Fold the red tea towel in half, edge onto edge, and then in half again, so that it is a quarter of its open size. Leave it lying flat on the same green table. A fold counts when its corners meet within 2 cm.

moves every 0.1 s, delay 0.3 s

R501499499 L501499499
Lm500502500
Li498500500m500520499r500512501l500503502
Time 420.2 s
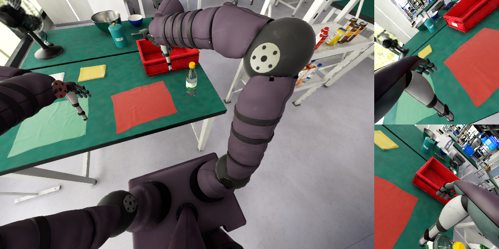C560 R474598402500600500470500595114t515476637i521609641m504609641r487610636l472611618e537530302 L388607336500600500530500405114t515524637i521391641m504391641r487390636l472389618e421528225

Li496500500m500553482r501549491l498528508
Li495500500m502565459r502571464l501567494
Li496500500m503549444r504560438l505575460
Lr503529451l507546439
Lr501506472l504512454
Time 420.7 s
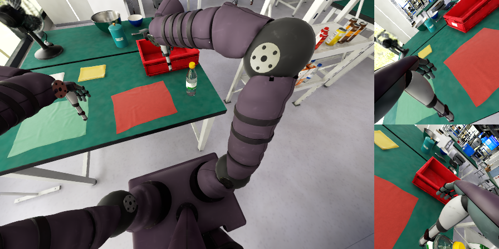C560 R474598402500600500470500595114t515476637i521609641m504609641r487610636l472611618e537530302 L388607336500600500530500405099t515524637i518391641m504431631r488424633l471407625e421528225

Lm500501495r500499490l502498480
Lm500500498r500499495l501499495
Rm500498500
Ri498500500m500476498r500488501l500497502 Ll500499499
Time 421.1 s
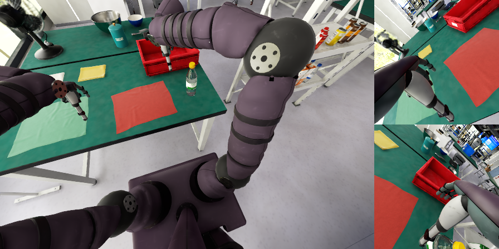C560 R474598402500600500470500595114t515476637i521609641m504609641r487610636l472611618e537530302 L388607336500600500530500405082t515525637i515391641m507465582r491469574l477469566e421528225

Ri496500500m501443479r501451491l498472508
Ri495500500m502434452r502429464l501433494
Ri496500500m502455446r504440438l505425460
Rm502483463r502471451l507454439
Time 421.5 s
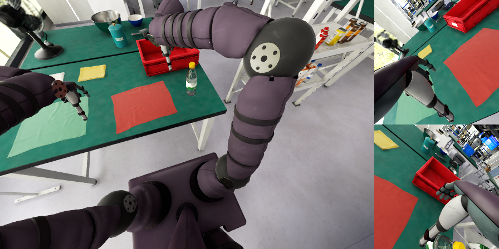C560 R474598402500600500470500595111t515476637i520609641m504594640r487602637l472609619e537530302 L388607336500600500530500405082t515525637i515391641m507465580r491468571l478468563e421528225

Rr502494476l504488456
Rm500499495r501499492l502502480
Rt500501500i500499500r500501494l501501494 Lt500499500i500501500
R497502496501499500500t500511502i500488500 L501498506501499500500t500489502i500512500
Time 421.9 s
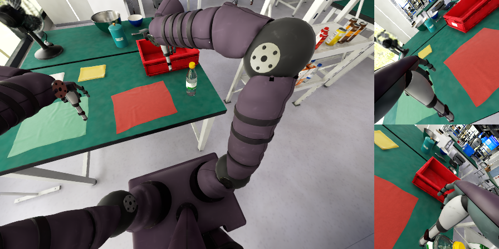C560 R474598402500600500470500595082t515475637i515609641m506536583r491531577l477529574e537530302 L388607336500600500530500405082t515525637i515391641m507465580r491468571l478468563e421528225

R492505492502499501500t500513502i500488500 L503496515502499501500t500487502i500512500
R489518488502498501500t500515502i500488500 L505500530502498501500t500485502i500512500
R488535487503498501500i500488500 L507508544503497501500i500512500
R489550488503497501500i500488500 L508522550503497501500i500512500
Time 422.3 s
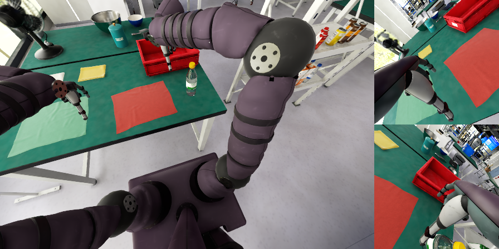C560 R473598402500600500469500595073t515480638i515602641m506535580r491532571l478531563e537530302 L388607336500600500531500405073t515520638i515398641m507465580r491468571l478468563e421528225

R490560489503497501500i500488500 L507537549503497502500i500512500
R493562491503497502500t500504498i500488500 L507548541504497502500t500496498i500512500
R495561493503497502500t500509499i500488500 L506554531t500490499i500512500
R497555494t500511500i500488500 L506553522504498501500t500489500i500512500
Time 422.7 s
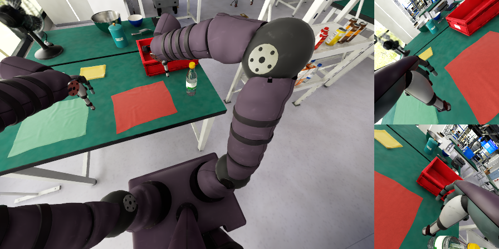C560 R470606399500600503468497595053t515494642i515588641m506535580r491532571l478531563e536530301 L389609347499600502533502406053t515506642i515412641m507465580r491468571l478468563e417529234

R499543495502498501500t500511500i500494500 L506544512t500489500i500506500
R500531496t500510500i500495500 L505534506t500491500i500505500
R500523497501499501500t500508500i500497500e470503493 L503525502502499500500t500492500i500503500
R501520497t500507500i500497500e486504502 L502521501t500493500i500503500
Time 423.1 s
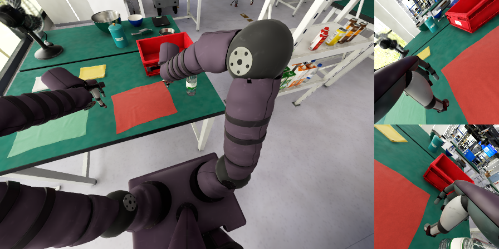C560 R468627397498600506465494593036t515503640i515572641m506535580r491532571l478531563e529531302 L391626359497600505536506407035t515497640i515428641m507465580r491468571l478468563e411531246

R501519498501499501500t500497500i500498500e505505514 L501520501t500503500i500502500
R502519498t500505499i500489497m500500498r500500498l500501498e520506522 L502519502t500495499i500511497m500500498r500500498l500500498
R502521498501498501500t500502500i499500500m501500500r500500499l500501500e528508529 L502521502502499500500t500498500i499500500m499500500r500500499l500501500
R501524498502498501500i500502501m500500501e532512534 L502525501t500497500i500498501m499500500e480513510
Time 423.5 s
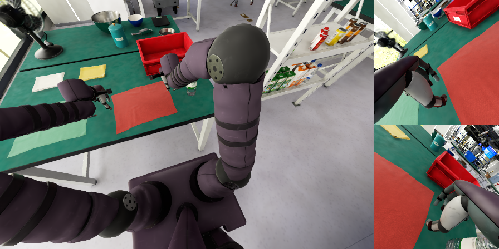C560 R467635397498600507464492593023t515513640i515568641m506535580r491532571l478531563e521532300 L391634361497600507537507407023t515487640i515432641m507465580r491468571l478468563e408533251

R500522498502498502500t500502500m500500501r500500501l500500501e530513532 L501526500503498501500t500498500m500500501r500500501l500500501e479513509
R500516499e522510524 L501519499i500498500
Ri500501500 L501510499
hold
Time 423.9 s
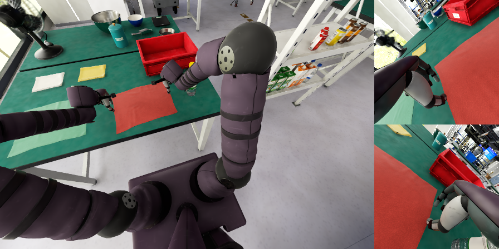C560 R468642396497600509462491592021t515515640i515566641m507535580r491532569l478532563e527534308 L392641361496600508538509408021t515486640i515434641m506465580r491468569l478469563e404536254

hold
hold
hold
hold
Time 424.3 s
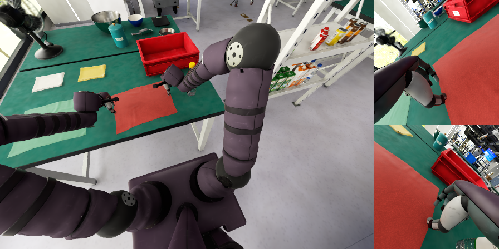C560 R467645396496599509462490592020t515516639i515568641m506535580r491532570l478532563e532536313 L392645361496599510539511408020t515484639i515432640m507465580r491468570l478468563e400538255

hold
R501498499 L501498499
hold
R501498498
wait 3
R501506499 L502507499
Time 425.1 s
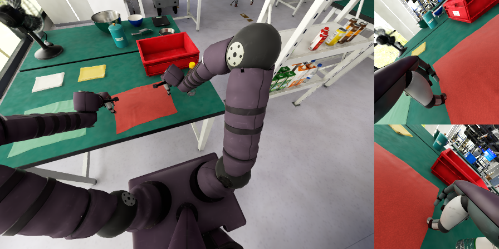C560 R467645396496599509462490592020t515516639i515568641m506535580r491532570l478532563e533536313 L392645361496599510539511408020t515484639i515432640m507465580r491468570l478468563e400538255

R502513499 L503513499
R502517499 L503517499
R502516499 L503516499
R501511499 L502510499
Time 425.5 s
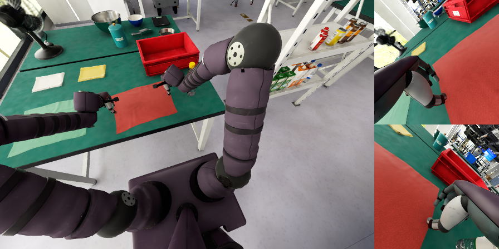C560 R467646396496599510462490592020t515516639i515568641m506535580r491532570l478532563e533536313 L392646361496599510539511408020t515484639i515432640m507465580r491468570l478468563e400538256

hold
R501502499500499500500
hold
Lt500501501
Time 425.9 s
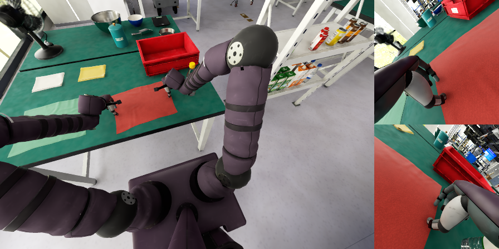C560 R468650396496599510462490592020t515517639i515568641m506535580r491532570l478532563e534539317 L393650361496599510539511408020t515483639i515432640m507465580r491468570l478468563e397541257

Rt499499501
R501502500 L500502500
R500501502 L499502502
R498501505 L498501505
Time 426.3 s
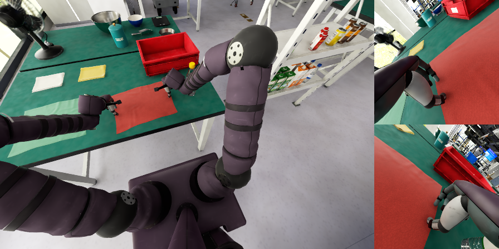C560 R467651397496599509461490591019t515517639i515568641m506535580r491532570l478532563e533540319 L392651362496599509539510409019t515483639i515432640m507465580r491468570l478468563e397542259

R497501510 L496501510
R495501514 L494501514
R494502518 L493502517
R493502519t500507500 L492502519t500492500
R493502519t500510499 L492502518t501490500
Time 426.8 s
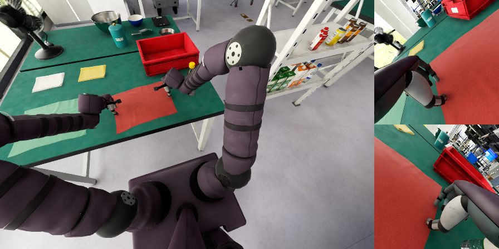C560 R466651398496600509461490591023t515513640i515568641m506535580r491532570l478532563e532540319 L391651364496599509539510409023t515487640i515432640m507465580r491468570l478468563e397542260

R493502517t500504499i500494499 L492502517t501495499i500505500
Rt500502499 Lt501496499
R499502505i500494500 L497502506i500505500
R501502500i500496500 L500502500t500497500i500505500
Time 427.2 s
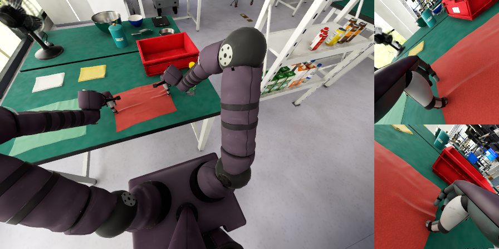C560 R464651403496600508461491591027t515509640i515568641m506535580r491532570l478532563e529542321 L389651368496600509539509408029t514493640i515432640m507465580r491468570l478468563e396544264

R502502497t500502500i500496500 L501502497i500505500
R503502495i500495500 L502502496i500505500
R503502494i500495500 L502502494i500505500
R504502493i500495500 L502502493i500505500
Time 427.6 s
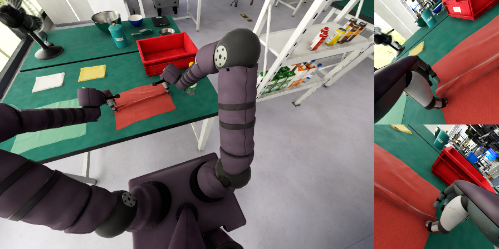C560 R463651406496600509461490591024t515509640i515561641m507535580r491532570l478532563e527543322 L388651371496600509539509408026t515493640i515438641m507465580r491468570l478468563e396544265

R504502492i500495500 L503502492i500505500
R504502492i500495500 L503502493i500506500
R503502492i500495500 L503502493t500502500i500506500
R503501493i500495500e501499498 L503502493i500506500
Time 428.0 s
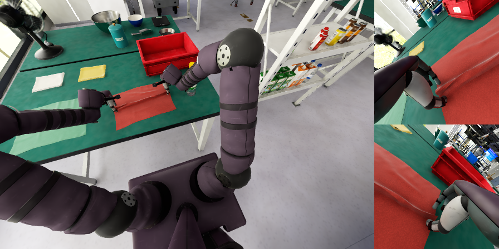C560 R465650403496599509461490592018t515513639i515556641m507535580r491532570l478532563e529541320 L390650369496600509539510408020t515489640i515444641m507465580r491468570l478468563e396543263

R503501494i500495500 L503502493i500506500
Ri500495500 Li500506500
R502502496i500494500 Lt500499500i500502499
Rt500503500i500498499 Lt500494500i501505497m500500499r500500499l500500499
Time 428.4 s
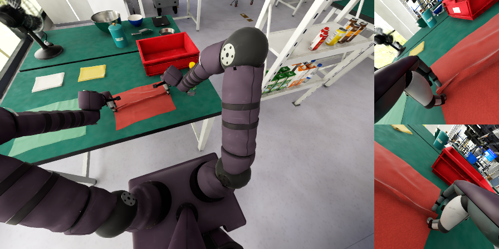C560 R465650401496599510461490592011t515516639i515550641m507535580r491532570l478532563e531541320 L390650367495599510539511408011t515484639i515451641m507465580r491468570l478468563e396543261

R501501497t500508499i501494497m500500499r500500498l500500499 Lt500490499i501508496m500500496r500500496l500500497
R501500498t500512499i501491496m500500496r500500496l500500497 L501500499t501489499i502509496
R501499499t501512499i502491496 L500499500t501490499m500500496r500500496l500500497
R500497500i501493497m500500496r500500496l500500497 L500496500t501492499i501505498m500500496r500499496l500499497
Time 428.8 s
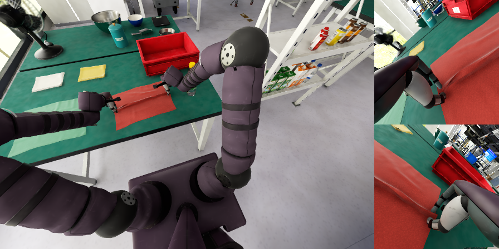C560 R466650400496599510461490592007t515517639i515543641m507535580r491532570l478532563e531540319 L391650366496599509539510408005t515481639i516457640m507465580r491468570l478468563e396542261

R500494500t500509498i501493497m500500496r500501496l500500497 L500494500m500500496l500499497
R500491499t500509498m500500496 L501491500t500493499i500506499m500500496r500499497l500499497
R501488499m500500496r500501497l500501497 L501488499t501492498m500500496r500499497l500499497
R501485499t500510498m500500496r500501497l500501497 L501485499m500500496r500499497l500499497
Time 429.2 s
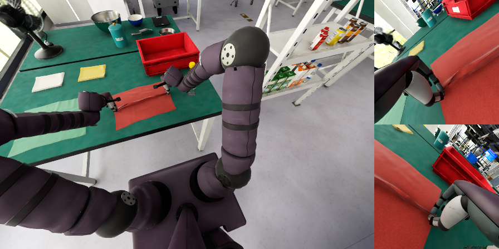C560 R466650400496599509461490592000t515524639i517538639m507535576r491532566l478532560e531540319 L391650366496599509539510408000t515474639i517463637m507465574r491467565l478468559e396542261

R501486499m500500496r500501497l500501497 L501486499t501491498i501505497m500499496r500499497l500499497
Rm500501496r500501497l500501497 Lr500499497
Rt501510498m500501497r500501498 L501494499m500499498r500499498l499499498
Rm500501497r500502498l499501498 Li501501497m500499498r499498499l499499499
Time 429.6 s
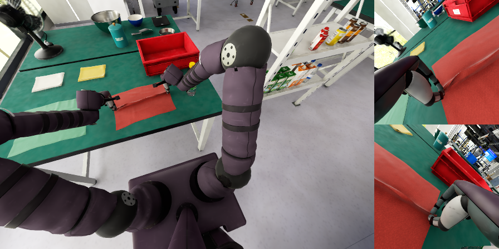C560 R466647400496599509461490592000t515524639i516538639m507536571r491534561l478533556e531538317 L391647366496599510539511408000t515474639i517464639m507464569r491466561l478467555e398541259

Rm500501498l499501499 Lt501496500i500497500m500499497r499498498l499499499
Rl499502499 Lt500499500i499495501m500500501r500500501l500500501
R501500499 L501501499i499497501m500501504r500502503l501501503
R500505500 L500505500t500500501i499494502m500502509r501503508l501502506
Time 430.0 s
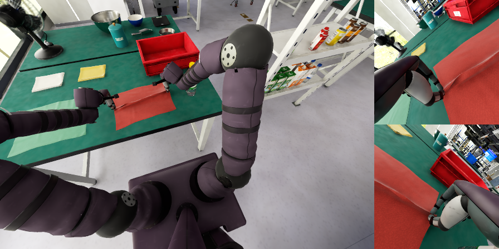C560 R466645400496599509461490592000t515524639i516538639m507537567r491535558l478534553e530537315 L391645366496599510539511408000t515474639i517463638m507463566r491464558l477465552e399540258

R500506500 L500507500t500496501m500502513r500503512l501503510
R500501500 L500501500t500495500
R500494500 L501494500t500494500r500501505
R500492499 L501491500t500494500
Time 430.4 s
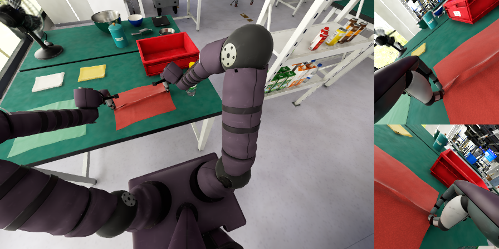C560 R466645400496599509461490592000t515524639i516538639m507538566r491536558l477536552e530538315 L391645366496599510539511408000t515473639i516457640m507464570r491466561l478466555e399540258

Lt500495500
Lt500497500
Lt500496499i500506498m500500499r500500499l500500499
Lm500500496r500500497l500500497
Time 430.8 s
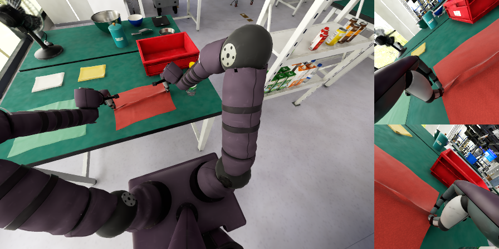C560 R466645400496599509461490591000t515524639i516538639m507538566r491536558l477536552e530538315 L391645366496599510539511408000t515467640i515453641m507465580r491468570l478468563e399540258

Li501506498r500500496
R501499499 Li501504498l500500498
L501499498499500499500t500502499i500496499m500501500r500499500
L502500498498500499500t500510500i500486500m500500502r500500503l500500502
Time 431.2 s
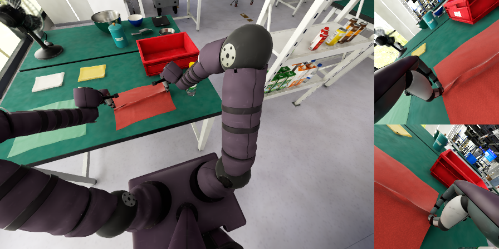C560 R466644400496599509461490592000t515524639i516538639m507538566r491536558l477536552e530537315 L391644366496599510539511408000t515465640i515454641m507465578r491468568l478468561e399540258

L502500497496500498500t500515500i499482500m499500503r500500504l500500503
L503499498496500498500i500485501
L502499497496500498500
L502499497496500498500m500500501
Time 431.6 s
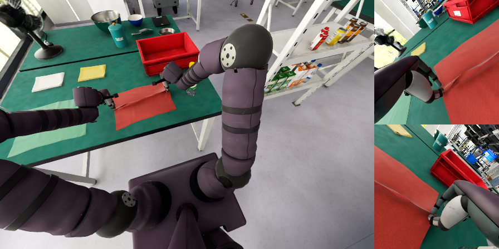C560 R466644400496599509461490592000t515524639i516538639m507538566r491536558l477536552e530537315 L391644366496600508539509408000t515471640i515446640m507465578r491467568l478468561e400539258

L502500497495500498500
L502500498495500499500
L502500498495500499500i500501500
L503501498496500499500
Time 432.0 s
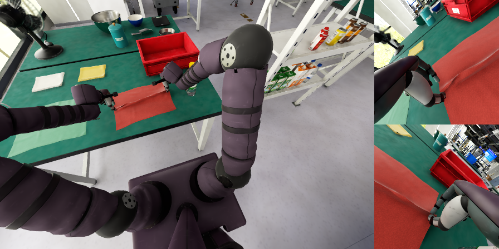C560 R466644400496599509461490592000t515524639i516538639m507538566r491536558l477536552e530537314 L392645365499600504539504408015t515481640i515435641m506465580r491468570l478468563e401539259

L502505498
L501510498
L501513499
L501514499
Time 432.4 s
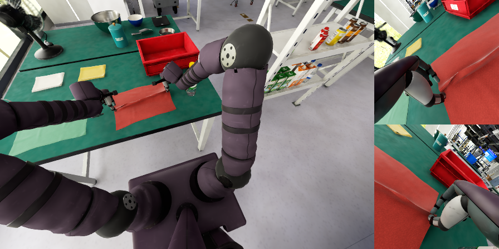C560 R466644400496599509461490592000t515524639i516538639m507538566r491536558l477536552e530537314 L392645364500600499539499408015t515481640i515436641m506465580r491468570l478468563e403538261

L501512499
L501509499
hold
hold
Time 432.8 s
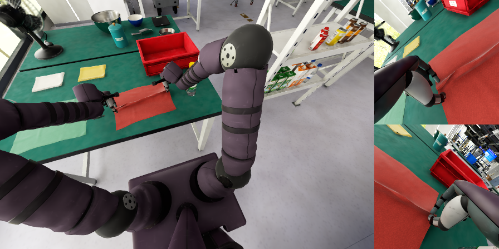C560 R466644400496599509461490592000t515524639i516538639m507538566r491536558l477536552e530537314 L392649364500600498539498408015t515481640i515436641m506465580r491468570l478468563e402539263

hold
Li499499500
hold
hold
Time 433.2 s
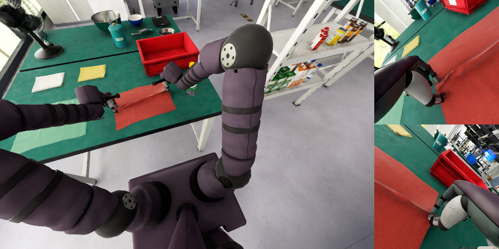C560 R466644400496599509461490592000t515524639i516538639m507538566r491536558l477536552e530537315 L392650364500600499539499408015t515481640i515436641m506465580r491468570l478468563e401540263

L500501498t500494500i500504501
hold
Lt500494500i500505500
Lt500495499i500507499
Lt500495500i500503499
Lt500496500
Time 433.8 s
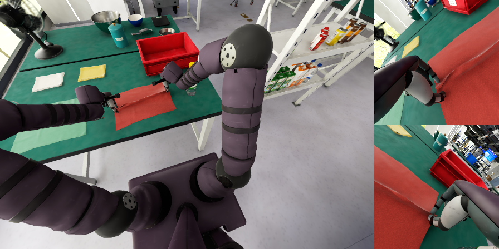C560 R466644400496599509461490592000t515524639i516538639m507538566r491536558l477536552e530537315 L392650364500600499539499408010t515477640i515437641m506465580r491468570l478468563e401540263

Lt500497500
Lt500496500
Lt500496500i500501500
Lt500496500
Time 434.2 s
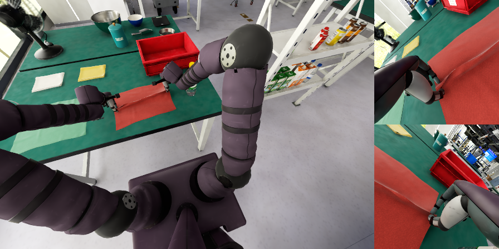C560 R466644400496599509461490592000t515524639i516538639m507538566r491536558l477536552e530537314 L392650364500600499539499408004t515471640i515439641m506465580r491468570l478468563e401540263

Lt500496500
Lt500496500
Lt500496500
Lt499496500
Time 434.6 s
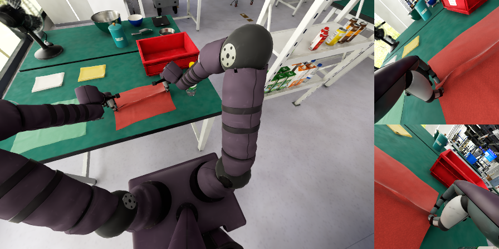C560 R466644400496599509461490592000t515524639i516538639m507538566r491536558l477536552e530537315 L392650364500600499539499408000t515467640i515439641m506465580r491468570l478468563e401540263

Lt499496500
hold
Lt500501500
Lt501496498i501507498m500500499r500500499l500500499
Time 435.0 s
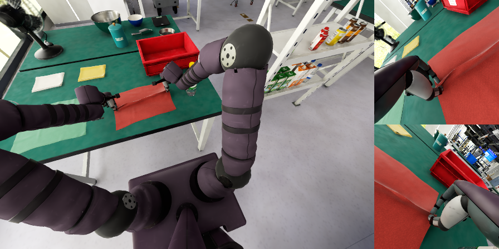C560 R466644400496599509461490592000t515524639i516538639m507538566r491536558l477536552e530537315 L392650364500600499539499408000t515462640i515439641m506465580r491468570l478468563e401540263

Lt501492497i501511497m500500496r500500496l500500497
Lt501490496i501513496
Li501509497m500500496r500500496l500500497
Lm500500496r500499496l500500497
Lm500500496l500499497
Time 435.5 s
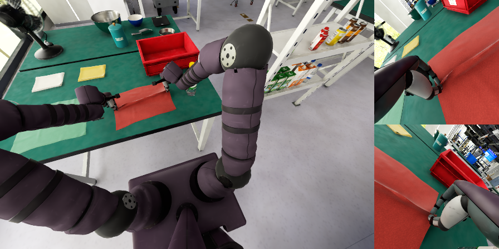C560 R466644400496599509461490592000t515524639i516538639m507538566r491536558l477536552e530537315 L392650364500600499539499408000t516458639i515443640m507465577r491468568l478468561e401540263

Lm500500496r500499497l500499497
Lm500500496r500499497l500499497
Lm500500496r500499497l500499497
Lm500499496r500499497l500499497
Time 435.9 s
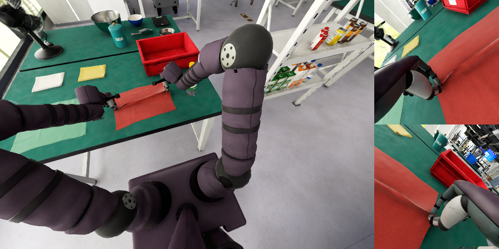C560 R466644400496599509461490592000t515524639i516538639m507538566r491536558l477536552e530537314 L392650364500600499539498408000t516458638i515443640m507465572r491467563l478468557e401540263

L501499499r500499497l499499498
Lm500498498r500499498l499499499
Lr500498499l499499499
Ll500498499
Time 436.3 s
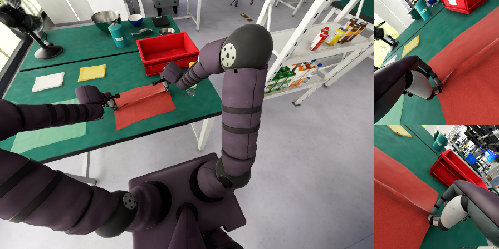C560 R466644400496599509461490592000t515524639i516538639m507538566r491536558l477536552e530537314 L392650364500600499539498408000t516458638i515443640m507464567r491465559l478466553e401540263

hold
L500498499
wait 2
L501498499
hold
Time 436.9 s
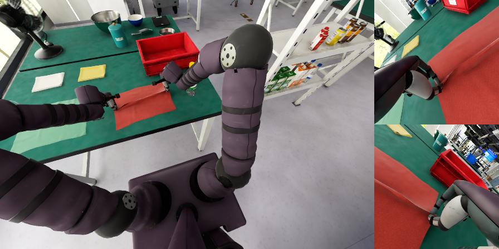C560 R466644400496599509461490592000t515524639i516538639m507538566r491536558l477536552e530537314 L392650364500600498539498408000t516458638i515443640m507463566r491463558l477464552e401540263

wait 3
L500497500
L500495499
L500492499
L501489499
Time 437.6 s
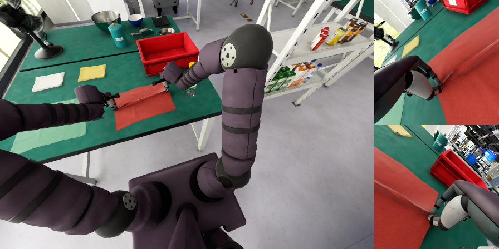C560 R466644400496599509461490592000t515524639i516538639m507538566r491536558l477536552e530537314 L392650364500600498539498408000t516458638i515443640m507463566r491463558l477464552e401540263

L501485499
L501482500
L501485500
hold
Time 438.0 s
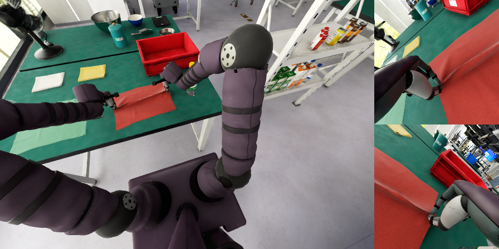C560 R466644400496599509461490592000t515524639i516538639m507538566r491536558l477536552e530537314 L392648364501600498539498408000t516458638i515443640m507463566r491463558l477464552e402539262

hold
hold
L501498499
hold
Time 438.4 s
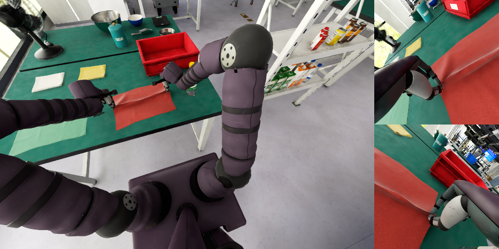C560 R466644400496599509461490592000t515524639i516538639m507538566r491536558l477536552e530537315 L392644364501600498539498408000t515458638i515443640m507463566r491463558l477464552e403538261

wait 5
L500501500
L500502501t501494498
L499504502t500502500i500502499m500501503r500502502l500502502
L499505503t500519502i500491501m500502508r500504508l500504506
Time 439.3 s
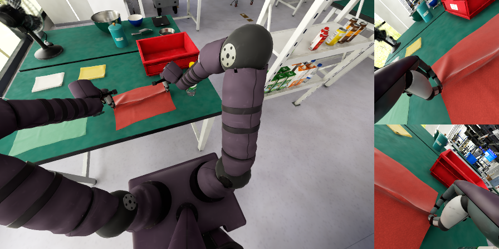C560 R466644400496599509461490592000t515524639i516538639m507538566r491536558l477536552e530537314 L392644364500600498539498408000t515458638i515443640m507463566r491463558l477464552e404538261

L499505502t500530501i500483501m500501509r500502508l500502506
L500503501t500528500i500483501m500500508r500501507l501503507
Lt500516499m500500507r500501506l500501506
Ll500501504
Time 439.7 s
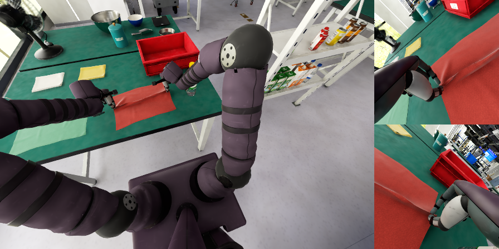C560 R466644400496599509461490592000t515524639i516538639m507538566r491536558l477536552e530537315 L392645365501600498539498408001t515468640i515439640m507465571r491466563l477467556e403538262

hold
hold
L501499498502500500500
L501499497503500501500
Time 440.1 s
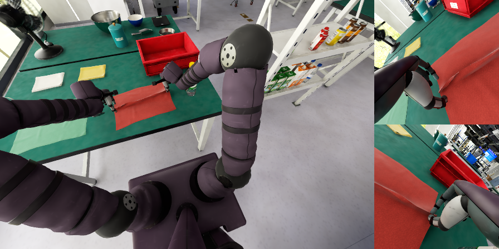C560 R466644400496599509461490592000t515524639i516538639m507538566r491536558l477536552e530537314 L392646365500600498539498408030t515490639i515426640m507465580r491468570l478469562e403539262

L502499496504500502500
L502499496505500502500
L503500496506500502500
L503500495506500502500
L503500495506500502500
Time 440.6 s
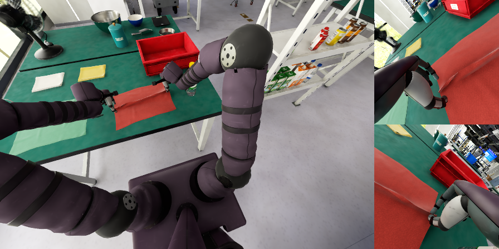C560 R466644400496599509461490592000t515524639i516538639m507538566r491536558l477536552e530537314 L392646365500600500539501408030t515490639i515426640m507465580r491468570l478469562e402539261

L503500495505500502500
hold
hold
hold
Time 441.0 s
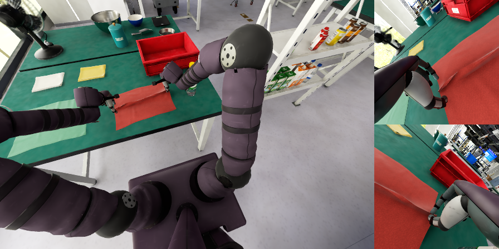C560 R466644400496599509461490592000t515524639i516538639m507538566r491536558l477536552e530537315 L392646364497600506539507408030t515490639i515426640m507465580r491468570l478469562e401539259

hold
hold
L501507499
L501513500
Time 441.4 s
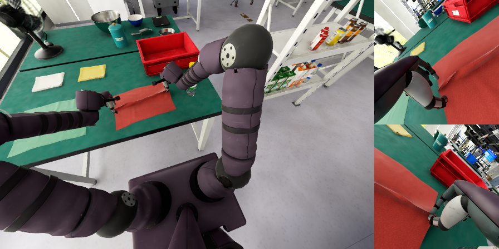C560 R466644400496599509461490592000t515524639i516538639m507538566r491536558l477536552e530537315 L393646363496600509539510408030t515490639i515426640m507465580r491468570l478469562e400539258

L501514500501500500500
L501509500
hold
hold
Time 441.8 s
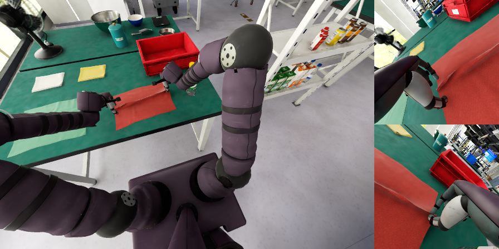C560 R466644400496599509461490592000t515524639i516538639m507538566r491536558l477536552e530537315 L393648363496599509539510408030t515490639i515426640m507465580r491468570l478469562e399540258

Lt499500501
hold
hold
L499502501
L498502503t499501500
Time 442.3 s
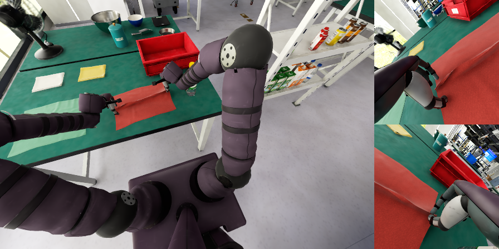C560 R466644400496599509461490592000t515524639i516538639m507538566r491536558l477536552e530537315 L393650364496599510539511409030t516490639i515426640m507465580r491468570l478469562e397541259

L497502506
L496502509
L495502511
L494502513t499496500e499505512
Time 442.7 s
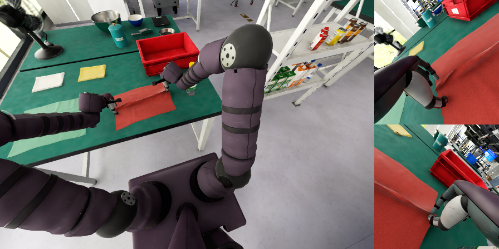C560 R466644400496599509461490592000t515524639i516538639m507538566r491536558l477536552e530537315 L392649364496599510539510409031t515491640i515426640m507465580r491468570l478469562e397541259

L494502513
L494502512t499493499
L496502508501500501500t500491499
L497502505t500490499
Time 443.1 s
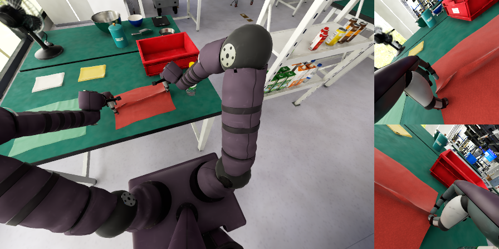C560 R465645401496599509461490591000t515524639i516538639m507538566r491536558l477536552e529539316 L391651368497600509539510409035t515496640i515426640m507465580r491468570l478469562e397543263

Lt500491499
Lt501491499
Lt501492499
hold
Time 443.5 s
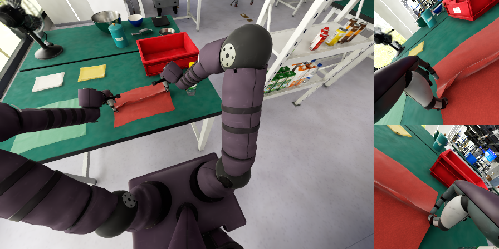C560 R466644400496599509461490592000t515524639i516538639m507538566r491536558l477536552e530537315 L390649369497600509539510408033t514494640i515426640m507465580r491468570l478469562e398542264

hold
Lt501496500
Lt501497501
Lt501498501
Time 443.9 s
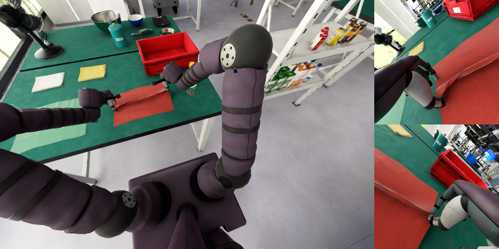C560 R466644400496599509461490592000t515524639i516538639m507538566r491536558l477536552e530537315 L390650370496600509539510408028t515488639i515426640m507465580r491468570l478469562e397543264

L500496500t501499501
L501491498
L502481493t501500500
L504473486t500502500
L507472476t500503500
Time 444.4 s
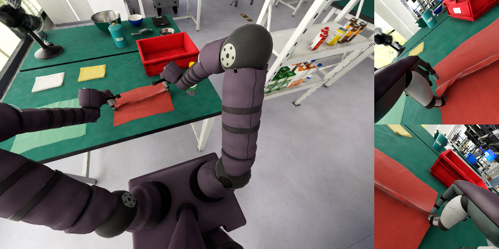C560 R466644400496599509461490592000t515524639i516538639m507538566r491536558l477536552e530537315 L390649370496599509539510408027t515487640i515426640m507465580r491468570l478469562e397543264

L508478468t500503500
L510488462
L510498460t500501500
L510510461
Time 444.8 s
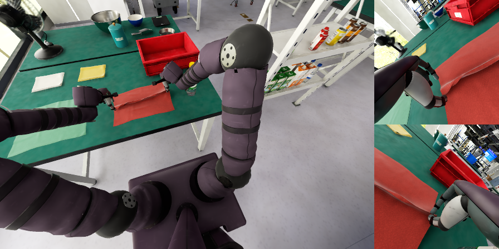C560 R466644400496599509461490592000t515524639i516538639m507538566r491536558l477536552e530537314 L391642366496599510539511408028t515489640i515426640m507465580r491468570l478469562e401539259

L509519466
L507524475
L505523485
L502518492
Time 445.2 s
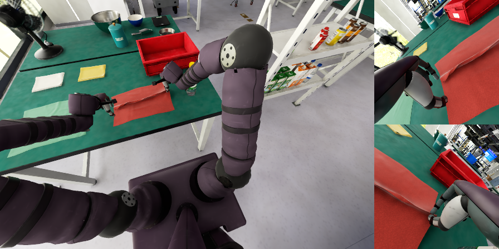C560 R466644400496599509461490592000t515524639i516538639m507538566r491536558l477536552e530537315 L394642354496599510539511409030t515490640i515426640m507465580r491468570l478469562e405535249

L502512496
L502506496
L504503493
L507502488
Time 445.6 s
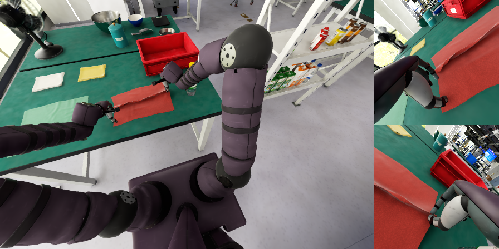C560 R466644400496599509461490592000t515524639i516538639m507538566r491536558l477536552e530537315 L395649349496599510539511409030t515490640i515426640m507465580r491468570l478469562e402536248

L510502483
L513501478t500505500
L515501474t500507500
L516501472t500509500
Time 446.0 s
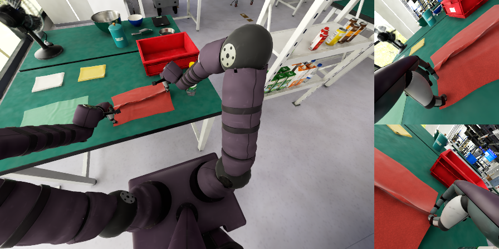C560 R466644400496599509461490592000t515524639i516538639m507538566r491536558l477536552e530537315 L396650348496599510539511409025t515486639i515426640m507465580r491468570l478469562e402536248

L516501473t500509501
L513501478t500509501
L510501484e512494494
L506501490t500509500e508496499
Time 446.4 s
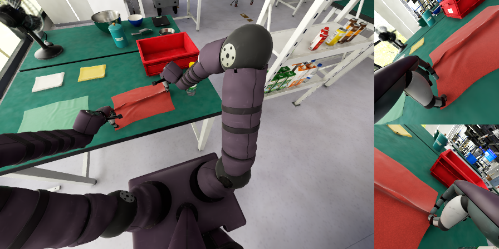C560 R466644400496599509461490592000t515524639i516538639m507538566r491536558l477536552e530537315 L400650341496599510539511409027t515487639i515426640m507465580r491468570l478469562e405534244

hold
hold
hold
hold
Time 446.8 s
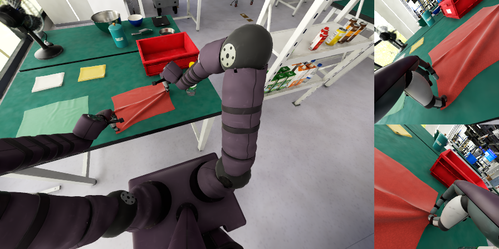C560 R466644400496599509461490592000t515524639i516538639m507538566r491536558l477536552e530537315 L402649336496599510539511409029t515489639i515426640m507465580r491468570l478469562e409532241

Lt501505500
hold
Lt501504499
Lt501503499
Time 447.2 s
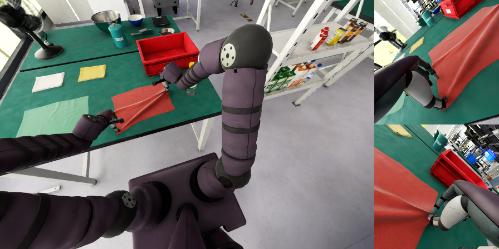C560 R466645400496599509461490592000t515524639i516538639m507538566r491536558l477536552e530537315 L402650336496599510539511408030t515491639i515426640m507465580r491468570l478469562e409532241

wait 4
Lt500503500
hold
L501500499
hold
Lt500504500
hold
hold
Lt500504500
hold
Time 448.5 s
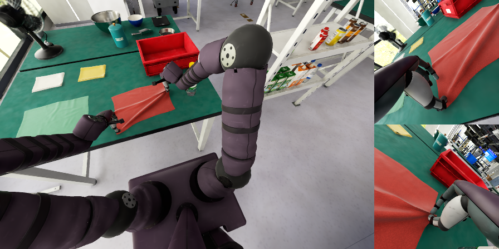C560 R466645400496599509461490592000t515524639i516538639m507538566r491536558l477536552e530537315 L402650336496599510539510408031t515491638i515426640m507465580r491468570l478469562e409532241

hold
Lt500504500
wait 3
Lt500504500
hold
Lt499504500
hold
Lt499504500
hold
hold
L501498500
L500496500t500506501i500505500
L500492501t500496502i500510500
L498488505t501493502i500504500
L493486518i500504500
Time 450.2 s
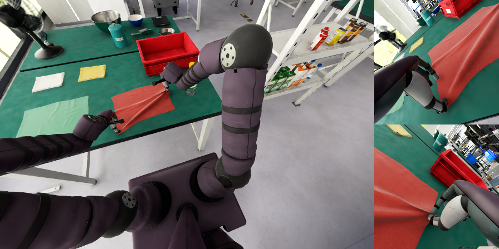C560 R466645400496599509461490592000t515524639i516538639m507538566r491536558l477536552e530537315 L402650336496599510539510408035t514496637i515426640m507465580r491468570l478469562e409532241

L487486532t500492500i500502500
L483492544t500491500
L481498549t500497500i499500500
L483502545500500500500t500499500i500505499m500500499r500500499l500500499
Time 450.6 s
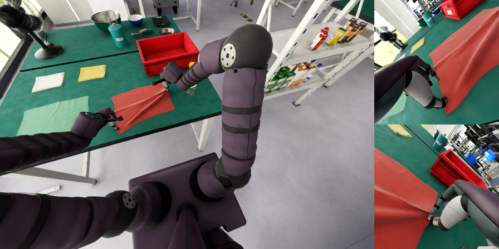C560 R466644400496599509461490592000t515524639i516538639m507538566r491536558l477536552e530537315 L401647338496599510539511409026t515490639i515433640m507465580r491468570l478469562e410531240

L487503537t500497500i500501500m500501500r500501500l501500500
L492502523t500497500i501502500r500500499l500499500
L496501512t501493500i501505499m500500498r500500498l500499498
Lt500499500i500501500m500499500r500499500l499500500
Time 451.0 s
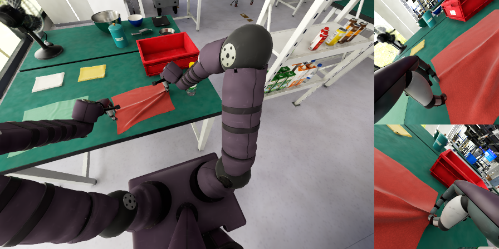C560 R466645400496599509461490592000t515524639i516538639m507538566r491536558l477536552e530537315 L396646352497600509539510408019t515485639i515437640m507465580r491468570l478469562e406534250

Lt500499500i500497500r500500501l500501501
Li499495501
hold
L501500500
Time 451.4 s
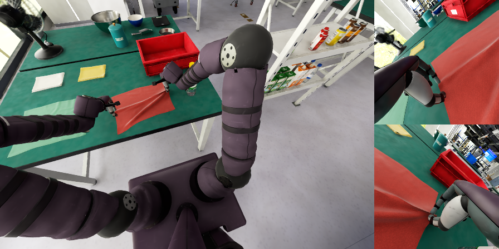C560 R466644400496599509461490592000t515524639i516538639m507538566r491536558l477536552e530537315 L394647357496600509539510408013t516480639i516439640m507465579r491467569l478468561e404536255

L502505501
L504511502
L504511502
hold
hold
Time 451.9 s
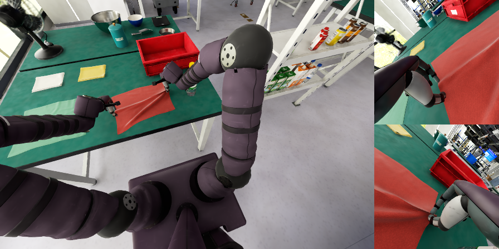C560 R466644400496599509461490592000t515524639i516538639m507538566r491536558l477536552e530537315 L394647357496599509539510408015t515480639i515435641m507464580r491468570l478469563e404536255

hold
hold
L500501502
L499501504
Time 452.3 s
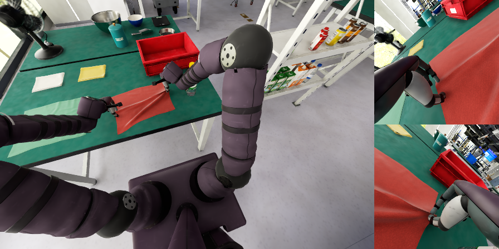C560 R466645400496599509461490592000t515524639i516538639m507538566r491536558l477536552e530537315 L395650358496599509539510408015t514481639i515435641m507464580r491468570l478469563e403537257

L497501508t501500501
L496501511
L494502514t501496500
L493502516t501492499
L493502516t501490499
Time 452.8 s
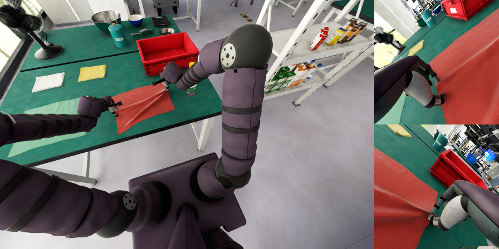C560 R466644400496599509461490592000t515524639i516538639m507538566r491536558l477536552e530537315 L394650359496600509539510408020t514485640i515435641m507464580r491468570l478469563e402537258

L494502514t502486499
L496502510t502487499
Lt502486499
Lt501487498
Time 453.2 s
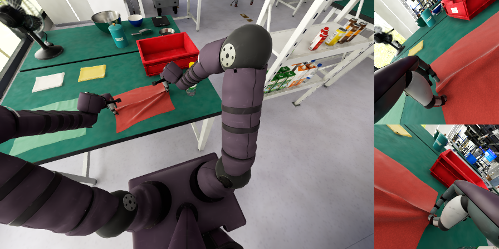C560 R465646402496599509461490591000t515524639i516538639m507538566r491536558l477536552e529539316 L392651365497600509539509408022t514487640i515435641m507464580r491468570l478469563e402540262

Lt501488498
hold
hold
Lt500499500
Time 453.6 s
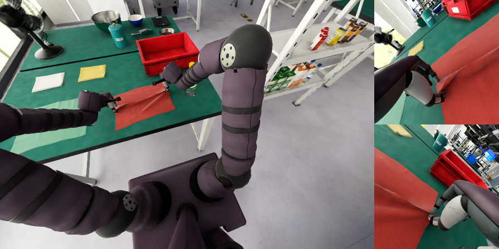C560 R466645400496599509461490592000t515524639i516538639m507538566r491536558l477536552e530537315 L391650366497600509539509408013t515478639i515435641m507464580r491468570l478469563e402539263

Lt500496501i500505500
L501499498t499499501
L502499497i500505500
L502500496t499497500i500505500
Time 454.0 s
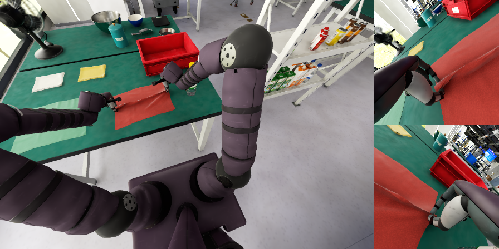C560 R466644400496599509461490592000t515524639i516538639m507538566r491536558l477536552e530537315 L391650366496599509539510408007t516473638i515435641m507464580r491468570l478469563e401540263

L502500495i500505500
L502499494i500505500
L502499494t499498501i500506500
L502499495t499498501i500506500
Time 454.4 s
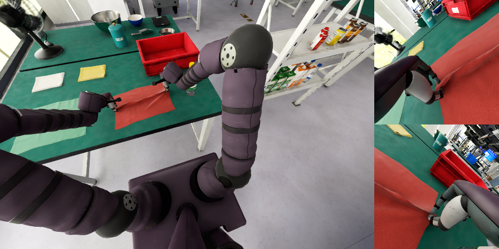C560 R466645400496599509461490592000t515524639i516538639m507538566r491536558l477536552e530537315 L392650365496599509539510408001t516470639i515442641m507465580r491468570l478469563e401539262

L502499496t500497501i500506500
Lt500496500i500506500
Lt499496500i500506500
Lt500495500i501508499
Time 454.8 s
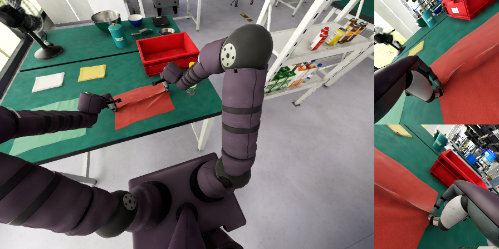C560 R466644400496599509461490592000t515524639i516538639m507538566r491536558l477536552e530537315 L392650364496599510539510408000t515466640i515448641m507464580r491468570l478469563e401539261

Lt500494499i501504498
L501499499t500495499i501506498
Lt500493498i501511496m500501499r500500499l500500499
L501497499t500489496i502515494m500500496r500500496l500499497
L501495499t501487495i503518492m500500496
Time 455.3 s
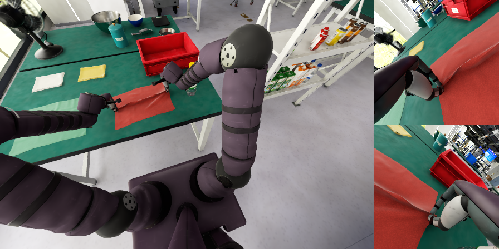C560 R466644400496599509461490592000t515524639i516538639m507538566r491536558l477536552e530537315 L392650363496599510539510408000t515464641i515450643m507464580r491468570l478469563e401539261

L501491499t501486495i503517493m500500496r500500496l500499497
L501488499m500500496r500499496l500499497
L501486499m500500496
L500486499m500500496r500499497l500499497
L500489499m500500496r500499497l500499497
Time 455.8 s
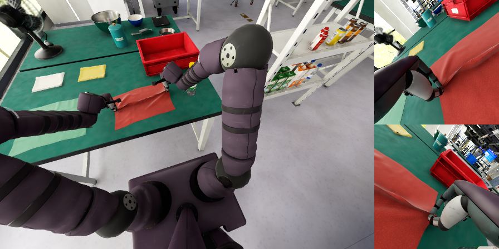C560 R466644400496599509461490592000t515524639i516538639m507538566r491536558l477536552e530537315 L393649363496599509539510408000t515466640i515452642m507464576r491468566l478468560e402538260

Lm500500496r500499497
Lm500500496r500499497l500499497
Lm500499496r500499497
Lr500499498l499499498
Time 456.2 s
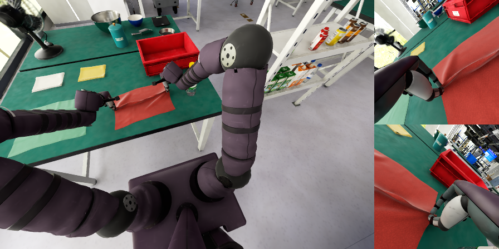C560 R466644400496599509461490592000t515524639i516538639m507538566r491536558l477536552e530537315 L393645363496599510539510408000t516465640i515452643m507464571r491466562l478466556e404537258

Lr500498499l499499499
R501498499 L501498500
R501494499500501500500 L501494499499501500500
R501488498499502499500 L501489499499502500500
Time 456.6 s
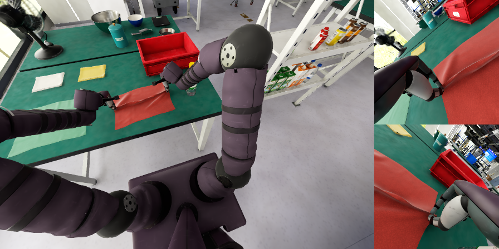C560 R466645400496599509461490592000t515524639i516538639m507538566r491536558l477536552e530537315 L392645363496599509539510408000t516465640i515452643m507463566r491465558l477465552e405536258

R502481495498503499500 L501482497498503500500
R503476491498503499500 L501478495498503500500e517490491
R504472488499503500500e476486462 L502475492498503500500e519489488
R506470483499503500500e503487472 L504473489
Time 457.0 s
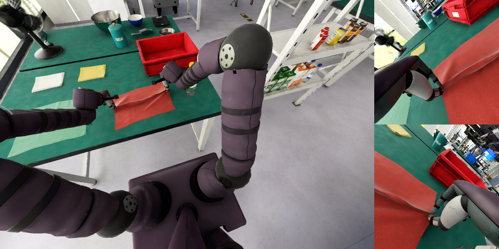C560 R466643400496600509462490592000t515524639i516538639m507538566r491536558l477536552e529537313 L393643363497600509538509408000t516465640i515452643m507463566r491463558l477464552e405536258

R508470479e524488481 L505473486499502500500
R510472472498502499500 L506472482498502499500
R513472464498503498500 L508470476498503499500
R514471457497503498500 L509469470497503499500
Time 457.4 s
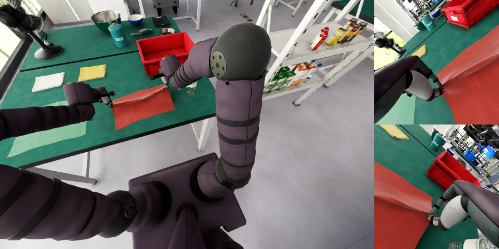C560 R467634397496600508465492593000t515524639i516538639m507538566r491536558l477536552e522532303 L393636361497600507535508407000t516465640i515452643m507463566r491463558l477464552e411533254

R515470452497503498500 L511469465497504499500
R516472450497503499500 L513471462497504499500
R517474449497503499500 L513473460497504499500
R517477448497503499500 L514474459497504499500
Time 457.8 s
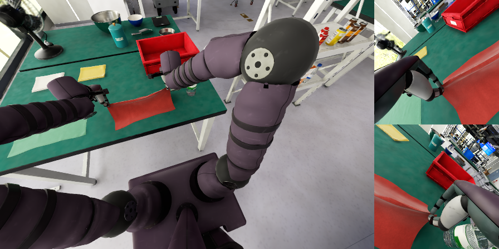C560 R470626386498600506468494594000t515524639i516538639m507538566r491536558l477536552e534529297 L395626354498600506533506406000t516465640i515452643m507463566r491463558l477464552e414530244

R517478447497503499500 L513476458497503499500
R516481450497504499500 L513479461497503499500
R514484458t501510498 L511483466497503499500
R511488469498503499500 L508488475497503499500
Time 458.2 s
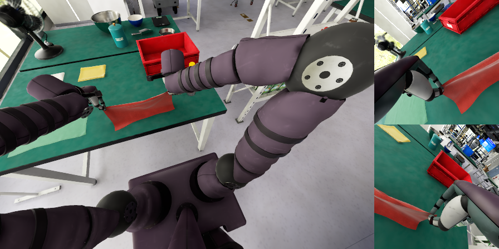C560 R475618371498600503470497595000t515524639i516538639m507538566r491536558l477536552e549527289 L398618342499600503529503404000t516465640i515452643m507463566r491463558l477464552e415530230

R507493481 L505492485
hold
R501498496499501499500 L501498497
hold
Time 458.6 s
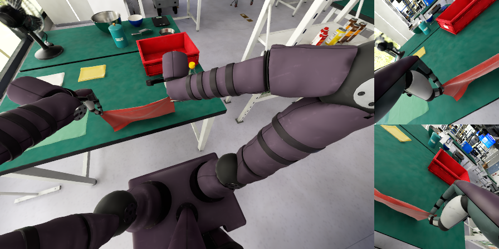C560 R478614360499600501473499596000t515524639i516538639m507538566r491536558l477536552e561529285 L401614333500600501527501404000t516465640i515452643m507463566r491463558l477464552e416533219

hold
hold
hold
hold
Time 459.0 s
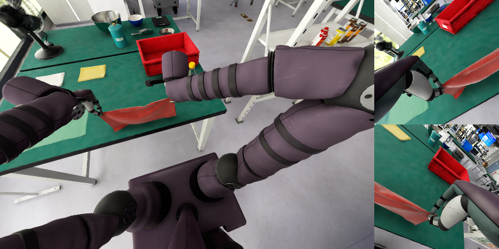C560 R479614358500600500474500597000t515524639i516538639m507538566r491536558l477536552e562530284 L401614332500600500526500403000t516465640i515452643m507463566r491463558l477464552e416533217

hold
hold
hold
hold
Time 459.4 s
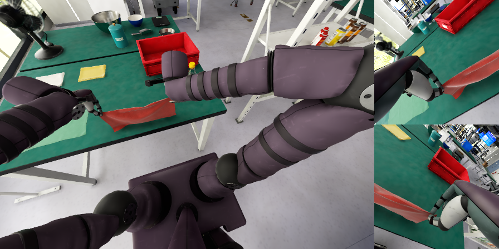C560 R479614358500600500474500597000t515524639i516538639m507538566r491536558l477536552e562529284 L401614332500600500526499403000t516465640i515452643m507463566r491463558l477464552e416533217

hold
hold
hold
hold
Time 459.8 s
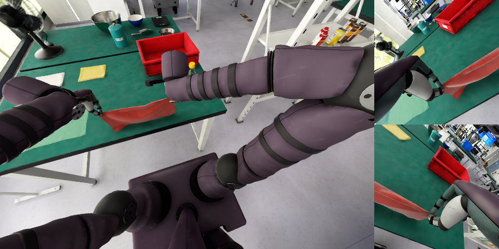C560 R479614358500600500474500597000t515524639i516538639m507538566r491536558l477536552e562529284 L401614332500600500526499403000t516465640i515452643m507463566r491463558l477464552e416533217

hold
hold
hold
hold
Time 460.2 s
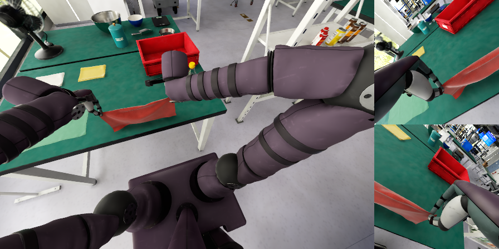C560 R479614358500600500474500597000t515524639i516538639m507538566r491536558l477536552e562529284 L401614332500600500526499403000t516465640i515452643m507463566r491463558l477464552e416533217

hold
hold
hold
hold
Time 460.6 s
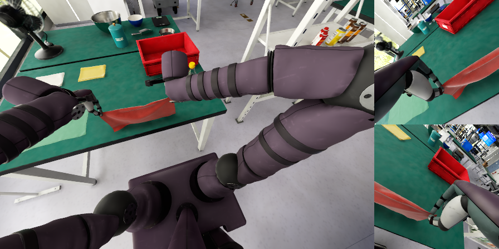C560 R479614358500600500474500597000t515524639i516538639m507538566r491536558l477536552e562529284 L401614332500600500526499403000t516465640i515452643m507463566r491463558l477464552e416533217

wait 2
R498504507498500499500 L498503507498500500500
R495509516497500499500 L495508516497500499500
R490515530495500498500 L490515530495500499500
R486519541494500498500 L486520540494500498500
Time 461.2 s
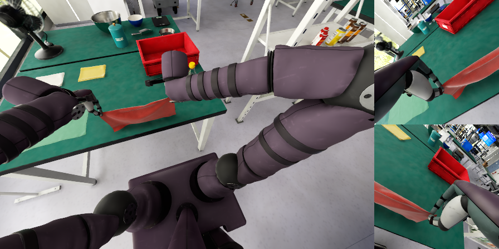C560 R479614358500600500474500597000t515524639i516538639m507538566r491536558l477536552e562529284 L401614332500600500526499403000t516465640i515452643m507463566r491463558l477464552e416533217

R484521548494500498500 L484522548494501498500
R483523551494500498500 L483523551494500498500
R483523552494500498500 L483523552494500498500
R483523552494500498500 L482523552494500498500
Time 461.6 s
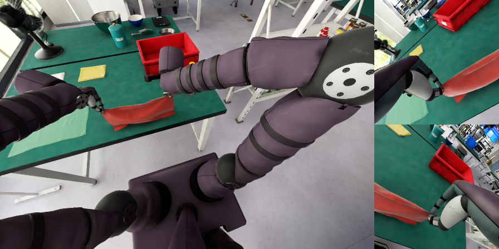C560 R476618367502600494474506596000t515524639i516538639m507538566r491536558l477536552e553528288 L398618340502600494526494404000t516465640i515452643m507463566r491463558l477464552e415531228

R483524552495500499500 L483525551494500498500
R483526551495500499500 L483526550495500498500
R484528549495500499500 L484528550495500499500
R484531548494500498500 L484530548495500498500
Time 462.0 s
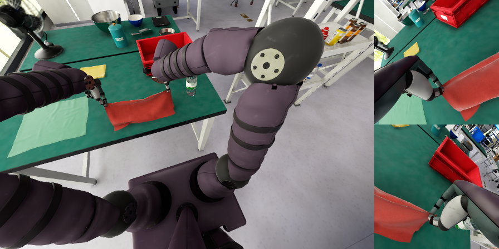C560 R471624381505599487475513596000t515524639i516538639m507538566r491536558l477536552e535528296 L393624355505599487525486404000t516465640i515452643m507463566r491463558l477464552e415530250

R485534546494500498500 L484534547495500498500
R485536544494500498500 L485536544494500498500
R488535538494500499500 L488536538494500498500
R490533532494500499500 L490533531494500498500
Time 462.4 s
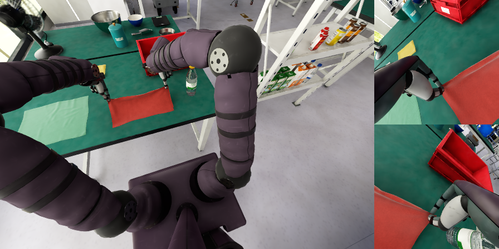C560 R466633396507598481475520595000t515524639i516538639m507538566r491536558l477536552e522536310 L388633370507598481525480405000t517465640i515452643m507463566r491463558l477464552e414536271

R493527524494500499500 L492527523495500498500
R495521517495500498500 L495521517495500499500
R497513510 L497513510
hold
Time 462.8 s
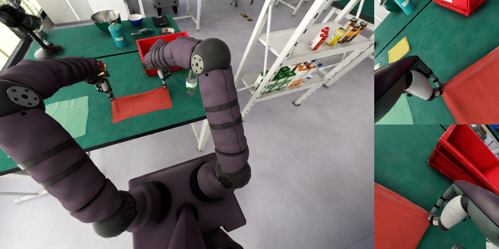C560 R463644407509596475476527593000t515524639i516538639m507538566r491536558l477536552e514547323 L385644381509596474524473407000t517465640i515452643m507463566r491463558l477464552e411547287

hold
hold
hold
Lt499487496i503515493
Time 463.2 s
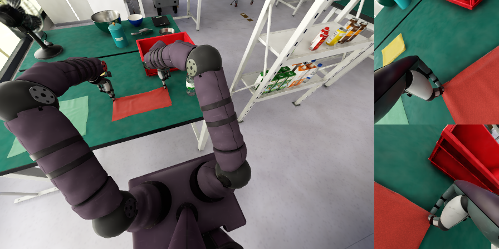C560 R462648410510595471476531592000t515524639i516538639m507538566r491536558l477536552e511554329 L383648384510595471524469408000t517465640i515452643m507463566r491463558l477464552e410553294

R500499500t500506499i500501499m500500502r500499502l500499503 L501499500t499494497i502507495m500500502r500502502l501501502
Rt500498500i499517502m500499505r500498506l500498505 Lt498508499i500490498m499500505r500504508l501502505
R500499500t500492500i498523501m500496510r500495509l501496509 Lt498518500i500481500m499504510r500502509l501503509
Rt500490501i499520501m500498510r500497509 L501499500t498520500i500481499m499502510r500501508l500503507
Ri500515500r500499507l501499505 Lt499513500i500489499m500501507r500501506l500501505
Rt500498500m500501504l500500503 Lt500504500i500497499m500499504
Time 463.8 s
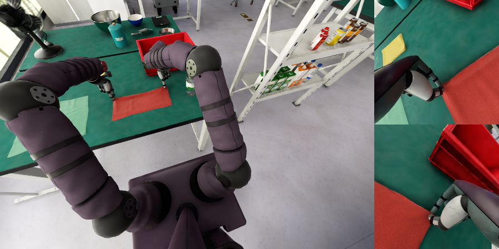C560 R461648411510595471476531592000t515526639i516543639m507537568r491535560l477535554e511555329 L383648384510595471524469408000t517465639i515450641m507463568r491466561l478466554e410554294

Rm500500503 Ll500500501
hold
hold
hold
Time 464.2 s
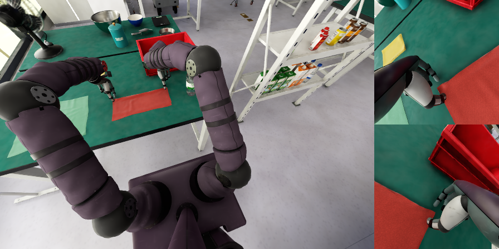C560 R461648411510595471476531592019t515516640i515566640m507535578r491532570l478532562e511555329 L383648385510595471524469408020t515484639i515432640m506465579r491468570l478468562e410554294

hold
R501499500 L500499500
R500499501 L500499501
R500499502 L500499502
R499499503 L500498503
R499498503 L499498503
R499497504 L499496504
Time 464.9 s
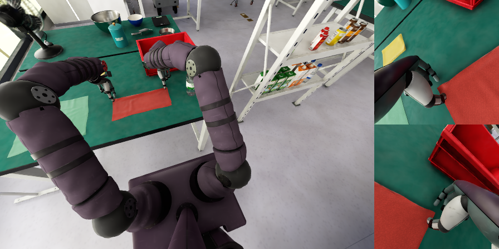C560 R461648411510595471476530592019t515517639i515567640m507535580r491532570l478532563e511555329 L383648385510595471524469408020t515483640i515432641m506465580r491468571l478468562e410554294

R499494504 L499494504501500500500
R499487504505500502500 L500486504505500501500
R499479502511500504500 L501478503511500503500
R496466498516500506500 L505465502515500505500
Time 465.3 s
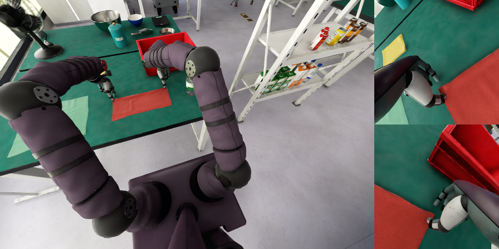C560 R461648413510595471476530592019t515517639i515567640m507535580r491532570l478532563e511556330 L383648386510595470524469408020t515483640i515432641m506465580r491468571l478468562e410555295

R493457494518500506500 L510458500518500506500
R490459490518500506500 L514459499519500507500
R489467488518500506500 L516467498518500506500
R492479489513500505500 L513479497513500505500
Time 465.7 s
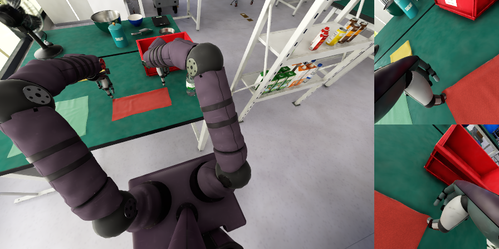C560 R460641414506598481475520595019t515517639i515567640m507535580r491532570l478532563e511552326 L383641388507598480525479405020t515483640i515432641m506465580r491468571l478468562e411551292

hold
hold
hold
hold
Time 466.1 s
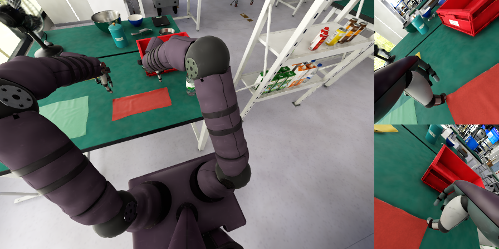C560 R456632412501600498475502597019t515517639i515568640m507535580r491532570l478532563e511543315 L387632389501600498525498403020t515483640i515432641m506465580r491468571l478468562e416542283

L502498499
R501499498 L502499498
R503502493499499500500 L503502492500499499500
R506507485498498499500 L504506484499499499500
R510514475 L506514473498498499500
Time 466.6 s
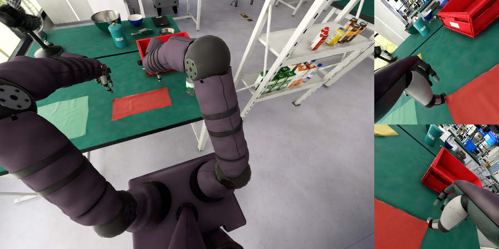C560 R456631412500600500475500597019t515517639i515568640m507535580r491532570l478532563e510541313 L387631389500600499525499403020t515483640i515432641m506465580r491468571l478468562e417540281

R512522467497498499500 L507521465497498499500
R513531466497498499500 L507531463496497499500
R512537469497498499500 L506537467
R509537478497497499500 L505537476497497499500
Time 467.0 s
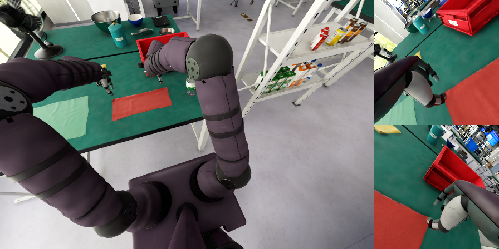C560 R457634407501600498473502596019t515517639i515568640m507535580r491532570l478532563e511540311 L388634384501600498527498404020t515483640i515432641m506465580r491468571l478468562e418539279

R506533486497497499500 L503533485497498499500
R504524493 L502523492
R502515497 L502515496
R501508498499500500500
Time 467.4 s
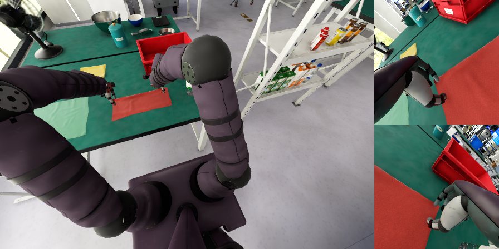C560 R460645398502600495471505595019t515517639i515568640m507535580r491532570l478532563e509539308 L390645375502600495529495405020t515483640i515432641m506465580r491468571l478468562e421537278

R501503498
hold
Li500501500
hold
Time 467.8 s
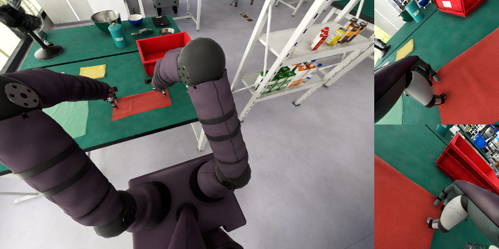C560 R461650397502600494469507595019t515517639i515568640m507535580r491532570l478532563e507540308 L390650373503600493530493405020t515483640i515432641m506465580r491468571l478468562e422538281

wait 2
R501500499 L501501499
R501501500 L501501500
R500501501 L500501501
R500501503 L500501504
R500500505 L499501507
R499500507i499501501 L499501510
R499500509 L498500513i500497501
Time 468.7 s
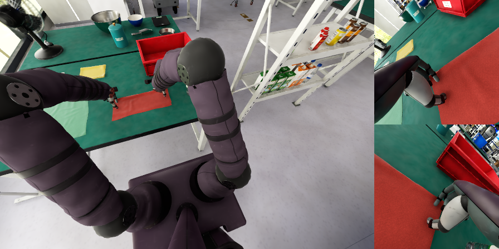C560 R461650398502600493470507595019t515517639i515567640m507535580r491532570l478532563e506541309 L390650374502600494530493405019t515483640i515433640m506465580r491468571l478468562e422538281

R499500510i499503501 L498500514
R499500510i500504501 L498500513i500495501
R499500508 L498500511
R500500506i500505501 L498500508i500494501
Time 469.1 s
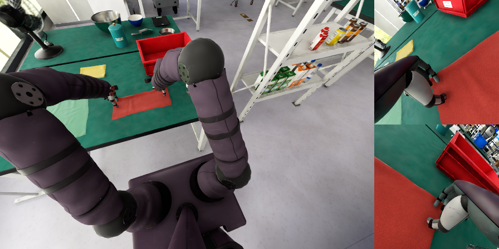C560 R461650400502600493470507595018t515517639i515565640m507535580r491532570l478532563e507541311 L389650377503600493530493405018t515483640i515436640m506465580r491468571l478468562e421540283

hold
Ri500505502 Li500494502
Ri500505502
hold
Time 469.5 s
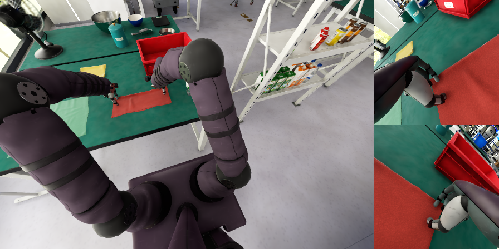C560 R460650402502600493470507595018t515517639i515566640m507535580r491532570l478532563e507543313 L389650380503600493530493405019t515483640i515434640m506465580r491468571l478468562e420542285

Ri499506501 L501501500
Li499495501
R500501501 L501501501
R501501503 L501501503i499494501
R501501505 L500501504
R501501506 L500501505
R501500504
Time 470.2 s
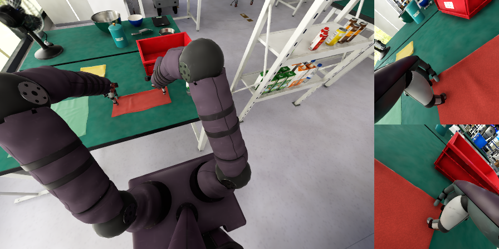C560 R460650403502600493470507595019t515517639i515567641m507535580r491532570l478532563e507543313 L389650381503600494530493405019t515483640i515433640m506465580r491468571l478468562e420542286

R501499502 L500499502
R501494500 L501495501
R500488499 L501488500i500495502
R499476495 L505476497
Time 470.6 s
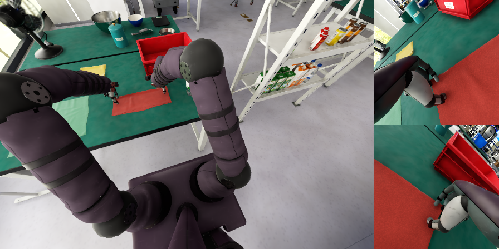C560 R460650404502600493470507595019t515517639i515567641m507535580r491532570l478532563e507544315 L389650382502600494530493405019t515483640i515433640m506465580r491468571l478468562e420543287

R497465489i500501500 L509465493i500501500
R494458482i501497499 L516458489i500504499
R492459478i501496499 L519459487i500505499
R494470482 L516470489i500503499
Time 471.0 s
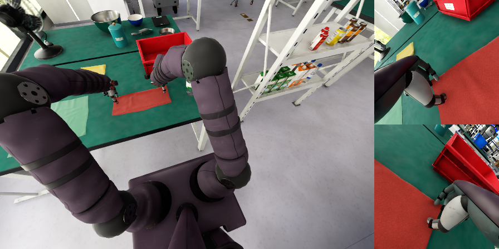C560 R460648404502600493470507595022t515517639i514572642m507535580r491532570l478532563e509543314 L389648382503600493530493405022t515483640i515427642m506465580r491468571l478468562e420542285

Ri500498500
hold
R500498498
hold
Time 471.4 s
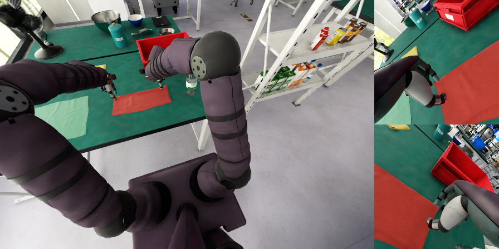C560 R458636399502600494470507595020t515516639i515568641m507535580r491532570l478532563e514538309 L394636379502600494530493405020t515483640i515432641m506465580r491468571l478468562e421537277

hold
R498498495501492501500 L504498502500508500500
R495498492501484502500 L508498505499516499500
R491498486501478503500 L513498509499522499500
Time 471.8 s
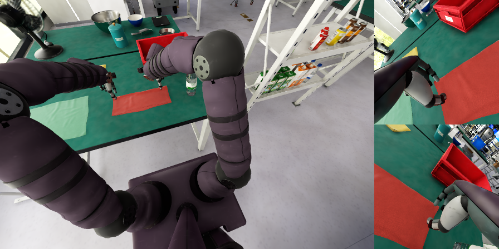C560 R458634398502600493470507595020t515516639i515567641m507535580r491532570l478532563e515537308 L394634378503600493530493405020t515483640i515432641m506465580r491468571l478468562e422536276

R487498482502475503500 L517498512499525499500
R484498479502474503500 L520498514500526498500
R483498477502473503500 L521498515500527498500
R483499477501473504500 L522499515500527498500
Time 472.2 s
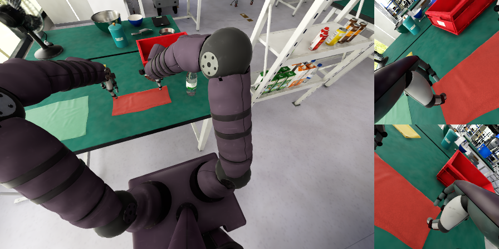C560 R456634396502600494455506589020t515516639i515567641m507535580r491532570l478532563e518536309 L397634380502600492515492402020t515483640i515432641m506465580r491468571l478468562e418537276

R483499477501473504500 L523500515500527498500
R484500477501473504500 L523500515500527498500
R483500477501473503500 L522501515500527497500
R483501477501473503500 L522502515500527497500
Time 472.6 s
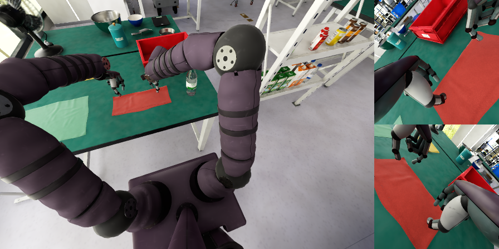C560 R450634389500600497432503573020t515516639i515567641m507535580r491532570l478532563e525536312 L403634385501600491487491401020t515483640i515432641m506465580r491468571l478468562e411542279

R483502477501474503500 L521503515499527498500
R483503476501474504500 L522504515499527498500
R484504476501474504500 L522505515499527498500
R484505477501473504500 L521507515500527498500
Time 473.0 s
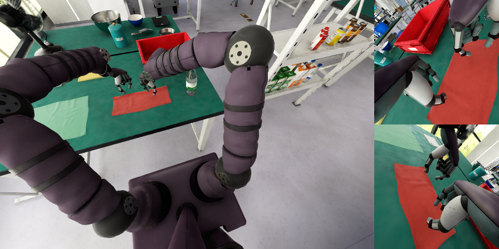C560 R445634382498600498414499551020t515516639i515567641m507535580r491532570l478532563e532539317 L409635389500600490460491409020t515483640i515432641m506465580r491468571l478468562e406548284

R484506478501473504500 L521508514500527498500
R485508478501473504500 L520510514500527498500
R486511479501473503500 L520512513499527498500
R488514480501473503500 L519514511499526498500
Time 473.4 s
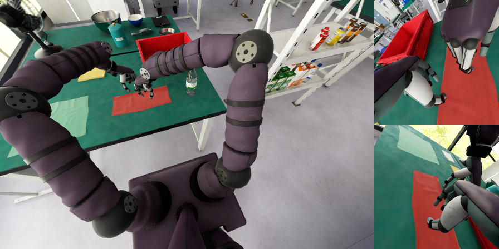C560 R439636375495600498403496526020t515516639i515567641m507535580r491532570l478532563e537543324 L416636394499599490435491424020t515483640i515432641m506465580r491468571l478468562e403556292

R490517483501473503500 L518516510499526498500
R494517487501473504500e508540533 L514516507499526498500
R498515492501475504500e508540530 L510514504500526498500
R501510497501482503500e506532523 L506509502500519498500
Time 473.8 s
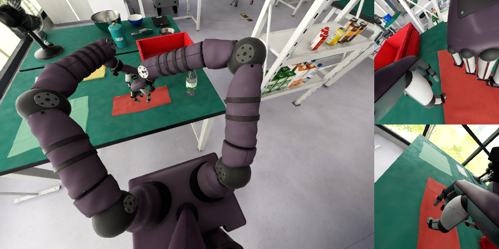C560 R435640369493600498400493497020t515516639i515567641m507535580r491532570l478532563e540551332 L422640398498599489416492446020t515483640i515432641m506465580r491468571l478468562e404566301

hold
R501502499 L502501499
R500500498500498500500
hold
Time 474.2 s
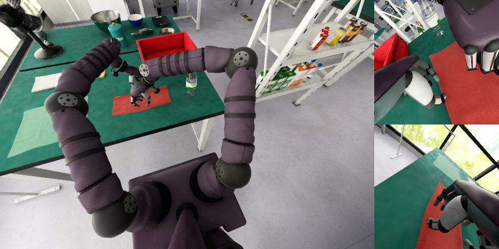C560 R434644367490599497404490473020t515516639i515567641m507535580r491532570l478532563e542562341 L425644400497599490405494468020t515483640i515432641m506465580r491468571l478468562e406576309

hold
hold
R500507499 L500506499
R501514499 L500513499
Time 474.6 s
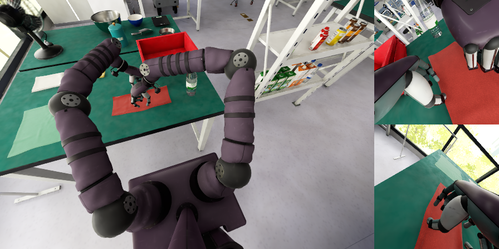C560 R434645367490599497405489470020t515516639i515567641m507535580r491532570l478532563e543564342 L425645400497599490405494470020t515483640i515432641m506465580r491468571l478468562e407578310

R501518499 L500517499
R501516499 L501515499
R501511499 L501510499
hold
hold
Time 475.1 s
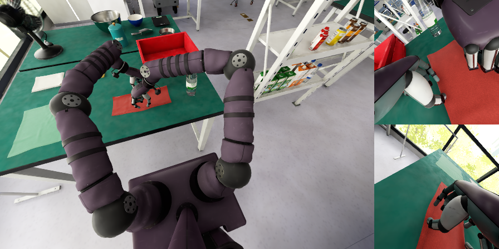C560 R434648367490599497405489470020t515516639i515567641m507535580r491532570l478532563e542565343 L425648400497599489405494470020t515483640i515432641m506465580r491468571l478468562e407579311

hold
R497502498 L497501498
R493501497 L493501497
R488501495 L488501495
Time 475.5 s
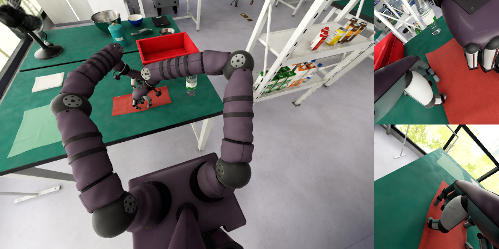C560 R434650367490599497405490470019t515517639i515567641m507535580r491532570l478532563e542566344 L425650400498599490405495470019t515483640i515433640m506465580r491468571l478468562e406580311

R484501494t500501501 L483501493
R480501493 L479501492i501502500
R478502492t500508500 L478501492
R479502492t500511500 L479501492
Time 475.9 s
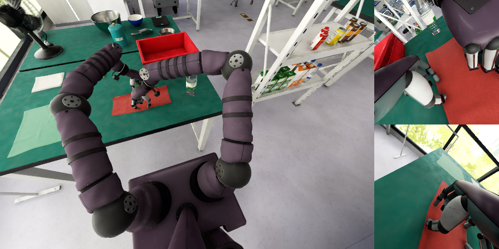C560 R432650366490600497405490470024t515512640i515567641m507535580r491532570l478532563e540566344 L423650400498599490405495470020t515483640i515431641m506465580r491468571l478468562e406580311

R481502492t500513499 L481501493i500503500
R487500494t500513499 L486499495
R492498496t501507499i500504500 L491497497t500504500i500500499
R498493498 L497493498i500499500
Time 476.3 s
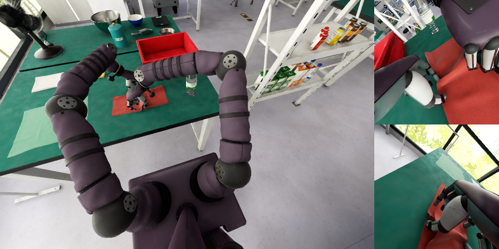C560 R426649365491600497405490470025t514511640i515567641m507535580r491532570l478532563e536566344 L417650398498599490405495470021t515483640i515430641m506465580r491468571l478468562e403580309

R503488500500500500500t501499500 L502489499i500498500
R504487507501500497500t501496500 L506486499
R503488514502500494500t500494500 L507487499501501499500i500499500
R500491519503500491500 L507489499501501497500
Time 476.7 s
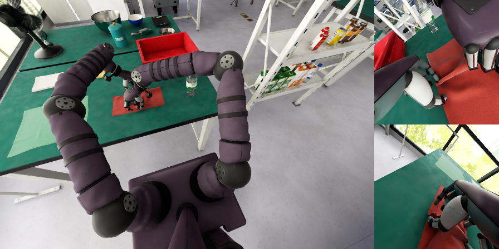C560 R424649363490599497405490470019t515519639i515571641m507535580r491532570l478532563e534566344 L415649397498599490405495470024t515487640i515430641m506465580r491468571l478468562e402580308

R499492520503500490500 L506492499
R499494515503500492500 L505494499501500497500
Rt500499500
hold
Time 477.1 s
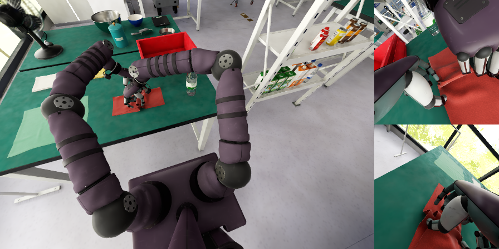C560 R425646368496600499405496470025t515513639i515571641m507535580r491532570l478532563e532565343 L417646397499600490404496471025t515487640i515429641m506465580r491468571l478468562e403578308

L502498499500500500500
R501499500 L501499499
hold
R501499500t500505500i500495500 Lt500495500i500505500
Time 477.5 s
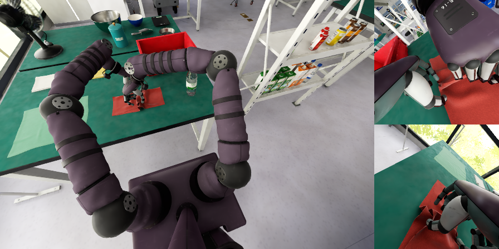C560 R425645371502600501405502470025t515513639i515571641m507535580r491532570l478532563e528565342 L418645397501600491404498471025t515487640i515429641m506465580r491468571l478468562e402578307

R499498503 L500499499
R498497507i500495500 L500498500t500495500i500505500
R496497510t500502500i500497499m500500499r500500499l500500499 L499497501t500496499i500504499r500500499
R496498511t500506499i500493498m500500497r500500497l500500497 Lt500501500i500501500
R497502508t500501500i500498500m499500500r500499500l500500499 L499502500t500499500
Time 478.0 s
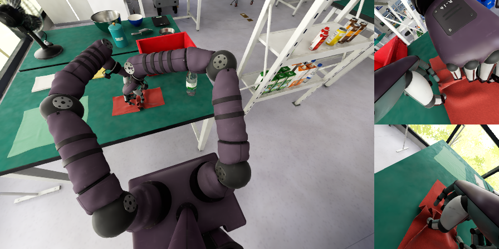C560 R425644372502600501405502470019t515517640i515567641m507535580r491532570l478532563e528565342 L418644397501600491404498471019t515483640i515433641m506465580r491468571l478468562e403578308

R499507505t500504499i500495499m500500499r500500499l500500499 L500508499t500501500
R500511500t500498500i500504501m500500502r500500502l500500502 L500512499
R501514497m500500501 L501513498r500500501
R502512495 L501512498
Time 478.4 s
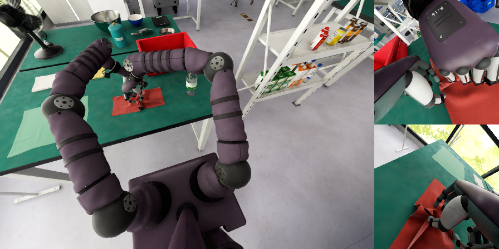C560 R423644374502600501405502470013t515520639i515562639m507535578r491532568l478532561e526567343 L417644397501600491404498471017t515482640i515435641m506465580r491468570l478468562e403578308

R502510495t500499501 L501509497
L501506498
hold
hold
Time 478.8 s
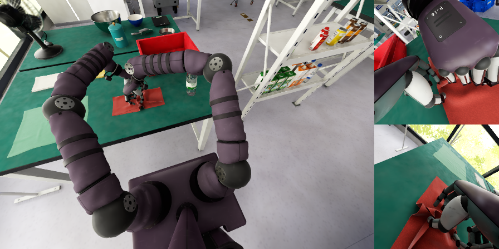C560 R423648374502600501405502470016t515519639i515565640m506535580r491532570l478532563e526568344 L417649397501600491404498471017t515482639i515435641m506465580r491468570l478468562e402580308

R501500499
hold
hold
R501496499
R501494499
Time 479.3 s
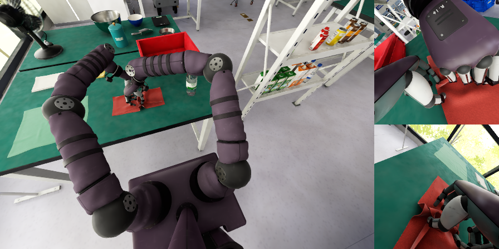C560 R424650374502600501405502470017t515518640i515565640m506535580r491532570l478532563e526569344 L417650397501600491404498471017t515482639i515435641m506465580r491468571l478468562e402580308

R502492497
R503494494
R504497491
R504500490
R503503491
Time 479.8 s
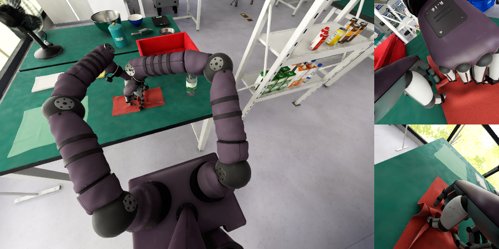C560 R424649374502600501405502470017t515518640i515565640m506535580r491532570l478532563e526568344 L417650397501600491404498471017t515482639i515435641m506465580r491468571l478468562e402580308

R502505494
hold
Li499500499
hold
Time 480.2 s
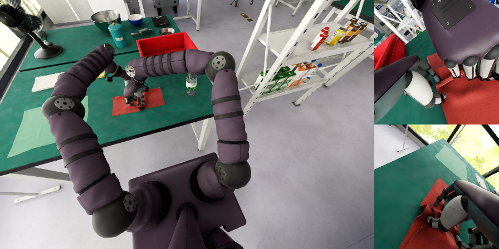C560 R425648371502600501405502470017t515518640i515565640m506535580r491532570l478532563e527566343 L417650397501600491404498471017t515482639i515435641m506465580r491468571l478468562e402580308

hold
hold
R501500499t500506500i500496500 Lt500497500i501502500r500500499
L501498499t500493499i501506499m500500497r500500497l500500498
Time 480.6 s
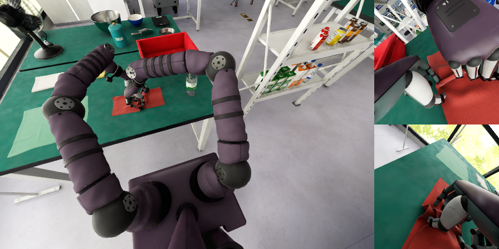C560 R425650371502600501405502470017t515518640i515565640m506535580r491532570l478532563e527566343 L417650397501600491404498471017t515482639i514435640m506465580r491468571l478468562e402580308

R501500500t500506500i500496500 Lt501489499i502509498m500500496r500500496l500500497
R502499500t500505500i500495500 Lt501491499i501509498m500500496r500500496
R502499501t500504500 L502498499t500493499i500507499m500500496r500500496l500499497
R502498501t500505500i500495500 Lt500495499i500505499m500500496r500499496l500499497
Rt500505500i500495500 Lt500495499i500505499m500500496l500499497
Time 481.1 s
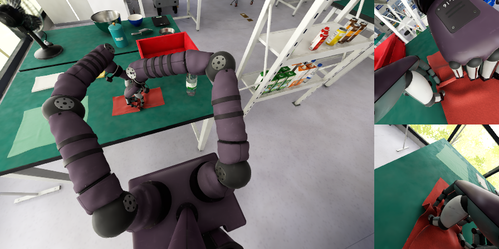C560 R425650370502600501405502470009t515524640i515562640m506535580r491532570l478532563e527566343 L417650397501600491404498471008t515476639i516440639m506465577r491468568l478468561e402580308

Rt500505500i500495500 L502499500t500495499i500504499m500500496r500499497l500499497
R501499500t500505500i500495500 Li500504500m500500496r500499497l500499497
Rt500505500i500495500 Lt500497500i500503500m500499496r500499497l500499497
R501499500t500505500i500495500 Lt500497500i500503500r500499497
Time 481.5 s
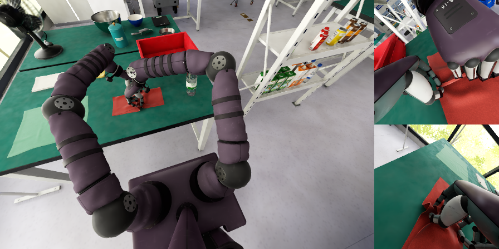C560 R425650371502600501405502470000t515530640i515556641m506535580r491532570l478532563e528566343 L418649397501600491404498471000t516467637i516448637m506465571r491467563l478467556e402580308

Rt500505500i500495500 L501498499t500496499i500504499m500498498r500499498l499499498
Rt500506499i500494499 Lt500495499r500498498l499499499
R501498499t500507499i500493499 Li500505499
Rt500505498i500495498 Li501505499
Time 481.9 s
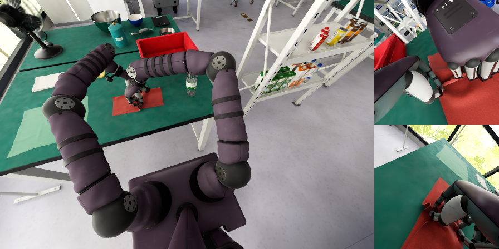C560 R425649371502600501405502470000t515535640i515551641m507535580r491532570l478532563e528567343 L418649397501600491404498471000t516465638i516450638m507464567r491466559l478466553e402580308

Rt500510497i501491496m500500499r500500498l500500499 Lt500494499l500499500
R501497499t501515495i502487494m500500496r500500496l500500497 L501497499i501506498
R501495499t502516495i503485494 L501495499
R501491499m500500496r500500496l500500497 L501491499t501493498
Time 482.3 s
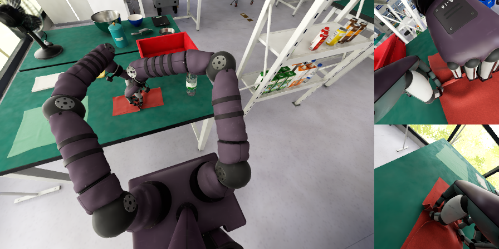C560 R425649371502600501405502470000t515534641i514550642m507535580r491532570l478532563e528566343 L418649397501600491404498471000t515465638i516451639m507463566r491464557l477465552e402580308

R501487499t501516495m500500496r500501496l500501497 L501487499i501507498
R500484499m500500496l500501497 L500483499
R500482499m500500496r500501497l500501497 L500481499
R500485499m500500496r500501497l500501497 L501485499t500492498i501507497
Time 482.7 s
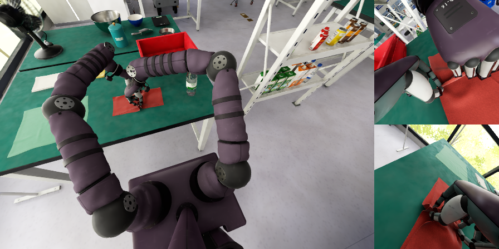C560 R426648371502600501405502470000t515534641i515549642m507535576r491532566l478532560e528566343 L418648397501600491404498471000t515465639i516451639m507463566r491464557l477464552e402579308

Rm500500496r500501497l500501497
Rm500500496r500501497l500501497 L501496499
R501498500m500501497r500501497
Rm500501498r500502498l499501498
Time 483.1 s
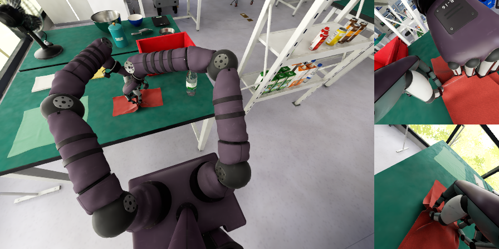C560 R425643371502600501405502470000t515534641i515549642m507536570r491534561l478534555e528564342 L418643397501600491404498471000t516465639i516451639m507463566r491464557l477464552e403578308

Rm500502498l499501499
hold
R501498499 L501498499
R501493499 L501493499
R502486499 L502486499
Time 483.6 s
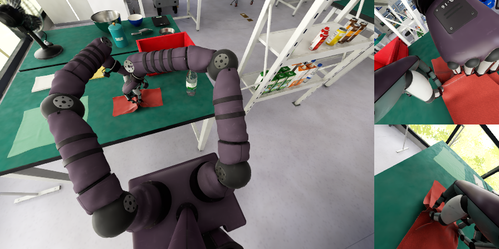C560 R425643371502600501405502470000t515534641i515549642m507537566r491536558l477535552e528564342 L418643397501600491404498471000t516465639i516451639m507463566r491464557l477464552e403577308

R504476499 L504476498
R508467498 L508467498
R515458498499500501500 L515458498500500499500
R523453497e522484490 L523453498
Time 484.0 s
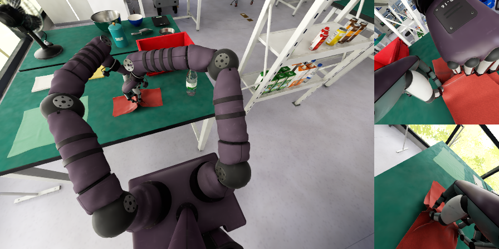C560 R426641371502600501405502470000t515534641i515549642m507538565r491536558l477535552e529564341 L418641397501600491404498471000t516465639i516451639m507463566r491464557l477464552e404577308

R531452497e529482488 L531452497
R538454496e532481486 L537454496
R543457496500500500500e535480483 L542457495
R546461496 L546461495
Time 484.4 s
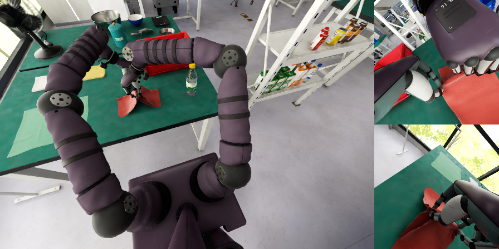C560 R430629371501600500405501470000t515534641i515549642m507538565r491536558l477535552e533559339 L423629397502600491404499471000t516465639i516451639m507463566r491464557l477464552e406573307

R549464495 L549464495500500499500
R551467495 L552467495
R553470495499500500500 L553470495
R552473495 L553473495
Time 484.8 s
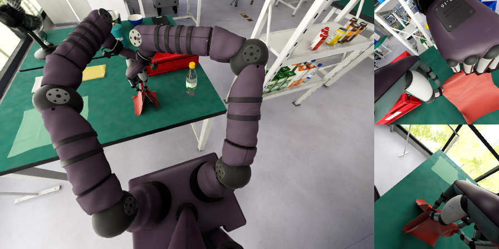C560 R443616370500600501405501470000t515534641i515549642m507538565r491536558l477535552e543553333 L435616396501600491404499471000t516465639i516451639m507463566r491464557l477464552e411567306

R546478495 L546478495501500499500
R537484496 L536483496
R523490497 L522489497
R512495498
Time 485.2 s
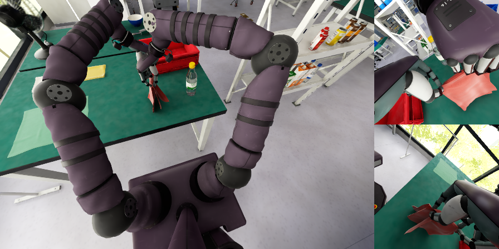C560 R458607369500600500405500470000t515534641i515549642m507538565r491536558l477535552e554547326 L451607395502600490404499471000t516465639i516451639m507463566r491464557l477464552e417562305

R504497499500500500500
R501498499
hold
hold
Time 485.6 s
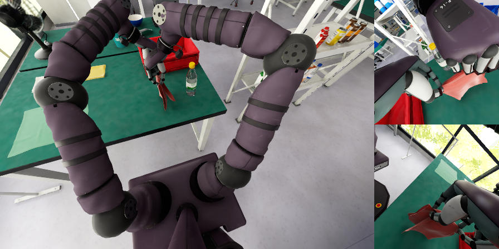C560 R466604368500600500405500470000t515534641i515549642m507538565r491536558l477535552e559544320 L458604395503600491404500471000t516465639i516451639m507463566r491464557l477464552e420559305

hold
hold
hold
L499499498
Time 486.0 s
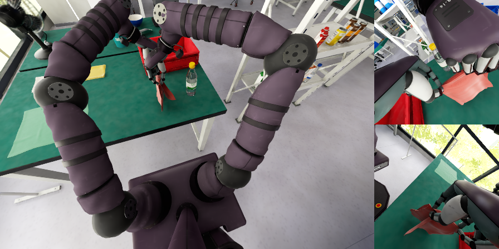C560 R466604368500600500405500470000t515534641i515549642m507538565r491536558l477535552e559544320 L458604394503600491404500471000t516465639i516451639m507463566r491464557l477464552e420559304

hold
hold
hold
hold
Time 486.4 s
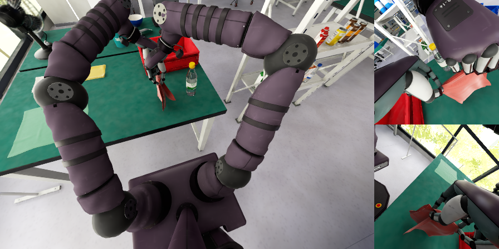C560 R466604368500600500404500470000t515534641i515549642m507538565r491536558l477535552e559544320 L458604394503600491404500471000t516465639i516451639m507463566r491464557l477464552e420559304

hold
hold
hold
hold
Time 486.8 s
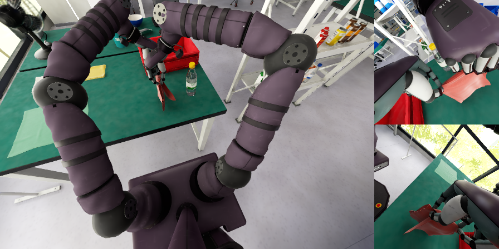C560 R466604368500600500405500470000t515534641i515549642m507538565r491536558l477535552e559544320 L458604394503600491404500471000t516465639i516451639m507463566r491464557l477464552e420559304

hold
hold
hold
hold
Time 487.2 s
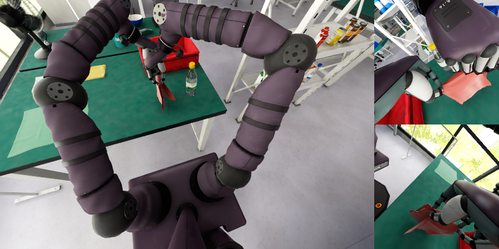C560 R466604368500600500405500470000t515534641i515549642m507538565r491536558l477535552e559544320 L458604394503600491404500471000t516465639i516451639m507463566r491464557l477464552e420559304

hold
hold
hold
hold
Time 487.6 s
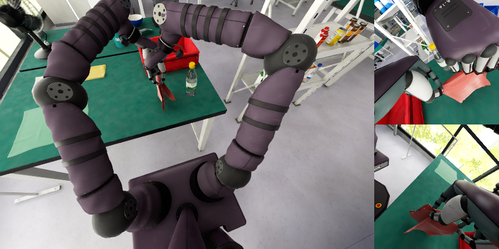C560 R466604368500600500405500470000t515534641i515549642m507538565r491536558l477535552e559544320 L458604394503600491404500471000t516465639i516451639m507463566r491464557l477464552e420559304

hold
hold
hold
hold
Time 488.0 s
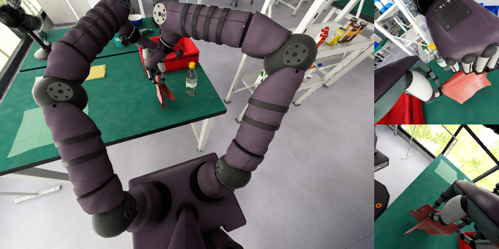C560 R466604368500600500405500470000t515534641i515549642m507538565r491536558l477535552e559544320 L458604394503600491404500471000t516465639i516451639m507463566r491464557l477464552e420559304

hold
hold
hold
hold
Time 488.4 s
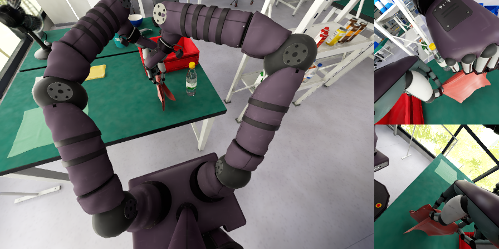C560 R466604368500600500405500470000t515534641i515549642m507538565r491536558l477535552e559544320 L458604394503600491404500471000t516465639i516451639m507463566r491464557l477464552e420559304

hold
hold
hold
hold
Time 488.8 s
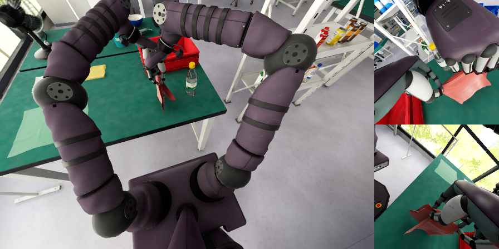C560 R466604368500600500405500470000t515534641i515549642m507538565r491536558l477535552e559544320 L458604394503600491404500471000t516465639i516451639m507463566r491464557l477464552e420559304

hold
hold
hold
hold
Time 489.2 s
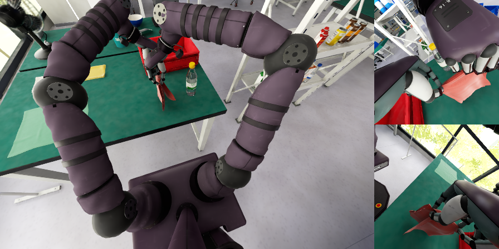C560 R466604368500600500405500470000t515534641i515549642m507538565r491536558l477535552e559544320 L458604394503600491404500471000t516465639i516451639m507463566r491464557l477464552e420559304

hold
R493503496501500498500 L493504496500500499500
R484508493501500497500 L483508493501500497500
R470514489501500496500 L469514489501500496500
R459518486502500495500 L458517486502500495500
R451520484502500495500 L452520484502499495500
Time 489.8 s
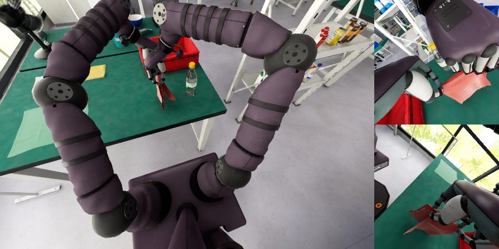C560 R466604368500600500404500470000t515534641i515549642m507538565r491536558l477535552e559544320 L458604394503600491404500471000t516465639i516451639m507463566r491464557l477464552e419559304

R448521482502500495500 L448521482502499495500
R446521482502500495500 L447521482502500495500
R447522481502500495500 L447522481501500495500e465510482
R447522482502500495500 L447522482501500494500e467512484
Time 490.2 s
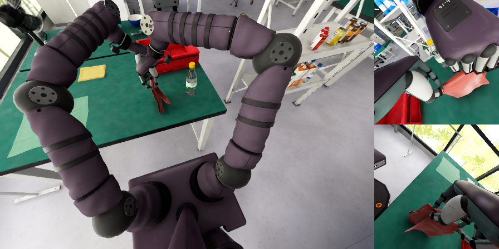C560 R455609365505600501405505470000t515534641i515549642m507538565r491536558l477535552e552545324 L447609391507599493405505471000t516465639i516451639m507463566r491464557l477464552e411558299

R447523481502500496500 L448523482501500494500e468514484
R448524482503500496500 L448524482502500495500
R448525482503500496500 L449525482501500495500
R450527483503500495500e450519508 L450527483501500495500
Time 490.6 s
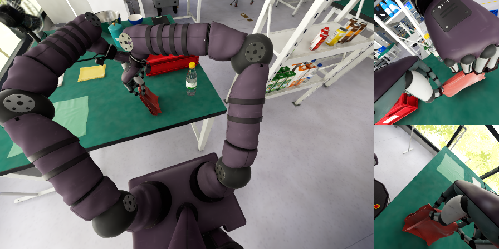C560 R440616360511599503405511470000t515534641i515549642m507538565r491536558l477535552e539548329 L432616386513599495405511470000t516465639i516451639m507463566r491464557l477464552e400560293

R451528483502500495500e449521506 L451529483501500495500
R452531484502500495500 L452531484501500495500
R454533484502500496500 L453533484502500495500
R456536484502500496500 L456536485502500495500
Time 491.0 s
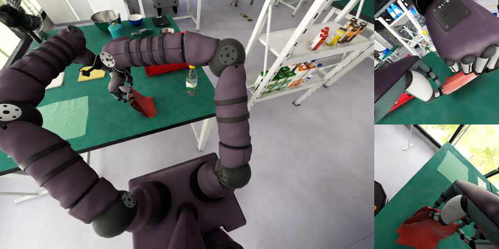C560 R424623355516599505406517471000t515534641i515549642m507538565r491536558l477535552e525552332 L416623381519598496406517470000t515465639i516451639m507463566r491464557l477464552e391564289

R459538485502500496500 L459538485502500495500
R464537487502500495500 L464536487501500495500
R470534489502500495500 L470533489501500496500
R477528492502500495500 L477527491501500496500
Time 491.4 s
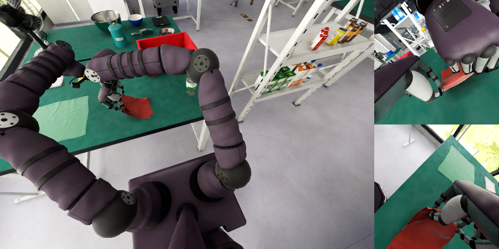C560 R410633351522597506407522471000t515534641i515549642m507538565r491536558l477535552e509559332 L402634377524597498407523471000t515465639i516451639m507463566r491464557l477464552e384570286

R484521494502500496500 L483521493502500496500
R491513496502500497500 L490513496
R496507497 L495506498501500498500
hold
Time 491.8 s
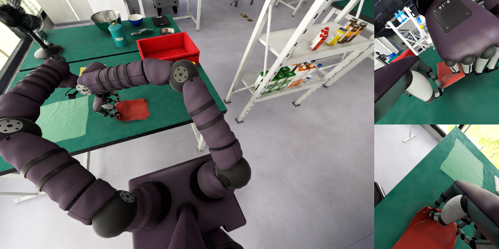C560 R400644348527596508408528472000t515534641i515549642m507538565r491536558l477535552e496566331 L392644373529596499408528471000t515465639i516451639m507463566r491464557l477464552e380578286

L501500499
hold
hold
hold
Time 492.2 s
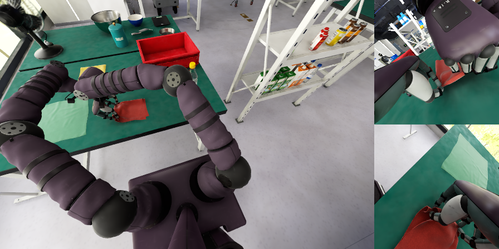C560 R397648347530595509409531472000t515534641i515549642m507538565r491536558l477535552e492569329 L389648373532595500409531472000t515465639i516451639m507463566r491464557l477464552e378581286

hold
L503498500
hold
hold
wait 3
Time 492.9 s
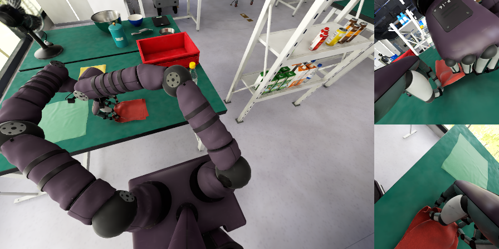C560 R397648347530595509409531472000t515534641i515549642m507538565r491536558l477535552e492569329 L389648373532595500409531472000t515465639i516451639m507463566r491464557l477464552e378581286

R500498499t501516495i502487494
Rt501507497i501495496m500498503r500499503l501499502 L500499499t500499499i500500499m500500502r500501503l501502502
R499499499t500492499i500509499m500496507r500496508l501498505 Lt500511501i500489501m500502509r500504508l500502505
Rt500483499i499517499m500499509r500498508l501497510 L499499499t499518501i499483502m500501509r500502508l501504508
R499499499t499481499i499518500m500499507r500499507 L499499499i499484502m500501506r500501507l500501506
R499499499t500488500i500511500m500500508r500499506 L499499499m500500507r500501506l500501505
R498498498t500496500i500503500 L498498498t500503500
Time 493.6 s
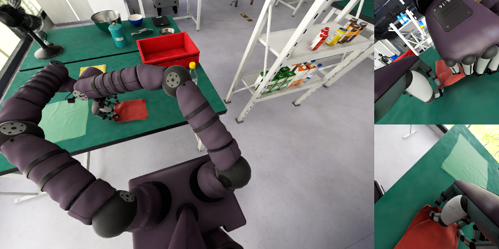C560 R397647347530595509409531472000t515531640i516553640m507535570r491533563l478533556e491569329 L389648373532595500409531472001t515470639i516445640m507464571r491467563l477466556e378581286

R497497498r500499502 L497497498l500501502
R496496498t500501500 L496496498m500500501
R496493498500501501500 L495493497500499501500
R498485498500505504500 L494485496498494503500
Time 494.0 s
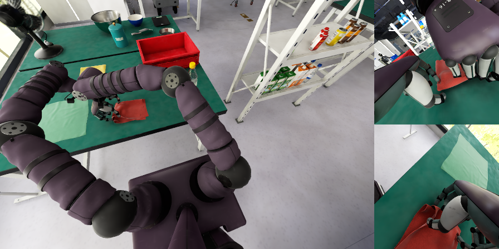C560 R396648346530595509409531472020t515516640i515568640m507535580r491532570l478532562e491569329 L388648372532595500409531472019t514483640i515432641m507465580r491468570l477468562e378582286

R502475499500511507500 L491474494496489506500
R510460502500516510500 L483460490495484508500
R519450505499518512500 L474449485494482510500
R528444509499519512500e550458495 L465443481494481510500
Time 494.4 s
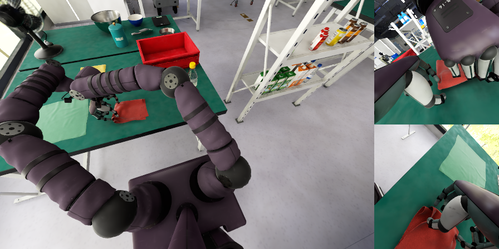C560 R394645346528596508408530474019t515517640i515568640m507535580r491532570l478532562e490569328 L387645372531595500410529469020t515483640i515432641m507465580r491468570l477468563e378581285

R534442510499519512500e555457492 L460442478494480510500
R539443512499520512500e557458487 L457443475494480510500
R541446512499520512500e557460482 L456446475494480510500
R539455511499520512500 L461453477493481510500
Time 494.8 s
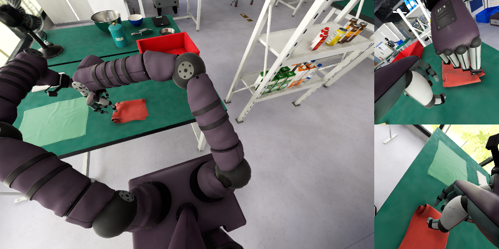C560 R399631347518598504402518492019t515517640i515568640m507535580r491532570l478532562e501558327 L378631368521598499415518451020t515483640i515432641m507465580r491468570l477468563e380569278

R533464509499519511500 L469463482494482510500
R522477505500514508500 L481476488495486508500
R513487503500508505500 L490487493
hold
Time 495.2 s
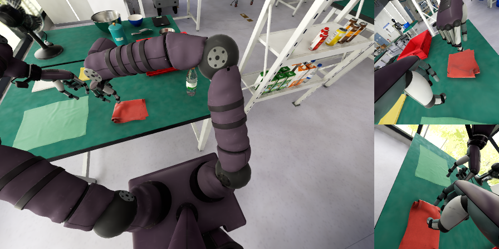C560 R410615351506600501401505513019t515517640i515568640m507535580r491532570l478532562e518545322 L364615361512599496426506433020t515483640i515432641m507465580r491468570l477468563e383559271

R503498500
hold
hold
R508502498500496499500 L512500495499494501500
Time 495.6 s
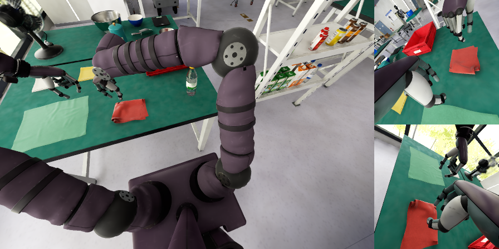C560 R413611352500600500402500522019t515517640i515568640m507535580r491532570l478532562e525540318 L360611358507600494432500426020t515483640i515432641m507465580r491468570l477468563e385555269

R516505498500492498500 L523503491498488502500
R527511497500488498500 L540507483498483503500
R536515496500486498500 L552511477498480504500
R541521496500486498500 L560516472498479504500
R542524496500486498500 L563520470497479504500
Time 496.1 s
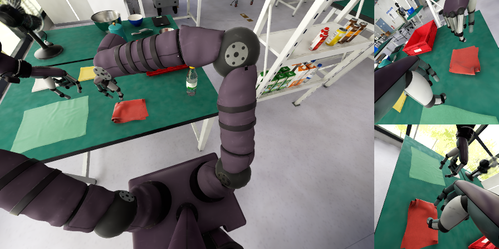C560 R415612352501600500402501519019t515517640i515568640m507535580r491532570l478532562e527540318 L362612357506600493436499423020t515483640i515432641m507465580r491468570l477468563e387552266

R540529496500486498500 L564524470497479504500
R538533496500485497500 L563527471497479504500
R534537496500485497500 L561532472497479504500
R529539496500486497500 L557536473498479504500
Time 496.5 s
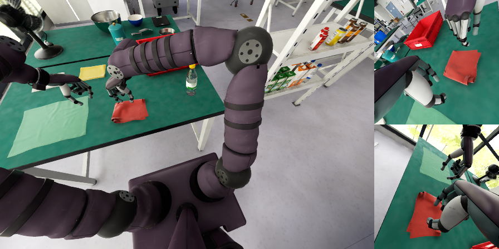C560 R426617351503600501400503505019t515517640i515568640m507535580r491532570l478532562e535540320 L378616351504600492453494412020t515483640i515432641m507465580r491468570l477468563e398539253

R523541497500486498500 L550542476498480503500
R517542498500487498500 L541547480498480503500
R512538498500487498500 L530546485498481503500
R507532499500487498500 L521541491498481503500
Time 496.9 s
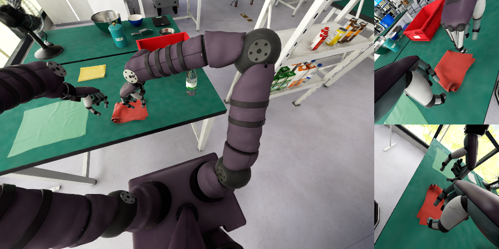C560 R436628350505600502401505489019t515517640i515568640m507535580r491532570l478532562e541543323 L396625342502599489475489404020t515483640i515432641m507465580r491468570l477468563e410532244

R504523499500489498500 L515530495499485502500
R502514499 L510518498500490501500
hold
hold
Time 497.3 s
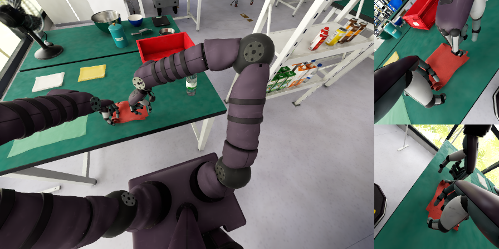C560 R441640350507600502403508476019t515517640i515568640m507535580r491532570l478532562e541548329 L405639337501599486496486401020t515483640i515432641m507465580r491468570l477468563e412530242

L501500499
hold
hold
hold
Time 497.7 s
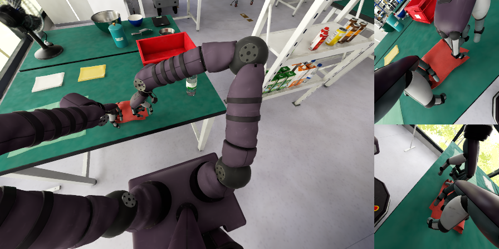C560 R441644350508600503405509470019t515517640i515568640m507535580r491532570l478532562e540550331 L408644336501599486504486401020t515483640i515432641m507465580r491468570l477468563e412531243

R502505500 L500505501
R503510501 L500510502
R503515501 L500514502
R502515501 L500514501
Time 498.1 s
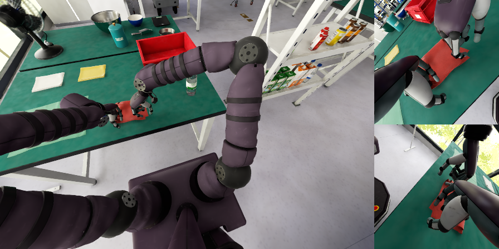C560 R441644350508600503405509470019t515517640i515568640m507535580r491532570l478532562e540550332 L408644336501599486505486401020t515483640i515432641m507465580r491468570l477468563e412531243

R501512500 L501511500
R501509499 L501507499
hold
hold
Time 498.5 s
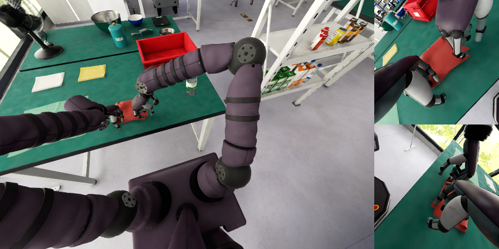C560 R442648350508600503405509470019t515517640i515568640m507535580r491532570l478532562e540551333 L408648337501599486505486401020t515483640i515432641m507465580r491468570l477468563e410532246

R502501501
R504500502
R506500504e506504504
R508500506
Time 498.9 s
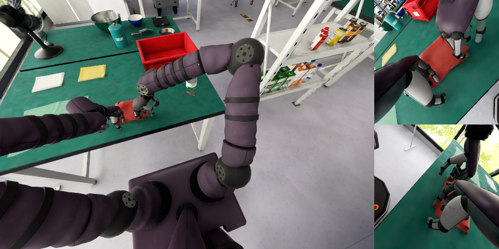C560 R442650350508600503405509470019t515517640i515567640m507535580r491532570l478532562e539552333 L408649337501599486505486401019t515483640i515433641m507465580r491468570l477468563e409532246

R509500507
R509500507i500498500
R508501506 Li501499500
R507501505i500497500
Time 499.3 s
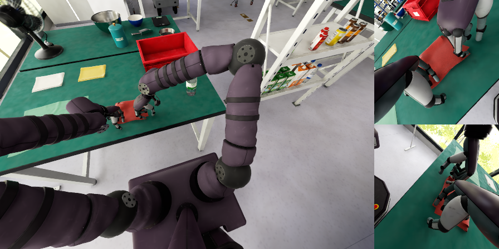C560 R443650352508600503405508470020t515517640i515569641m507535580r491532570l478532562e541553334 L408649337501599486505486401019t515483640i515433641m507465580r491468570l477468563e409532247

hold
Ri500496500
Li500499500
Ri500495500
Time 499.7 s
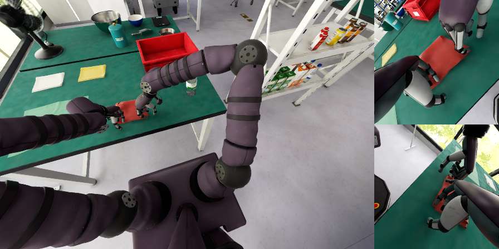C560 R445650353508600503405508470020t515517640i515570641m507535580r491532570l478532562e543553334 L408650337501599486505486401019t515483640i516433640m507465580r491468570l477468563e409532247

Ri500495499
hold
Li499499501
hold
R502500500
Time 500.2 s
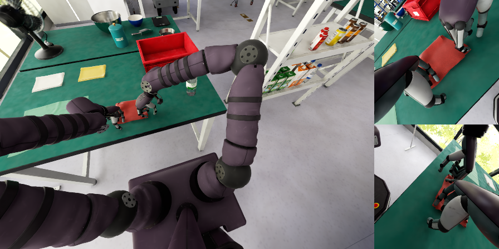C560 R445650354508600503405508470019t515517640i515568641m507535580r491532570l478532562e543553335 L408650337501599486505486401019t515483640i516433640m507465580r491468570l477468563e409532247

R502499500
R501496499 L500498499
R500491498 L501496499
R496487498i501498500 L501495498
R488486501i500502500 L502496496i500498500
R481489505 L502497495i501500500
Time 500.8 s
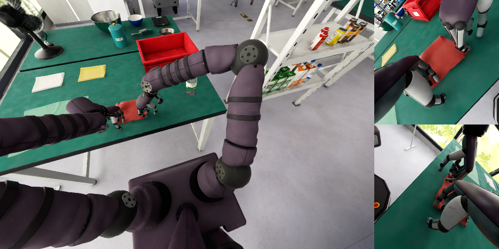C560 R446650354508600503405509470018t515517640i515565640m507535580r491532570l478532562e543553334 L408649337501599486505486401019t515483640i515433641m507465580r491468570l477468563e409532246

R478496509i500503500 L502500495i500501500
R480502510 L501503497
R487507507 L501504498
R493510504
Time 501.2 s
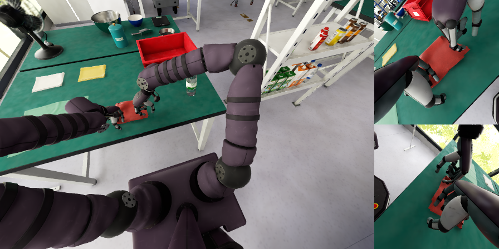C560 R442646355508600503405509470019t515517640i515566640m507535580r491532570l478532562e542553334 L408648336501599486505486401020t515483640i515432641m507465580r491468570l477468563e410532245

R498510501 L501502499
R500507500
Li501500500
R501502499
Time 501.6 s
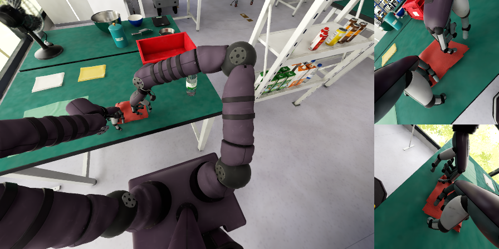C560 R438648357509600503405509470019t515517640i515567640m507535580r491532570l478532562e537556337 L408649336501599486505486401019t515483640i515433641m507465580r491468570l477468563e410532245

R503501500 Li501499500
R505500502
R509500504
R512500506i499500501
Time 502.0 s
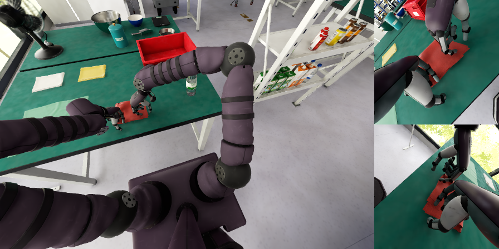C560 R437650357508600503405509470019t515517640i515567640m507535580r491532570l478532562e537556337 L408650336501599486505486401019t515483640i515433641m507465580r491468570l477468563e410532245

R514500507
R514501507
R514501507i500497500
R512501506
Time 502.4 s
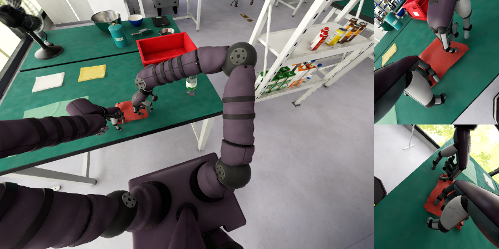C560 R439650358508600503405508470020t515517640i515569641m507535580r491532570l478532562e538557337 L408650336501599486505486401020t515483640i515433640m507465580r491468570l477468563e410532246

Ri501496499
Ri501496499 L501500499
Li500499501
R502501500
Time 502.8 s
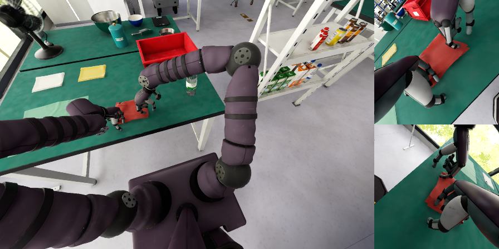C560 R443650360508600503405508470020t515517640i514569641m507535580r491532570l478532562e541557337 L408650336501599486505486401019t515483640i515433640m507465580r491468570l477468563e409532246

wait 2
Li499499500
Ri500500501
R501499500
R501498500
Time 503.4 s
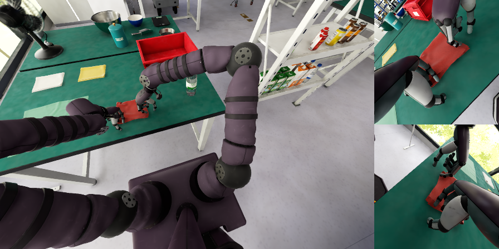C560 R444650361508600503405508470019t515517640i515566640m507535580r491532570l478532562e542557337 L408650336501599486505486401019t515483640i515433640m507465580r491468570l477468563e410532246

R500495499i500501500 Li500498501
R498490498
R494488496 Li501498501
R488488492
R485493489
R486500489 Li500498500
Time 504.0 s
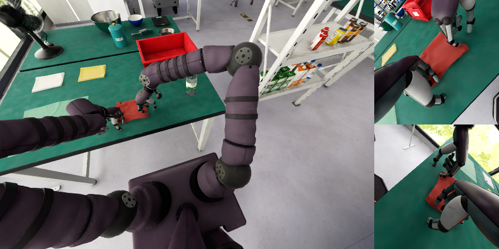C560 R444649361508600503405509470019t515517640i515567641m507535580r491532570l478532562e541556337 L408650336501599486505486401019t515483640i514433641m507465580r491468570l477468563e410532245

R490506491
R495510495
R498509497
R499506499
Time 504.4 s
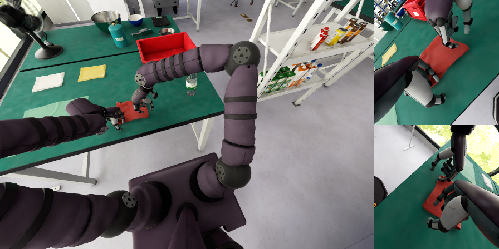C560 R440646358508600503405509470019t515517640i515567641m507535580r491532570l478532562e539555336 L408650336501599486505486401020t515483640i515433641m507465580r491468570l477468563e410532245

R501503500
R503501500
R505500501
R507500503i500501500
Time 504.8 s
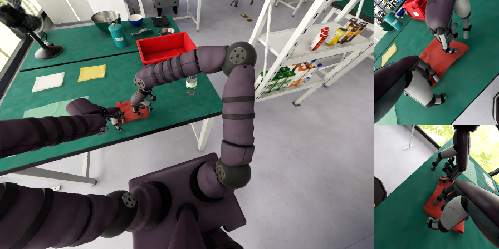C560 R438649357508600503405509470019t515517640i515567641m507535580r491532570l478532562e537556337 L408650336501599486505486401020t515483640i515433640m507465580r491468570l477468563e410532245

R509500503 Li500499501
R509500503
R508500502
hold
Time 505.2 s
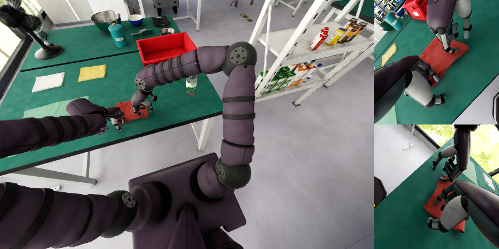C560 R439649357508600503405509470019t515517640i515568641m507535580r491532570l478532562e538556337 L408650336501599486505486401020t515483640i515432640m507465580r491468570l477468563e410532246

Ri500499500
Li500498501
R501500500i500498500
hold
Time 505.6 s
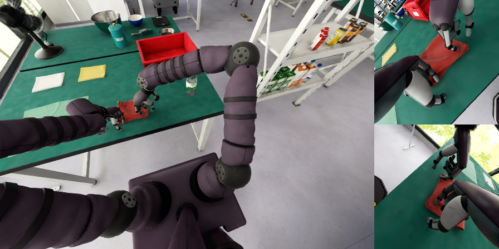C560 R441649358508600503405508470020t515517640i515569641m507535580r491532570l478532562e540556337 L408650336501599486505486401019t515483640i515433641m507465580r491468570l477468563e410532245

hold
Ri500498499
hold
R501499500 L501500499i500498500
R501497499i500499500 L501498499
R501492499 L501493499
R500486499 L500487499
R500480499500502501500t500488500i500512501 L500480499500501500500t500512500i500488500
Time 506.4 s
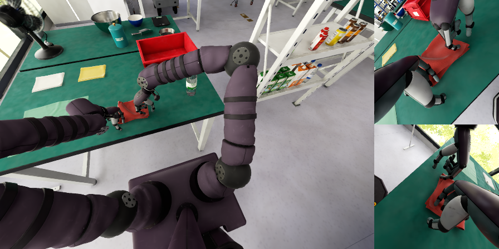C560 R441650359508600503405509470019t515517640i515567640m507535580r491532570l478532562e540556337 L408650336501599486505486401020t515483640i515433641m507465580r491468570l477468563e410532245

R501477499500507501500i500513501 L499474499502502500500i500489500
R504471500500512502500i500511500 L495467499503504500500
R506464500500515502500 L489458500504505500500i500498500
R510458501500516503500 L481452501504505500500
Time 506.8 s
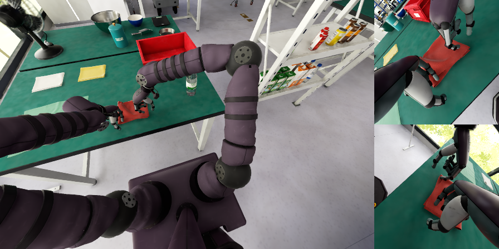C560 R441646358508600503405508471028t515511640i515573641m507535580r491532570l478532562e540555336 L408646336501599486504486401029t514489640i515425641m507465580r491468570l477468563e411531244

R514455501500516503500 L474451502504506500500
R519455502500516503500 L467452502504506500500
R523456502500516503500 L461456502504506500500
R527457503499517503500 L456459502504506499500
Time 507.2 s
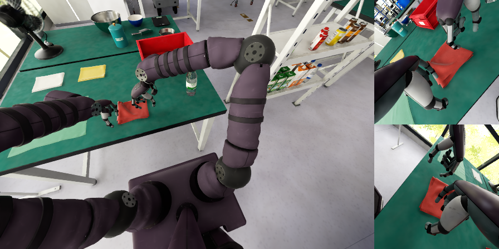C560 R443635359506600502401506485037t515505640i515580640m507535580r491532570l478532562e543548329 L404634336500600490500490400038t515495640i515420641m507465580r491468570l477468563e415529238

R530459503500517503500 L453463502504506499500
R530464503500517502500 L455468502504506500500
R527471502500516502500 L461475502505506500500
R520479501499513502500 L471482501504505500500
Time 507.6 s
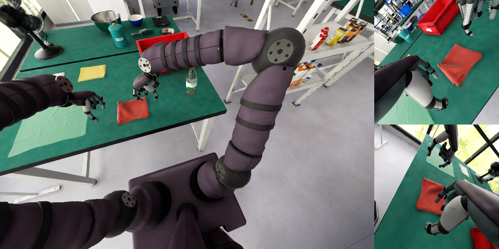C560 R450622360503600501400503503037t515505640i515580640m507535580r491532570l478532562e549540319 L392621337500600494494494400038t515495640i515420641m507465580r491468570l477468563e417529235

R513488501499509501500
L492494500
hold
hold
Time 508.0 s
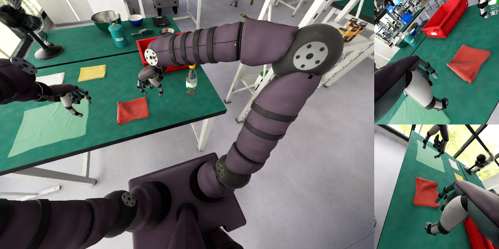C560 R457613361500600500402500519037t515505640i515580640m507535580r491532570l478532562e555534307 L380613338500600499488499401038t515495640i515420641m507465580r491468570l477468563e415529237

hold
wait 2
L505502506500496500500t500493500i500506500
L511506515500492500500t500498500i500502500
L519511528499488500500t501494500i501506499m500500498r500500498l500500499
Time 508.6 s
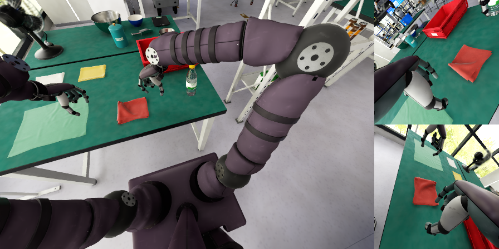C560 R458613361500600500402500521037t515505640i515580640m507535580r491532570l478532562e556534305 L379612338500600499487500401038t515495640i515420641m507465580r491468570l477468563e414530237

L526516538499487500500t500493500i500506500m500501500r500499500l501500500
L530520545500487501500t500492500i500505500r500500501
L531524547500487501500i499504500m500500501r500500501l500500501
L531528546501487501500t500502500i500504500
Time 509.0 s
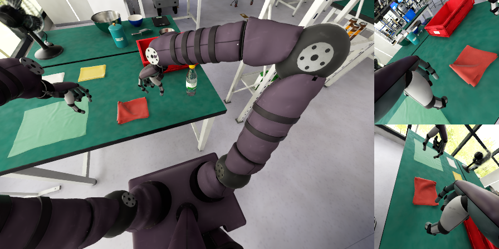C560 R458613361500600500402500521037t515505640i515580640m507535580r491532570l478532562e556534305 L382615343501600498496498400030t515490640i515425640m507465579r491468569l478468562e414530239

L530533544501486500500t500502500
L528540539501486500500t500501500
L524545533500486500500t501494499i501505499m500500498r500500499l500500498
L518544523500487500500t500498500i500502500m500500499r500500499l500500499
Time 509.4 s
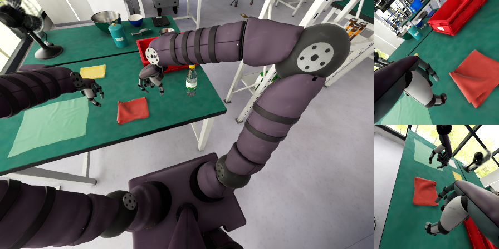C560 R458613361500600500402500521037t515505640i515580640m507535580r491532570l478532562e556534305 L390622357500600497510497401022t515485640i515432641m507465580r491468570l478468563e410532247

L511538513500487501500t500499500i500499500m500500501r500500501
L503531505m500500501r500500501l500500501e500507519
L497525500m500500501e497506512
L493522497
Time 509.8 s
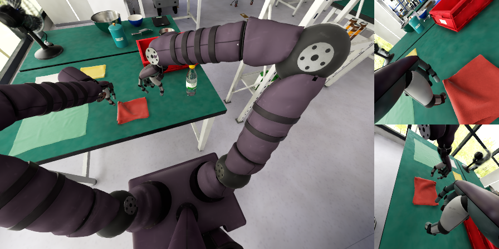C560 R458613361500600500402500521037t515505640i515580640m507535580r491532570l478532562e556534305 L397635367501600497524497403018t515483640i515435640m507465579r491468569l478468562e409535260

L492520496
L492519496
L494517497
L496514498
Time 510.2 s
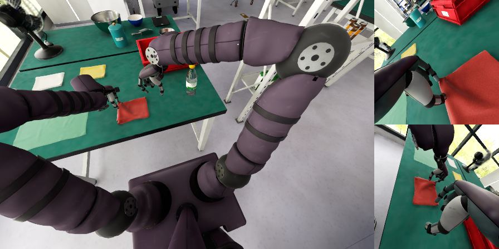C560 R458612361500600500402500521037t515505640i515580640m507535580r491532570l478532562e556534305 L396643368500600497530497405020t515484640i515433641m507465580r491468570l478468563e409536265

L497510498
hold
hold
L499499499
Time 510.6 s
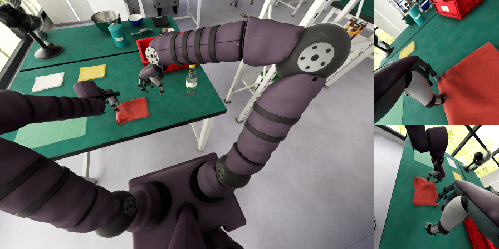C560 R458612361500600500402500521037t515505640i515580640m507535580r491532570l478532562e556534305 L394649367500600497530497405019t515484640i515433641m507465580r491468570l478468563e407538267

L499496499
L499489499
L499483499
L500484499
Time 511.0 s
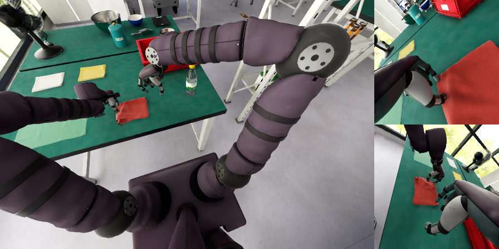C560 R458612361500600500402500521037t515505640i515580640m507535580r491532570l478532562e556534305 L393650367500600497530497405019t515484640i515433640m507465580r491468570l478468563e406538267

hold
hold
hold
hold
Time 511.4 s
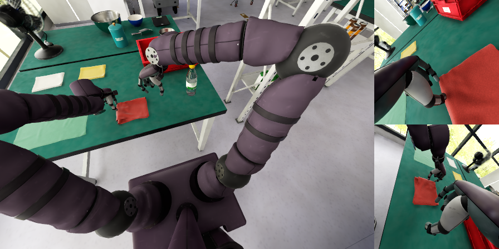C560 R458612361500600500402500521037t515505640i515580640m507535580r491532570l478532562e556534305 L393646367500600497530497405019t515484640i515433640m507465580r491468570l478468563e407537266

hold
R494506497500494499500t500506500i500494500
R486514495501488498500t500512500i500488500
R474527492500483498500t500501500i500499500e487517537
R466536490501481497500t500503499i500498499m500500498r500500498l500500499e480522544
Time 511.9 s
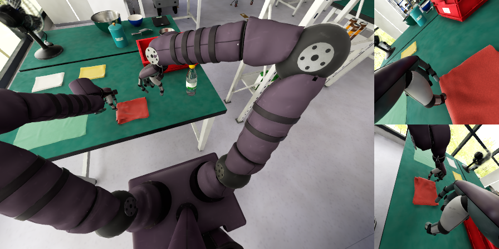C560 R458612361500600500402500521037t515505640i515579640m507535580r491532570l478532562e556534305 L393645367500600497530497405019t515484640i515433640m507465580r491468570l478468563e408537265

R462545488500481497500t500497500i500496500m499500500r501500500l500499500
R463550488500481497500t500506500i500496500r500500501
R467554489500480497500t500502500i500496500r500500501l500500501
R472556490501480497500t500503500i500498500
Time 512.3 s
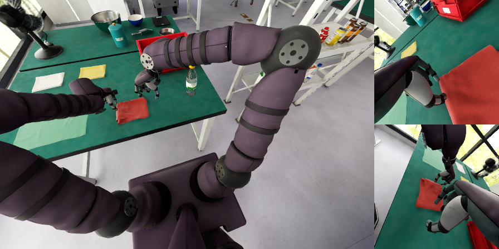C560 R452619359503600500400503507029t515510640i515574640m507535580r491532570l478532562e552538314 L393645367500600497530497405019t515484640i515433640m507465580r491468570l478468563e408537265

R480551492501480498500t500499500i500499500
R487543495501481498500t500504499i500495499m501500499r500500498l500500499
R494532497500486499500t500501500i500499500m501500500r500500499l500500499
R498524498500492499500t500505499i500495499m500500498r500500499l500500499
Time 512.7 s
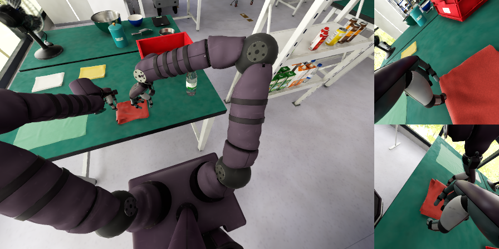C560 R441637356507600501402507484022t515514640i515568640m506535580r491532570l478532563e543547328 L393645367500600497530497405019t515484640i515433640m507465580r491468570l478468563e408537265

R500516499t500500501i500502501m500500501r500500501l500500501
R501511500l500500501
hold
hold
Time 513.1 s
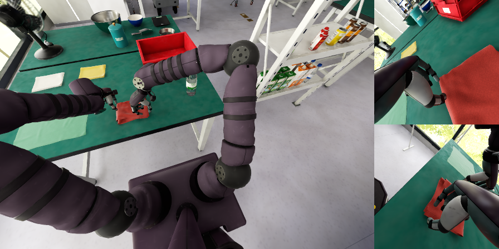C560 R438647355508600502405509470017t515517639i515564640m507535579r491532569l478532562e538554335 L393645367500600497530497405019t515484640i515433640m507465580r491468570l478468563e408537265

R503500500i500501500
R505500501
R506500502
R506500502i500501500
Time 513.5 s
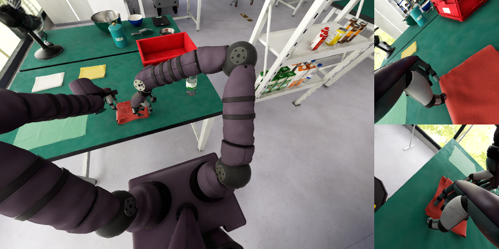C560 R438649355508600503405509470019t515516640i515566640m507535580r491532570l478532563e537556336 L393645367500600497530497405019t515484640i515433640m507465580r491468570l478468563e408537265

R505500501
hold
R503496500i500499500
R502491499i500498500
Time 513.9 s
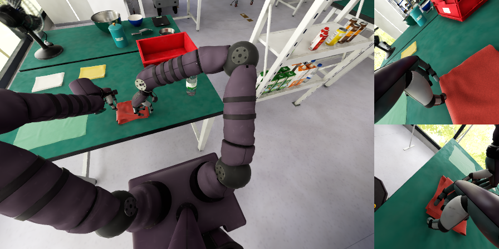C560 R440649356508600503405508470020t515516640i515569640m507535580r491532570l478532563e539555336 L393645367500600497530497405019t515484640i515433640m507465580r491468570l478468563e408537265

R501482499
R500473499
R500468500
R501467500
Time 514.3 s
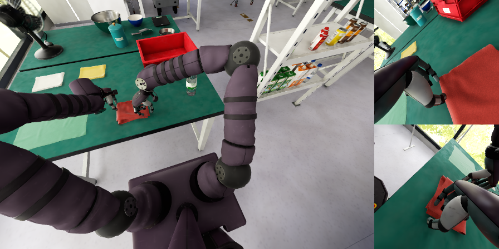C560 R440648356508600503405509470020t515516640i515568640m507535580r491532570l478532563e539555336 L393645367500600497530497405019t515484640i515433640m507465580r491468570l478468563e408537265

R501476499
R501485499
hold
hold
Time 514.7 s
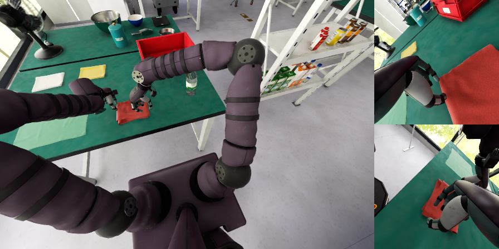C560 R440640356508600503405509470020t515516640i515567640m507535580r491532570l478532563e541553334 L393645367500600497530497405019t515484640i515433640m507465580r491468570l478468563e408537265

hold
hold
R503492500500508501500t500495499i500506500 L499490498501504500500t500506500i500494500
R506484502500516502500t500488499i500512500 L497480497501508500500t500512500i500488500
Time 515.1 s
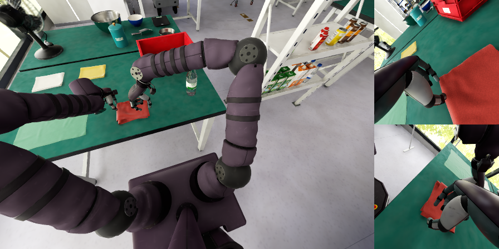C560 R440637356508600503405509470020t515516640i515567640m507535580r491532570l478532563e541552333 L393645367500600497530497405019t515484640i515433640m507465580r491468570l478468563e408537265

R513473505501523502500t500489500 L493466493501511500500
R519465508501526503500 L490456487501512500500
R526463512501527503500 L486452480500513500500
R532463515500527503500 L484451474500514500500
R537467518500528503500 L482454469500515500500
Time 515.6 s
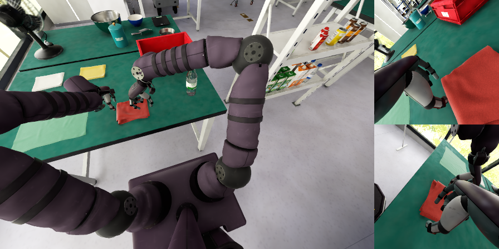C560 R442633356507600502402508481035t515506639i515578641m507535580r491532570l478532563e543547328 L392641366500600498525498403035t515493640i515422641m507465580r491468570l478468563e408536262

R540471520500527503500 L481457465500515499500
R542475521501528503500 L479461461500515499500
R542478522501527503500 L478465459500515499500
R538482519501527503500 L480471463501515500500
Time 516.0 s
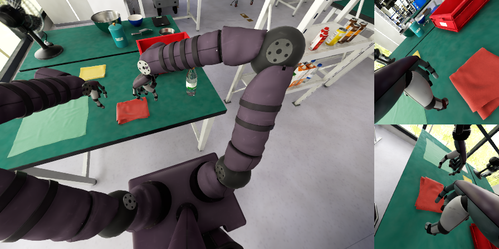C560 R450623361505600500401505510037t515504640i515579640m507535580r491532570l478532563e549538316 L387627360500600499512499401037t515495640i515421641m507465580r491468570l478468563e407534252

R531487515500526502500 L484478469501514500500
R520492510500519502500 L490486480
R511495505 L494492489500506499500
hold
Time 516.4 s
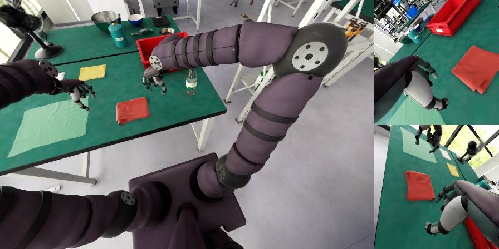C560 R462616368501600500408501538037t515504640i515579640m507535580r491532570l478532563e555533304 L380616348500600499496499400037t515495640i515421641m507465580r491468570l478468563e410531243

R502499500501502500500
hold
hold
R501499499
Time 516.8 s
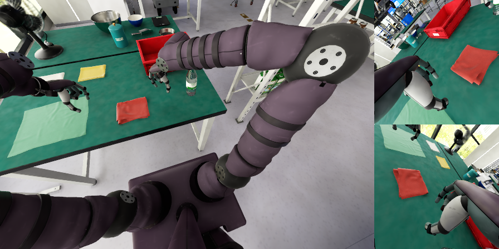C560 R466614370500600500415500553037t515504640i515579640m507535580r491532570l478532563e556531300 L377613344500600500488500401037t515495640i515421641m507465580r491468570l478468563e411531241

hold
hold
L501499499
hold
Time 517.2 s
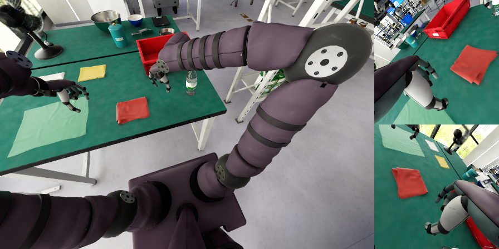C560 R467614370500600500416500554037t515504640i515579640m507535580r491532570l478532563e556531299 L377612343501600500487500401037t515495640i515421641m507465580r491468570l478468563e411531241

hold
hold
hold
hold
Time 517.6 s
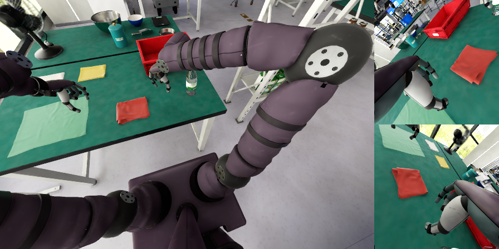C560 R467614370500600500416500554037t515504640i515579640m507535580r491532570l478532563e556531299 L377612343501600500487500401037t515495640i515421641m507465580r491468570l478468563e411531241

hold
hold
hold
hold
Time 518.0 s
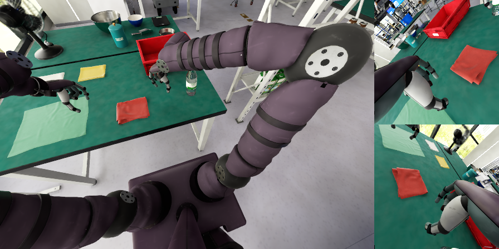C560 R467614370500600500416500554037t515504640i515579640m507535580r491532570l478532563e556531299 L377612343501600500487500401037t515495640i515421641m507465580r491468570l478468563e411531241

done
